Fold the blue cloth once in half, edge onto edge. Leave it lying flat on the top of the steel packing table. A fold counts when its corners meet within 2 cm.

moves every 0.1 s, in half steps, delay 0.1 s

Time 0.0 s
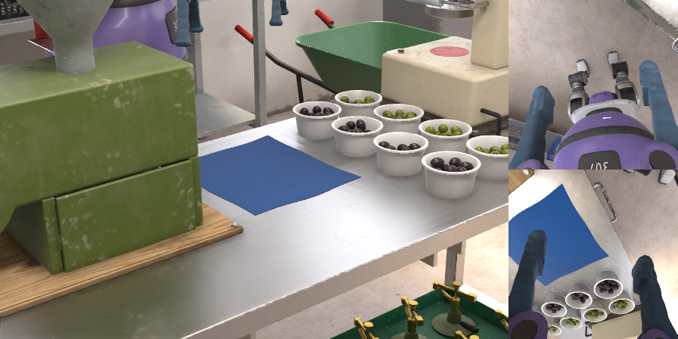C524 R462616675500600500516500599100e390576643 L509627758500600500484500401100e505573838

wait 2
R500500500500504500500
R503502499501510498500
R504504497503514499500e498506499
R505506496503520499500e504516497
R506508497504526500500
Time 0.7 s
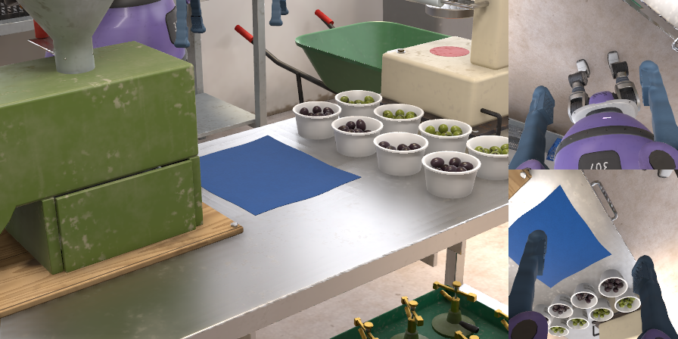C524 R463617675501600501526499596100e390578643 L509627758500600500484500401100e505573838

R506508497505530498500e500508500
R509510496505536498500e501514498
R512512495506542501500e506516497
R512514495508546502500e502516496
R514516496508550502500e502518496
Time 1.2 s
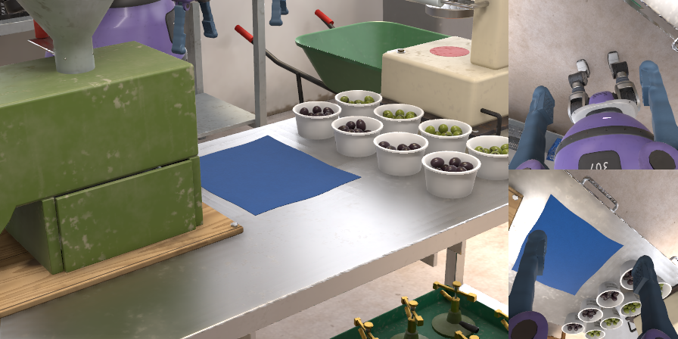C524 R465620674502600507559493580100e390581642 L509627758500600500484500401100e505573838

R516514495508554502500e505518496
R518516496508558502500e506516497
R520518497507560504500e509516496
R520520497509562505500e512516495
R522520498511564506500e514514496
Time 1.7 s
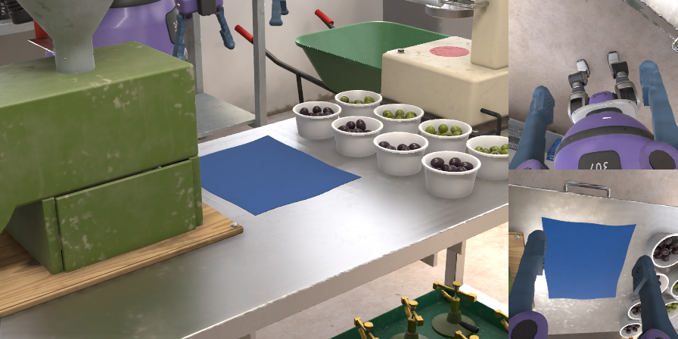C524 R470625673504599513593491536100e393586641 L509627758500600500484500401100e505573838

R523518499510568508500e517514498
R525520500509570509500
R527522501508570511500
R526520498505570512500e523510496
R527518497505570512500e523510496
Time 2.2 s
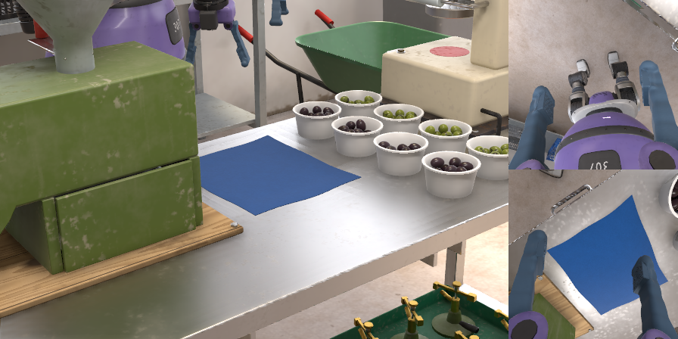C524 R477630672505598517596500471100e398590641 L509627758500600500484500401100e505572838

R527518497505572512500e522498498 Le498500499
R527516497502572513500e522492498 Le498502499
R531514494500578512500e523490499 Le498500499
R530516491499584513500e528492499
R527514488498580512500e525486500 Le499498502
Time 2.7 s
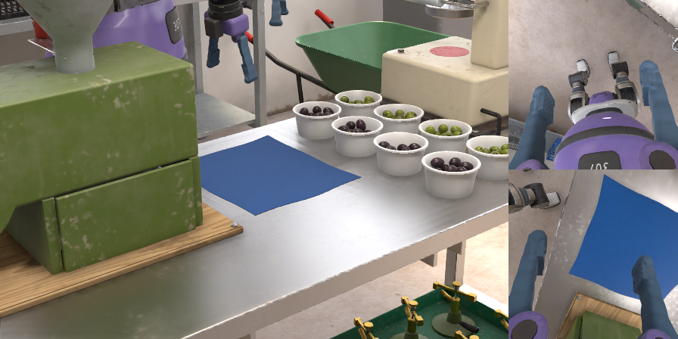C524 R485635671506599516556510418100e405589641 L509627758500600500484500401100e505572838

R521514486498570512500e520486502
R519508486497568510500e518484501 Le499500502
R519508483496566507500e512482502
R516504479494564506500e512482502
R514504478493560505500e512482502
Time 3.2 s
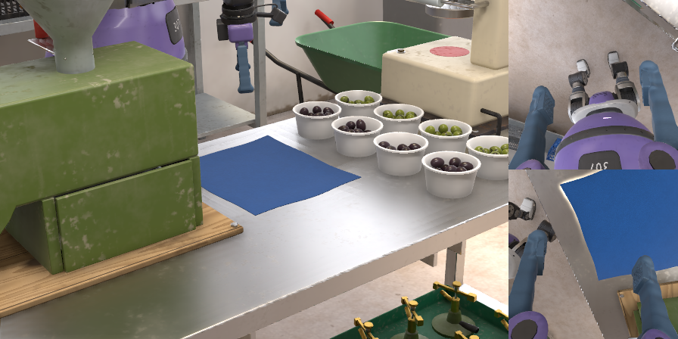C524 R490637666505599509494509401100e410585641 L509627758500600500484500401100e505572838

R513502477494558503500e510478503
R512500474494556503500e508480502
R510498474492552502500e508484502
R506500476493546501500e505482503
R506498476494542499500e499484502
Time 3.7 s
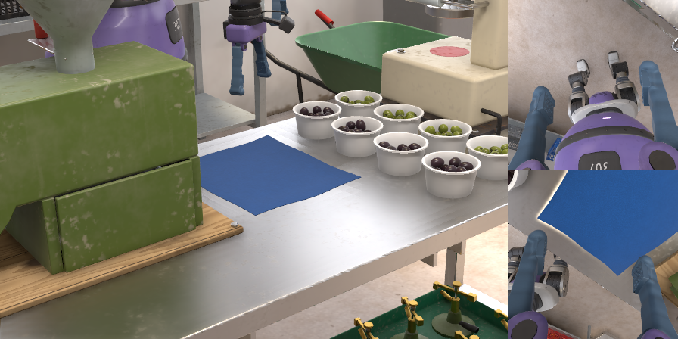C524 R493637660505600500446503416100e412579642 L509627758500600500484500401100e505572838

R504496477494538499500e499486502
R502496480496534500500e499486502
R502496483496528500500e504490502
R501498485496522500500e504490502
R501498489496516498500e499492502
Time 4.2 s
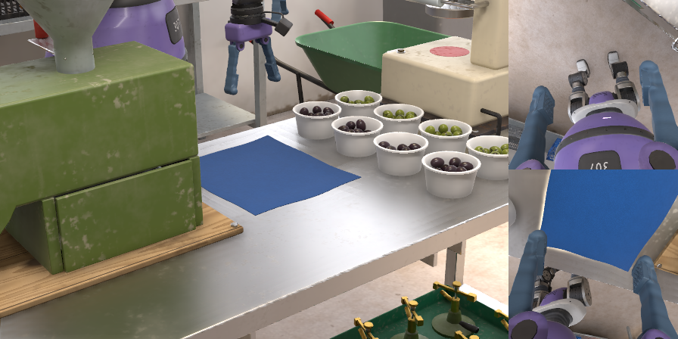C524 R494637654505600494423500436100e413576642 L509627758500600500484500401100e505572838

R501498494498510499500
R500500496500506500500
R499500497500502500500
R500500500
hold
hold
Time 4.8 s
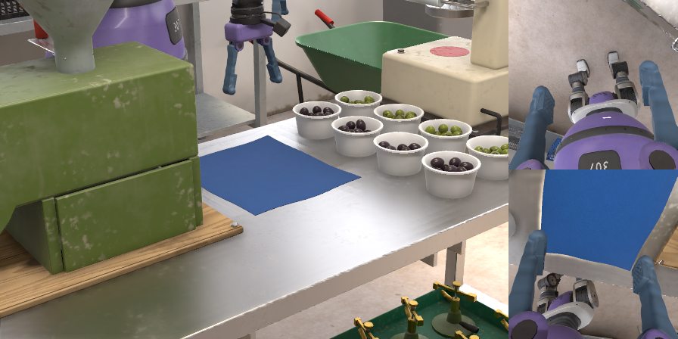C524 R494636653505600493420500440100e412575642 L509627758500600500484500401100e505572838

R481514506498500499490
R459528512496500498470
R437542515497500496500e440566490
R422554517497500496460
R416560508496500498474
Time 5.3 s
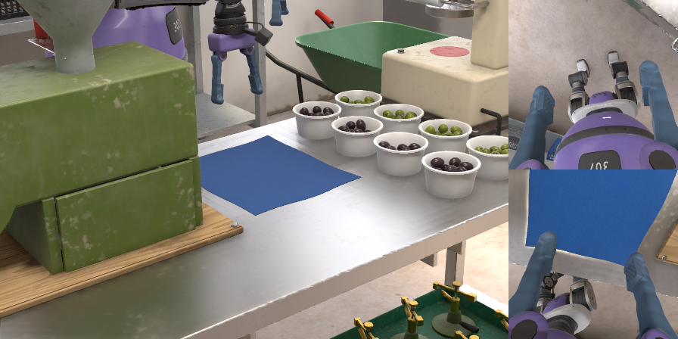C524 R481645656508599491420501440060e400588641 L509627758500600500484500401100e505572838

R416560499496500498484e412554511
R418562487e413546521
R421562477499500502494
R441550479
R459536484
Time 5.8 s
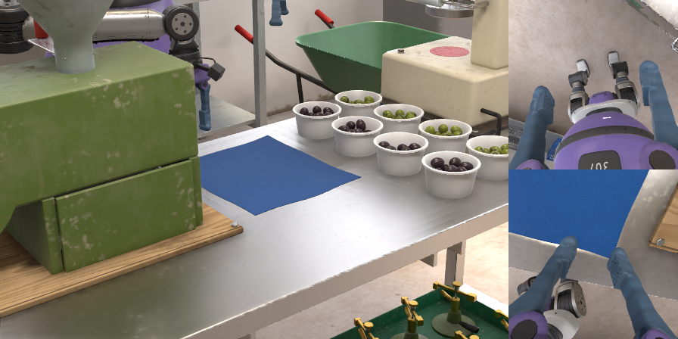C524 R460661653508599489420500440038e377600646 L509627758500600500484500401100e505572838

R479518493
R492504498
hold
hold
R503514499
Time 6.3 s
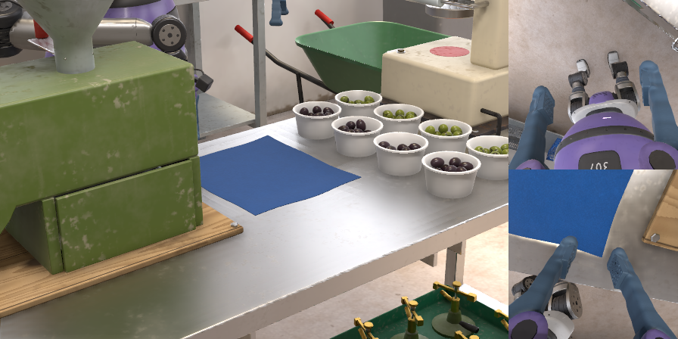C524 R457663652508599489420500440038e374601647 L509627758500600500484500401100e505572838

R504530500
R504540500e514480492
R505542498e519476490
R504534500e514482492
R504522502e512492495
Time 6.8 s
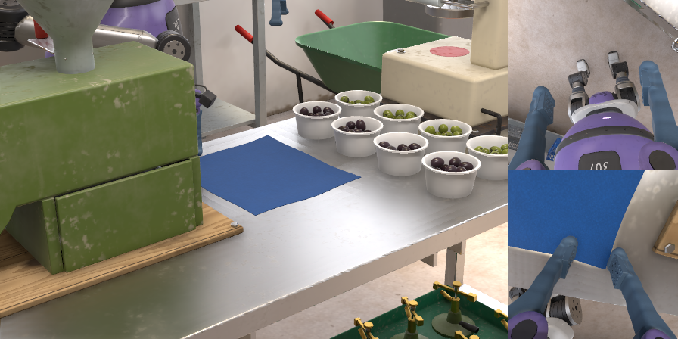C524 R458673652508599489420500440038e378597645 L509627758500600500484500401100e505572838

Re504494497
R500502500
hold
hold
R500502500
R500504500
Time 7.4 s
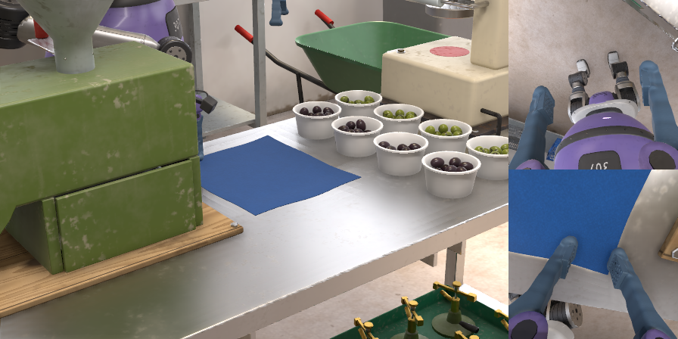C524 R459674652508599489420500440038e379596645 L509627758500600500484500401100e505572838

R501508498
R501508498
R501508498
R501510498
R504510502500500500490
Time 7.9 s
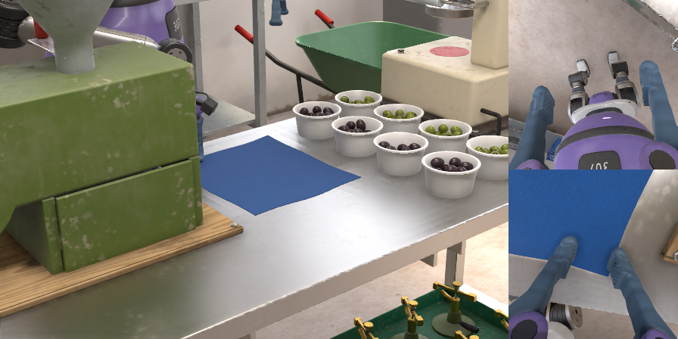C524 R459675652508599489420500440038e380596645 L509627758500600500484500401100e505572838

R509510505500500500490
R511510508500500500490
R510510508500502500490
R510510508500500500490
R510510508500500500490
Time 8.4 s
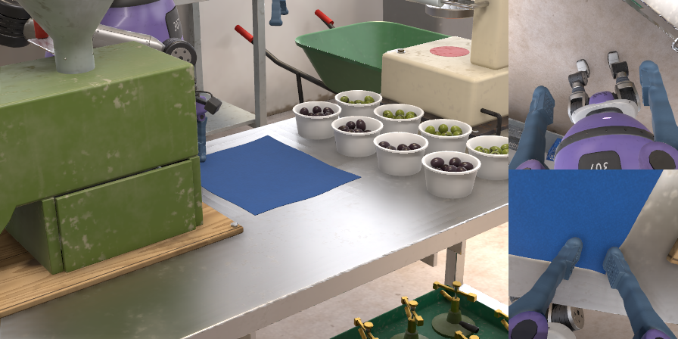C524 R462675654509599489420500440022e383595644 L509627758500600500484500401100e505572838

R506510506500500500491
R503508504500500500491
hold
R498506499502500501495
hold
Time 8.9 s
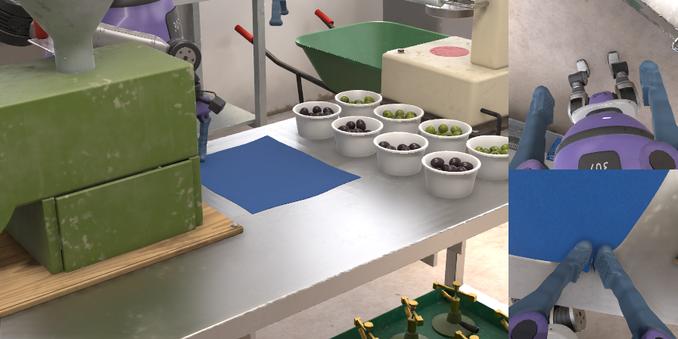C524 R463676655509599489420500440003e385594643 L509627758500600500484500401100e505572838

hold
R504492505
R512478511499502502500
R523466520500502504500
R536454529498500508500
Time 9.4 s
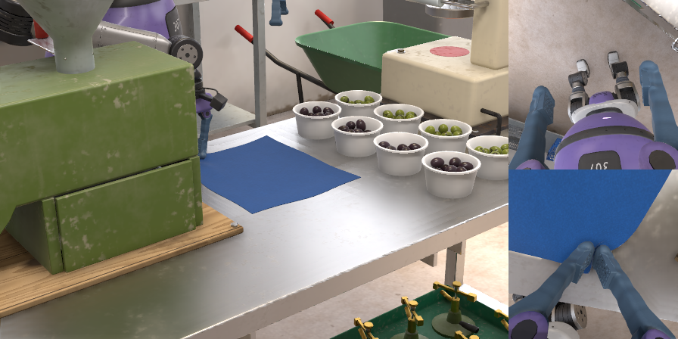C524 R465673656508599489419499441002e388594642 L509627758500600500484500401100e505572838

R547456539493500512500
R556468547490500515500
R563482551488500518500
R564494553487500520500
R559508551486500522500
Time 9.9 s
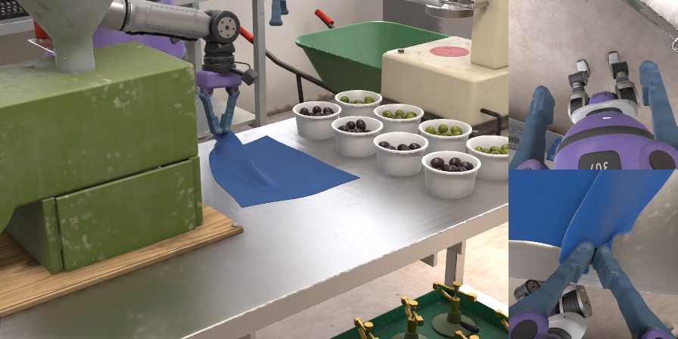C524 R479664668494598480421484441002e420586642 L509627758500600500484500401100e505572838

R555518546484500521500
R549526540485500519500
R543530535487500516500
R533528527491500513500
R522520519492498510500
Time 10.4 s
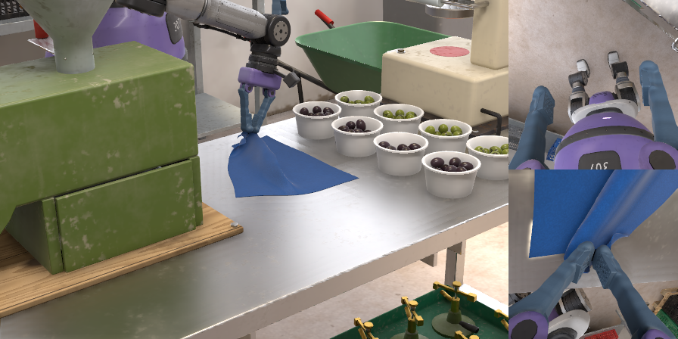C524 R493670680476591467426461446002e450586654 L509627758500600500484500401100e505572838

R510510510
hold
hold
R501500498
hold
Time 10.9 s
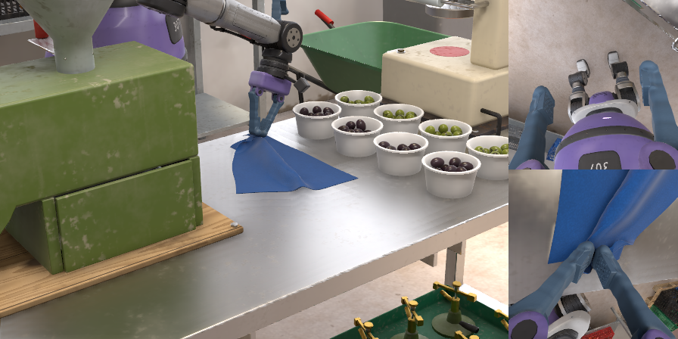C524 R495672682474590465427458446002e453587656 L509627758500600500484500401100e505572838

hold
hold
hold
hold
hold
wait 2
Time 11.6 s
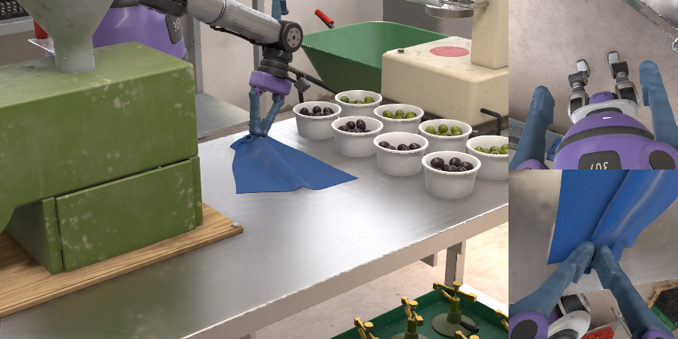C524 R495672682474590465427458446002e453587656 L509627758500600500484500401100e505572838

R495496497500500500514
R489492492500502500530
R487490491
R489490492
R498486499
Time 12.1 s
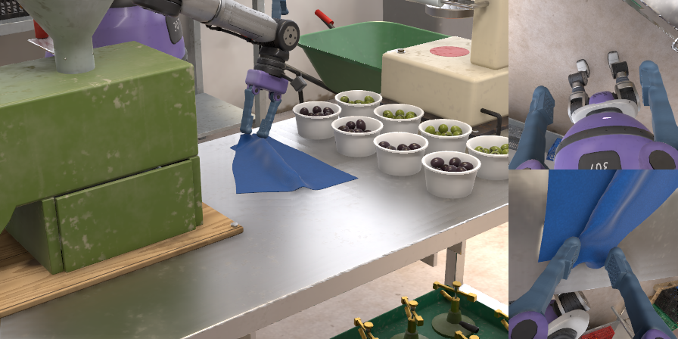C524 R493670680474590465427458447032e450586654 L509627758500600500484500401100e505572838

R511484506502504496500
R516482509505516487500
R513480505508526477500
R505482498513536468500
R501484494516544459497
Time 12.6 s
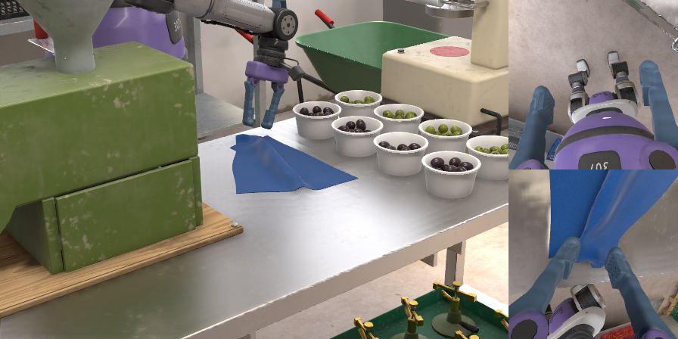C524 R495665681483595475412474459032e444585650 L509627758500600500484500401100e505572838

R496486491517542452500
R491488491516534450497
R484494491516522442500
R481496494513512439500
R481496497510506448500
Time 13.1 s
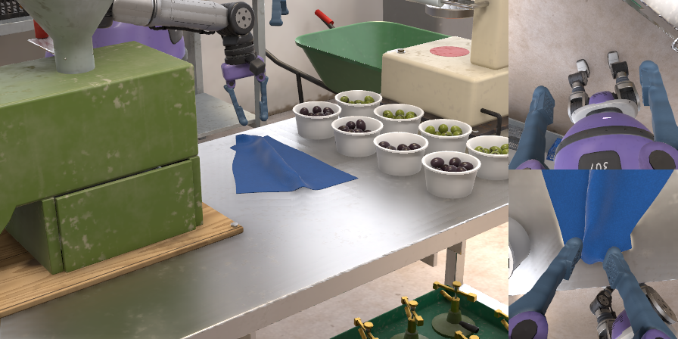C524 R492662679529595490405527485027e412589641 L509627758500600500484500401100e505572838

R485496499507502463500
R493498501503500481500
R497500501501498494500
hold
hold
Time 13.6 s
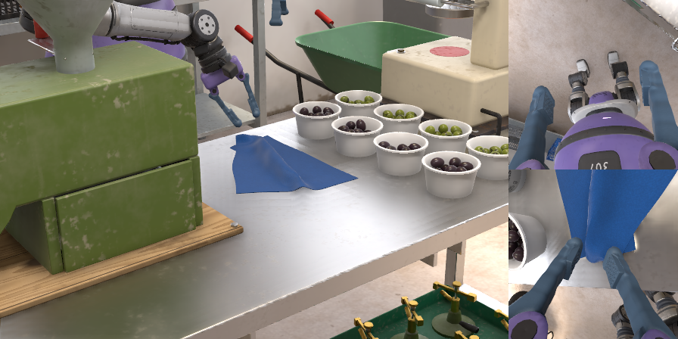C524 R490662679545589493411544486027e400591641 L509627758500600500484500401100e505572838

R484506507500502491505
R470510513502504480511
R461516517504506472500
R463520518504504472500
R481526514502502483500
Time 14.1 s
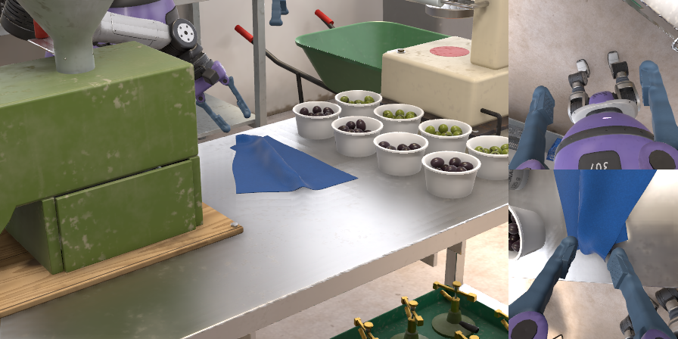C524 R483665682560580492420559490038e389592642 L509627758500600500484500401100e505572838

R499528506
R511524501
R513518501
R515510501
R517502502
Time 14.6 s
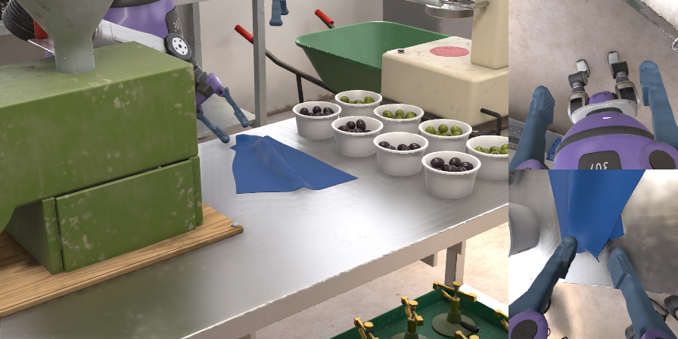C524 R485671683562578493422561491038e395593641 L509627758500600500484500401100e505572838

R515500501
R512500500
R507500499
hold
hold
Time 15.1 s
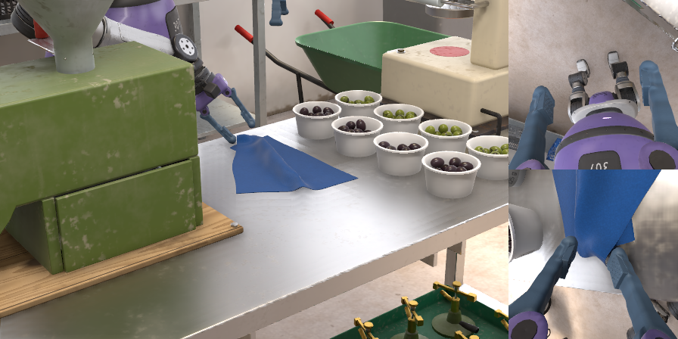C524 R487671683562578493422561491038e398593641 L509627758500600500484500401100e505572838

hold
R504500502
R506500501500500500488
R509498500
R506498501500500500476
R502502501
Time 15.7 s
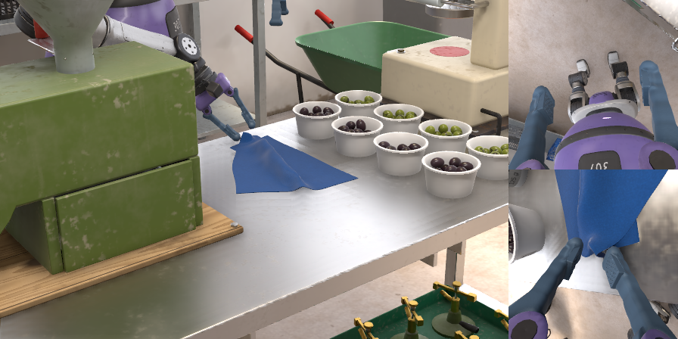C524 R489670684562578493422561491013e400593641 L509627758500600500484500401100e505572838

R496506498500500500487
R492508498
R489510499
R489510499
R490510497
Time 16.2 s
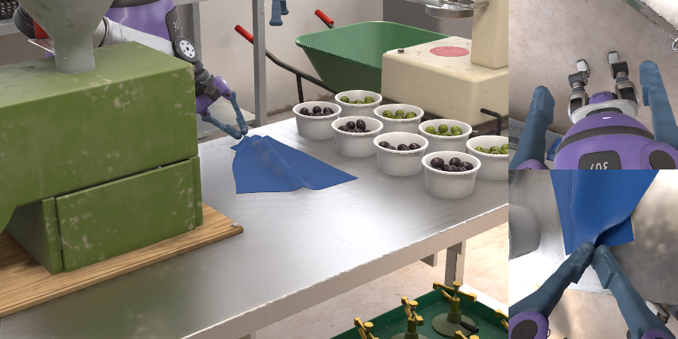C524 R487673683562578493422561491000e398593641 L509627758500600500484500401100e505572838

R494508499
R497504501
hold
hold
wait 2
R496490495503496504500
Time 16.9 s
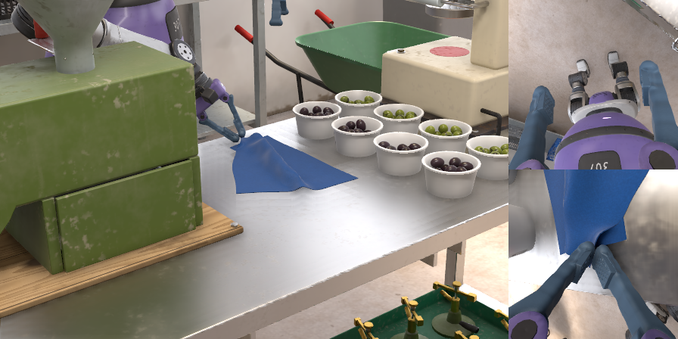C524 R486674683562578493422561491000e398593641 L509627758500600500484500401100e505572838

R491478491502492508500
R487464486502488513500
R485456482502484517500
R482450479500480521500
R478446474495478522500
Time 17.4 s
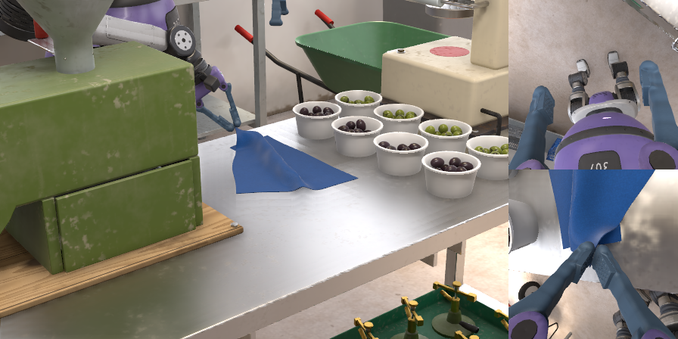C524 R482664679551586501416551481000e387592643 L509627758500600500484500401100e505572838

R472444471488476526500
R472444468485474528500
R476450469483474532500
R480458473483474536500
R500470488482476538500
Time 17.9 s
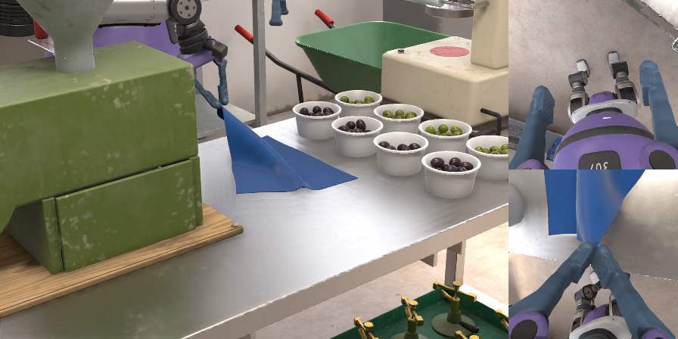C524 R475649671526596498413523456000e387591643 L509627758500600500484500401100e505572838

R522486505480478537500
R545504522479480534500
R559518534479484530500
R562534541482492524500e641492518
R558544539486496517500e624494527
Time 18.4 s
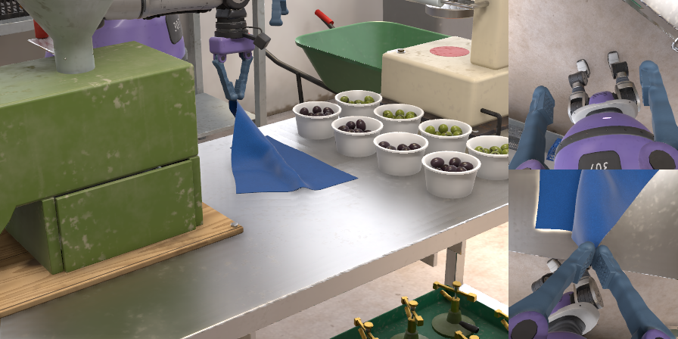C524 R487651677498598483420488442000e422589642 L509627758500600500484500401100e505572838

R550550534488498514500
R542554528490500510500
R534556521493500508500
R527556517495500504500
R518544512496500503500
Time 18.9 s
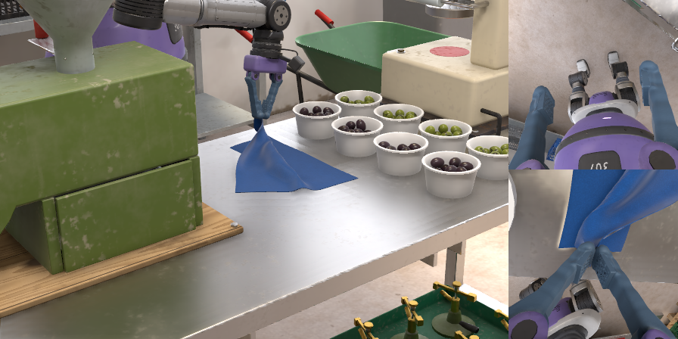C524 R498666684488596474422475443000e444592651 L509627758500600500484500401100e505572838

R511530508
R507514504500500500500
hold
hold
hold
hold
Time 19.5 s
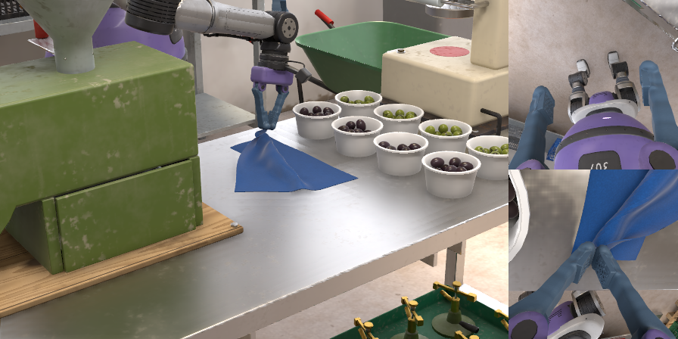C524 R500670686488596474422474443000e447594652 L509627758500600500484500401100e505572838

hold
R500498500500500500518
R500492500500500500525
R501482498
R498472495501500498532
R496462482504496493500
R491454463505494487506
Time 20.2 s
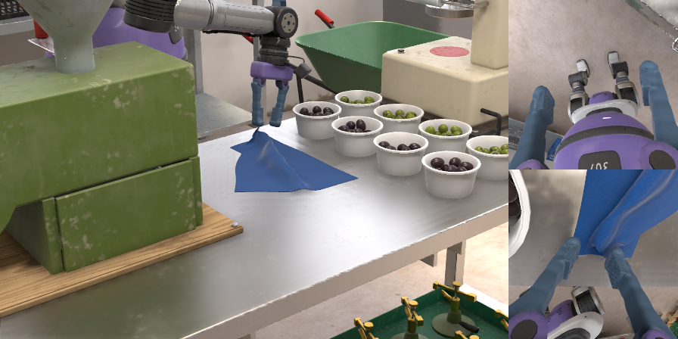C524 R500665685489596474422475442036e443592650 L509627758500600500484500401100e505572838

R482458438509492480500
R477464421512490474500
R479474427511490476500
R484482446507492483500
R492492473502496492500
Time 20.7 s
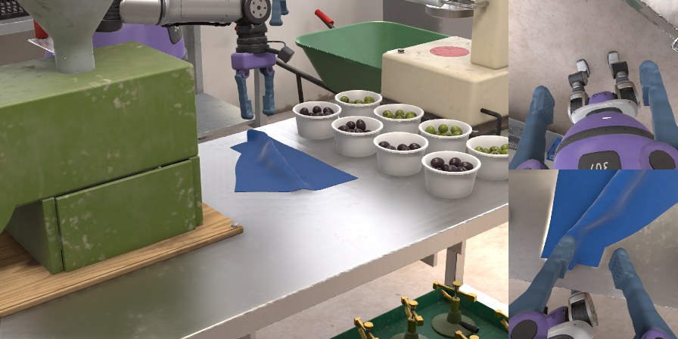C524 R495656667510598482424496435042e417590641 L509627758500600500484500401100e505572838

R498498492499498497503
R501500498500500500500
R500500500
hold
hold
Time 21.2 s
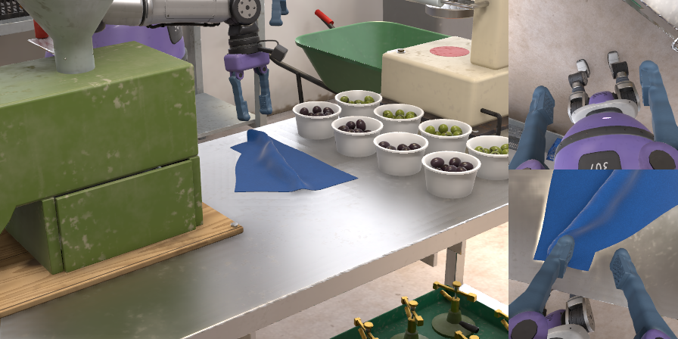C524 R494655665512598483425498434045e415590641 L509627758500600500484500401100e505572838

hold
R497506485502514501500
R494514469503530499496
R488522455504544500500
R485526444506554501494
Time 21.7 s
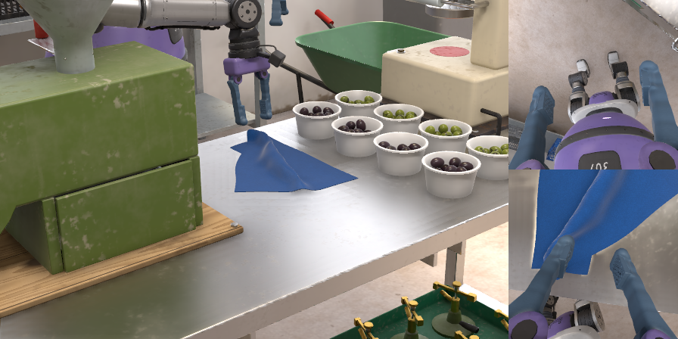C524 R493658659509598483413499450041e414591641 L509627758500600500484500401100e505572838

R486526438506560501500
R485526439504560500500
R489520453504546500500
R493514467504532500500
R496506482500518500500
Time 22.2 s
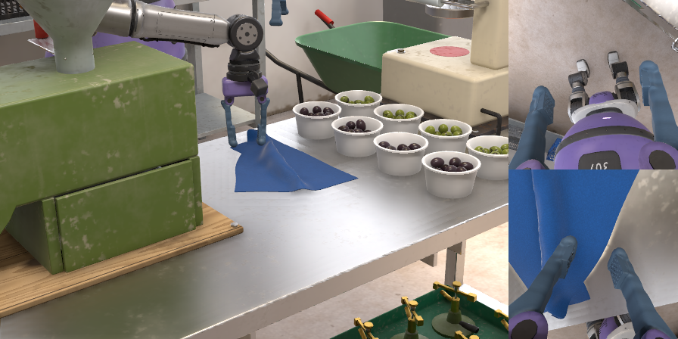C524 R490664645501599487400500495039e412592641 L509627758500600500484500401100e505572838

hold
hold
R502514501
R504530500500500500500
R504538500e513502501
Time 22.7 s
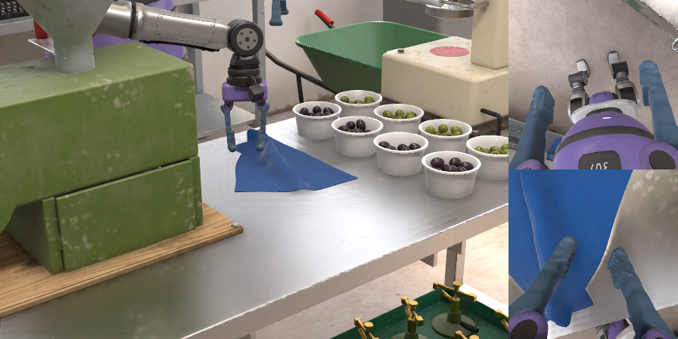C524 R490667645500599486400500498039e413593641 L509627758500600500484500401100e505572838

R504540500500502500500e515500501
R504530500
R503522499
hold
hold
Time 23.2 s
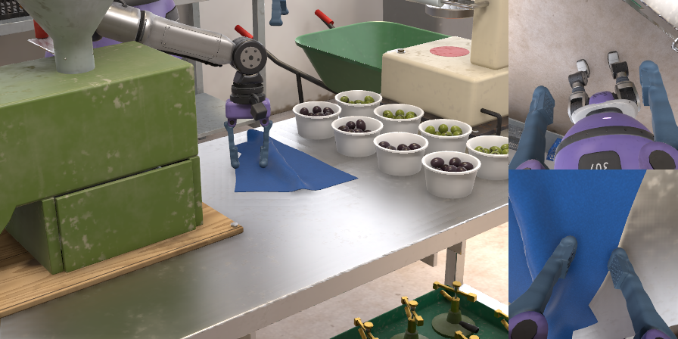C524 R491674644500599486400500499039e416593641 L509627758500600500484500401100e505572838

hold
R500502500
R500506500
R500506500
R501506498
R501506498
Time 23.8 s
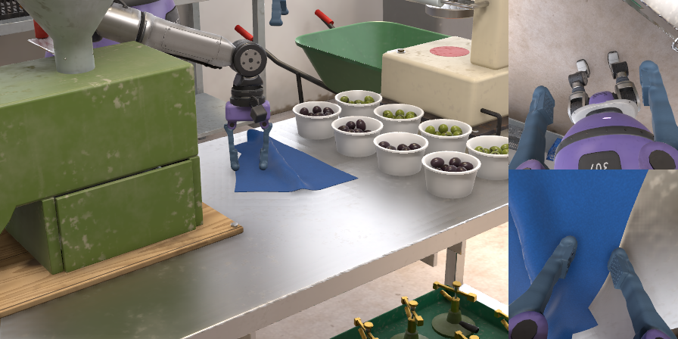C524 R491675644500599486400500499039e416593641 L509627758500600500484500401100e505572838

R500508500
R503510499500500500490
R512510500500500500490
R516510500500500500490
R516510500
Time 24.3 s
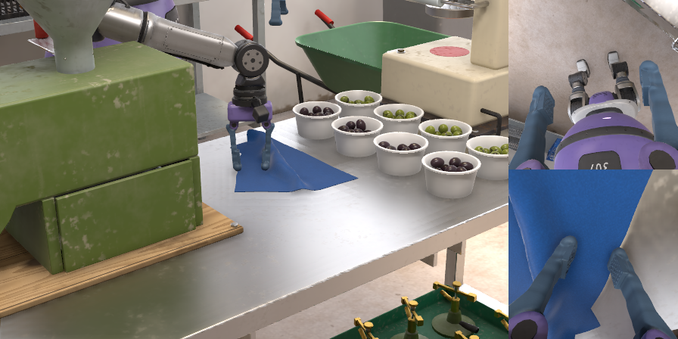C524 R493675644500599486400500499029e418594642 L509627758500600500484500401100e505572838

R514510499500500500490
R513512498500500500490
R510512499500500500490
R504512500
R500510500500500500490
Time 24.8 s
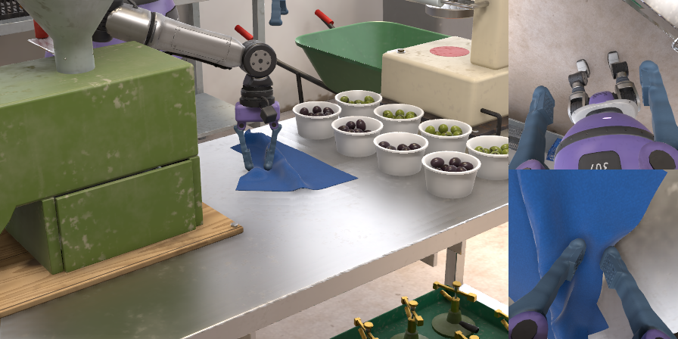C524 R496675644500599486400500499019e421594642 L509627758500600500484500401100e505572838

R500510500500500500490
R500508500500500500495
R500508500500500500495
hold
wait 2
R496504495502496496500
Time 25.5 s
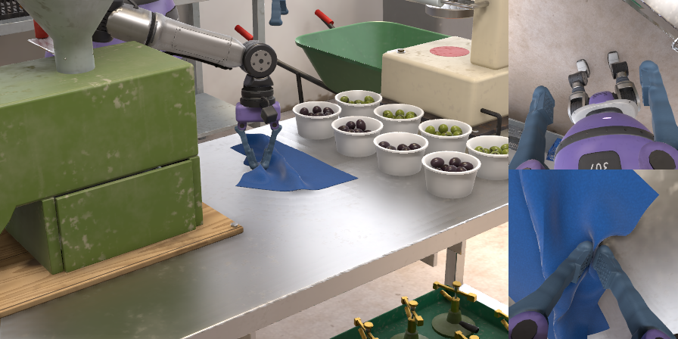C524 R496676644500599486400500499003e421594642 L509627758500600500484500401100e505572838

R494498490504494493500
R490494476505488491500
R484490466505480491500
R477490455502472496500
R474494447497468501500
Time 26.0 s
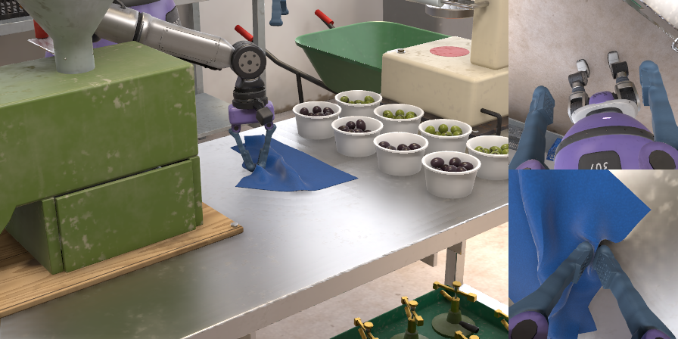C524 R493674639508599489401506487002e412593641 L509627758500600500484500401100e505572838

R476500444493464501500
R477502446490462501500
R478500449488460500500
R481500451487460499500
R484500462488466498500
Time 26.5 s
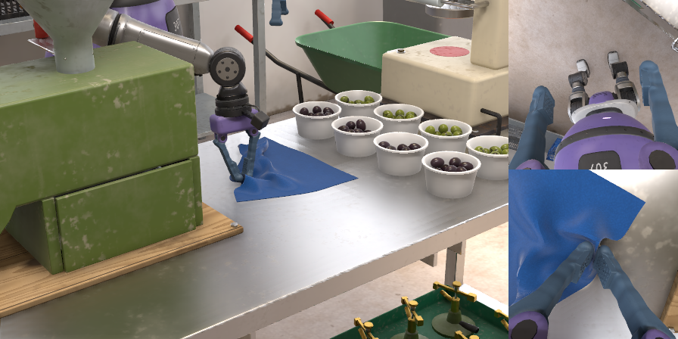C524 R487674624511598485412503453002e405592641 L509627758500600500484500401100e505572838

R489502474491476500500
R495502488496488500500
hold
hold
R500500500
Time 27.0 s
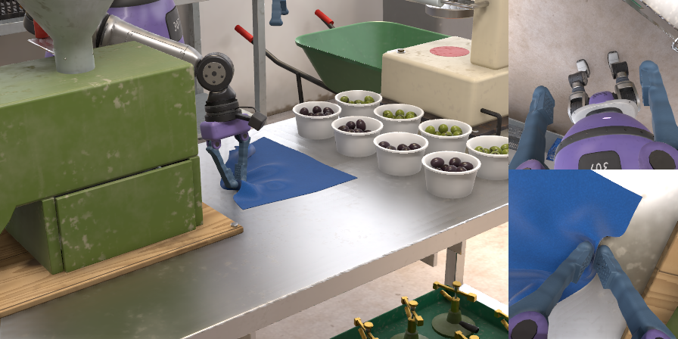C524 R485674619515597481420500440002e402592641 L509627758500600500484500401100e505572838

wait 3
R495498497500500500512
R492498493500500500524
R492498493
R493496496500500500504
R497488501
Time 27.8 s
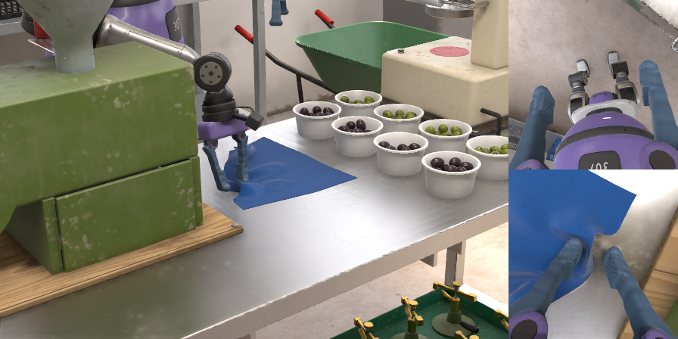C524 R483673618515597481420501440028e401592641 L509627758500600500484500401100e505572838

R502480505500502500500
R506470515500508500500
R508464527502514501505
R507470545504526502500
R505478562505538503503
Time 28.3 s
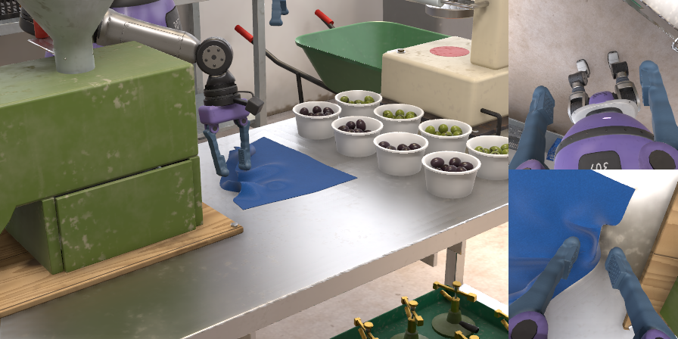C524 R484666624512597481413501450033e400591641 L509627758500600500484500401100e505572838

R505484574507546504500
R503488582508550502503
R503490586508552502500
R502492583507552504500
R502494567507544504500
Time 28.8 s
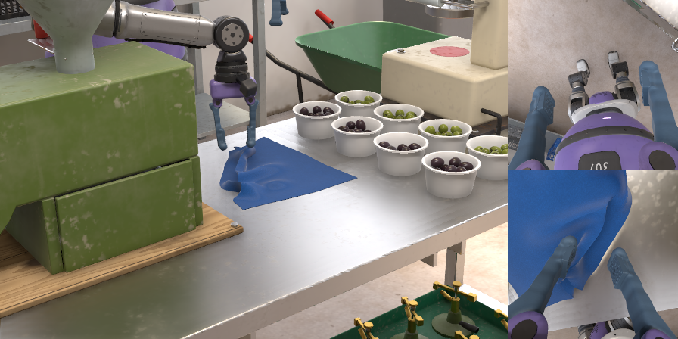C524 R485662646502599484400501494039e407592641 L509627758500600500484500401100e505572838

R502494547505530503500
R501498523502516501500
Re502492501
R500500500
hold
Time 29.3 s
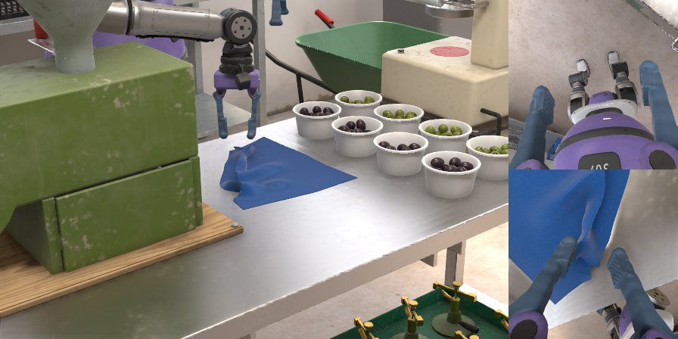C524 R485661653499599486400500509039e410591641 L509627758500600500484500401100e505571838

R500502500502498496500
R503506504500498484500
R502514508498496470500
R502518513498494458500
R504518514498492453500
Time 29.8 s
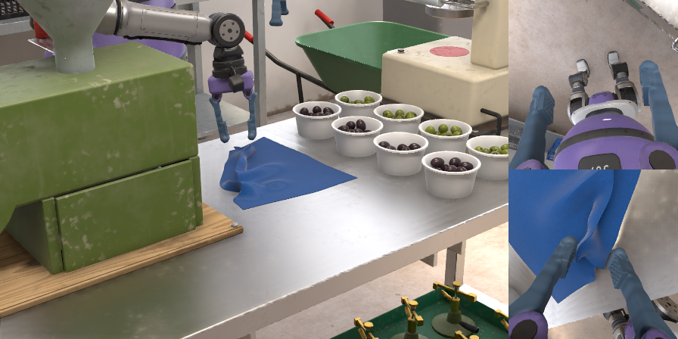C524 R486664654519597485402520506039e401590641 L509627758500600500484500401100e505571838

R505520512499494461500
R504522509498496470500
R503526506500496484500
R503526504
R502520501501500498500
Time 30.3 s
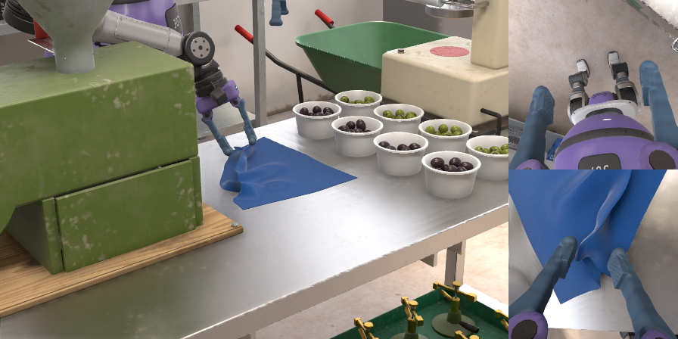C524 R487670657541590486409542502039e394589641 L509627758500600500484500401100e505571838

R503514499
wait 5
R500502500
hold
R500502500
R501502498
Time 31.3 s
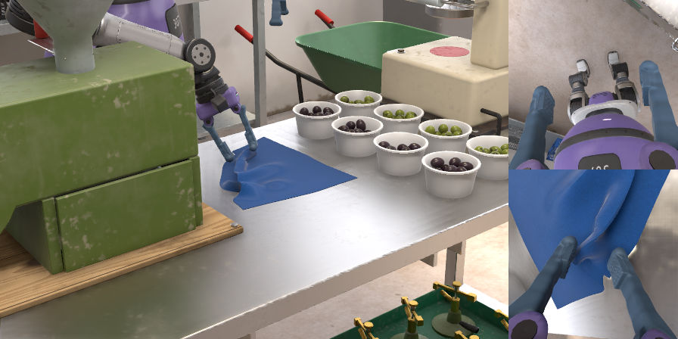C524 R487672656542590486409542502039e395590641 L509627758500600500484500401100e505571838

hold
R500504500
R496504500499498502500
R487504499498492504500
R476506498500486504500
R463510496501480507500
R455512494499474511500
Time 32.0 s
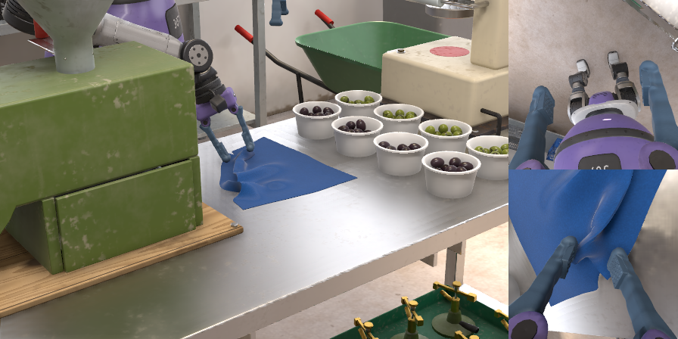C524 R484673656540591489408540495038e391588642 L509627758500600500484500401100e505571838

R451516494498470512500
R447518493498468512500
R443520492497468514500
R443522492497468514500
R444524490497470514500
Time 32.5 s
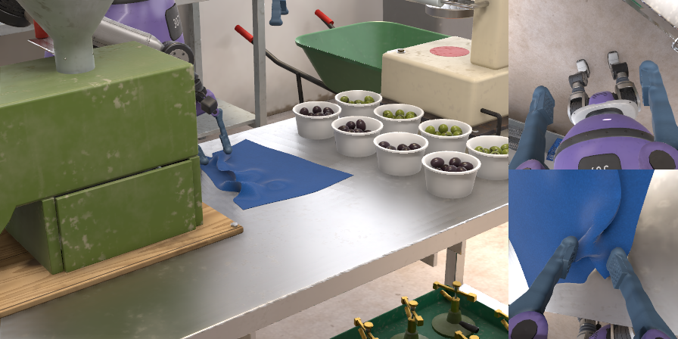C524 R471673655532595496410530468037e383584644 L509627758500600500484500401100e505571838

R445522488496472511500
R448522487496472511500
R456522489497476510500
R465520490498482508500
R473518492498488504500
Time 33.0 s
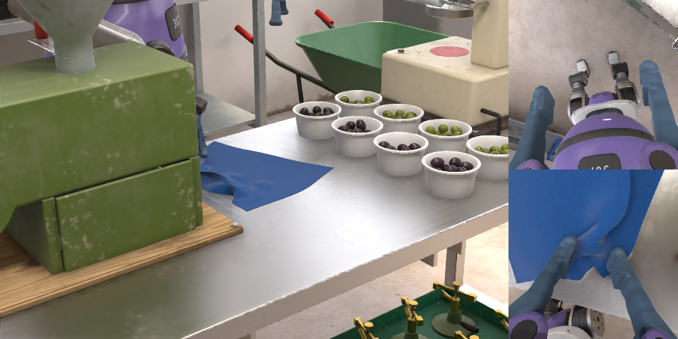C524 R460674653524597499418520446037e377581646 L509627758500600500484500401100e505571838

R479516493499492502500
R485514494501494503500
hold
hold
hold
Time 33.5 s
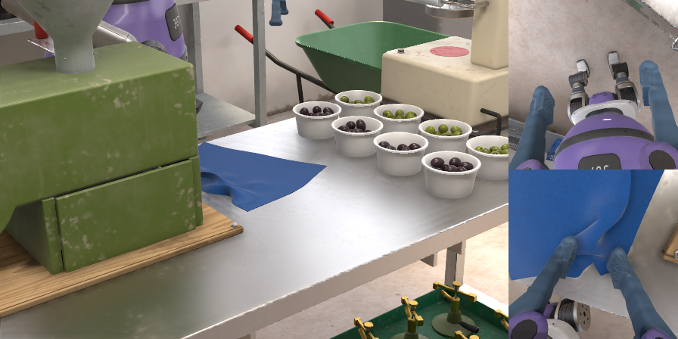C524 R457674652522598500421518441037e376580646 L509627758500600500484500401100e505571838

R496496498500500500500
R498478499499496502507
R511464506498478504500
R520464513496460507519
R531474519495438513500
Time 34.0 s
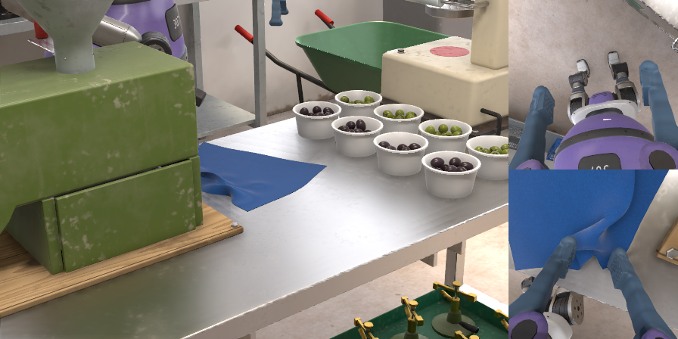C524 R458668653519598501431514429055e376580646 L509627758500600500484500401100e505571838

R539486524493420517516
R543492526490412518500
R542494528491410516512
R543500526493410512500
R544506524493410508509
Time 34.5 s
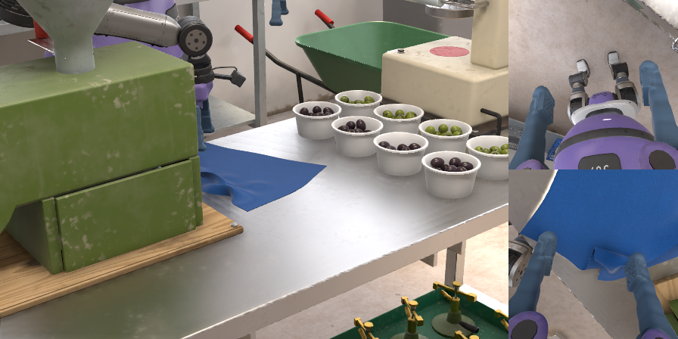C524 R470666660502600502504502400082e394588641 L509627758500600500484500401100e505571838

R543510521496408503500
R543514521499408502509
R539518521500414500500
R535522519501424498500e538516501
R526530514501444498500e531510501
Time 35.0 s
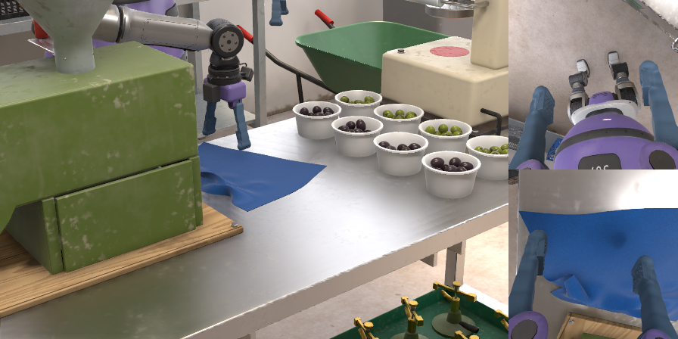C524 R481670666500600500576501435100e407594641 L509627758500600500484500401100e505571838

R516536509498464499500
R507532504500482500500
R504524502500492500500
R502512501
hold
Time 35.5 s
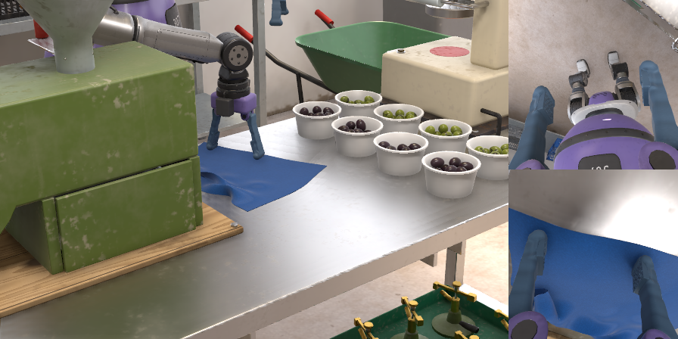C524 R483676667500600500587500451100e411597641 L509627758500600500484500401100e505571838

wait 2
R505504503502504501500
R512504502502506501500
R523504504502512501500
R534504505502516501500
R545506506500520500500
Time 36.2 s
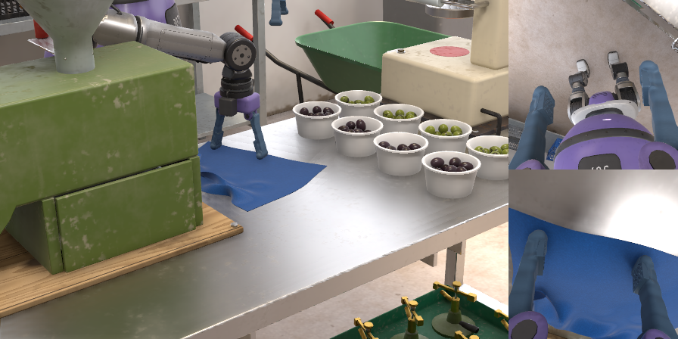C524 R487676668500600500584500445100e416598642 L509627758500600500484500401100e505571838

R551506507499524502500
R552504508501524503500
R552506508502524501500
R551506507500524500500
R546506507500522500500
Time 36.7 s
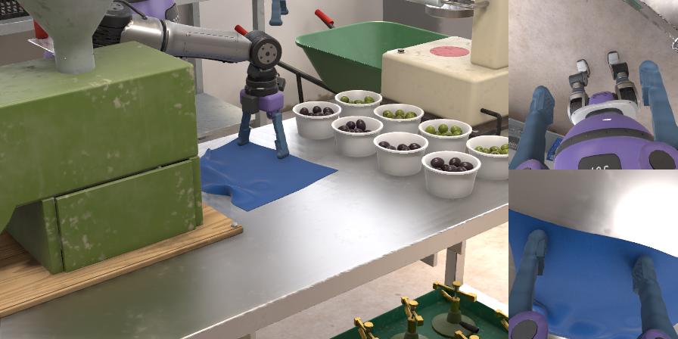C524 R501676670500600500570500429100e428603645 L509627758500600500484500401100e505571838

R537506507502518501500
R529506505502514501500
R519506503502510501500
R512506502
hold
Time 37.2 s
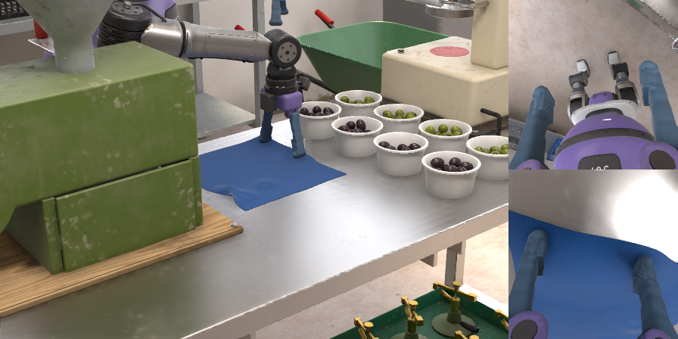C524 R509676671500600500560500420100e434604648 L509627758500600500484500401100e505571838

hold
hold
R498492499502502501500
R495478497502506501495
R481464494500518500500
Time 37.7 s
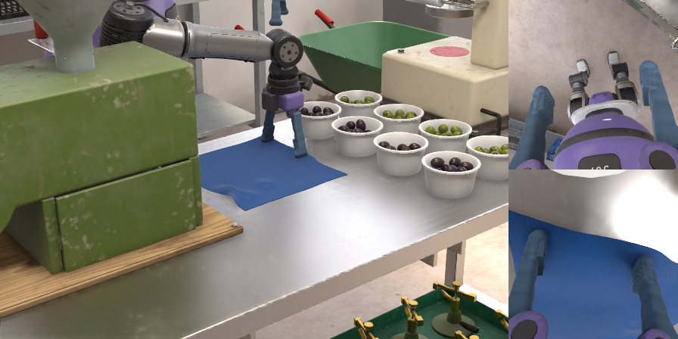C524 R509675671500600501559500419100e433604647 L509627758500600500484500401100e505571838

R463456489499532502481
R443458480499554502500
R425466475500572500486
R412474472501580498500
R409480471499582497487
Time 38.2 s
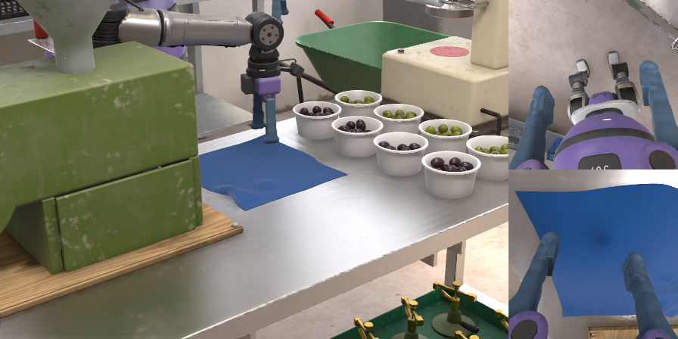C524 R494665666501600500516500401067e415597642 L509627758500600500484500401100e505571838

R405490469496584495500
R404496468495584493488
R401502468494584490500
R404504468494582490494
R423504474496566491500e421464518
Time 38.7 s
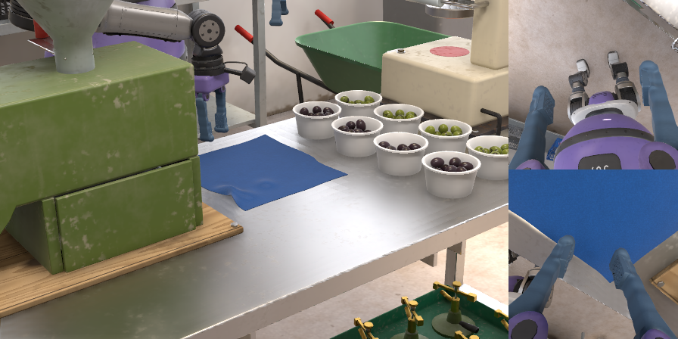C524 R468663657506600493440498420040e387584643 L509627758500600500484500401100e505571838

R448502483497546494500
R474502490499524497500
hold
hold
R500500500
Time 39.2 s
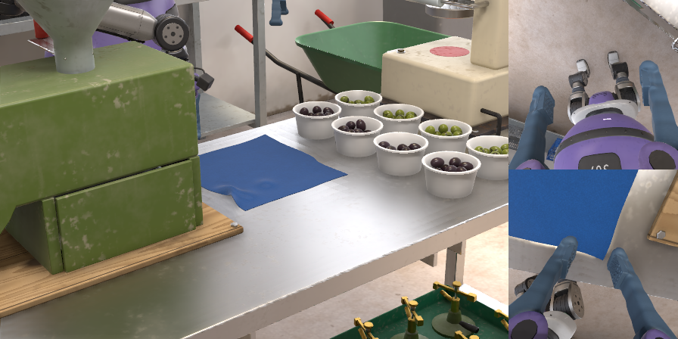C524 R458663654508599489419500441038e380581645 L509627758500600500484500401100e505571838

R500502500
R500514500
R499528502
R499538502
R500542500
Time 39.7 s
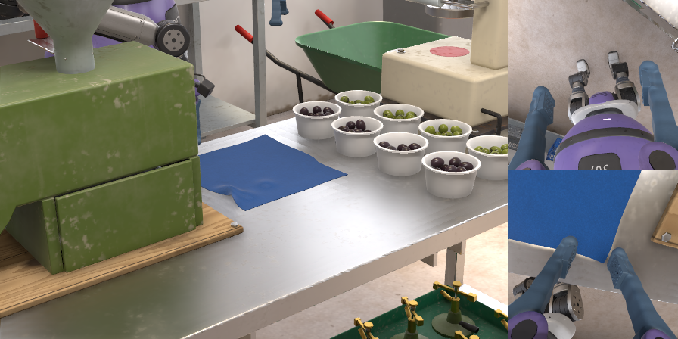C524 R458669654508599489420500440038e382582644 L509627758500600500484500401100e505571838

R498534499
R497522501
R500510500
hold
hold
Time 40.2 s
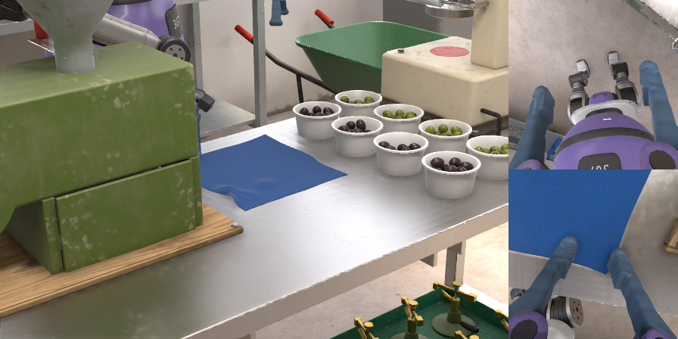C524 R458674654508599489420500440038e384583643 L509627758500600500484500401100e505571838

hold
R500502500
R500504500
R500506500
R500506500
R501506498
hold
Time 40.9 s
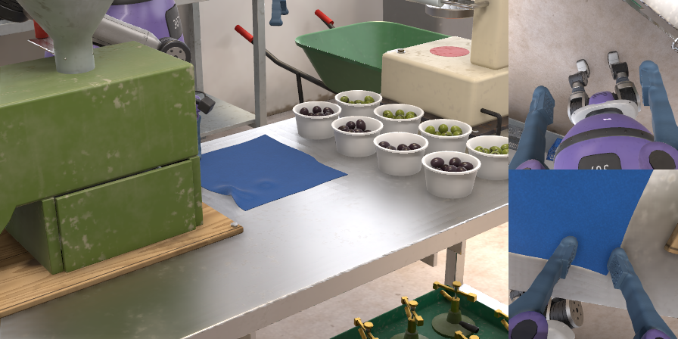C524 R458675654508599489420500440038e384583643 L509627758500600500484500401100e505571838

hold
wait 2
R500506500
R504506502500500500490
R509508505500500500490
R512508507500500500490
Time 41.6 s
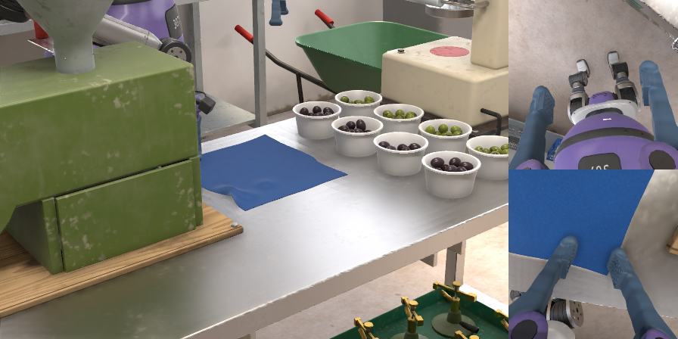C524 R458675655508599489420500440029e385583643 L509627758500600500484500401100e505571838

R511508508499500502490
R513508509500500500490
R511508508500500500490
R510508508500500500491
hold
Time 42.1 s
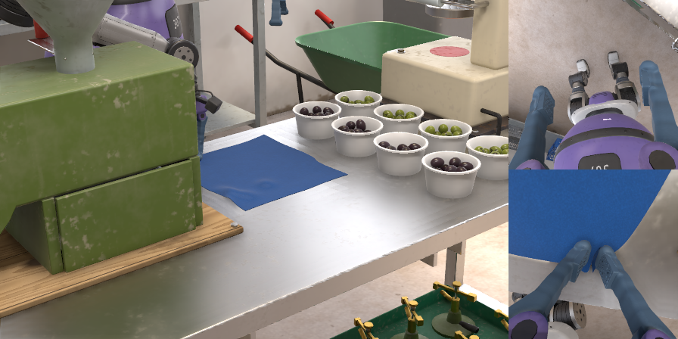C524 R461676657508599489419500441007e388585642 L509627758500600500484500401100e505571838

R502506501500500500495
hold
hold
hold
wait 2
R500492500
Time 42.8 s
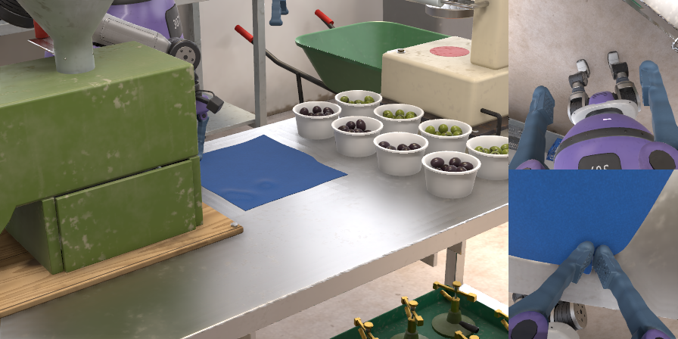C524 R462676657508599489419500441002e389586642 L509627758500600500484500401100e505571838

R503476504
R510456510
R518444517497498501500
R533442527495498504500
R546446537492500510500
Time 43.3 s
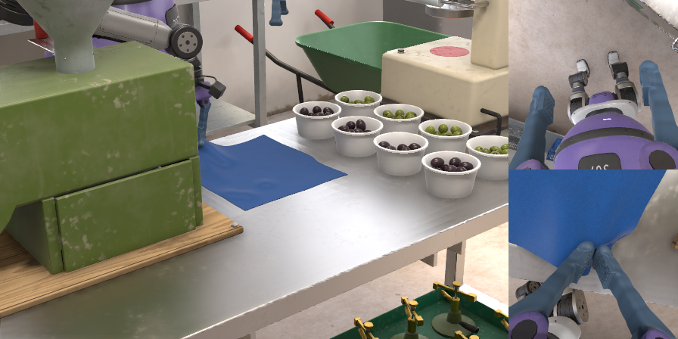C524 R465666660508599488420499440002e390586642 L509627758500600500484500401100e505571838

R557456545490500515500
R563472551488500518500
R565492552487500520500
R565510552484500521500e634548521
R558526548484500521500e628542534
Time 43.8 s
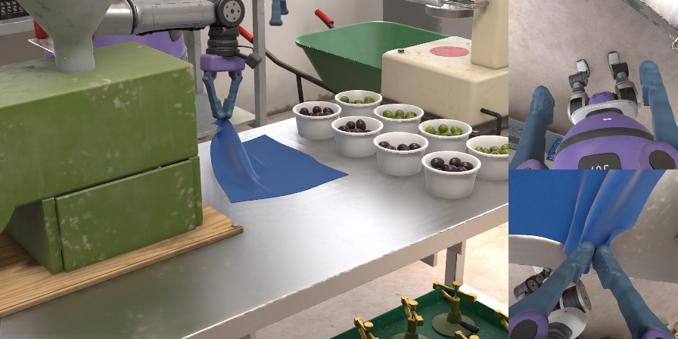C524 R481658673492597478421480441002e421599643 L509627758500600500484500401100e505571838

R552536542486500517500e607538538
R541546534487500516500
R530548524488498514500
R519542515492498510500
R510530510494500506500e529508518
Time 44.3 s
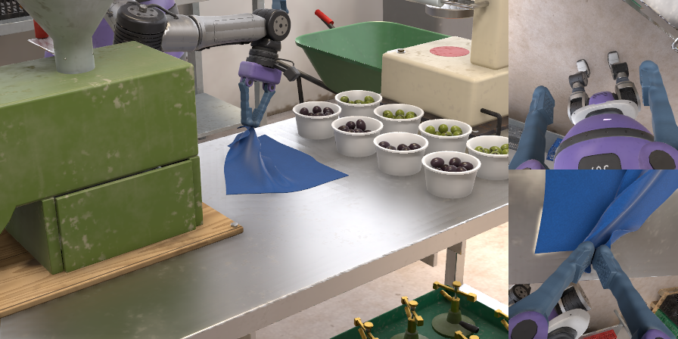C524 R493669682477591465427460445002e443608653 L509627758500600500484500401100e505571838

R504516505e514498508
R502504501
hold
hold
hold
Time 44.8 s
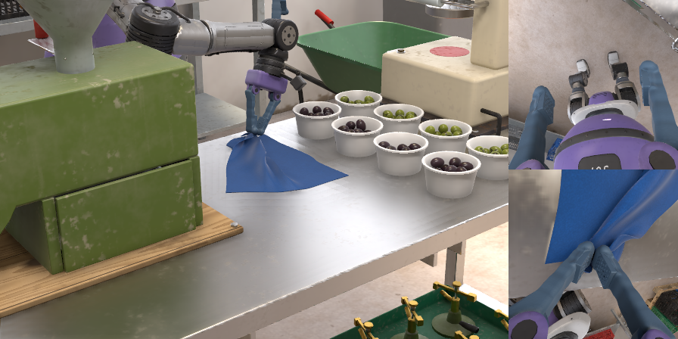C524 R493671683475590464427458446002e445608654 L509627758500600500484500401100e505571838

hold
hold
hold
hold
hold
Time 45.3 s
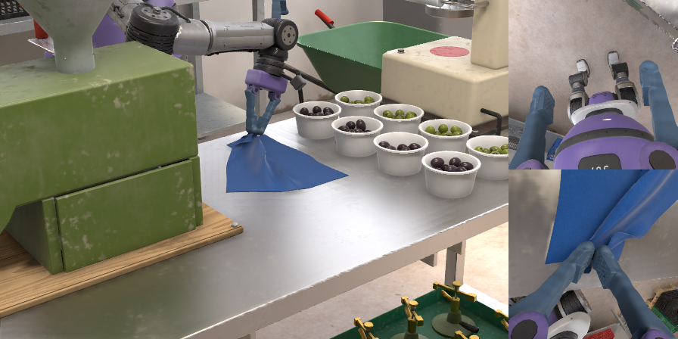C524 R493671683475590464427458446002e445608654 L509627758500600500484500401100e505571838

hold
hold
hold
hold
hold
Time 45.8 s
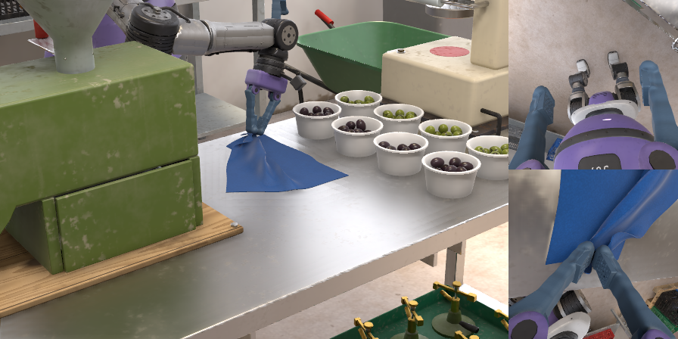C524 R493671683475590464427458446002e445608654 L509627758500600500484500401100e505571838

hold
hold
hold
hold
hold
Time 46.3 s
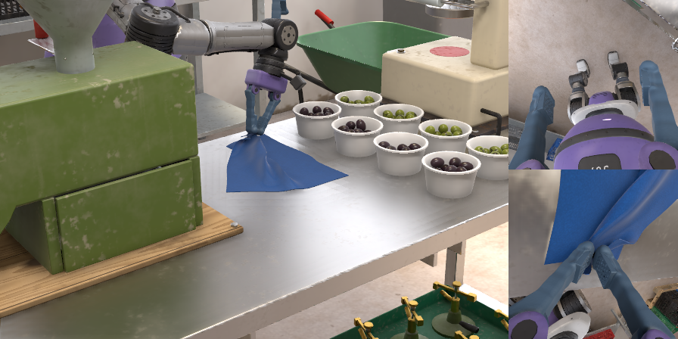C524 R493671683475590464427458446001e445608654 L509627758500600500484500401100e505571838

hold
hold
hold
hold
hold
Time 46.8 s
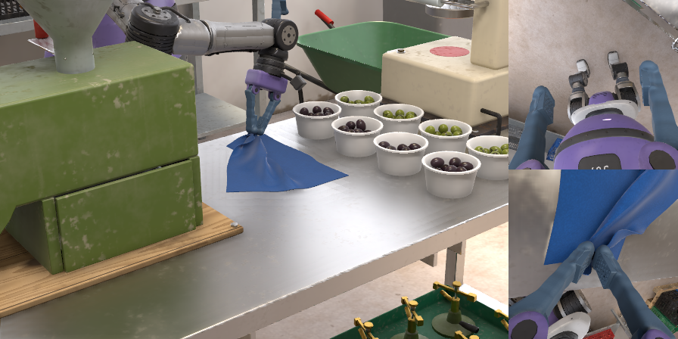C524 R493672683475590464427458446002e445608654 L509627758500600500484500401100e505571838

hold
hold
hold
hold
hold
hold
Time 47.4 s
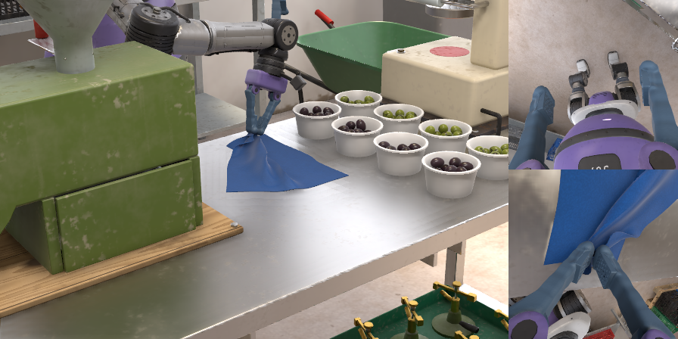C524 R493671683475590464427458446002e445608654 L509627758500600500484500401100e505571838

hold
hold
hold
hold
hold
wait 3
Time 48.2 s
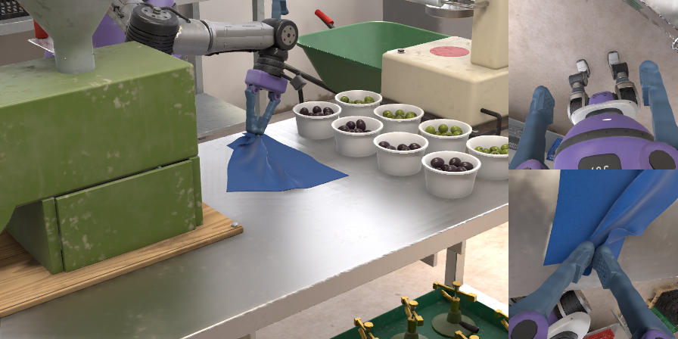C524 R493672683475590464427458446002e445608654 L509627758500600500484500401100e505571838

hold
hold
hold
hold
hold
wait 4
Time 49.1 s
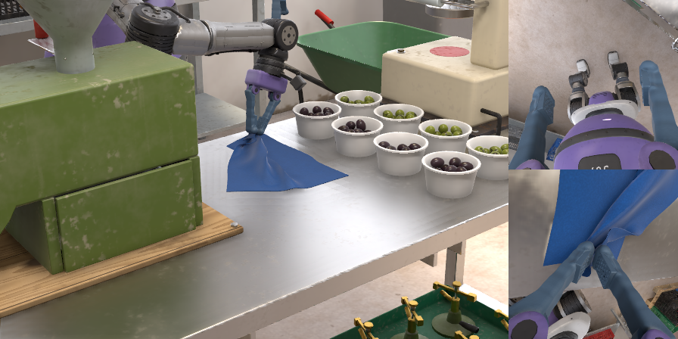C524 R493672683475590464427458446002e445608654 L509627758500600500484500401100e505571838

hold
hold
hold
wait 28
R498498499
R495486497504500497500
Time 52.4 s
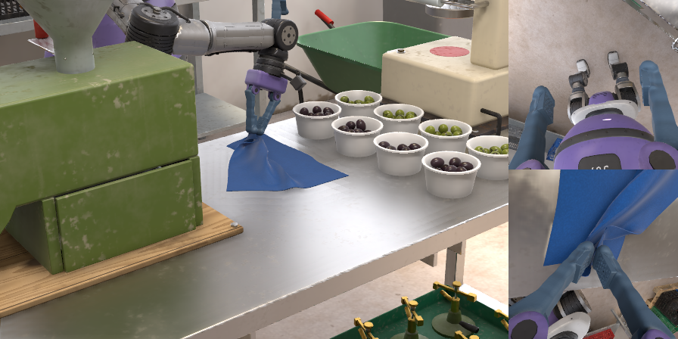C524 R493671683475590464427458446002e445608654 L509627758500600500484500401100e505571838

R490472492507500492500
R480458482509500487500
R467448473513500484500
R454450463516500479500
R443458455518500476500
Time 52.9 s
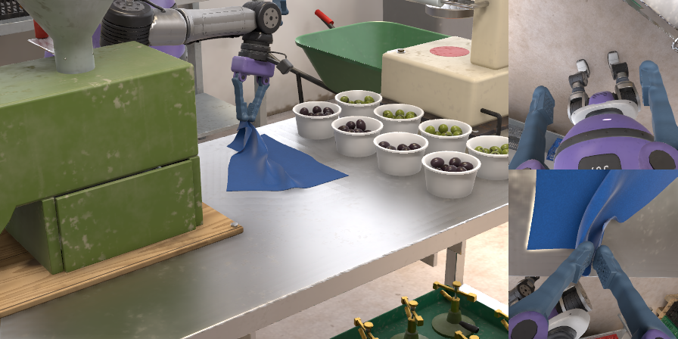C524 R486660677488596473423474442002e428600645 L509627758500600500484500401100e505571838

R438474450520500477500
R437492449520500477500
R442508452520502477500
R448520458516500479500
R461532467510500485500
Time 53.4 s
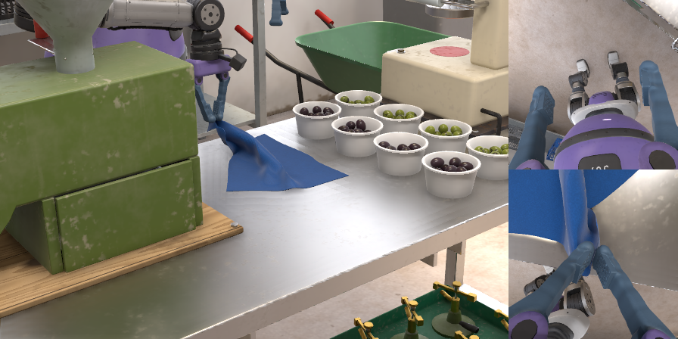C524 R470659664510599490420502440002e392586642 L509627758500600500484500401100e505571838

R477538480508500490500
R491534491502500496500
R500524500499500502500
R503512504
hold
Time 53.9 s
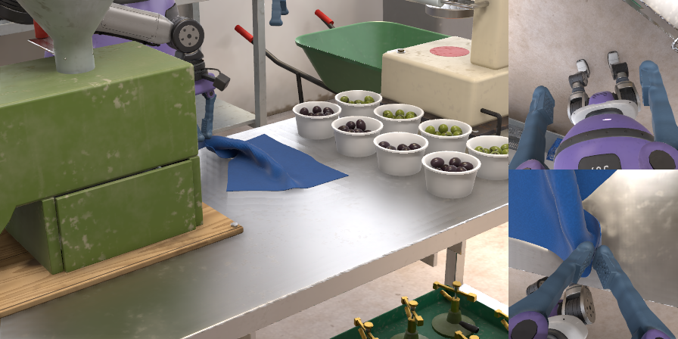C524 R467666662513599493420506440002e388585642 L509627758500600500484500401100e505571838

hold
hold
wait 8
R511500508494500506500
R524498518492500511500
R539500528488500518500
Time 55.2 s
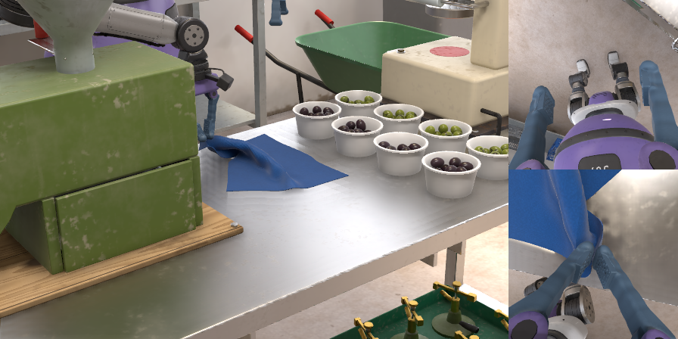C524 R470666664509599489420501440002e394588641 L509627758500600500484500401100e505571838

R546502537483500523500
R549504540480500523500
R547508539480500523500e618544514
R543514535483500523500e608538523
R538516530485500519500
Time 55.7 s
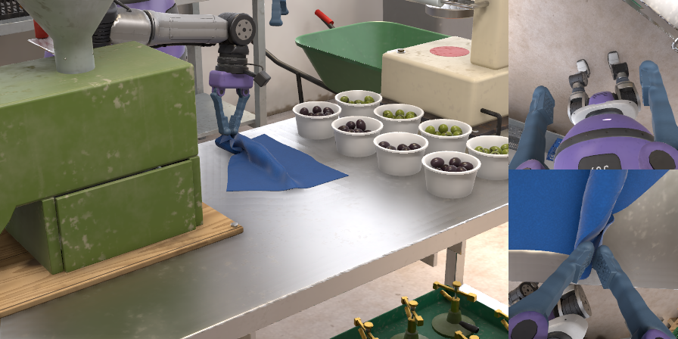C524 R482668674488596473423474442002e424601644 L509627758500600500484500401100e505571838

R533518527486500517500
R528516524487500516500
R522512519492500511500
R514508512494500506500
R507504504498500504500
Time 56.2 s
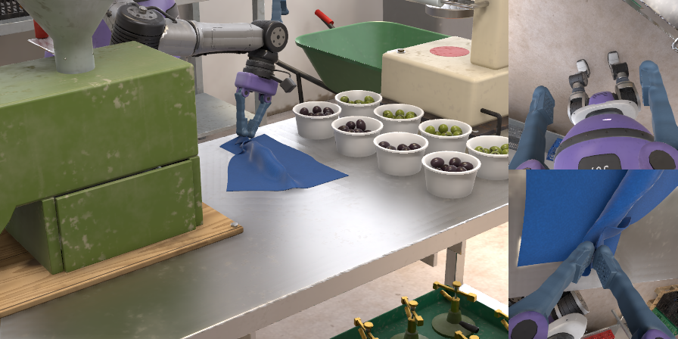C524 R489672679475590464427459446002e440607651 L509627758500600500484500401100e505571838

hold
hold
hold
R493496496500498500514
R488492493500500500530
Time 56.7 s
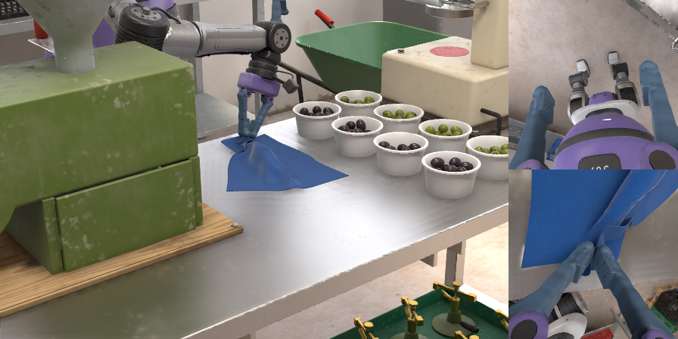C524 R489672679475590464427458445002e440607651 L509627758500600500484500401100e505571838

R487490491
R489490492
R496488498501500498500
R505484503503504495500
R509478505507512488500
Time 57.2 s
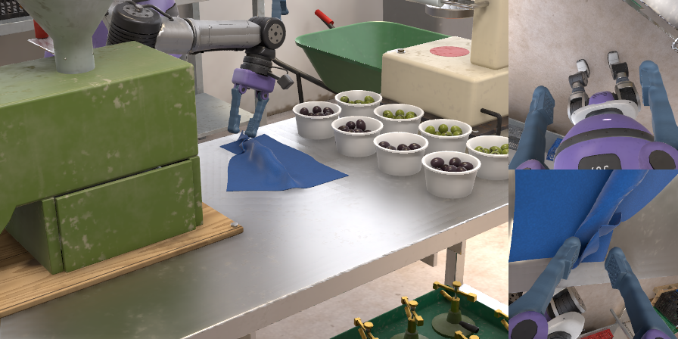C524 R487668678477591465426460446032e437606649 L509627758500600500484500401100e505571838

R510476503512518479500
R505478498516524467500
R498482495520528459500
R493486492525526454500
R491490491525522450500
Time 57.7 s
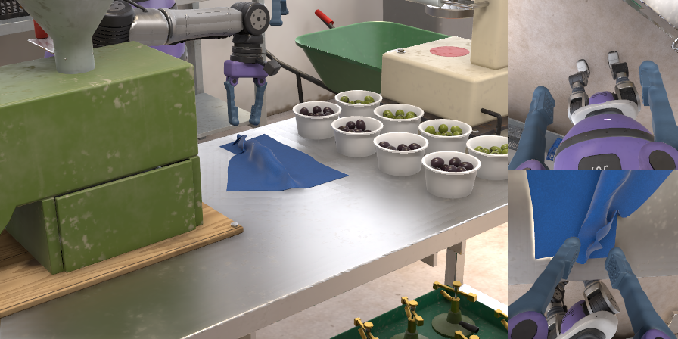C524 R488663677502599484408495461032e420600643 L509627758500600500484500401100e505571838

R484494491524514445500
R480496491522506444500
R481496494518502455500
R484496496513500468500
R492500498508500482500
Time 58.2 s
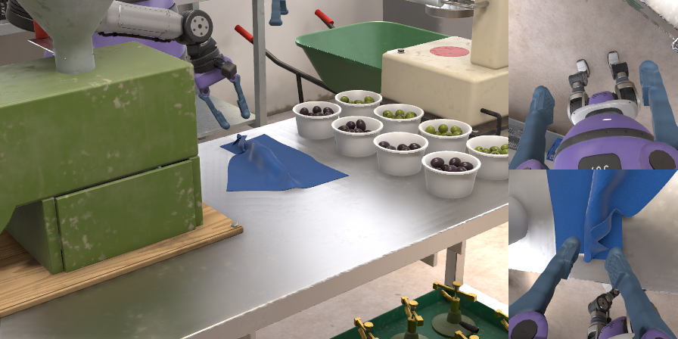C524 R483661675543590500414541471032e391586642 L509627758500600500484500401100e505571838

hold
hold
hold
R505502496498508517500
R511504492495518534500
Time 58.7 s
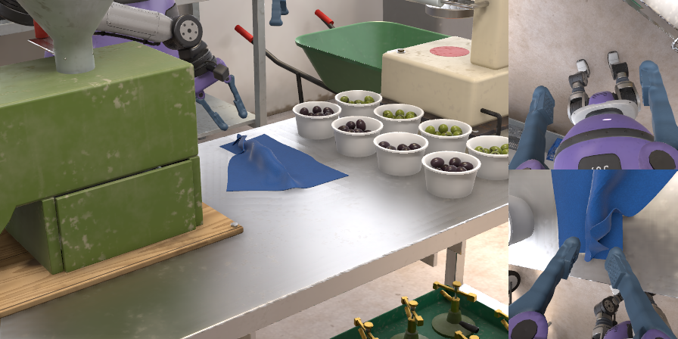C524 R483662675542591500412540473032e392586642 L509627758500600500484500401100e505571838

R515508490493526546500
R516508488492530552500
R515504490493530555500e616546509
R514504492492528552500e608538516
R510508494492522544500e588528519
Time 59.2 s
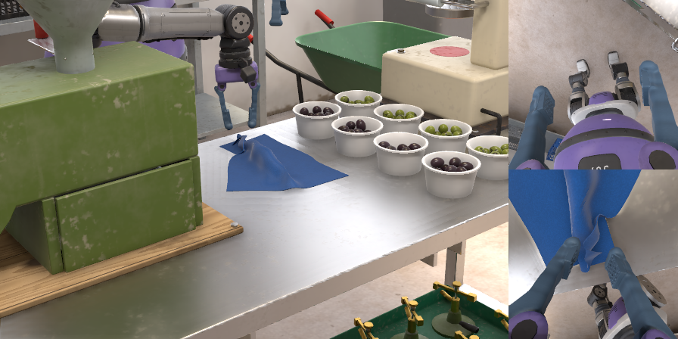C524 R487663672495599489400494497032e419599643 L509627758500600500484500401100e505571838

R505518496494516531500e561524518
R500526496498510517500
R494532499
R496526500
R498516499
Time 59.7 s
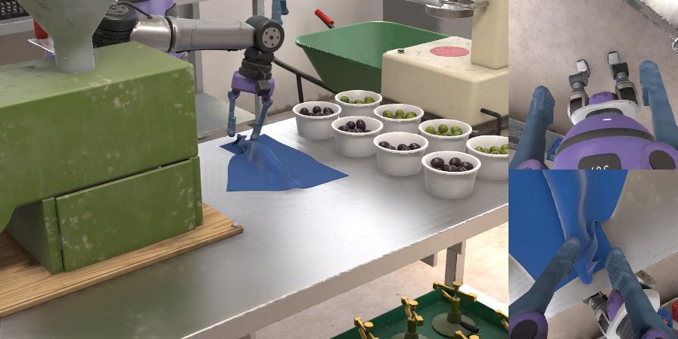C524 R487670671478597488402479506032e427604645 L509627758500600500484500401100e505571838

R500508500
hold
hold
R504504500500500500484
R510510499500500500468
R510510499
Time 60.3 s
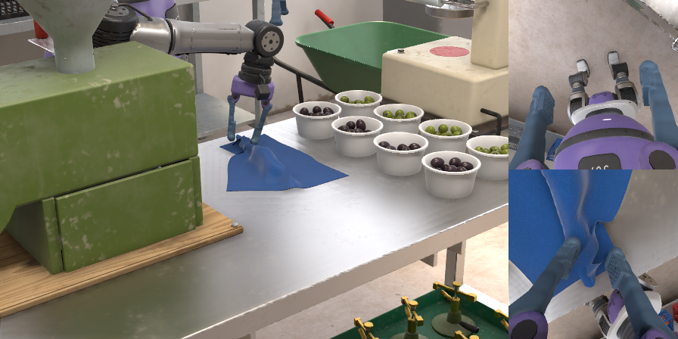C524 R488672671479597488402479506032e428605646 L509627758500600500484500401100e505571838

R510508499
hold
hold
hold
hold
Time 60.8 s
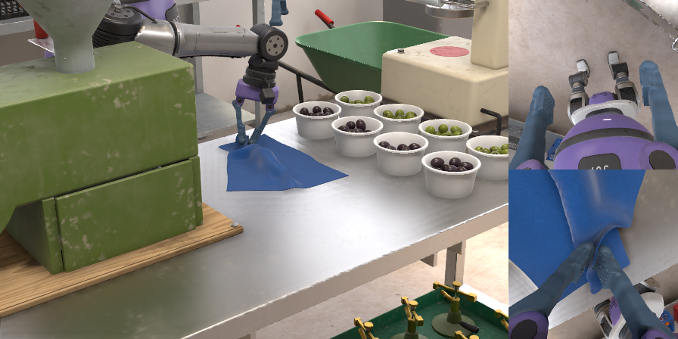C524 R489673671479597488402479506002e429605646 L509627758500600500484500401100e505571838

hold
hold
hold
hold
hold
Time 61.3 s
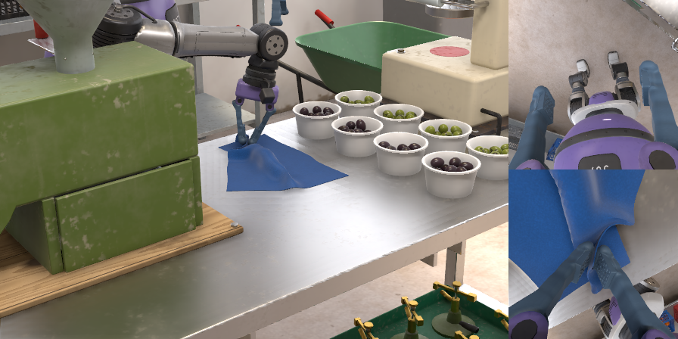C524 R489673671479597488402479506002e429605646 L509627758500600500484500401100e505571838

hold
hold
hold
hold
hold
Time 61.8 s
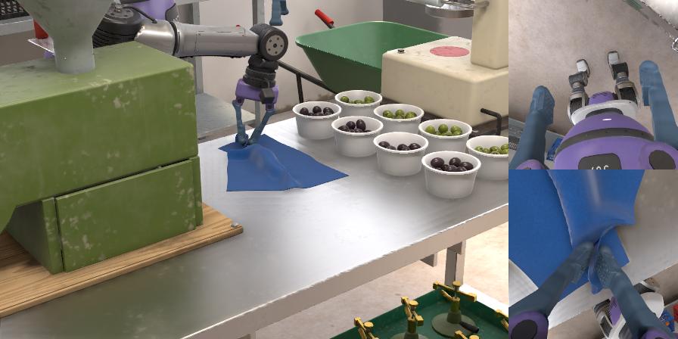C524 R489673671479597488402479506002e429605646 L509627758500600500484500401100e505571838

hold
hold
hold
hold
R502490501496492491500
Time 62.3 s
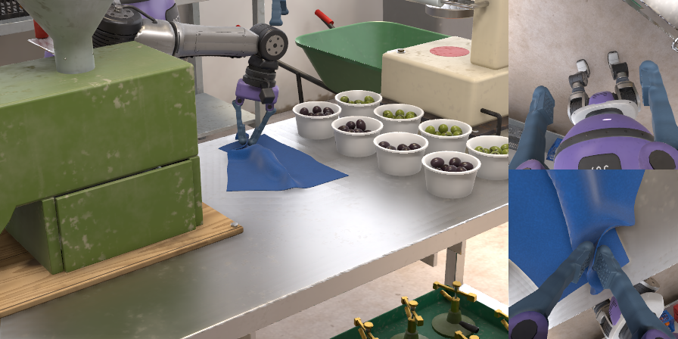C524 R489673671479597488402479506002e429605646 L509627758500600500484500401100e505571838

R504478505491484484500
R510468508490472485500
R512464511490462492500
R516476513494456506500
R519490515496454520500
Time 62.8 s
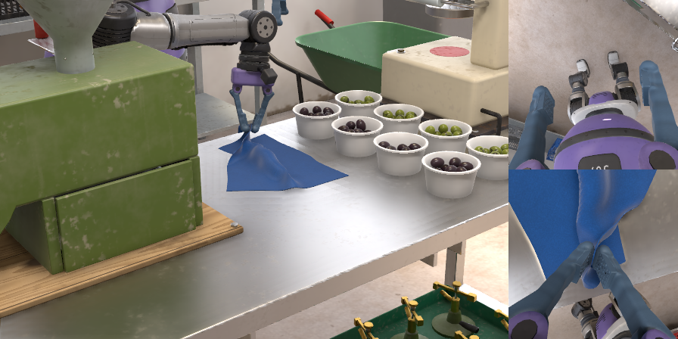C524 R492666674492597477403486478002e428603645 L509627758500600500484500401100e505571838

R523506517495456527500
R526516519494458528500
R525524521493462530500
R523526520494470528500
R520522513495478522500
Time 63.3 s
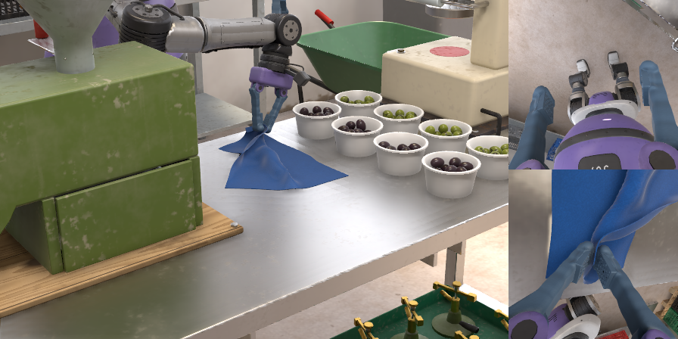C524 R498670679476591466425460447002e445608654 L509627758500600500484500401100e505571838

R513516509497484514500
R506508506499492506500
R502502501499498502500
hold
hold
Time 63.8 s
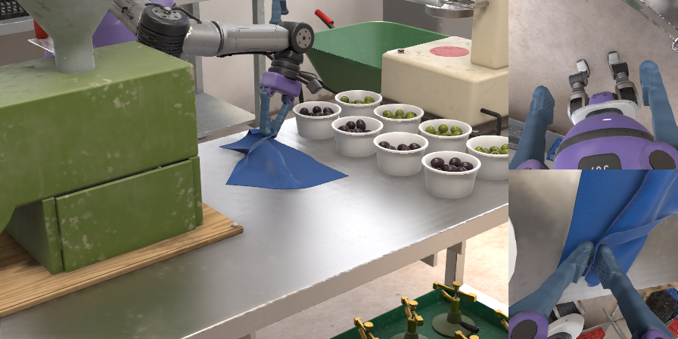C524 R500672680472588462432454443002e450609657 L509627758500600500484500401100e505571838

hold
hold
hold
hold
hold
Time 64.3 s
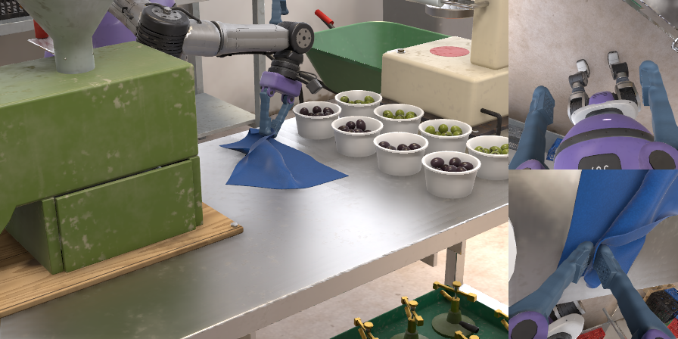C524 R500672680472588462432454443002e450609657 L509627758500600500484500401100e505571838

hold
hold
hold
hold
hold
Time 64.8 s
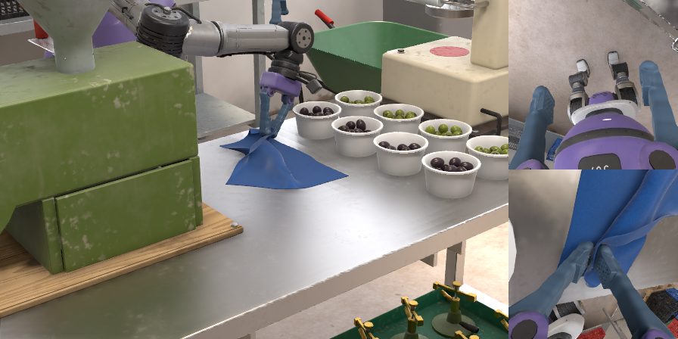C524 R500672680472588462432454443002e450609657 L509627758500600500484500401100e505571838

hold
hold
hold
hold
hold
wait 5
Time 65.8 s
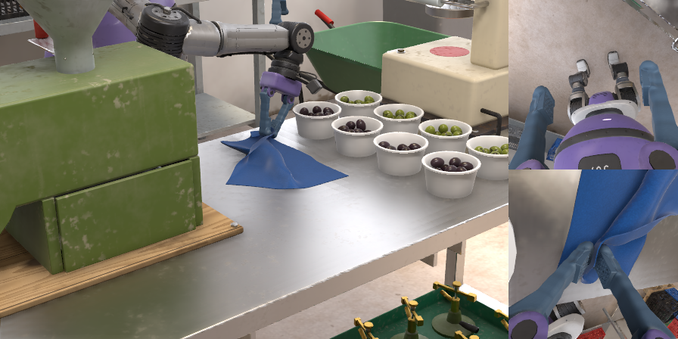C524 R500672680472588462432454443002e450609657 L509627758500600500484500401100e505571838

hold
hold
hold
hold
hold
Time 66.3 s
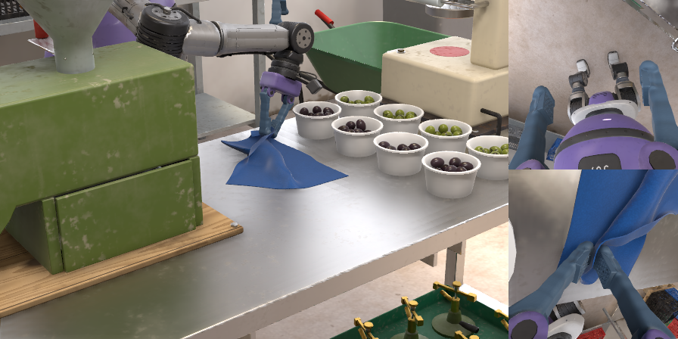C524 R500672680472588462432454443002e450609657 L509627758500600500484500401100e505571838

hold
hold
hold
hold
hold
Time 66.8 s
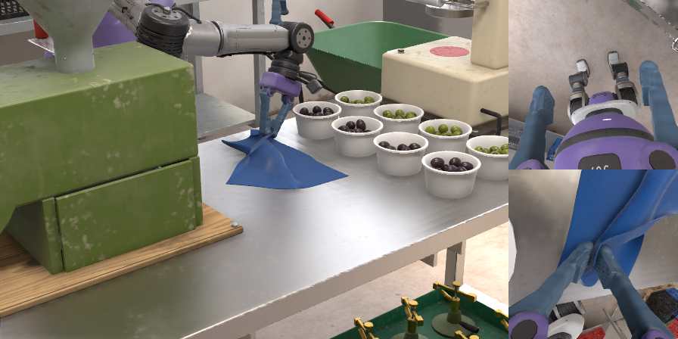C524 R500672680473588462432454443002e450609657 L509627758500600500484500401100e505571838

hold
hold
hold
hold
hold
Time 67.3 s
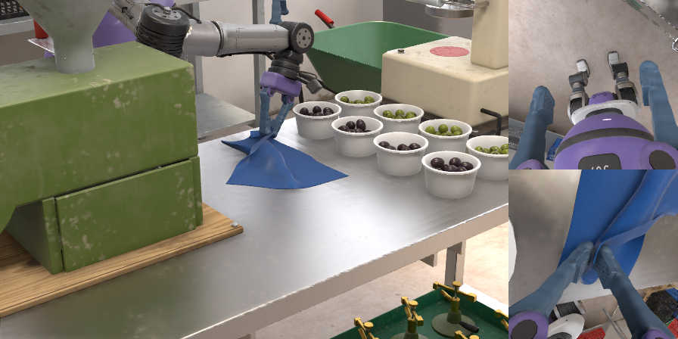C524 R500672680472588462432454443002e450609657 L509627758500600500484500401100e505571838

hold
hold
hold
hold
hold
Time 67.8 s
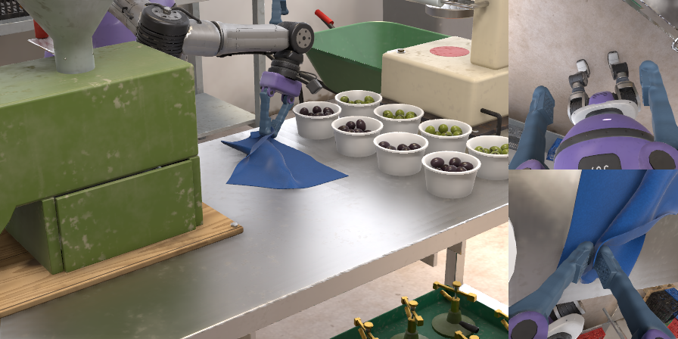C524 R500672680472588462432454443002e450609657 L509627758500600500484500401100e505571838

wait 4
R500500500500502500500e503492499
R500500500499510502500e510488503
R500498500496520503500e517484507
R501496503496532503500e522478510
R503496504495542504500e526474512
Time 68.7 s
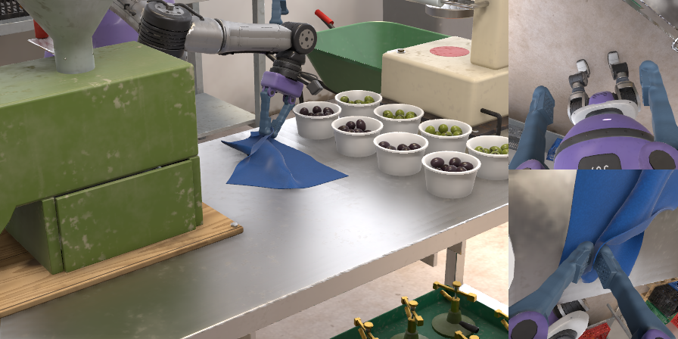C524 R500672680467587464427452451002e453605658 L509627758500600500484500401100e505571838

R503498504495546504500e525476513
R502500501495546504500e521478512
R502502501497546505500
R502502501499546506500
R501502503500536504500
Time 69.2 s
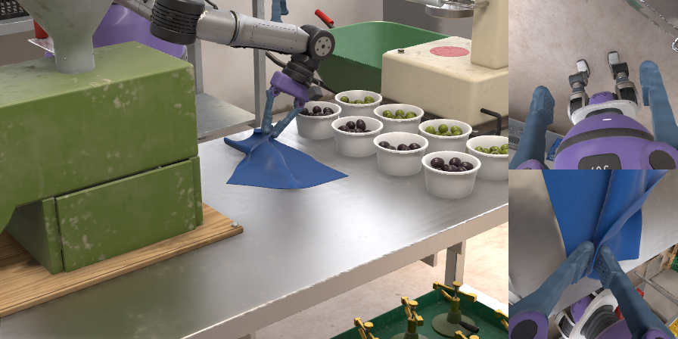C524 R501672681451584479416448488002e458602662 L509627758500600500484500401100e505571838

R499504502501524503500
R500502500499512502500
hold
R500500500500500500500
hold
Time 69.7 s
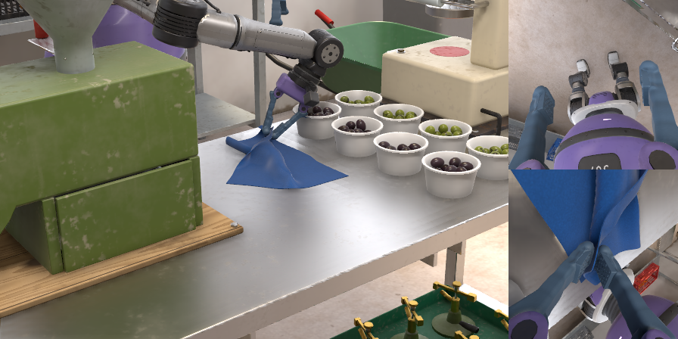C524 R501672681446583487416446502002e458603662 L509627758500600500484500401100e505571838

hold
hold
hold
hold
hold
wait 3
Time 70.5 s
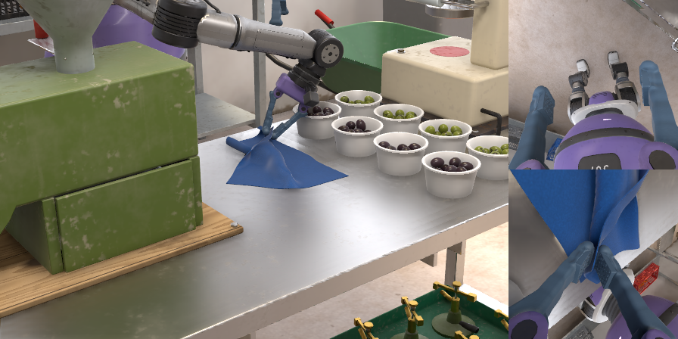C524 R501672681446583487416446502002e458603662 L509627758500600500484500401100e505571838

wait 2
R500500500500490500500
R498500499500478500500
R496500498500466500500
R496502495500458500500
R496502495501454498500
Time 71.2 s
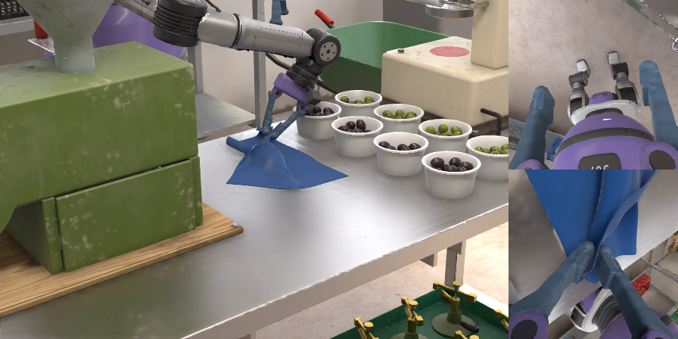C524 R500672680450583477417446485002e458602662 L509627758500600500484500401100e505571838

R496502495501454498500
R496502495501454498500e493486492
R494504494502456496500
R494504494502464496500
R495502497501474498500
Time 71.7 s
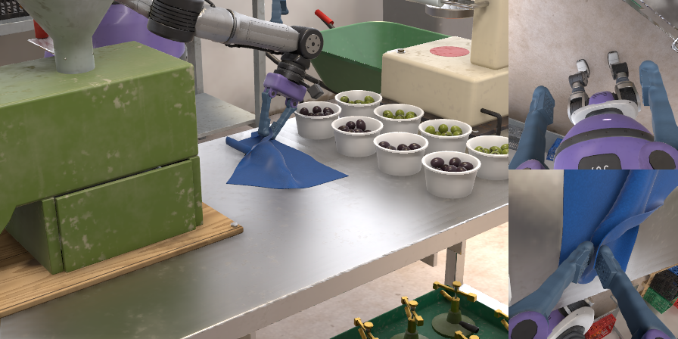C524 R499673679466585459430448451002e455599659 L509627758500600500484500401100e505571838

R499500497501486498500
hold
hold
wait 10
R500500500500500500510
R500498500
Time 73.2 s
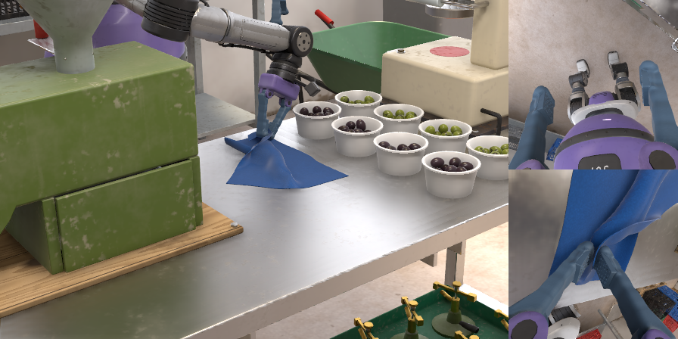C524 R499673679470585457434449445002e454599658 L509627758500600500484500401100e505571838

R502494501500500500522
R505490503503500499500
R510490508504500497500
R515484510508500489500
R520476513515502481505
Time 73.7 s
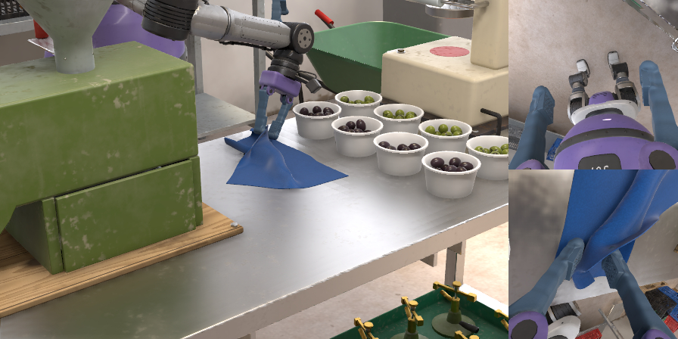C524 R500671680472587459433451444024e454598657 L509627758500600500484500401100e505571838

R514468508522506473500
R506464501525506466503
R494462490528506465500
R484464480527506467500
R483474477522504473500
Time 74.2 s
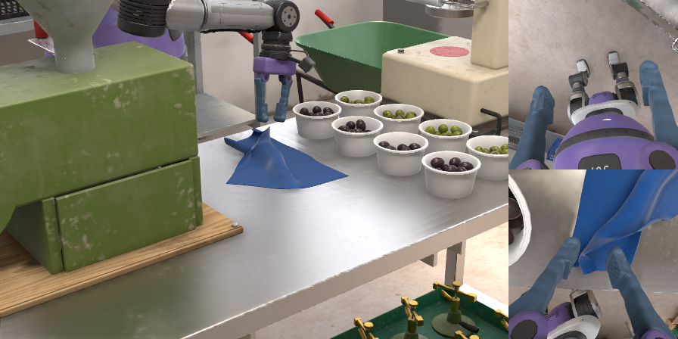C524 R502661680497598480421485440032e435593646 L509627758500600500484500401100e505571838

R485486482515500481500
R491494491
R497498496501500498503
hold
hold
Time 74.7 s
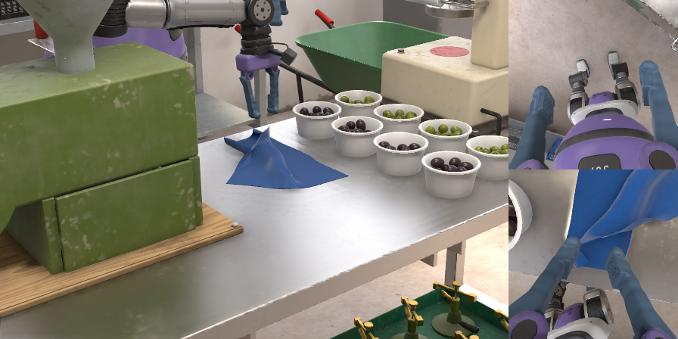C524 R499658677509599489420500440034e425592643 L509627758500600500484500401100e505571838

hold
hold
R492504507512496486500
R485508515524492472505
R476508519534488464500
R476506523537486458500
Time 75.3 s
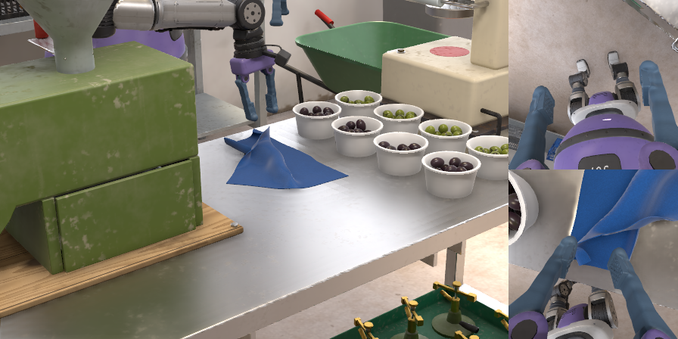C524 R497659679522598501424518438040e412592641 L509627758500600500484500401100e505571838

R478508524537488458500
R483510523532490463500
R497518519521494475500
R507528516511496488503
R515532515
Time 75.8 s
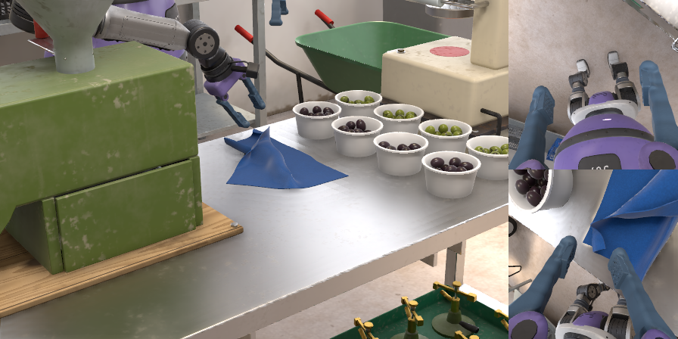C524 R493663685549583528441555441040e397590641 L509627758500600500484500401100e505571838

R515532515504500497500
R512524511
R508516507
R503508504
hold
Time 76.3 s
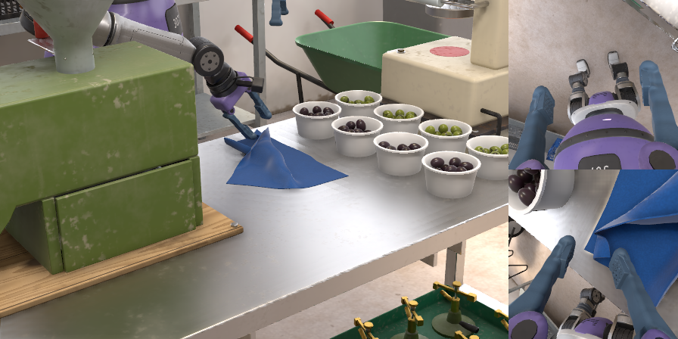C524 R496670688550581531442557442043e402592641 L509627758500600500484500401100e505571838

hold
hold
hold
R501494498500500500497
R502488501
R504490505493500505495
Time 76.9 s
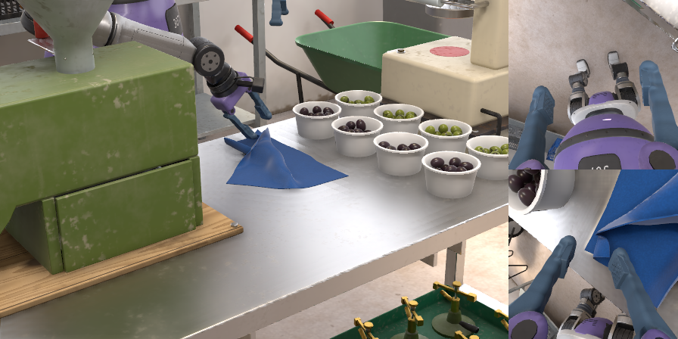C524 R496668688550581530442558442040e402592641 L509627758500600500484500401100e505571838

R506496506486500513490
R510502508483500518500
R510506508483500518500
R507504504489500512500
hold
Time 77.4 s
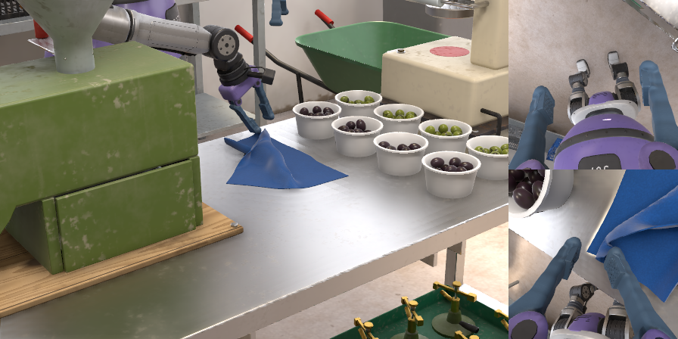C524 R498669689539590519435541436030e411594641 L509627758500600500484500401100e505571838

hold
hold
R496494495507500492505
R491488491515500485509
R484488487520500481500
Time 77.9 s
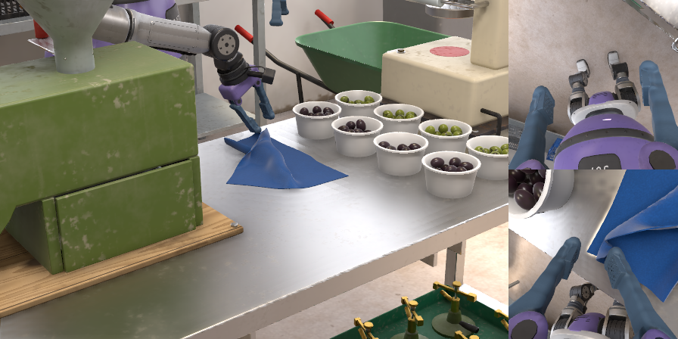C524 R498667688543587524438548438039e406593641 L509627758500600500484500401100e505571838

R484494484520500479500
R485504485518500480500
R489510487516500484500
R491514491514500487500
R497512494509500491500
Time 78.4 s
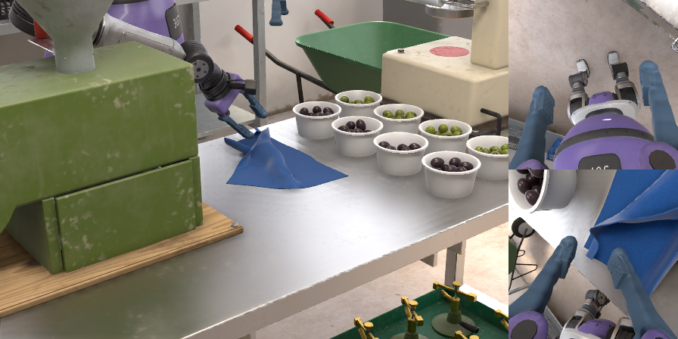C524 R494668685557574537447567448039e396590641 L509627758500600500484500401100e505571838

R499508497
hold
hold
R499500502
hold
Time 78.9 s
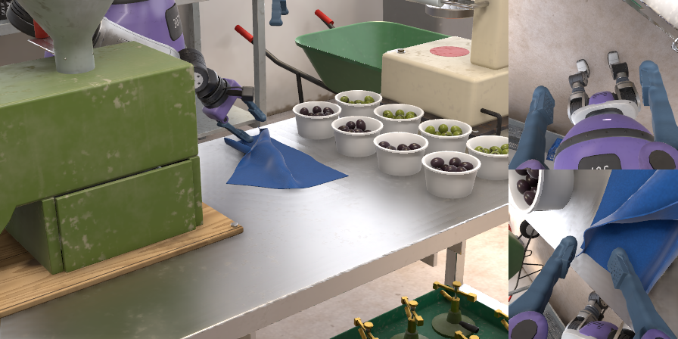C524 R494669685558572538448568449039e396590641 L509627758500600500484500401100e505571838

R500502500500502500475
R496510500494504506500
R493518501485506515461
R501518507482508520500
R509514512481510522500
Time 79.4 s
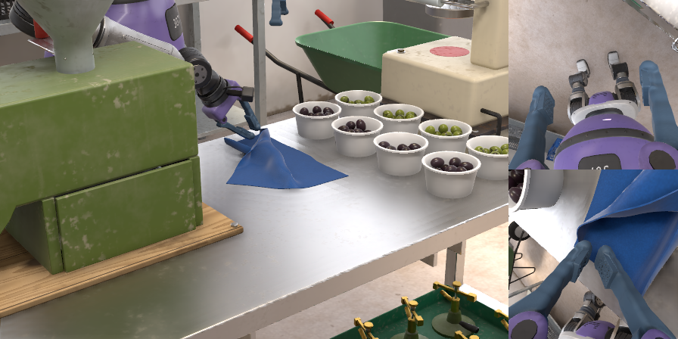C524 R493672685552580529440559446000e399592641 L509627758500600500484500401100e505571838

R519508515481510522500
R525502521483510518500e565516502
R529500523487510516500
R529500523489508512500
R524502522492506510500
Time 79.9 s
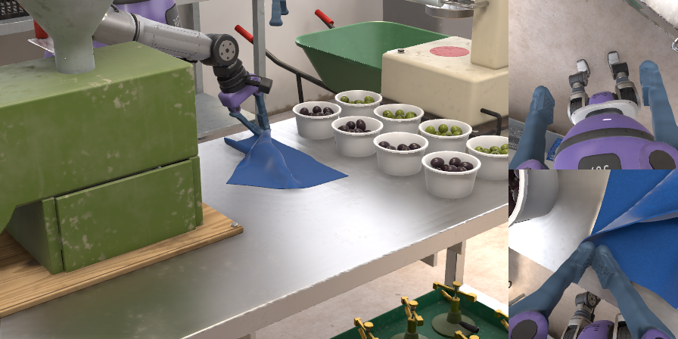C524 R500673691540591513427540444000e415596642 L509627758500600500484500401100e505571838

R521498520493502508500
R514486512493500508500
R505474503493500508510
R501464489493506512509
R497460476491512516518
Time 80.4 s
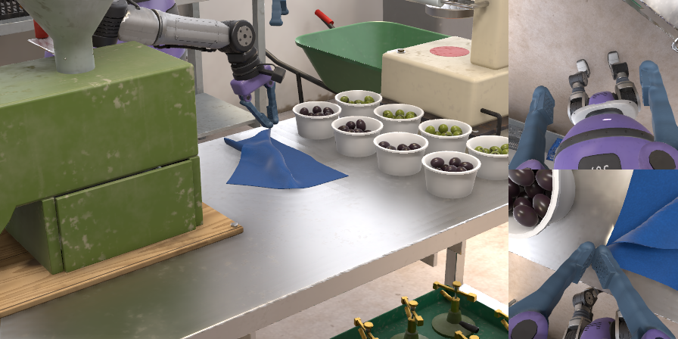C524 R503668693532595506422530444008e423596643 L509627758500600500484500401100e505571838

R493456462488516518500
R490456451487520520521
R488468439487524523500
R487482431488528526507e509486500
R488490439491524520500e510490503
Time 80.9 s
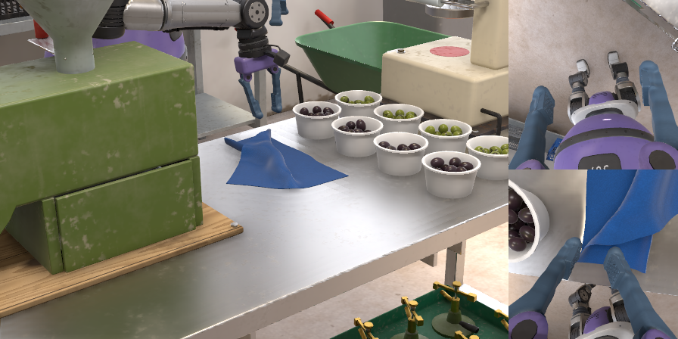C524 R500659678512599491409508460034e425592643 L509627758500600500484500401100e505571838

R492494457494518515500e506496501
R495500477496510507500e506494501
Re500500500
hold
R497502501499500502500
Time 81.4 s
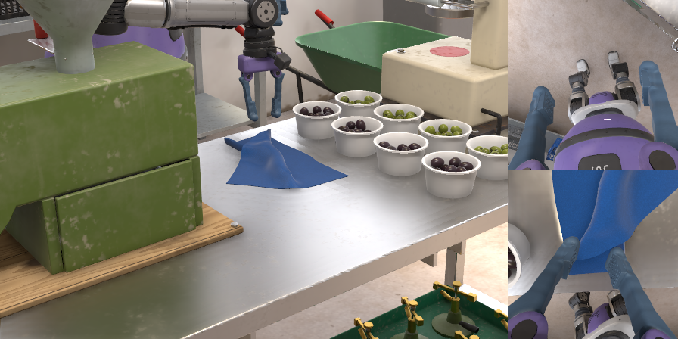C524 R499658672505599487405501468034e425592643 L509627758500600500484500401100e505571838

R500500500
hold
hold
hold
R493502480500508500500
R485506457500518500500
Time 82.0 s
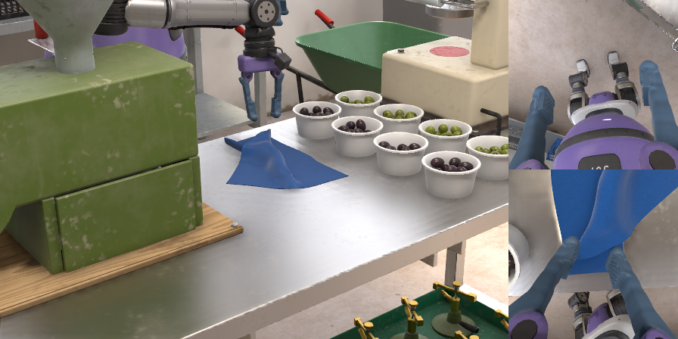C524 R499658672504599487405500468034e425592643 L509627758500600500484500401100e505571838

R478510433501528498500
R473510417500536500503
R470510413500538500500
R471512411500538500500
R469512410500540500500
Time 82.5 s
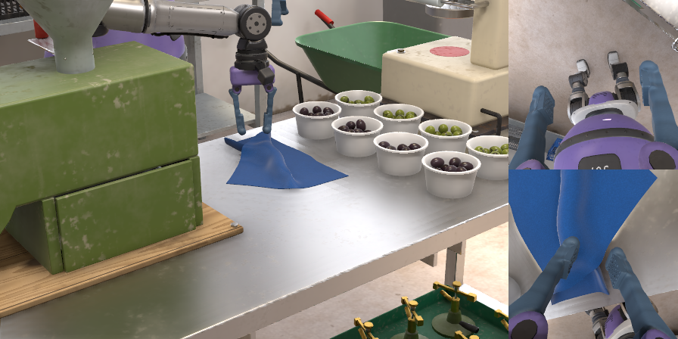C524 R492661651501599487400500498034e414591641 L509627758500600500484500401100e505571838

R469510415500538500500
R476508432500530500500
R483506452497520501500
R493504476497510501500
hold
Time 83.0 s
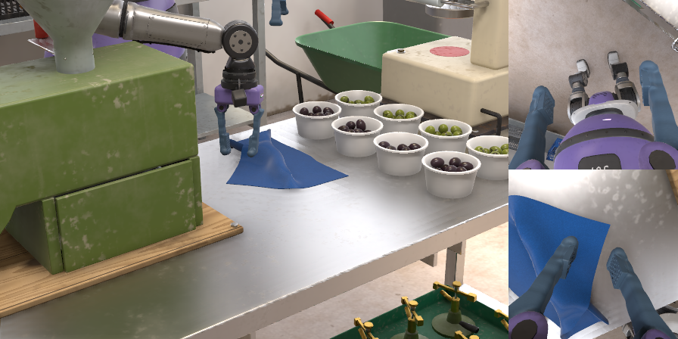C524 R486663633496599487403500526037e409591641 L509627758500600500484500401100e505571838

hold
hold
R500498500
hold
hold
hold
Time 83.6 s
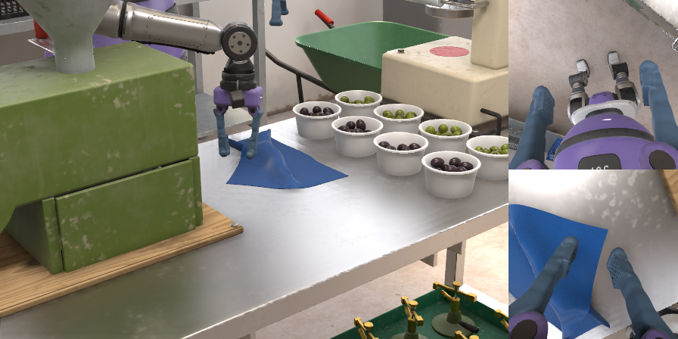C524 R486663632496599487404500526037e409591641 L509627758500600500484500401100e505571838

R503516499
R505530498
R508540498
R506542497500502500500
R505534498
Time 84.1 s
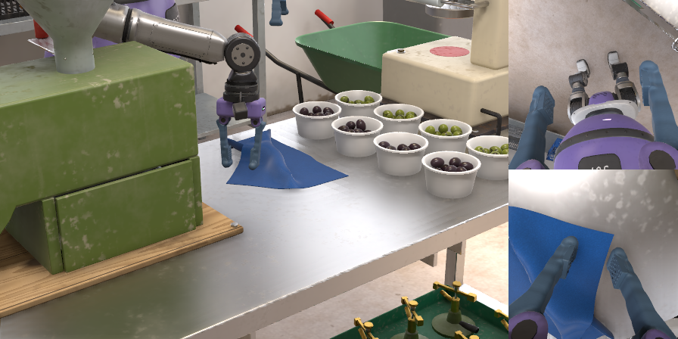C524 R487671632496599487404500527037e412593641 L509627758500600500484500401100e505571838

R503522499
R500510500
hold
hold
hold
R500502500
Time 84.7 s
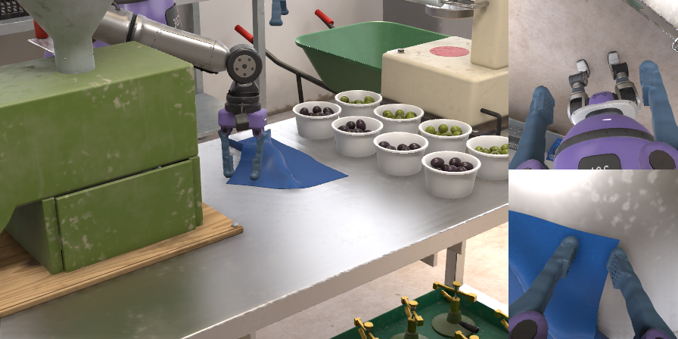C524 R487674632496599487404500527037e413594641 L509627758500600500484500401100e505571838

R501504498
R501506498
R500508500
R500508500
R498508499
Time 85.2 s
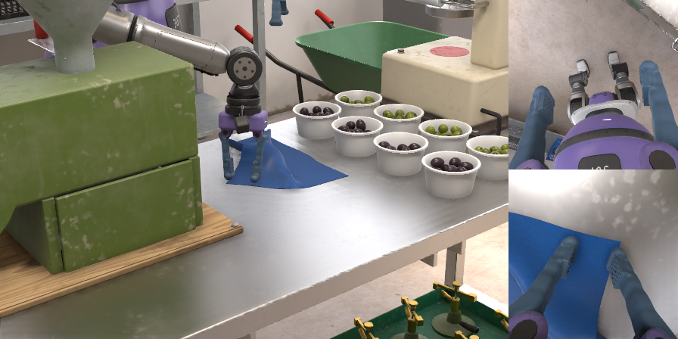C524 R488675632496599487404500527037e414594641 L509627758500600500484500401100e505571838

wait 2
R503510499500500500490
R509510496500500500490
R514510496500500500490
R515510494500500500490
R515510494500500500490
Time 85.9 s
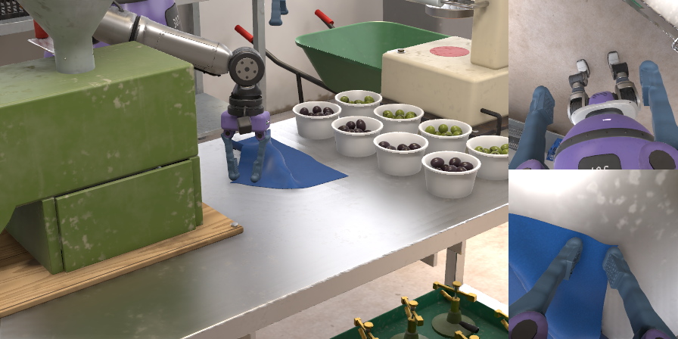C524 R489675631497599487404500527027e416595642 L509627758500600500484500401100e505571838

R512510495500500500490
R509508496500500500491
R505510496500500500492
R501508498500500500495
hold
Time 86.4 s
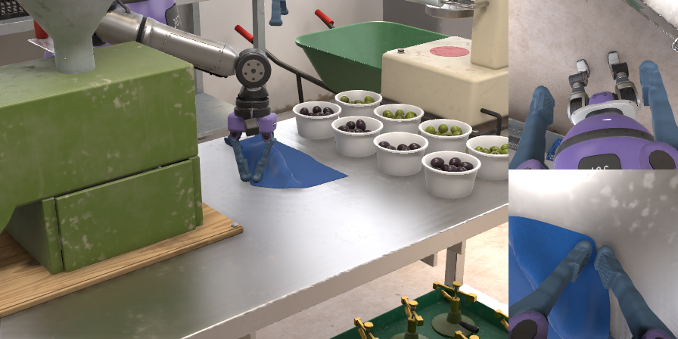C524 R492676630497599487404500527006e418596642 L509627758500600500484500401100e505571838

hold
hold
hold
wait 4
R498504499499500502514
R496496500
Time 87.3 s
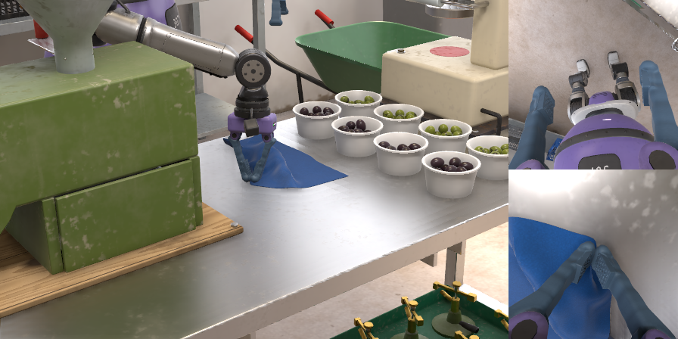C524 R492676630497599487404500527000e418596642 L509627758500600500484500401100e505571838

R493486501500500500536
R490474501
R487466502498500499509
R489470503
R495480502
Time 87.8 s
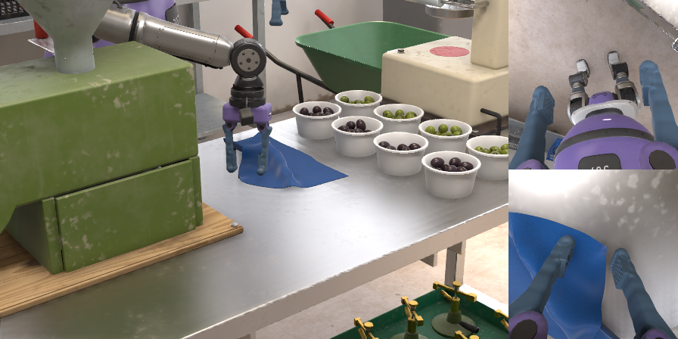C524 R489669631497599486404501527044e414593641 L509627758500600500484500401100e505571838

R499490502
hold
hold
hold
R496504498504488500496
R491508495507478499491
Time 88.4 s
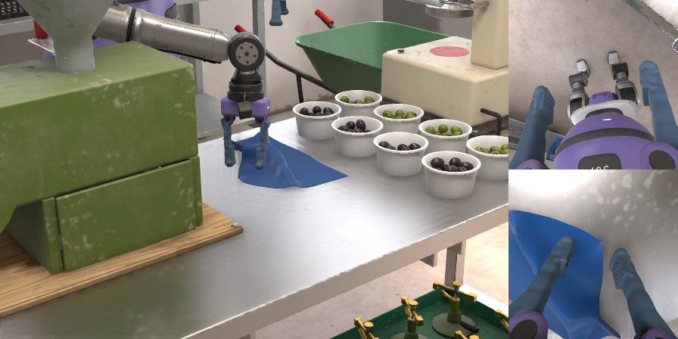C524 R489668631497599487403501526044e413593641 L509627758500600500484500401100e505571838

R489510494509472500500
R491512495509470500496
R493518496507478499500
R492522498503488499500
R494520499
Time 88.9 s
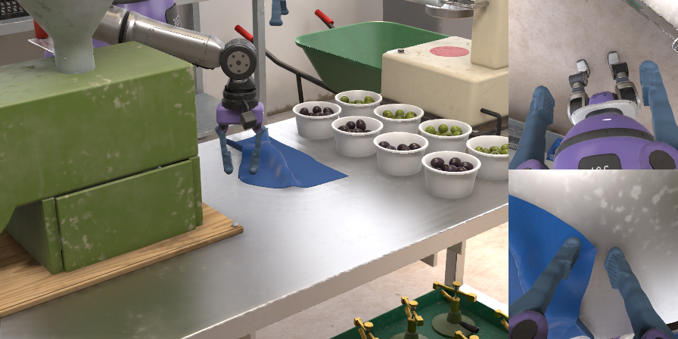C524 R487672630499600494400499503031e411593641 L509627758500600500484500401100e505571838

R497514501
hold
R500502500
hold
hold
R502500501502500501486
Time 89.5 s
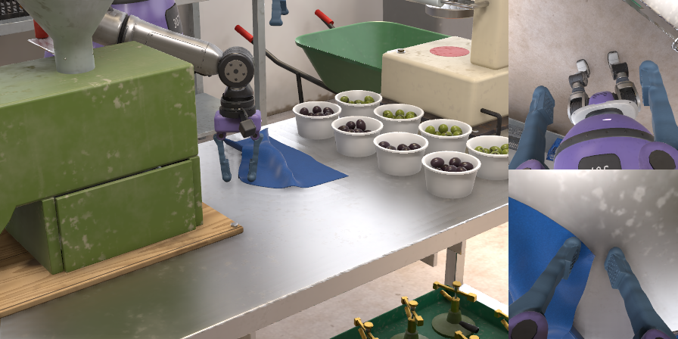C524 R486675630500600493400500502031e411594641 L509627758500600500484500401100e505571838

R503502499502500501477
R503502499
R502502501
R502502501
R503504499500500500495
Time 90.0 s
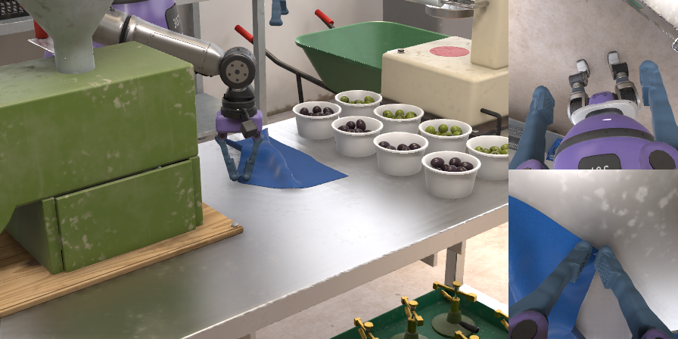C524 R487675630499600494400499502006e412594641 L509627758500600500484500401100e505571838

hold
hold
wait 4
R504494502
R508484502498498499500
R515472501497496501500
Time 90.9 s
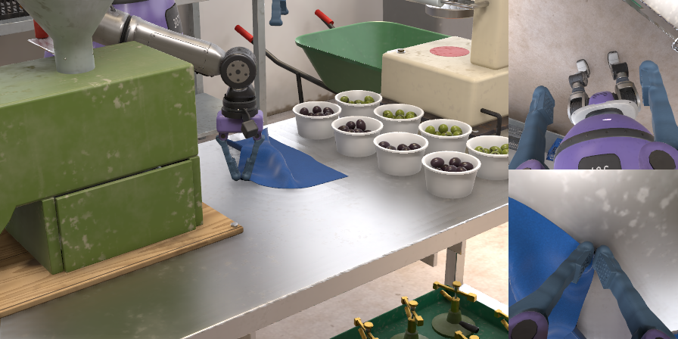C524 R487674630499600494400499502002e412594641 L509627758500600500484500401100e505571838

R522462501496492503500
R531458501494488503500
R536460501492486507500
R542464503490480510500
R546468503489476512500
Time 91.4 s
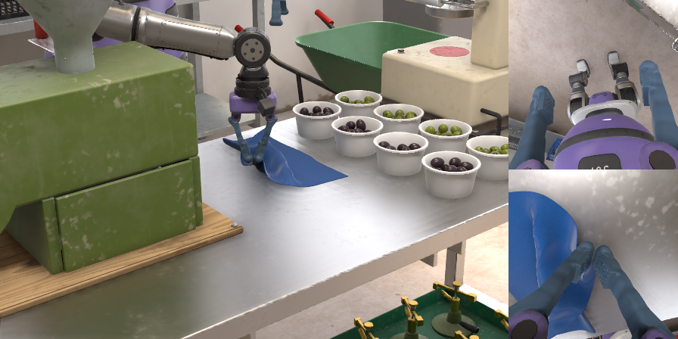C524 R495664631496599488400495492002e420594642 L509627758500600500484500401100e505571838

R550476505489474512500
R551488503489472512500
R553500504489472512500e568498521
R554508505491472513500
R555514503492472514500
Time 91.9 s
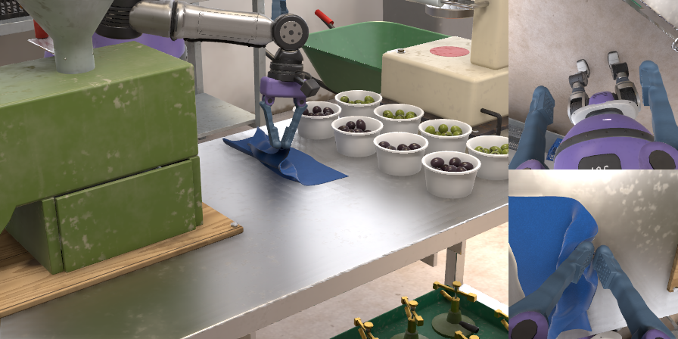C524 R509660632489597477407482468002e438594648 L509627758500600500484500401100e505571838

R553520504494474515500
R541520504494480511500
R529516502496486507500
R515508501498492504500
hold
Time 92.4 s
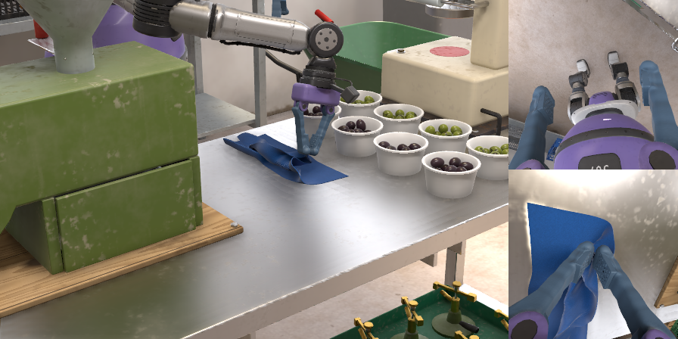C524 R520664632483594470418470452002e451596655 L509627758500600500484500401100e505571838

hold
hold
hold
hold
hold
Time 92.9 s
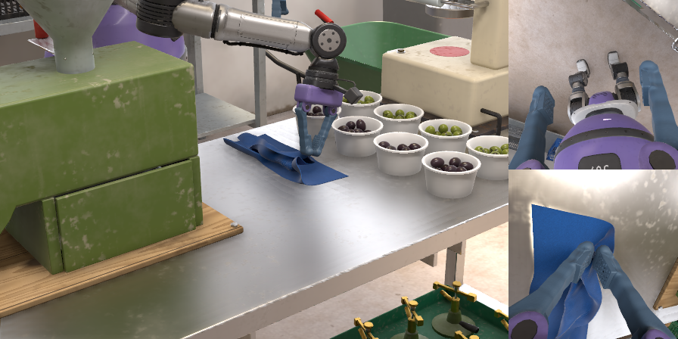C524 R521664633484594470418470452002e451596655 L509627758500600500484500401100e505571838

hold
hold
hold
hold
hold
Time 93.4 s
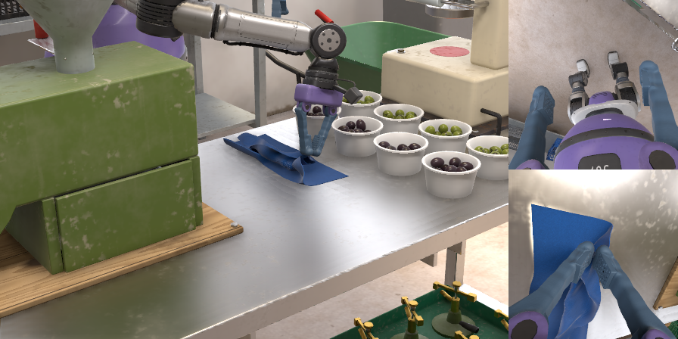C524 R521664633484594470418470452002e451596655 L509627758500600500484500401100e505571838

hold
hold
hold
hold
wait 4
R510508499497502501500
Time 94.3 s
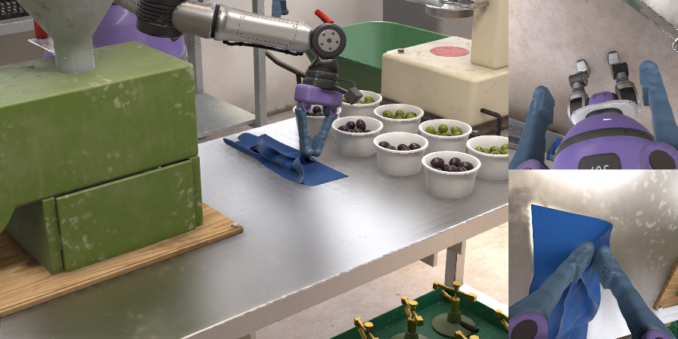C524 R520664633484594470418470452002e451596655 L509627758500600500484500401100e505571838

R521514500495504502500
R531520501490506501500
R536524501484508500500
R538524502481506497500
R536522501479502493500
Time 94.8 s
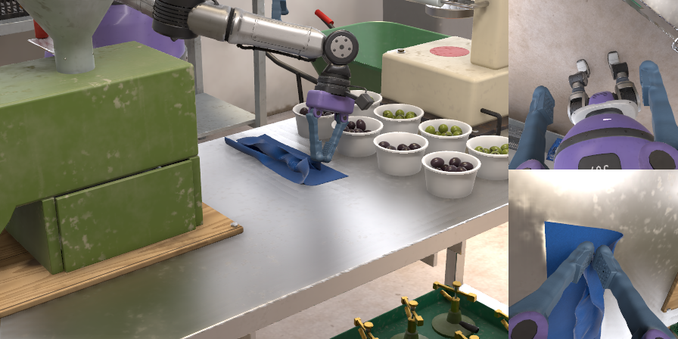C524 R528669633481591462416465459002e462600665 L509627758500600500484500401100e505571838

R527518501482502492500
R520512502488500493500
R511506501493500496500
R503504499
hold
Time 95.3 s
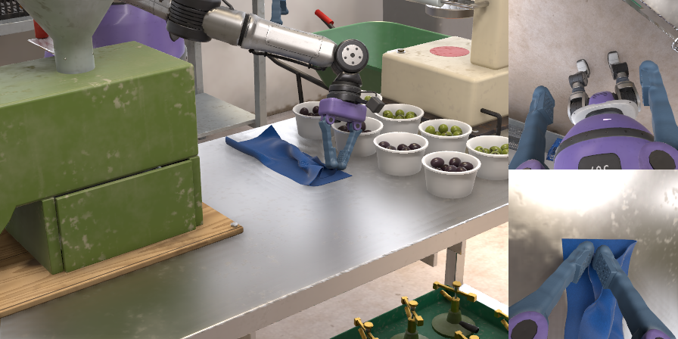C524 R533672633485586452413465464002e465602668 L509627758500600500484500401100e505571838

hold
hold
hold
R500502500
hold
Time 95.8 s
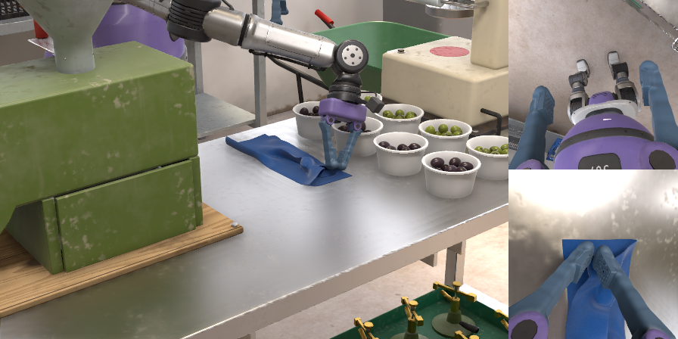C524 R533672633485586452413465464002e465602668 L509627758500600500484500401100e505571838

hold
hold
hold
hold
hold
hold
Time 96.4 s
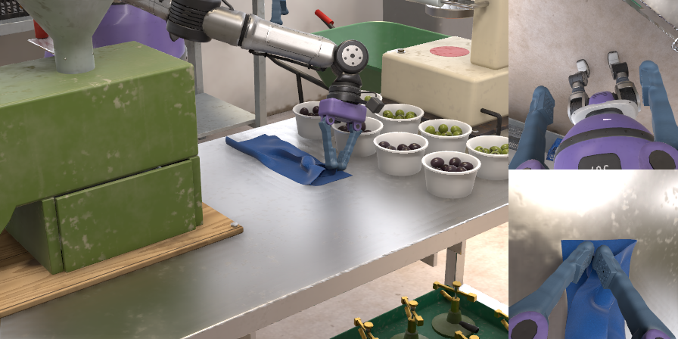C524 R533672633485586452413465464002e465602668 L509627758500600500484500401100e505571838

hold
hold
hold
hold
hold
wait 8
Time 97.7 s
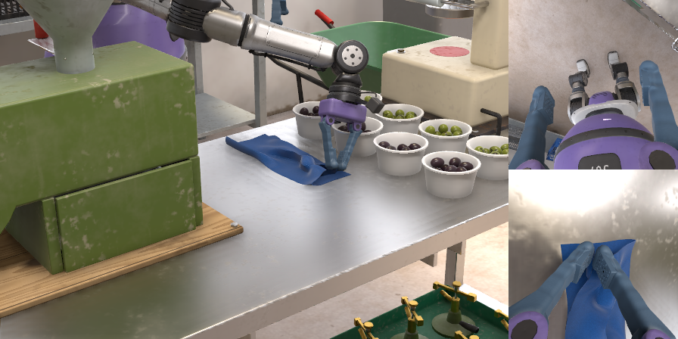C524 R533672633485586452413465464002e465602668 L509627758500600500484500401100e505571838

R504500500505502496500
R510498503509504491500
R511498504512506486500
R515500506516506484500
R515506506515506485500
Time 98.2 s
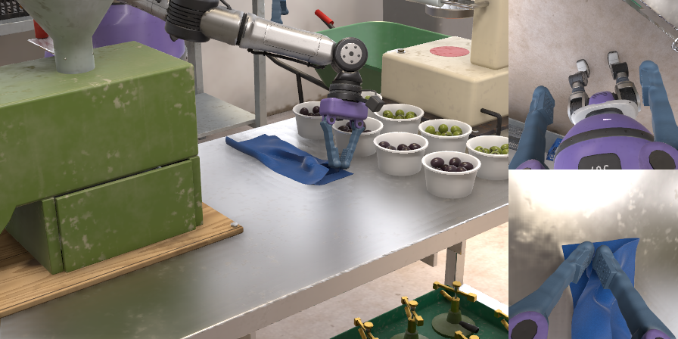C524 R536672634491591460409476465002e463602667 L509627758500600500484500401100e505571838

R516510509512506486500
R512508507508506489500
R509508505507504492500
hold
R500504500501500498500
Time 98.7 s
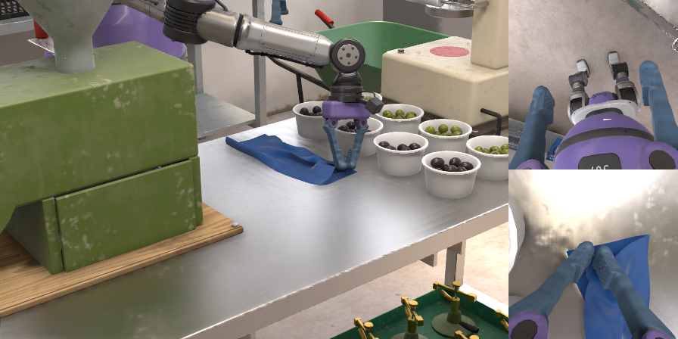C524 R538674636498595468406487468002e463603666 L509627758500600500484500401100e505571838

R500502500
hold
hold
hold
hold
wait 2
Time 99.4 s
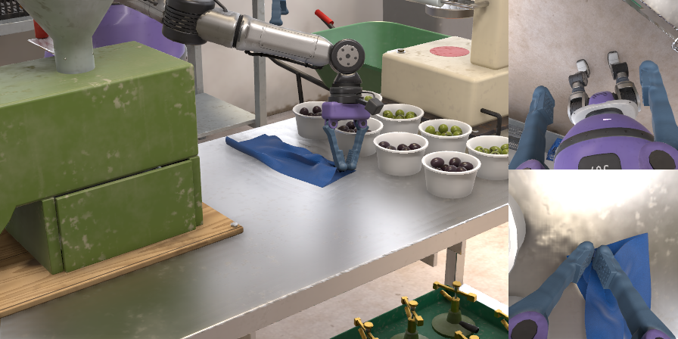C524 R538674636498595468406487467002e462603666 L509627758500600500484500401100e505571838

hold
hold
hold
R500500500
hold
R500498500503498499500
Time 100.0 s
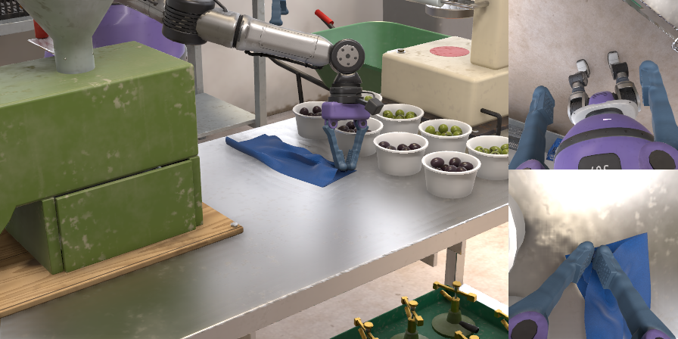C524 R538674636498595468406487467002e462603666 L509627758500600500484500401100e505571838

R498496499504494500500
R502490501507490499500
R504488505512486500500
R510490510514482496500
R513496514514480496500
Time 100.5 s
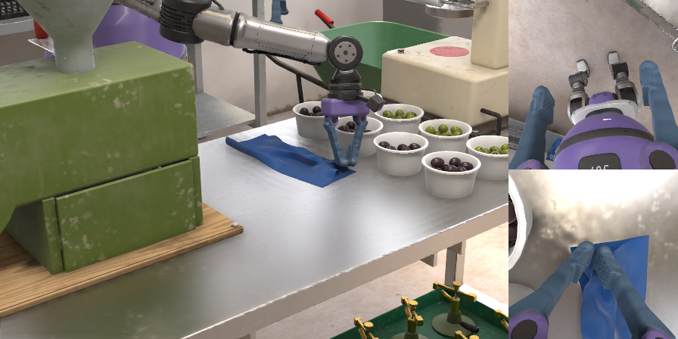C524 R539671637502597476410491456002e461602664 L509627758500600500484500401100e505571838

R513498514512480495500
R510500510509484496500
R504502505505490498500
hold
hold
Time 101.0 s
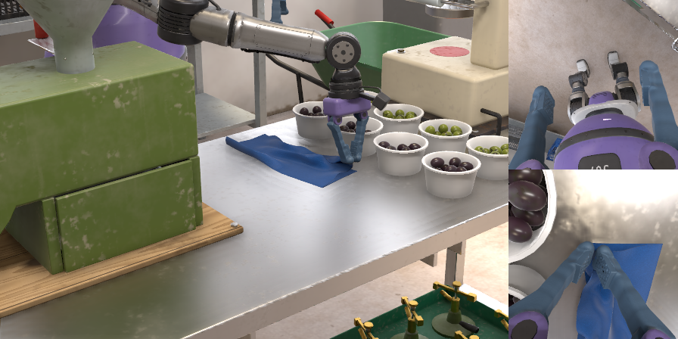C524 R541671639507598483416497445002e460602663 L509627758500600500484500401100e505571838

R500500500
hold
hold
hold
hold
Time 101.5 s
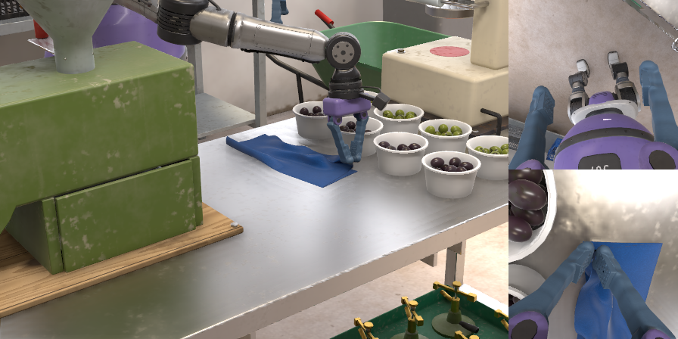C524 R541671639507598483416497446002e460602663 L509627758500600500484500401100e505571838

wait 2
R495496497505498498500
R486490492511494497500
R474488488518488496500
R469490485522486494500
R469498485523486492500
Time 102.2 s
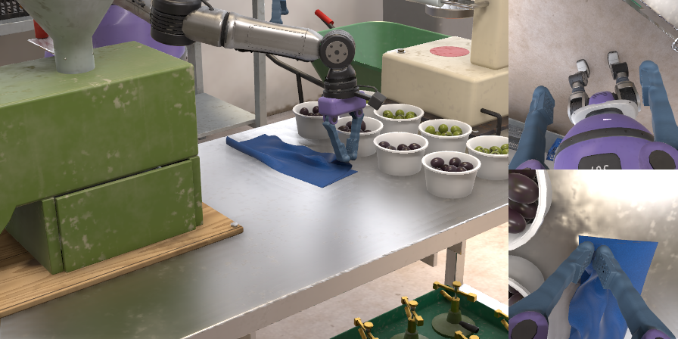C524 R537669638510599493420504440002e453601658 L509627758500600500484500401100e505571838

R469506485522486489500
R473514487519486490500
R476518489516488491500
R483516493511492492500
R489512494507494495500
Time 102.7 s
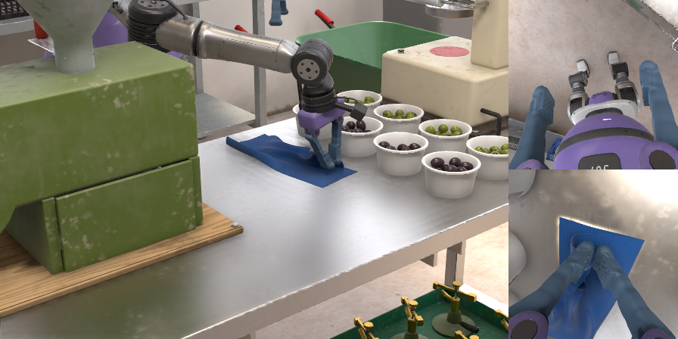C524 R530672634519597512429523433002e444604652 L509627758500600500484500401100e505571838

R496506498
hold
hold
R500502500
hold
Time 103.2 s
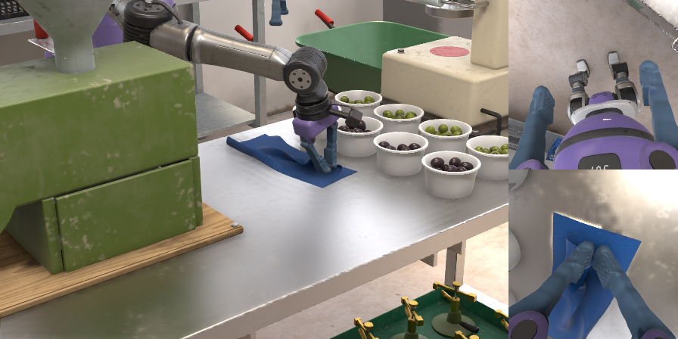C524 R529673634520597515431525433002e444605652 L509627758500600500484500401100e505571838

hold
hold
hold
hold
hold
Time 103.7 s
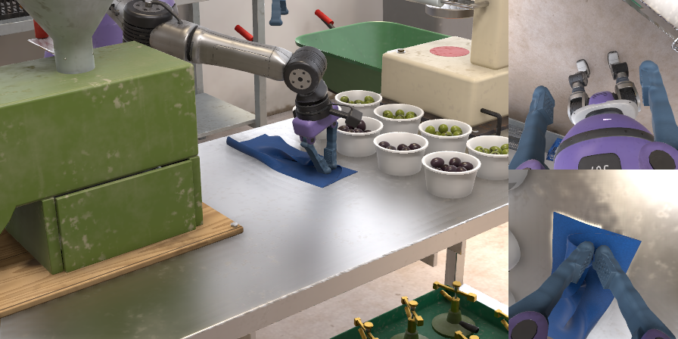C524 R529673634520597515431525433002e444605652 L509627758500600500484500401100e505571838

hold
hold
hold
hold
hold
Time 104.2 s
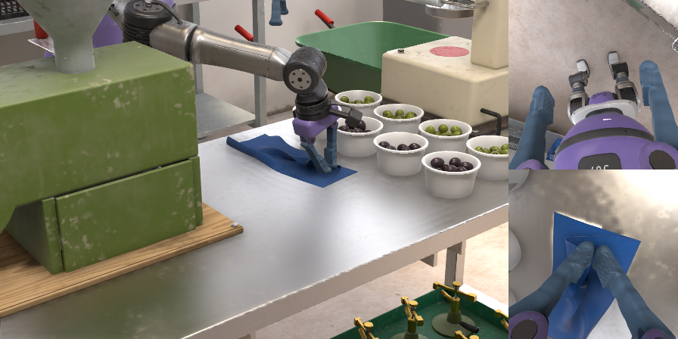C524 R529673634520597515431525433002e444605652 L509627758500600500484500401100e505571838

hold
hold
hold
R502506501
R500510500
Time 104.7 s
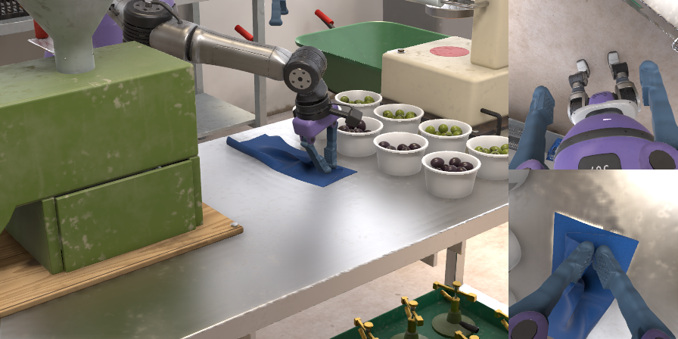C524 R529673634521597515431525433002e444605652 L509627758500600500484500401100e505571838

hold
R500506500
hold
R500506500
R499504497
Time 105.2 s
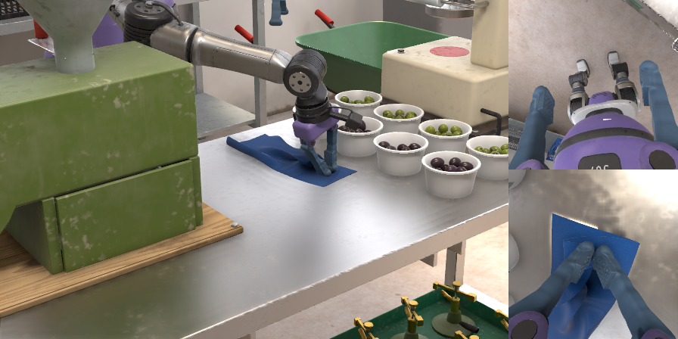C524 R529674634520597515430525433002e444605653 L509627758500600500484500401100e505571838

R497504496
R495504493
R491506491
R490506490
R488508489
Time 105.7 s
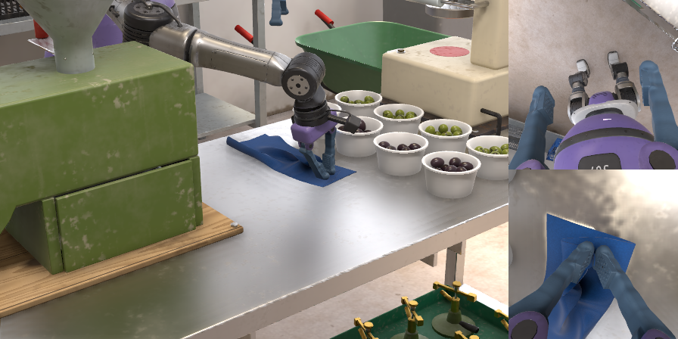C524 R528675632521597515431525433002e443606652 L509627758500600500484500401100e505571838

R490510490
R490510490
R491510491
hold
hold
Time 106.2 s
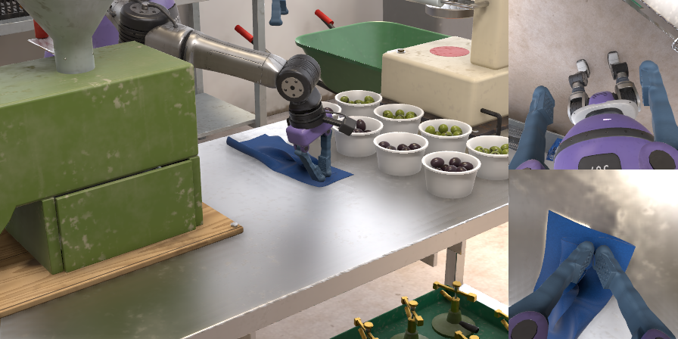C524 R526675631521597515431526433002e442606651 L509627758500600500484500401100e505571838

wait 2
R493510496
R489510492
R485512490
R483512489
R483514489
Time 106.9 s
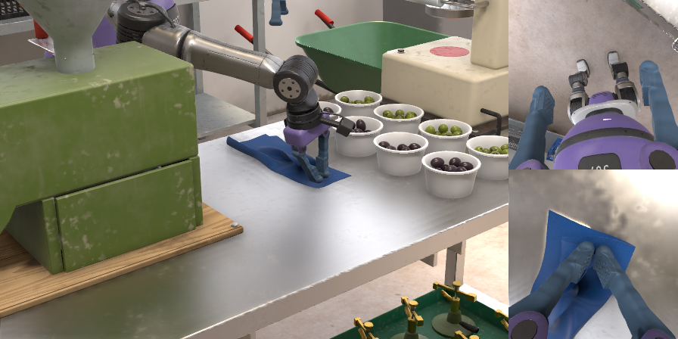C524 R524675629521597515431526433002e440606650 L509627758500600500484500401100e505571838

R484514487
R487514491
hold
hold
hold
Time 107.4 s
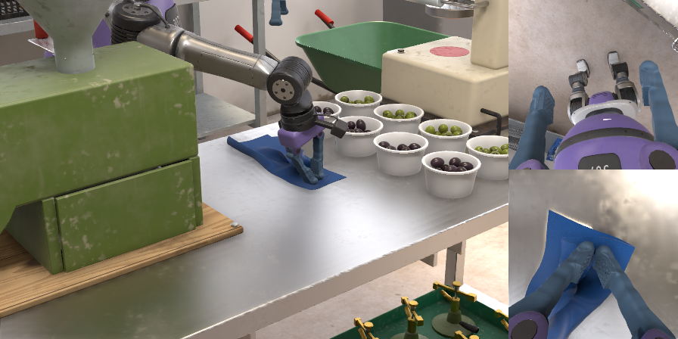C524 R522675628521597515431526433002e439605650 L509627758500600500484500401100e505571838

R495510497
R495506497
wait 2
R498502499
R498500499
hold
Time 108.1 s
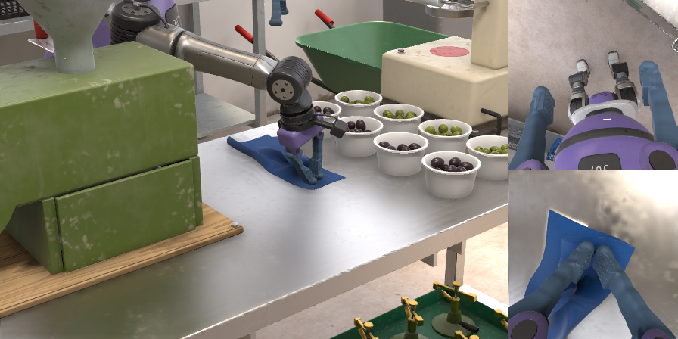C524 R522675627521597515431525433002e438605649 L509627758500600500484500401100e505571838

hold
hold
hold
hold
hold
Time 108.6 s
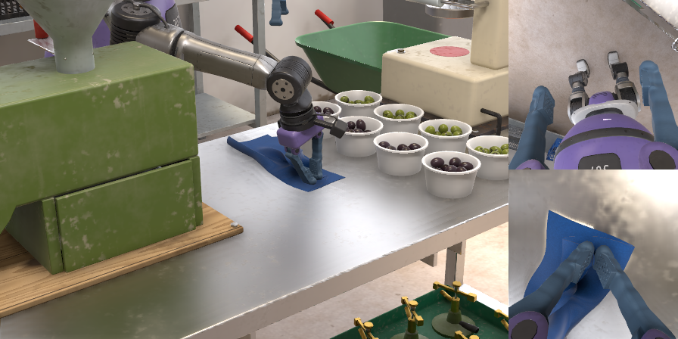C524 R522675627520597515431525433002e438605649 L509627758500600500484500401100e505571838

hold
hold
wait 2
R496500495
R491500491
R486500488
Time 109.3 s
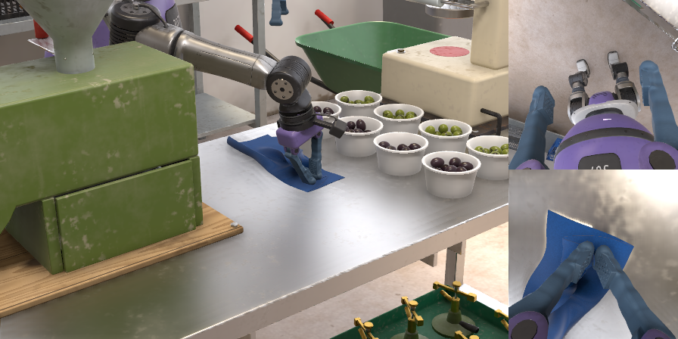C524 R521675627520597515431525432002e437605649 L509627758500600500484500401100e505571838

R486500488
hold
R498502499
hold
hold
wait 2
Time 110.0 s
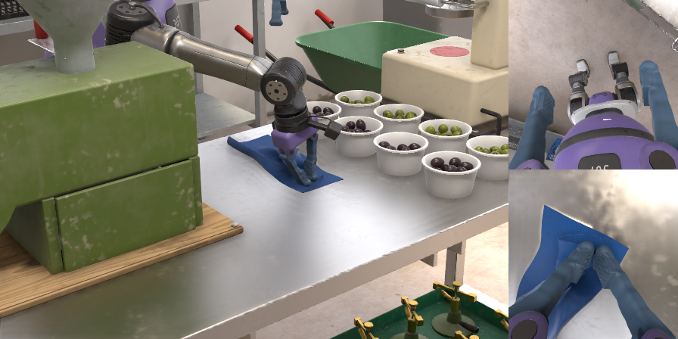C524 R519675625520597515431525433002e436605649 L509627758500600500484500401100e505571838

R504492502499500502500
R507480504495502504500
R516472509492504507500
R525468513491508509500
R534470517488510509500
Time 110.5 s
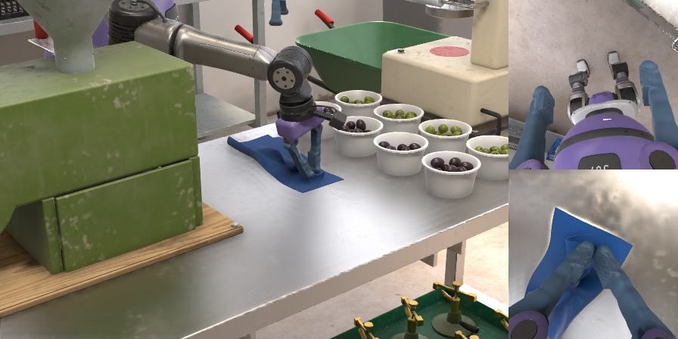C524 R522669627517598510427519434002e439602649 L509627758500600500484500401100e505571838

R539476517484512509500
R545490518482514508500
R545502518482514508500
R544510520484510505500
R539518517484508505500
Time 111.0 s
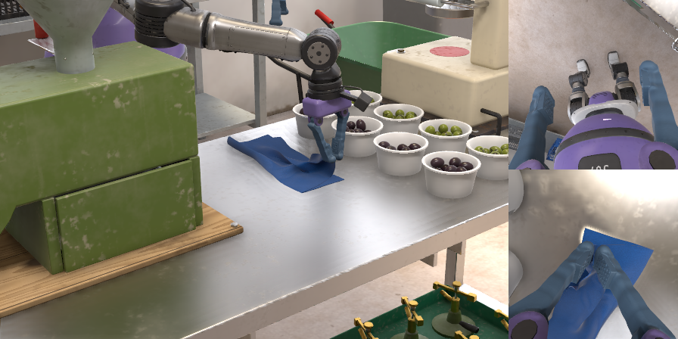C524 R534667632509599493419503441002e452601657 L509627758500600500484500401100e505571838

R536520513486508501500
R532520513486506497500
R524516511489504496500
R517510507493504496500
R508506502
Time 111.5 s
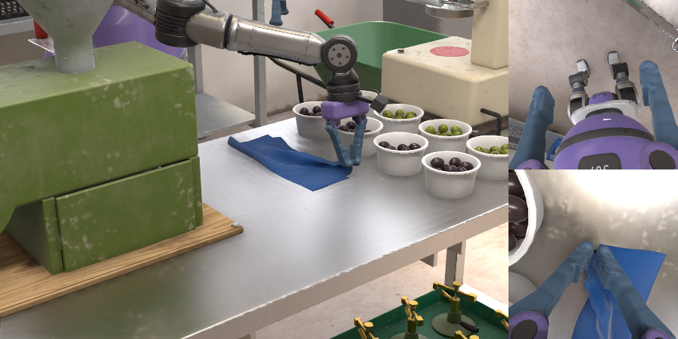C524 R541672635510598481416498446002e459603663 L509627758500600500484500401100e505571838

hold
hold
hold
hold
hold
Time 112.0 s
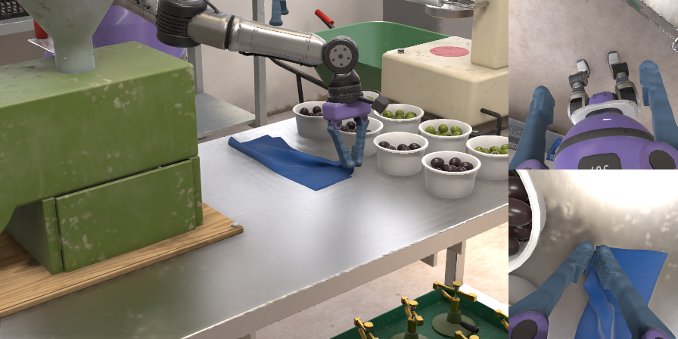C524 R542672635510598481416498446002e459603663 L509627758500600500484500401100e505571838

hold
hold
hold
hold
hold
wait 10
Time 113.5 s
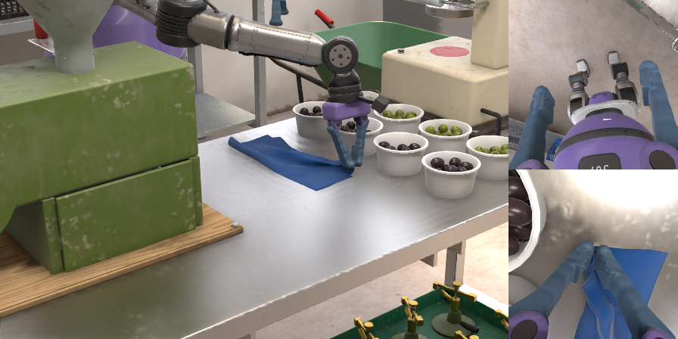C524 R541672635510598481416498446002e459603663 L509627758500600500484500401100e505571838

hold
hold
hold
hold
hold
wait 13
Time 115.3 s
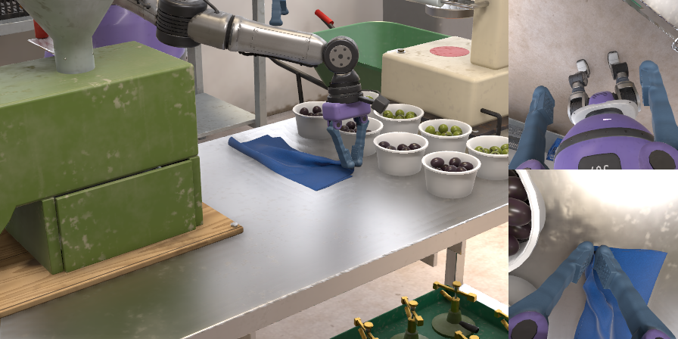C524 R541672635510598481416498446002e459603663 L509627758500600500484500401100e505571838

hold
hold
hold
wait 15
R502500501500500500512
R507498504509500496500
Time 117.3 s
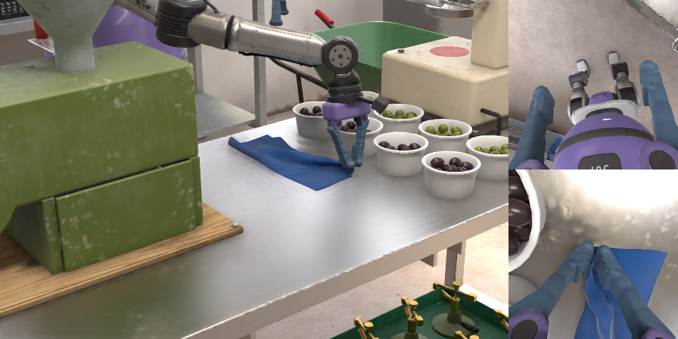C524 R541672635510598481416498446002e459603663 L509627758500600500484500401100e505571838

R510498508517500489500
R507500508523500483500
R502502508527498480500
R505504512527498480500
R509506516525498479500
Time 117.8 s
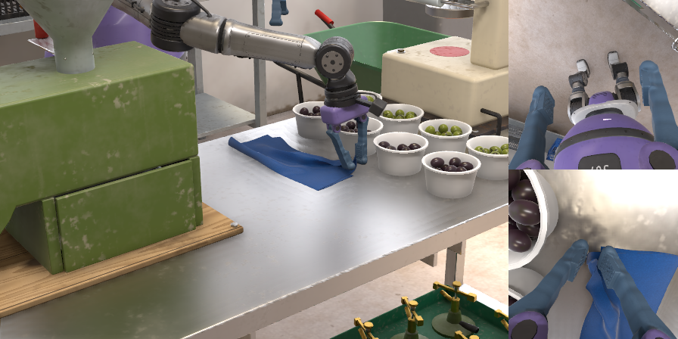C524 R543672637523597500417519447014e454605659 L509627758500600500484500401100e505571838

R513504518520498479500
R510502515514500483500
R506494515508500489500
R500484512504500497503
R494478506498500504500
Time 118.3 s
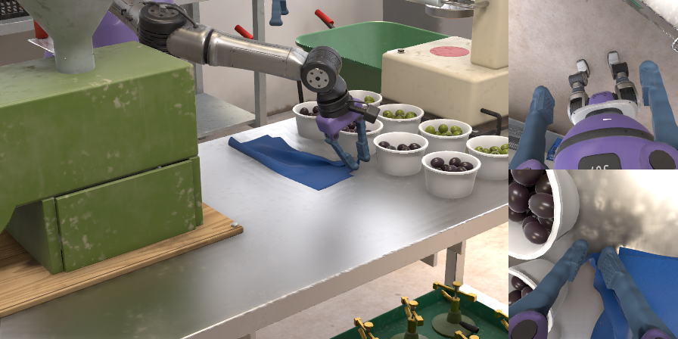C524 R545672641536592513422538450014e450607656 L509627758500600500484500401100e505571838

R486472504493500508509
R469466503491498513500
R451464505487498520505
R434470507485496524500
R417480509486494526506
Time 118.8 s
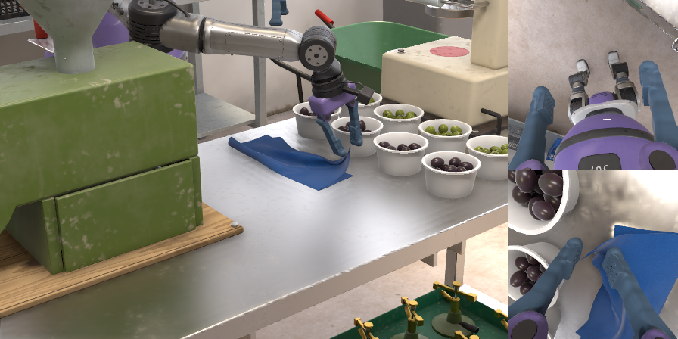C524 R537663643525597505419524446028e443601651 L509627758500600500484500401100e505571838

R404488509486492526500
R398496508489492524503
R394504506492496518500
R399512506497498514500
R417514507
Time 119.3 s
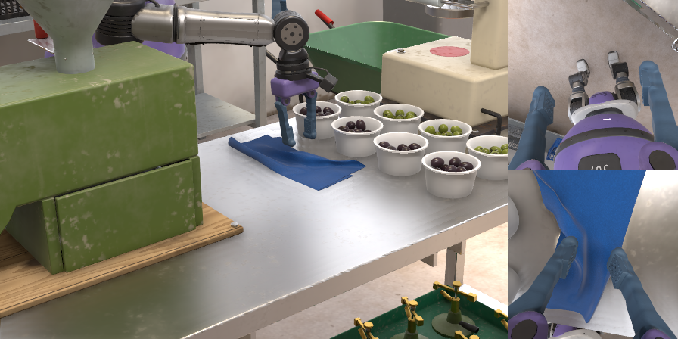C524 R511662645506600495419502441037e426597644 L509627758500600500484500401100e505571838

R443510505
R471506502
hold
hold
R500500500
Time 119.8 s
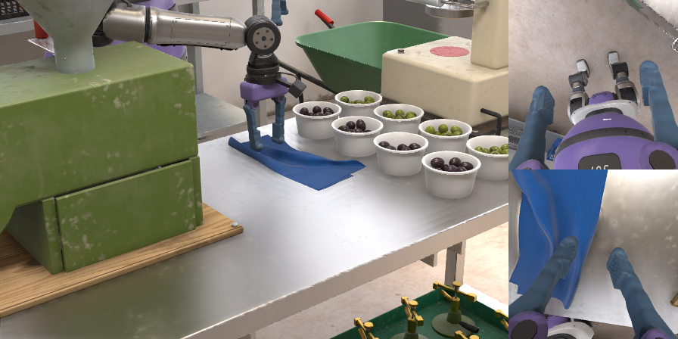C524 R500663646504600495420500441037e419596642 L509627758500600500484500401100e505571838

R499502502
R500508509
R503518515501498503497
R504526518
R502532517502500501500e512500502
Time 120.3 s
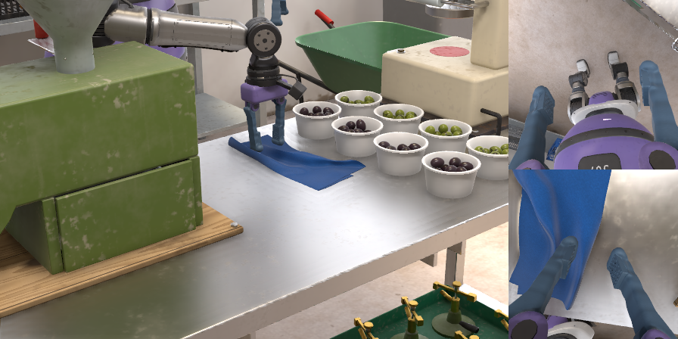C524 R501666648502600496420499440035e421597643 L509627758500600500484500401100e505571838

R500534512e508502502
R503530504
R500524500
R498516499500500500488
R495508497
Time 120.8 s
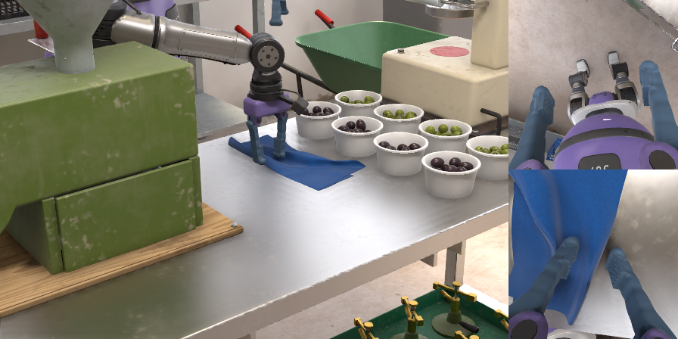C524 R501674650502600497420500440030e422599643 L509627758500600500484500401100e505571838

R492504493500500500487
R490502492
R492502493500500500490
R494502494
R493502496
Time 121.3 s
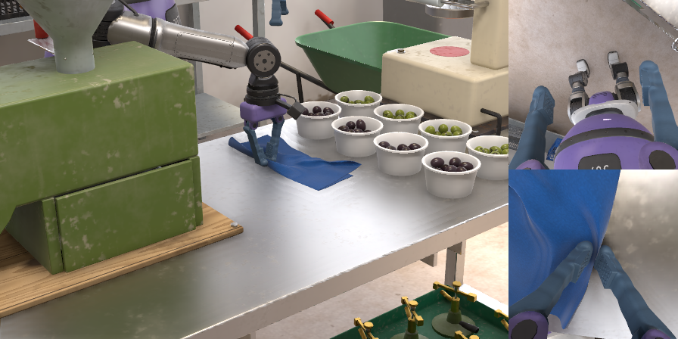C524 R499675649502600497420500440002e421598643 L509627758500600500484500401100e505571838

R495502497
hold
hold
hold
R498494495504500497500
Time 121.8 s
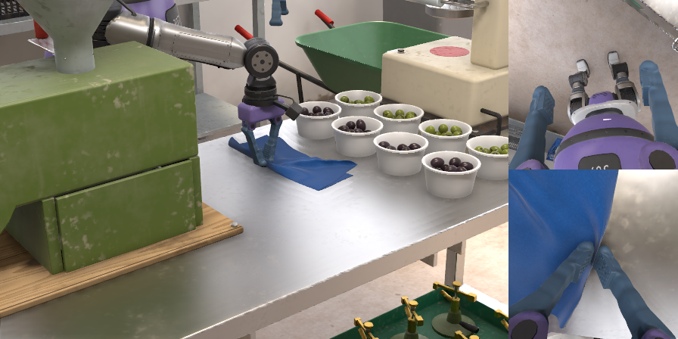C524 R498675648502600497420500440002e420598643 L509627758500600500484500401100e505571838

R497488489506500494500
R494486483508500490500
R490484481509500487500
R486490476512500482500
R482498474515500481500
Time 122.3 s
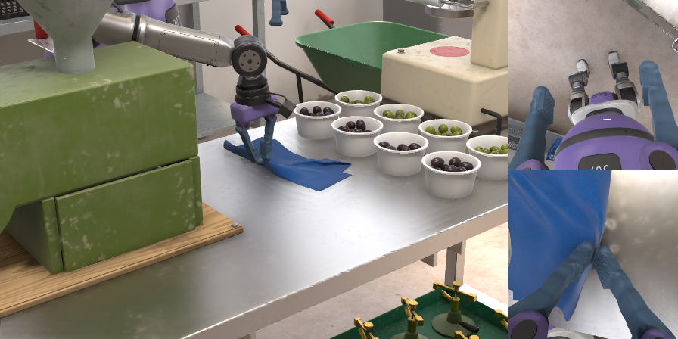C524 R496672644512599505421513440002e412596641 L509627758500600500484500401100e505571838

R482506474515500481500
R482510479512500482500
R485510485509500487500
R491506491508500490500
R496504495
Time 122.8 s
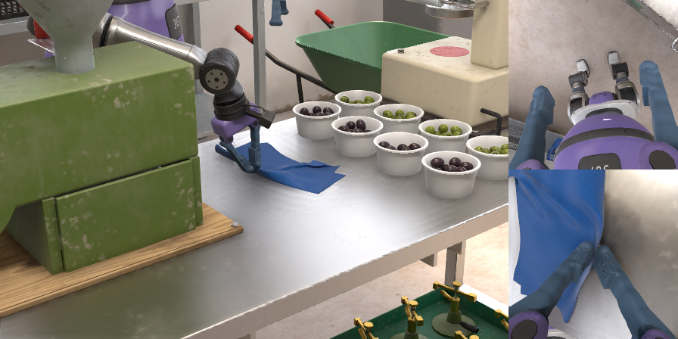C524 R492674639526595515424530443002e403593641 L509627758500600500484500401100e505571838

hold
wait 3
R501500498
hold
R500500500
R498500499500502500513
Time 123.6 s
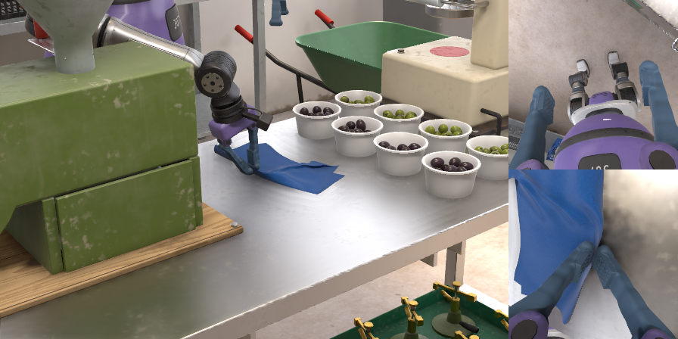C524 R492674638527595516424531443002e403593641 L509627758500600500484500401100e505571838

R495500497
R491502495500500500525
R492500493
R494496494
R496486498
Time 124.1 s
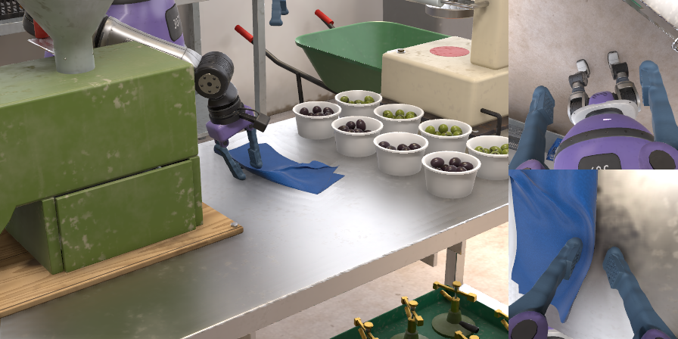C524 R490674637527595515424531443027e401592641 L509627758500600500484500401100e505571838

R504476502499502502506
R514468508499508506500
R524462511497516510506
R540464515496528516500
R551470519494540524506
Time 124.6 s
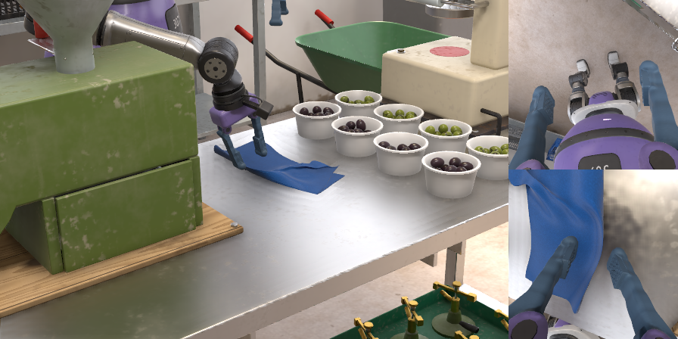C524 R494666639523597511417525450039e406593641 L509627758500600500484500401100e505571838

R561478522494550528500
R565484522492556527505
R567490523495558522500e604510523
R566496520496560516504
R567502516498562508500
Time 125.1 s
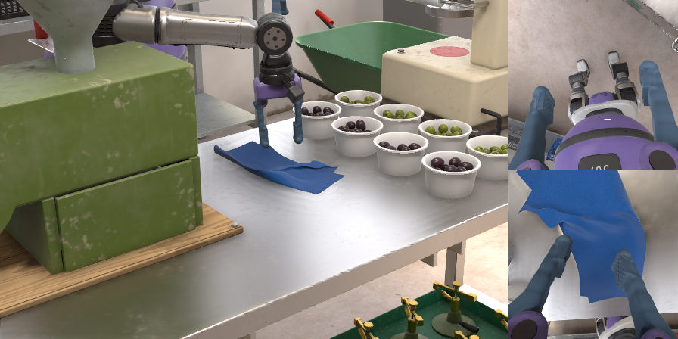C524 R511661645503600501400503497053e432597646 L509627758500600500484500401100e505571838

R563508514498562504500
R551508512500552500500
R538506510500536500500
R520504504498520499500
R506502501498506499503
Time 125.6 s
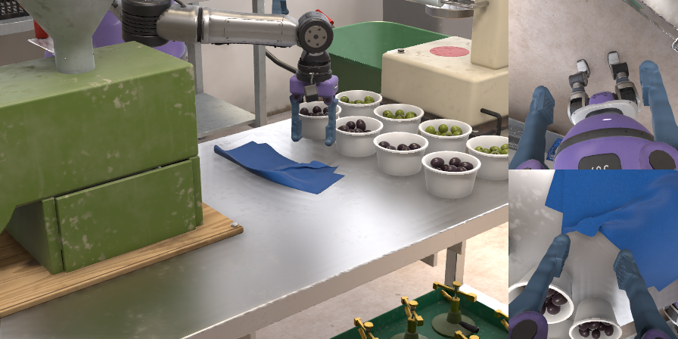C524 R525663648499600500409499542054e445600652 L509627758500600500484500401100e505571838

hold
hold
hold
hold
hold
R495510488500508500500
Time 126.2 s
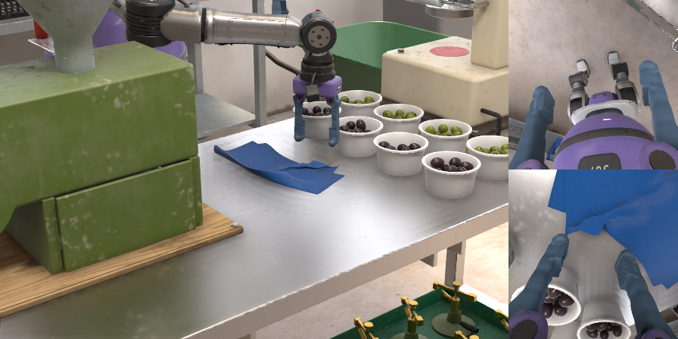C524 R525663648500600499410500543057e445600652 L509627758500600500484500401100e505571838

R491522479500516500504
R488532475500518500500
R491536479501516498500
R494534485501510498500
R497532494500504500500
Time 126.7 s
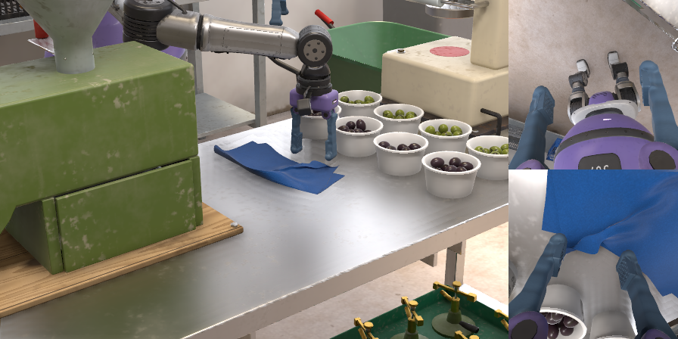C524 R523670643500600500416500554061e444603652 L509627758500600500484500401100e505571838

R500526500
R500518500
hold
R500502500
hold
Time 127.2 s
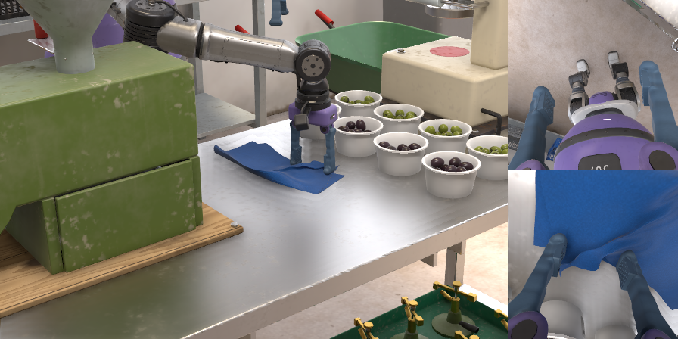C524 R522675642500600500416500555061e444604652 L509627758500600500484500401100e505571838

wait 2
R500504500
hold
R500506500
R500508500500500500506
R503508499
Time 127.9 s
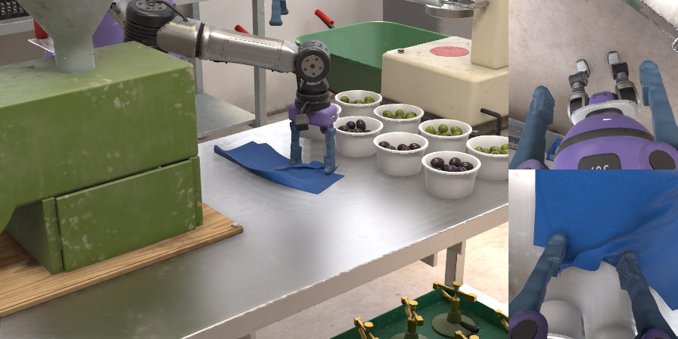C524 R522675642500600500416500555061e444604653 L509627758500600500484500401100e505571838

R506510497500500500513
R506508497
R505508496500500500507
R507510495
R507508495499500502507
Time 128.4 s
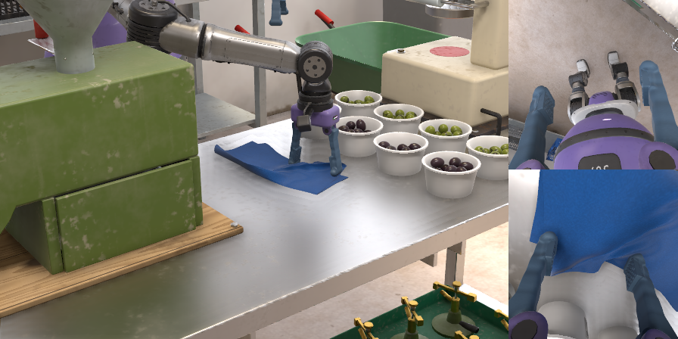C524 R524675642500600500416500555080e446605654 L509627758500600500484500401100e505571838

R507510495
R506508494500500500500
R503510495
hold
R501508498
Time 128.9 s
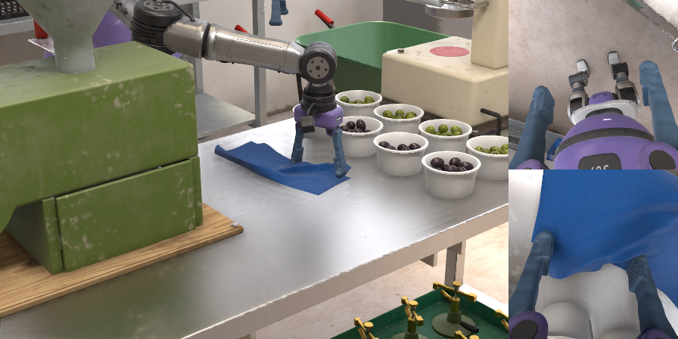C524 R525676641500600500417500555087e448605655 L509627758500600500484500401100e505571838

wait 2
R501510498500500500507
R505510496
R506510494500500500513
R507510495
hold
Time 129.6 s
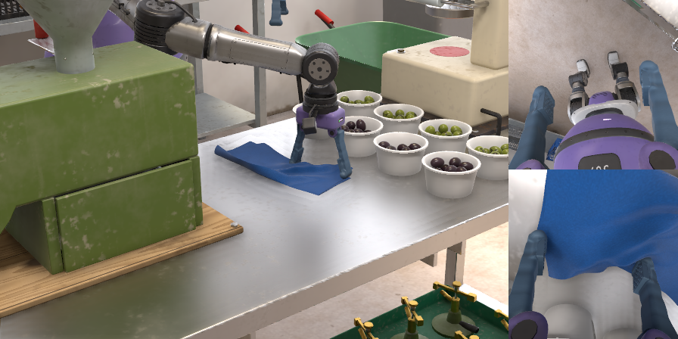C524 R526676640500600500417500555100e449605656 L509627758500600500484500401100e505571838

hold
R501508498
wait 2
R501494498
R500480500500500500490
R495466502500504500490
R488460505500508500473
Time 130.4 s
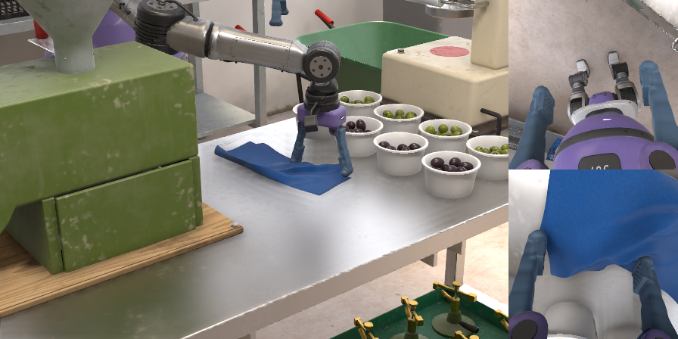C524 R526673640500600500417500555100e448603655 L510627758500600500484500401100e505571838

R485468506
R488482505
R494494503
hold
hold
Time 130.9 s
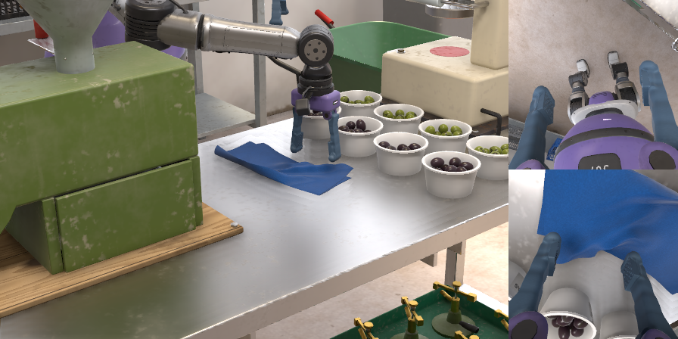C524 R524667641500600500419500558073e445601652 L509627758500600500484500401100e505571838

R500512500
R500524500
R500532500
R500530500
R500524500
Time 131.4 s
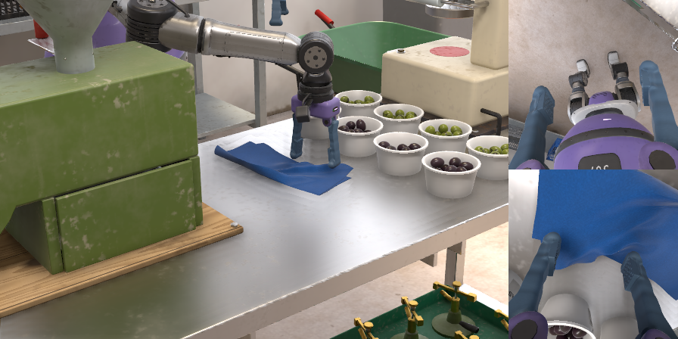C524 R524672641500600500419500558073e446604653 L509627758500600500484500401100e505571838

R500516500
R500508500
R500502500
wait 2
R500504500
R500506500
R500506500
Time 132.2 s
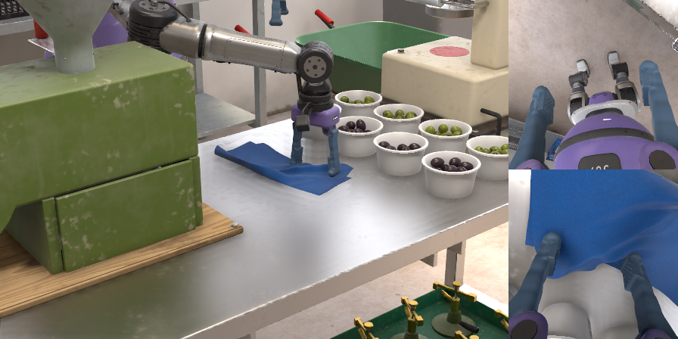C524 R524675641500600500419500558073e446605653 L509627758500600500484500401100e505571838

R500508500
R499510502500500500507
R496510503
R494510503500500500513
R491510504
R491510504500500500507
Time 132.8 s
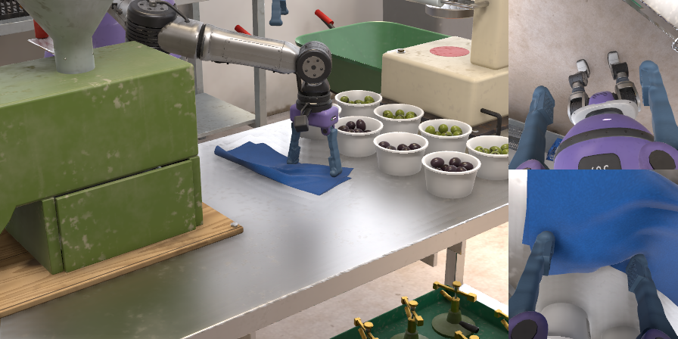C524 R523676642501600500419501558086e445605653 L509627758500600500484500401100e505571838

R491512504
R491510504499500502508
R491512504
R494510503500500500500
hold
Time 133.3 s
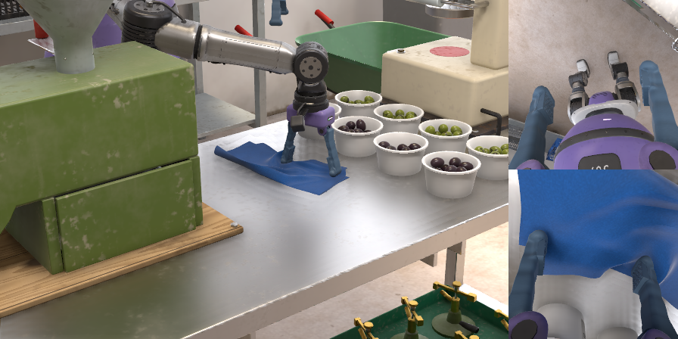C524 R521676643500600499419501558099e443605652 L509627758500600500484500401100e505571838

hold
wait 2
R497496501
R496482503
R491462509500502500500
R483450518500506500487
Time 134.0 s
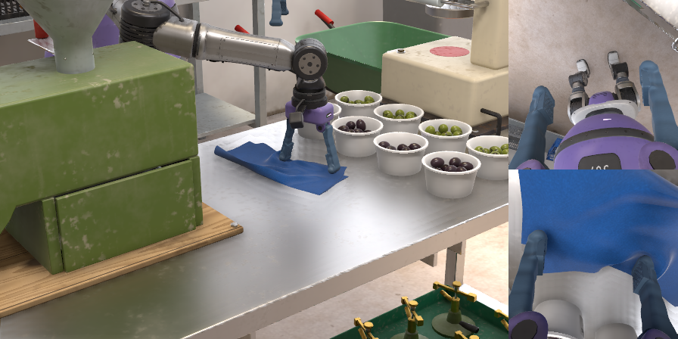C524 R520672644500600500419500559100e441603651 L509627758500600500484500401100e505571838

R470456534500516500500
R461474547502526501473
R452492554502532501500
R452504554502532501500
R463508543502522501500
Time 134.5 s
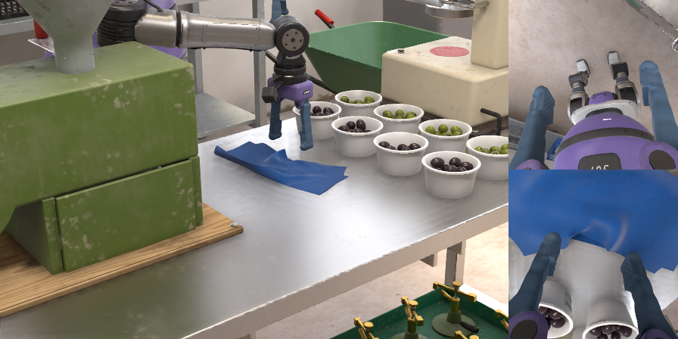C524 R509666656501600500435501576073e430600645 L509627758500600500484500401100e505571838

R476510528
R488508514501502503500
hold
hold
hold
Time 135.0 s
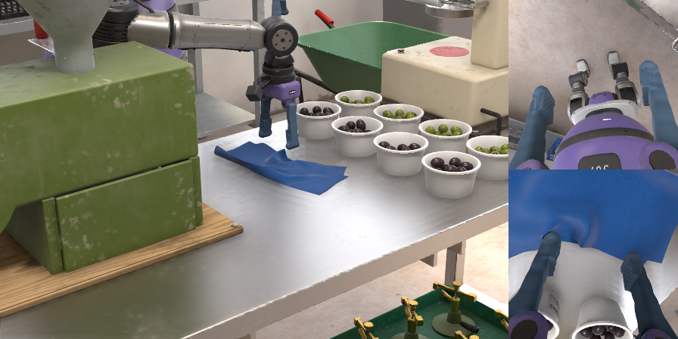C524 R506667660500600500438500579073e428600645 L509627758500600500484500401100e505571838

R496512500500506500500
R492524498501510498500
R492530498501508498500
R494530499500506500500
R497524501
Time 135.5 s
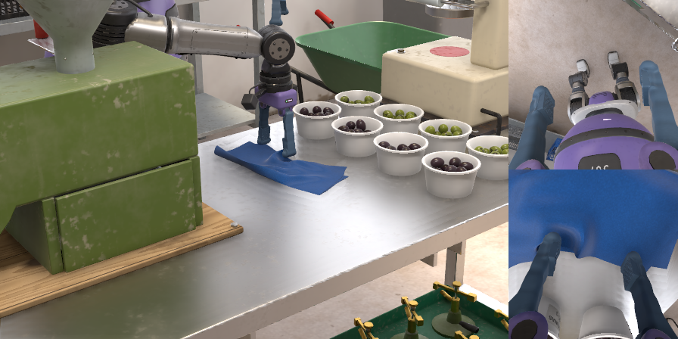C524 R505673660500600500443500582073e427602645 L509627758500600500484500401100e505571838

R499516502
hold
hold
hold
R501502498
R501504498
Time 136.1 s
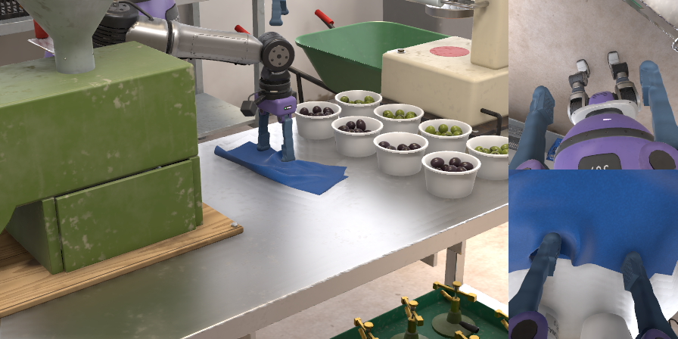C524 R505675660500600500443500582073e428602645 L509627758500600500484500401100e505571838

R500504500
R500504500
R499506502500500500506
R497508505
R496508507502500501513
R493508508
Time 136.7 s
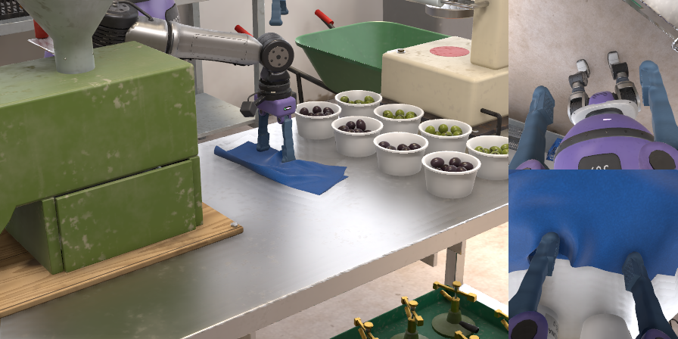C524 R504676660500600500443500582086e427603645 L509627758500600500484500401100e505571838

R494506506500500500507
R493508508
R494508506499500502507
R493508508
R494508506
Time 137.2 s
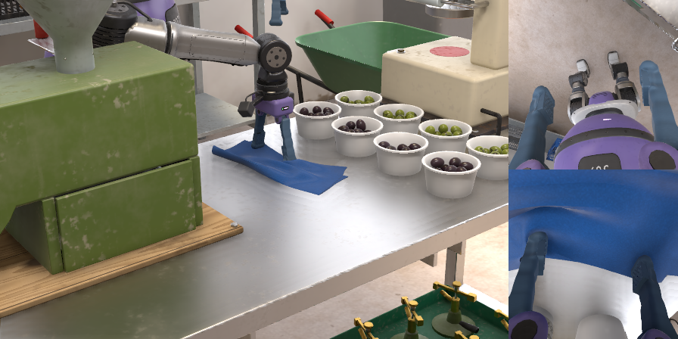C524 R503676662500600500444500583099e427603645 L509627758500600500484500401100e505571838

hold
hold
hold
R497494501
R497478501502498501492
R497460496500496500500
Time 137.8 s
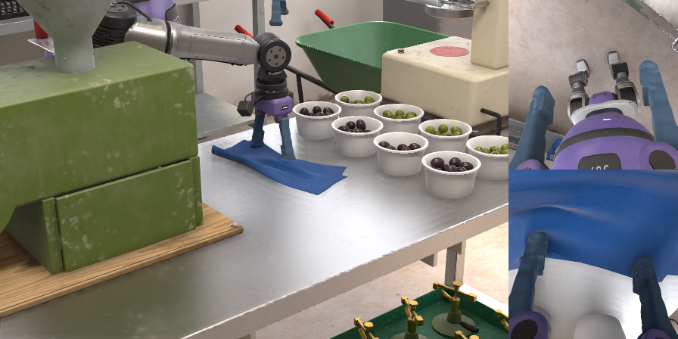C524 R503675663500600500443500582099e426602645 L509627758500600500484500401100e505571838

R493450492500490500484
R491454488500470500500
R493466484497450501492
R495478479497432501500
R496484477497418501491
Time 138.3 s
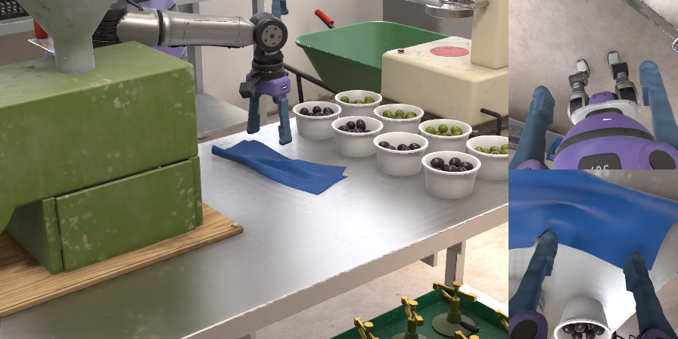C524 R501664659500600499422501563075e423598643 L509627758500600500484500401100e505571838

R496486477496414500500
R495488477496414500492
R495488477497412501500
R496486477497412501491
R496486477496412500500e490488497
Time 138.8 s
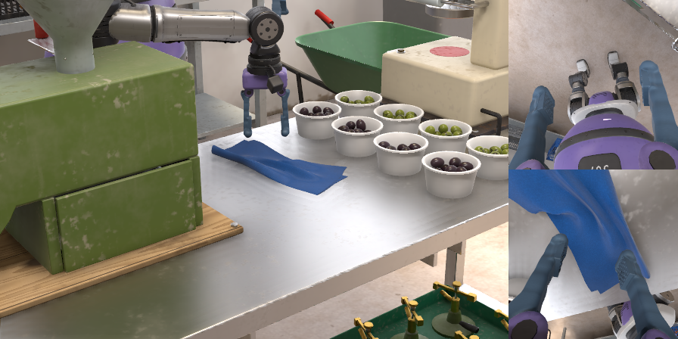C524 R500660653502600497401501485054e420597642 L509627758500600500484500401100e505571838

R496488477496416500496e490486497
R496490482497432501500
R498494487497452501500
R498496495498474499500
hold
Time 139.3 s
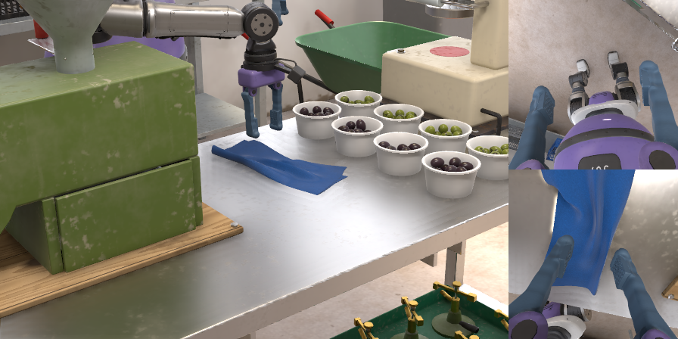C524 R499657648504600495428499430046e417595642 L509627758500600500484500401100e505571838

R500500500
hold
R504502497
R520502488496500498500
R540504476494500494496
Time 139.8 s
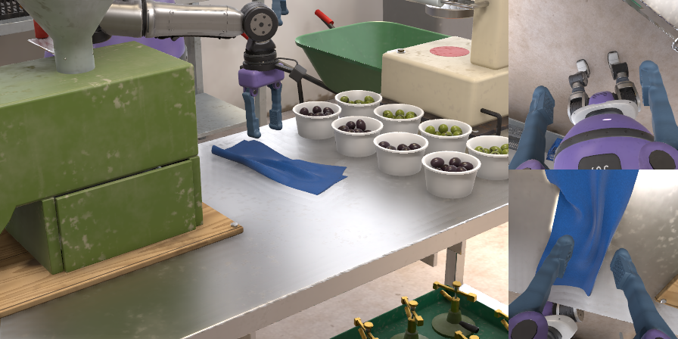C524 R501658647505600494429499429046e419595642 L509627758500600500484500401100e505571838

R563506464491498491500
R578510454491498488495
R581512453491498488500
R574516456491498491500
R563522464492498493500
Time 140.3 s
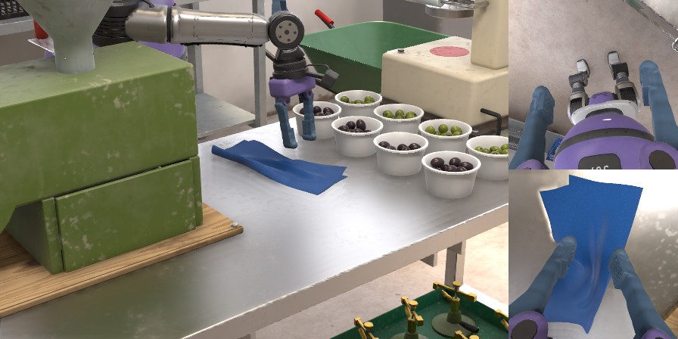C524 R520661636513598487430500428040e433599646 L509627758500600500484500401100e505571838

R555528471494500494497
R547532473497500496500
R541532475
R533526482
R523520487
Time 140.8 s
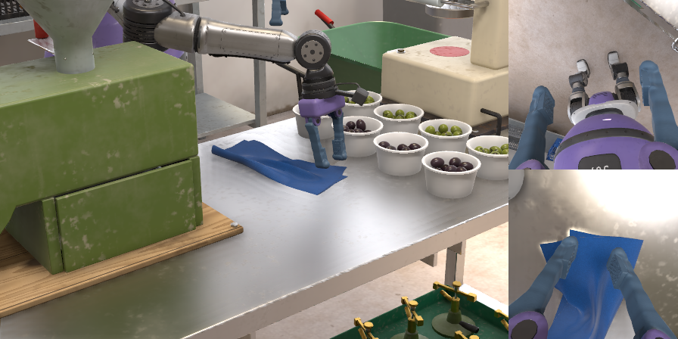C524 R532668629515598485431500428037e446603653 L509627758500600500484500401100e505571838

hold
hold
hold
R501508498
R504514497497502501497
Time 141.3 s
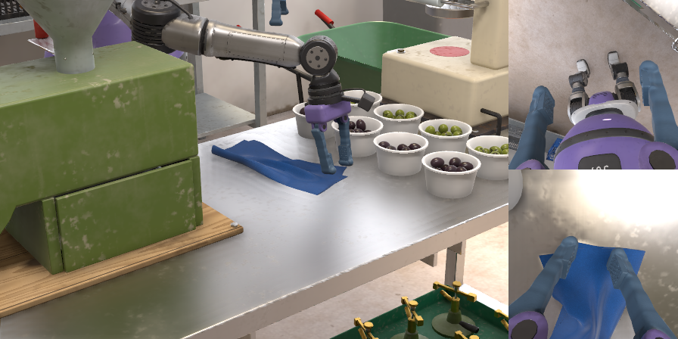C524 R534670628516598485431500428037e448604655 L509627758500600500484500401100e505571838

R504518497497504501500
R503518499497504501500
R503514499497504501500
R503510499
hold
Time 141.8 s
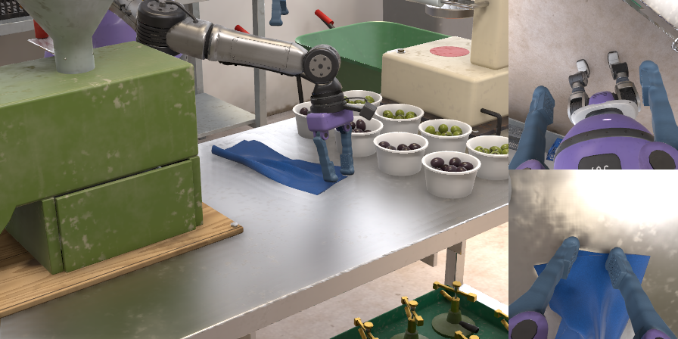C524 R535674628514597482428498430034e450606656 L509627758500600500484500401100e505571838

hold
hold
R500502500
R501504498
R501508498
R503508499
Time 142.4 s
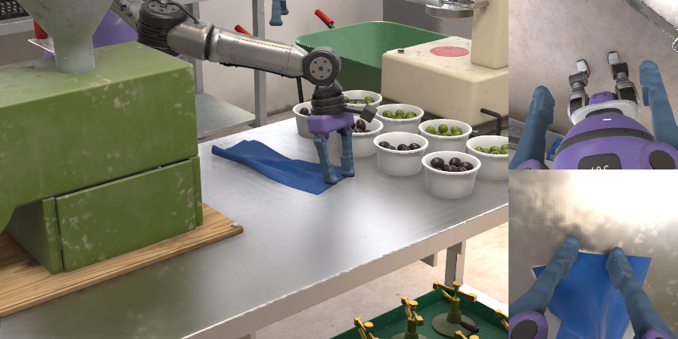C524 R535675627515597482428498430034e450606657 L509627758500600500484500401100e505571838

R501510498
hold
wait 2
R500510500499498502500
R500512500496496503500
R500512500496496503500
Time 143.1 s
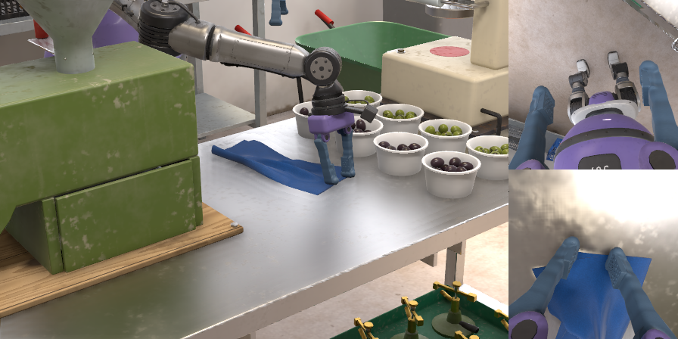C524 R535675627514597481429497429034e451606657 L509627758500600500484500401100e505571838

R499510502
hold
hold
R498512499
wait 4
R498512499502498501509
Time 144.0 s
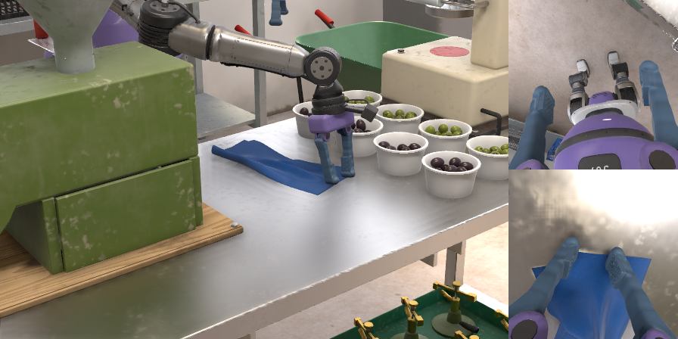C524 R535675627514597481430496429034e451606657 L509627758500600500484500401100e505571838

R496512495502496501500
R495512493500494500515
R495512493500494500500
R496512495
hold
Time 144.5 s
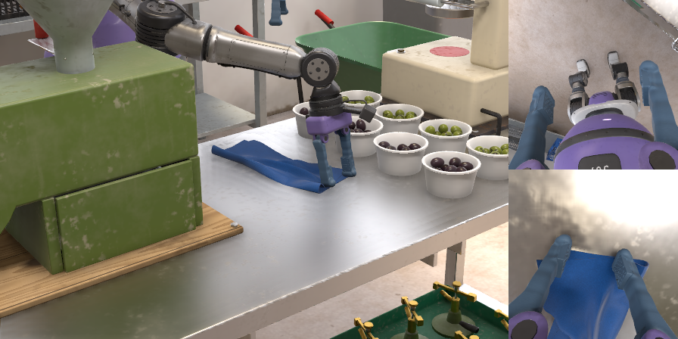C524 R534675626516597483433498426051e449606656 L509627758500600500484500401100e505571838

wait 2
R496512495499498502506
R492512493499496502500
R491512491499496502513
R493512492
R494512494499498502507
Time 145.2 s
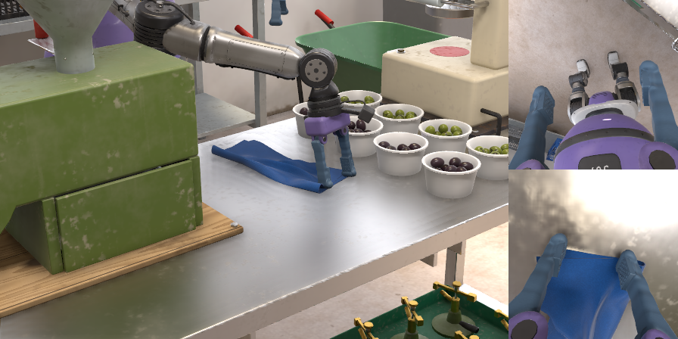C524 R533675625517597483434498425064e448606655 L509627758500600500484500401100e505571838

R491512491499498502500
R493510492501496503508
R491512491
R496510495
hold
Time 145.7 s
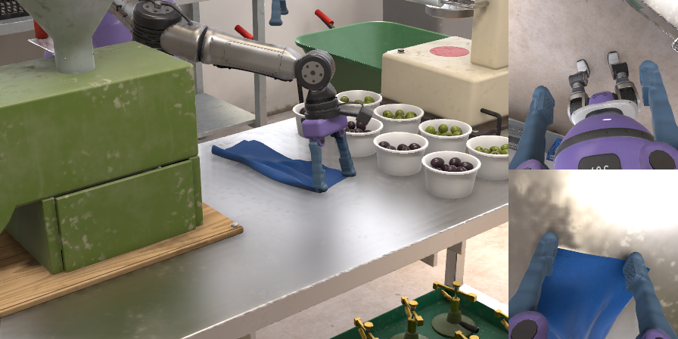C524 R532675624517597484436498424078e448606655 L509627758500600500484500401100e505571838

hold
hold
R497510496499500502503
R496510495
R494510494499498502506
R494510494
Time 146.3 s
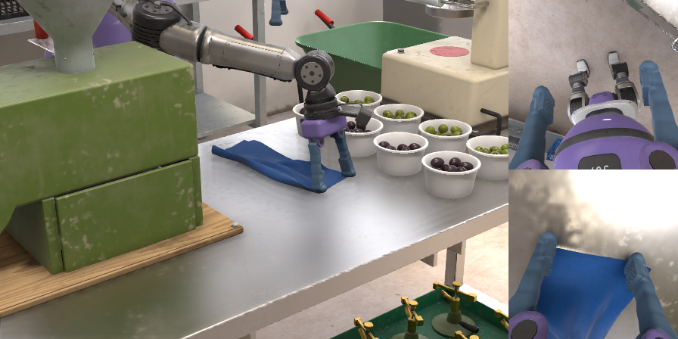C524 R531675623517597484436498423086e447606655 L509627758500600500484500401100e505571838

R497510496
R497510496
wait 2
R497496496
R496482498499500502497
R493466505
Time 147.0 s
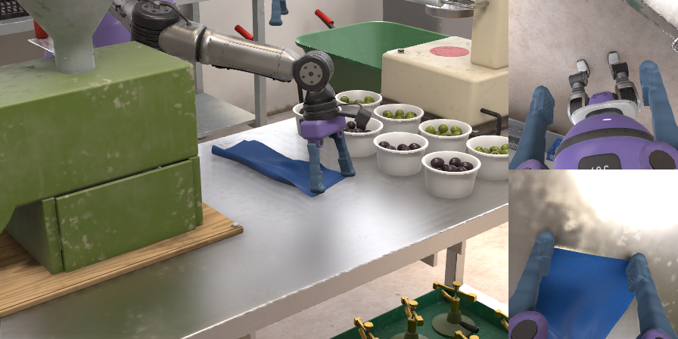C524 R531674622516597484436498423086e447605654 L509627758500600500484500401100e505571838

R485456515500500500488
R473460528504502505500
R459472537508502507488
R448482545510502510500
R439488549513504514494
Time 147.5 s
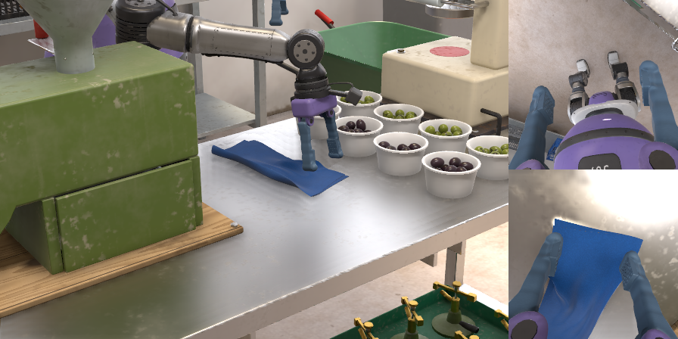C524 R524665629513598487435498424062e437601648 L509627758500600500484500401100e505571838

R449492543512504511500
R462496532511502508500
R480498516
hold
hold
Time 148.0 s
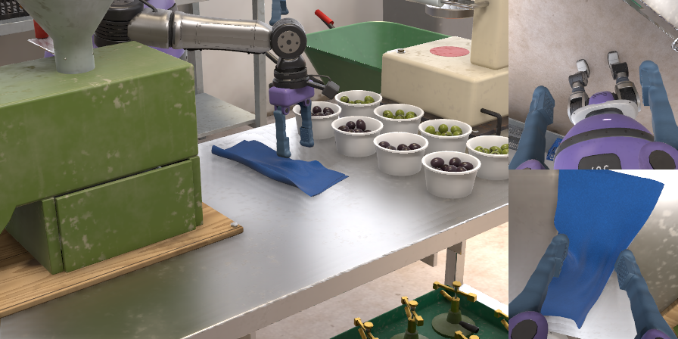C524 R513663637505600495434500425057e431600646 L509627758500600500484500401100e505571838

hold
hold
R485510515503500504497
R468520530506500506496
R460528535506500506500
R462530532506502506500
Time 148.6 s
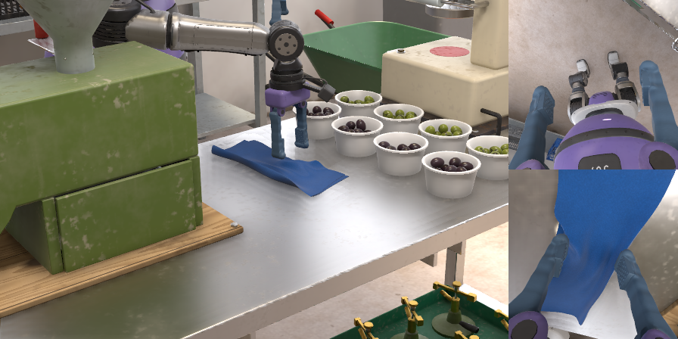C524 R509666642503600497434500425053e427600645 L509627758500600500484500401100e505571838

R475534521504502505500
R489534508503500504500
R498528504
R500518500
R500508500
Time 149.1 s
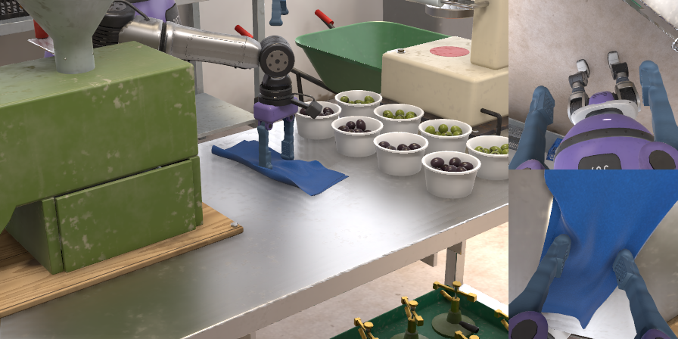C524 R505674645499600500433500425053e427602645 L509627758500600500484500401100e505571838

hold
hold
hold
R500502500
R500504500
R500508500
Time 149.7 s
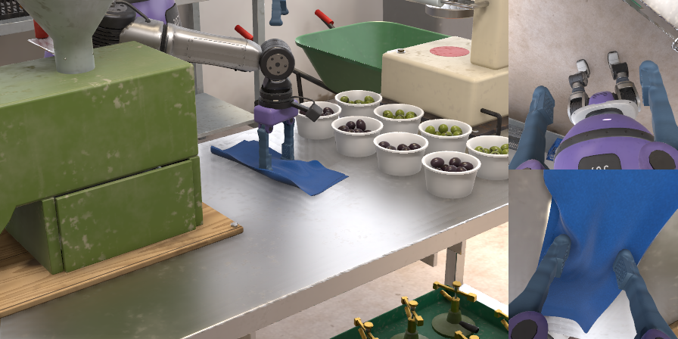C524 R505675645499600500433500425053e427602645 L509627758500600500484500401100e505571838

R500508500
R498510499500500500508
R496510498
R494510494500500500517
R493510492
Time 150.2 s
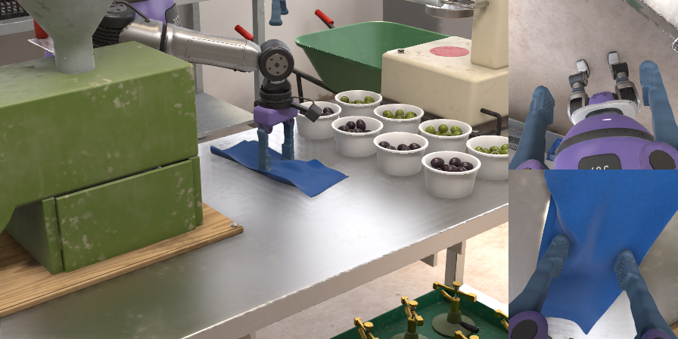C524 R504675645500600499433500425069e426602645 L509627758500600500484500401100e505571838

R494508494502500501507
R496510495
R500508500499500502506
R502510501
R503508504
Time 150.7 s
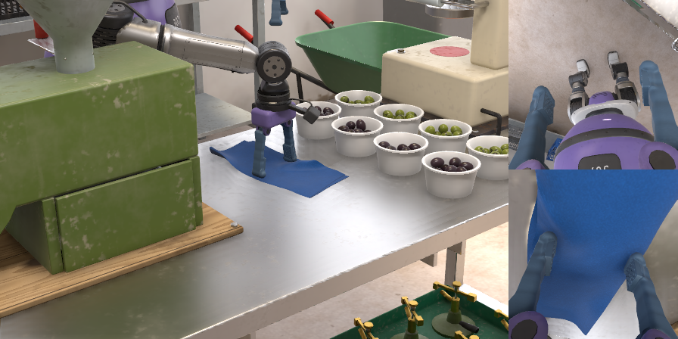C524 R504676644500600500433500425081e426602645 L509627758500600500484500401100e505571838

hold
hold
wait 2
R501496503
R498480504499500502497
R490460515499498502500
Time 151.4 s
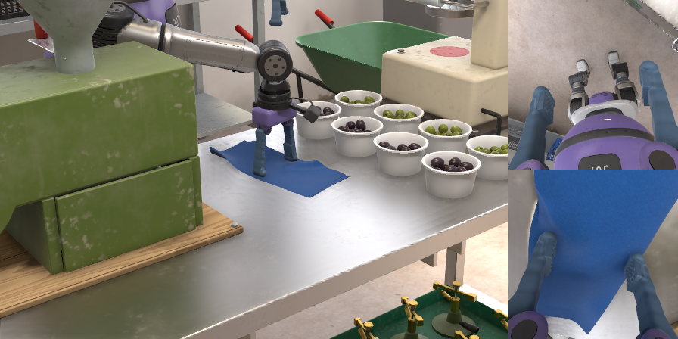C524 R504674645500600500433500425082e425602644 L509627758500600500484500401100e505571838

R475448532501496503493
R460458556504494505500
R446476573507490508489
R438490584508488511500
R436496588508488511493
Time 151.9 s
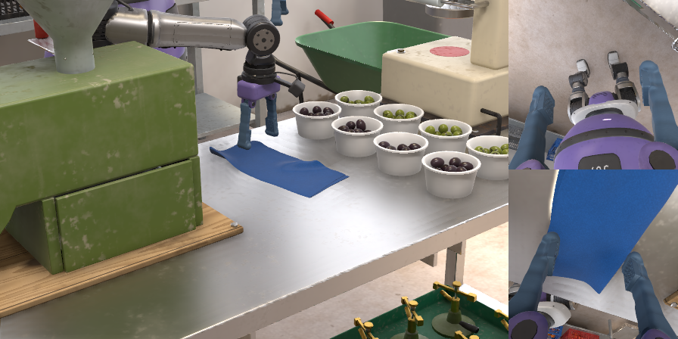C524 R492665661495600503439499421071e418598642 L509627758500600500484500401100e505571838

R441506582507488508500
R449518568505492507500
R465522547504496505500
R478520527
R491512513
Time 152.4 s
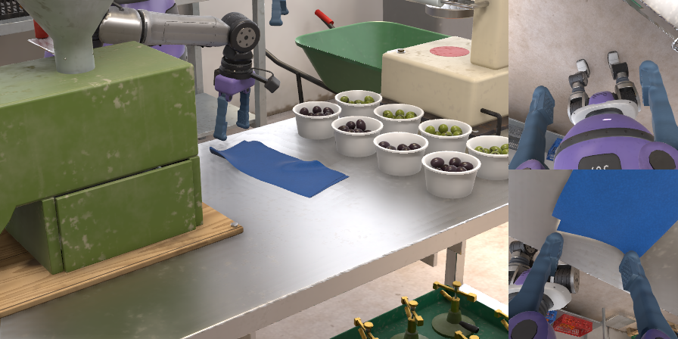C524 R480668677490599506444499417068e414598642 L509627758500600500484500401100e505571838

hold
R500502500
hold
hold
hold
R500508500
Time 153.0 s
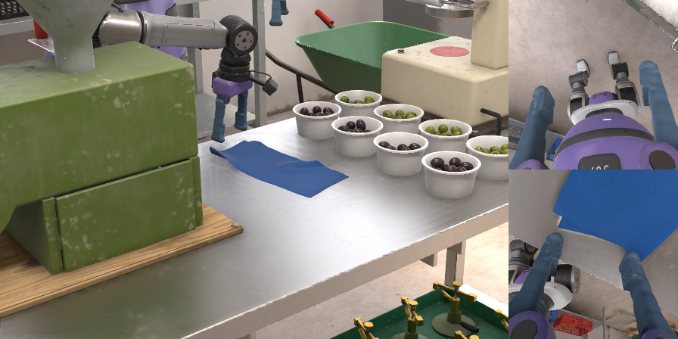C524 R480669677489599507444500417068e414598642 L509627758500600500484500401100e505571838

R498516499499500502503
R499522497499502502500
R499522497
R500516500
R500510500
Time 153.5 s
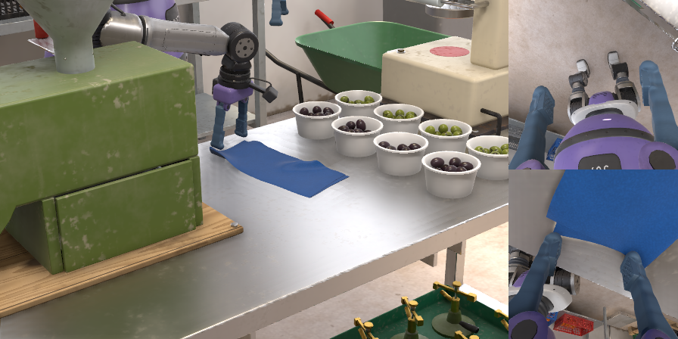C524 R480674677489599506443499418071e415600642 L509627758500600500484500401100e505571838

R500506500
hold
hold
hold
R500502500
R500504500
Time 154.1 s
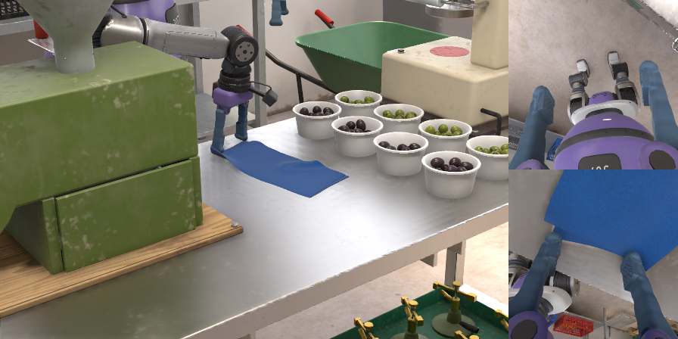C524 R480675677489599506443499418071e415600642 L509627758500600500484500401100e505571838

R498506499
R498506499
R498506499499500502505
R496508498499502502500
R495508497500504500510
R494508494
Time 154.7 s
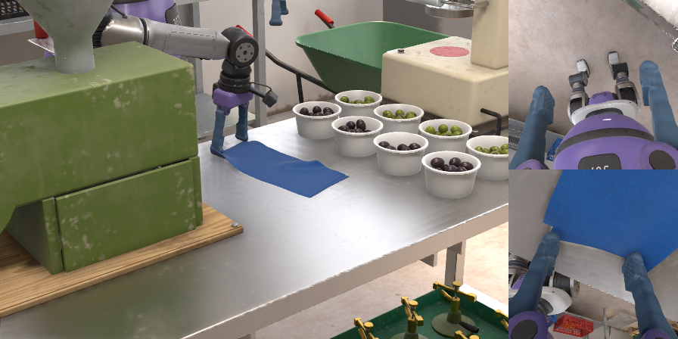C524 R480675677489599506443498418080e414600642 L509627758500600500484500401100e505571838

R496508495500502500505
R494508494499504502500
hold
hold
hold
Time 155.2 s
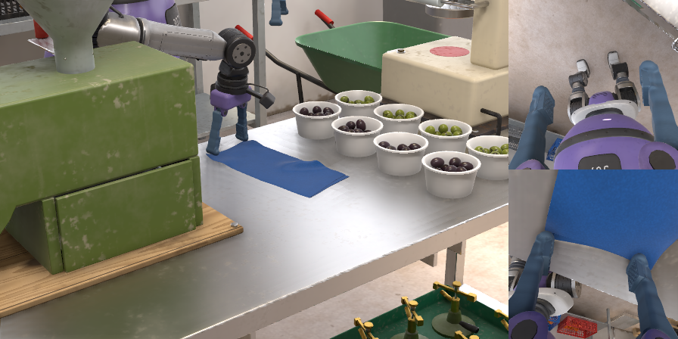C524 R479676676489599506441499419087e414600642 L509627758500600500484500401100e505571838

hold
R496494498
R497478496500500500496
R507458492498502499500
R513444489496504498493
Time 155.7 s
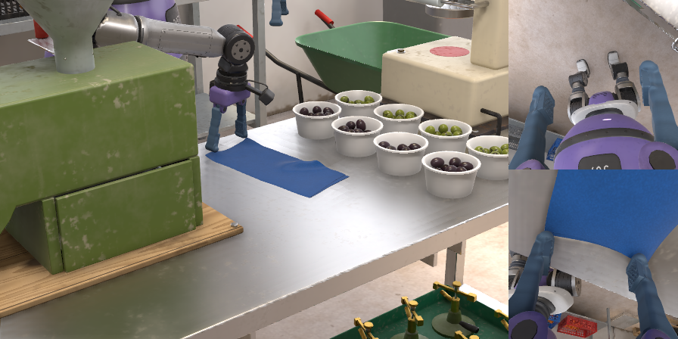C524 R479671675490599506440498420086e413598642 L509627758500600500484500401100e505571838

R527440480494508494500
R539440471491514491496
R551438464487518486500
R557438463485522485496
R559438459485524482500
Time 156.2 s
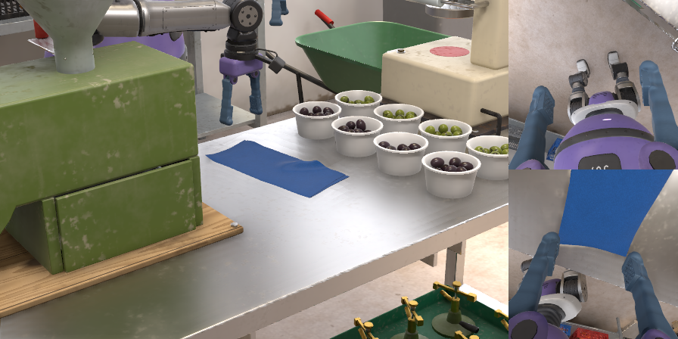C524 R490654667500600497429498429072e415596642 L509627758500600500484500401100e505571838

R559440459485522482500
R548452467487518486500
R533466477490512490500
R516484488494506494500
hold
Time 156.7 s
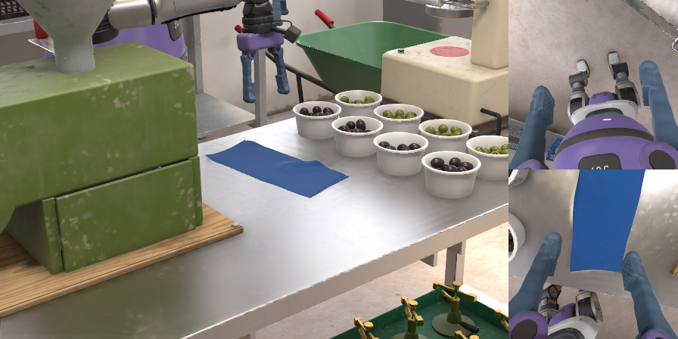C524 R501642659510599486420500440072e420595642 L509627758500600500484500401100e505571838

R500500500
hold
R503502499500504500500
R511512492502520501500
R520528484504540500500
R531542476509564500500
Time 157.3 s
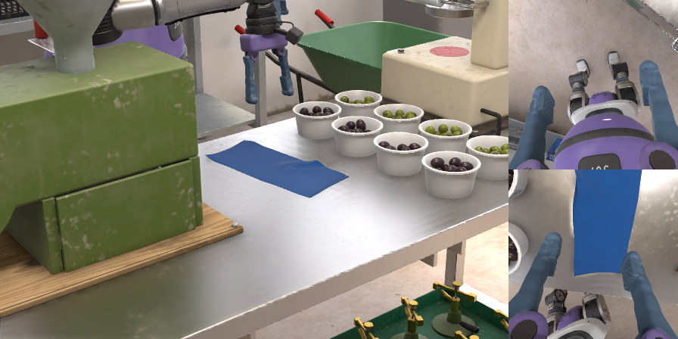C524 R504645658508599486411501454072e422596643 L509627758500600500484500401100e505571838

R540552469512582500500
R545556468511588497500e544520515
R545558468511590497500e548516517
R545556468510590499500e548522522
R545554468510586499500
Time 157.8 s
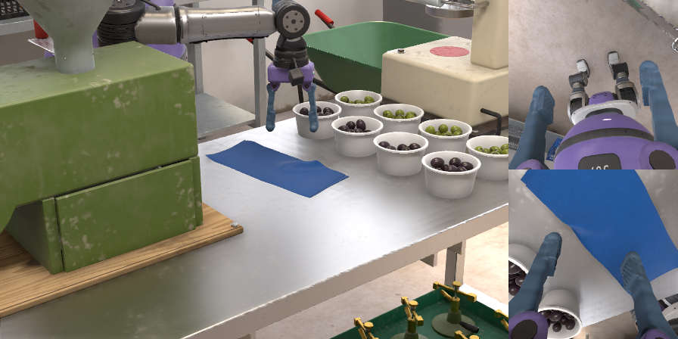C524 R515660649500600495406502534072e435602648 L509627758500600500484500401100e505571838

R537546475508570498500
R526532482505548498500
R512514491503524499500
R504504497501508498500
hold
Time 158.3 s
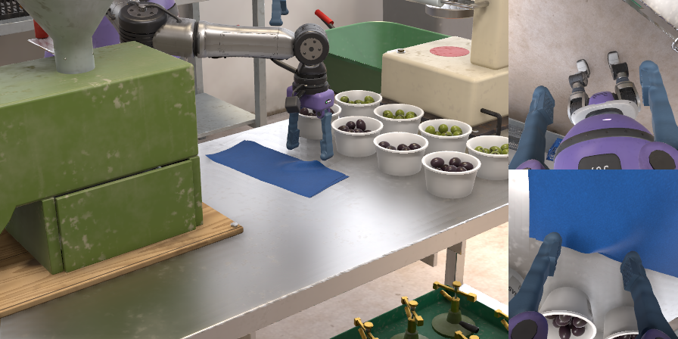C524 R521668645500600500426500568072e442606652 L509627758500600500484500401100e505571838

hold
R500512500
R499522502
R499528502
R500528500498500499500
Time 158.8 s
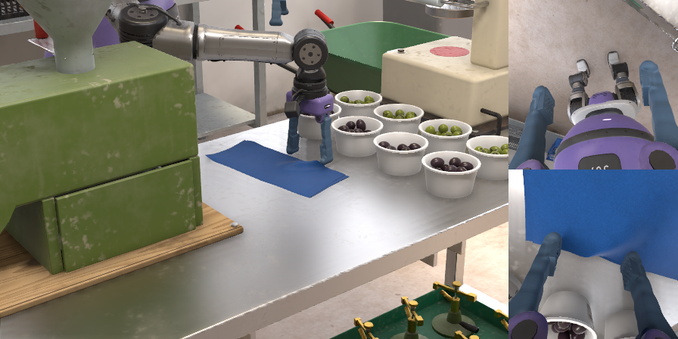C524 R521672645500600500426500567072e442608652 L509627758500600500484500401100e505571838

R500522500
R500514500
hold
hold
hold
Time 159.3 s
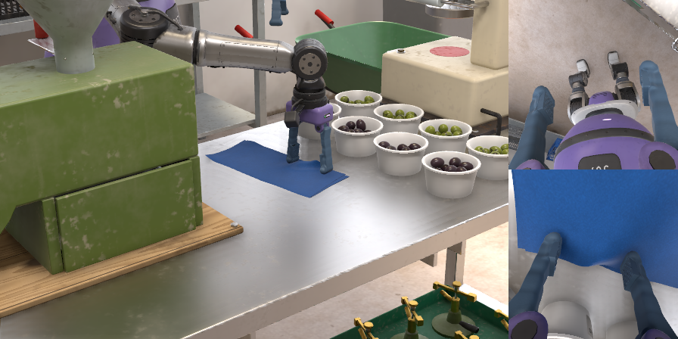C524 R521675645500600499426501567072e442609652 L509627758500600500484500401100e505571838

R502502501
R502504501
R500506500
R500508500
R501508498500500500505
R502508496
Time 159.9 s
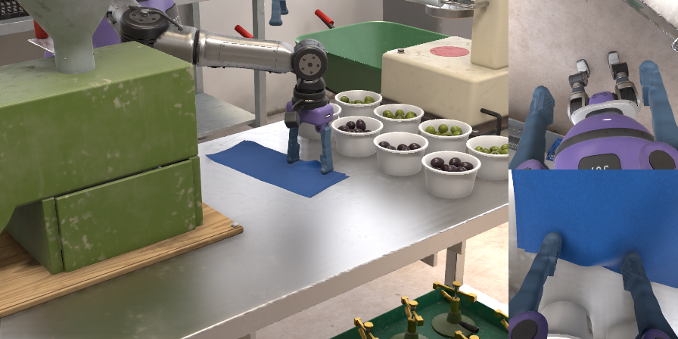C524 R521675645500600499426501567072e442609653 L509627758500600500484500401100e505571838

R505508496500500500510
R505508496
hold
hold
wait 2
R501494498
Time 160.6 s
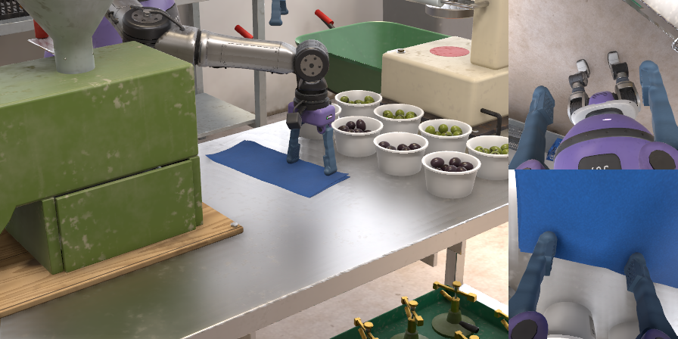C524 R522675644500600500426501567082e443609653 L509627758500600500484500401100e505571838

R500478500500500500504
R493456508500498500500
R483440518500494500506
R473436533500484500500
R464440544500476500503
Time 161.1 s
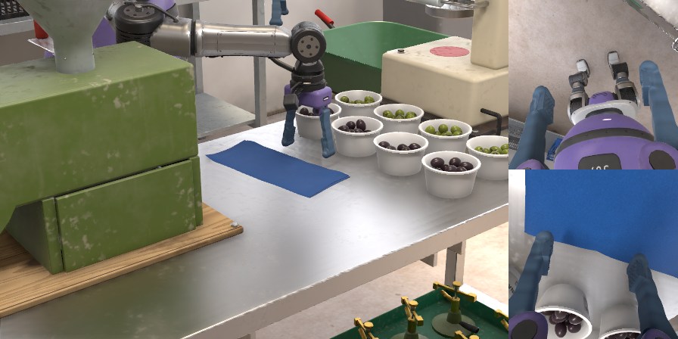C524 R519663648501600499422501563088e438605649 L509627758500600500484500401100e505571838

R454444555501470503500
R447446562501466503503
R446446566502462501500
R443446567502462501503
R443446567501462503500
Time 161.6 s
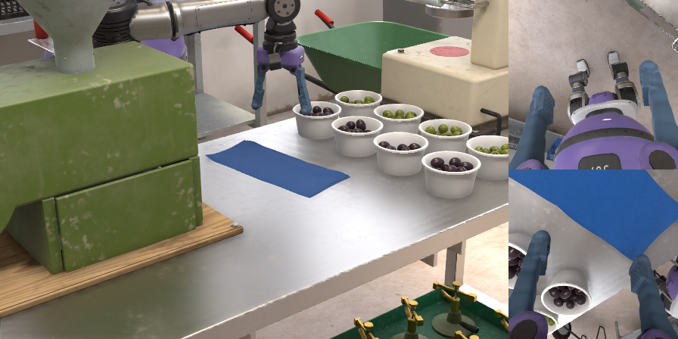C524 R505648665501600499406501535097e427599644 L509627758500600500484500401100e505571838

R445448568501460503500
R445448568504460502500
R447450564504464502503
R457462549501472503500
R473476533501480503500
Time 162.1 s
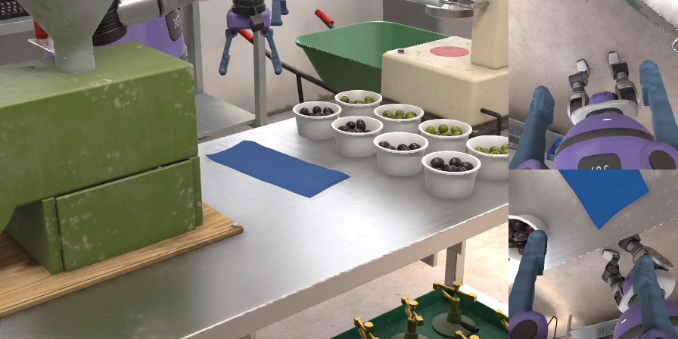C524 R490635682500600499400500502100e422595643 L509627758500600500484500401100e505571838

R489486517
R497496505
hold
hold
hold
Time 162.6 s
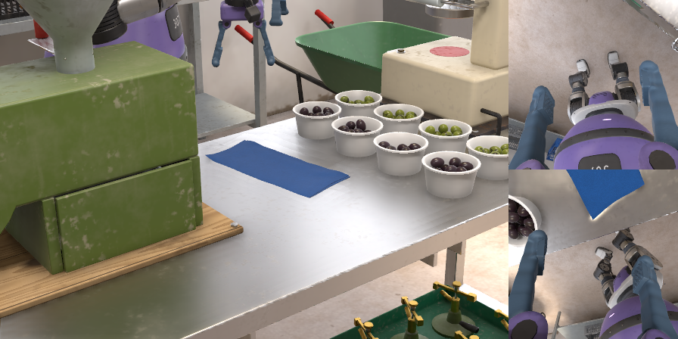C524 R489633684500600500400500498100e422595643 L509627758500600500484500401100e505571838

hold
hold
hold
hold
hold
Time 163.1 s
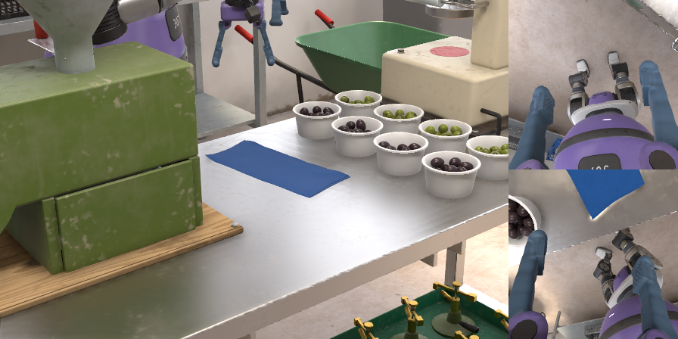C524 R489633684500600500400500498100e422595643 L509627758500600500484500401100e505571838

done
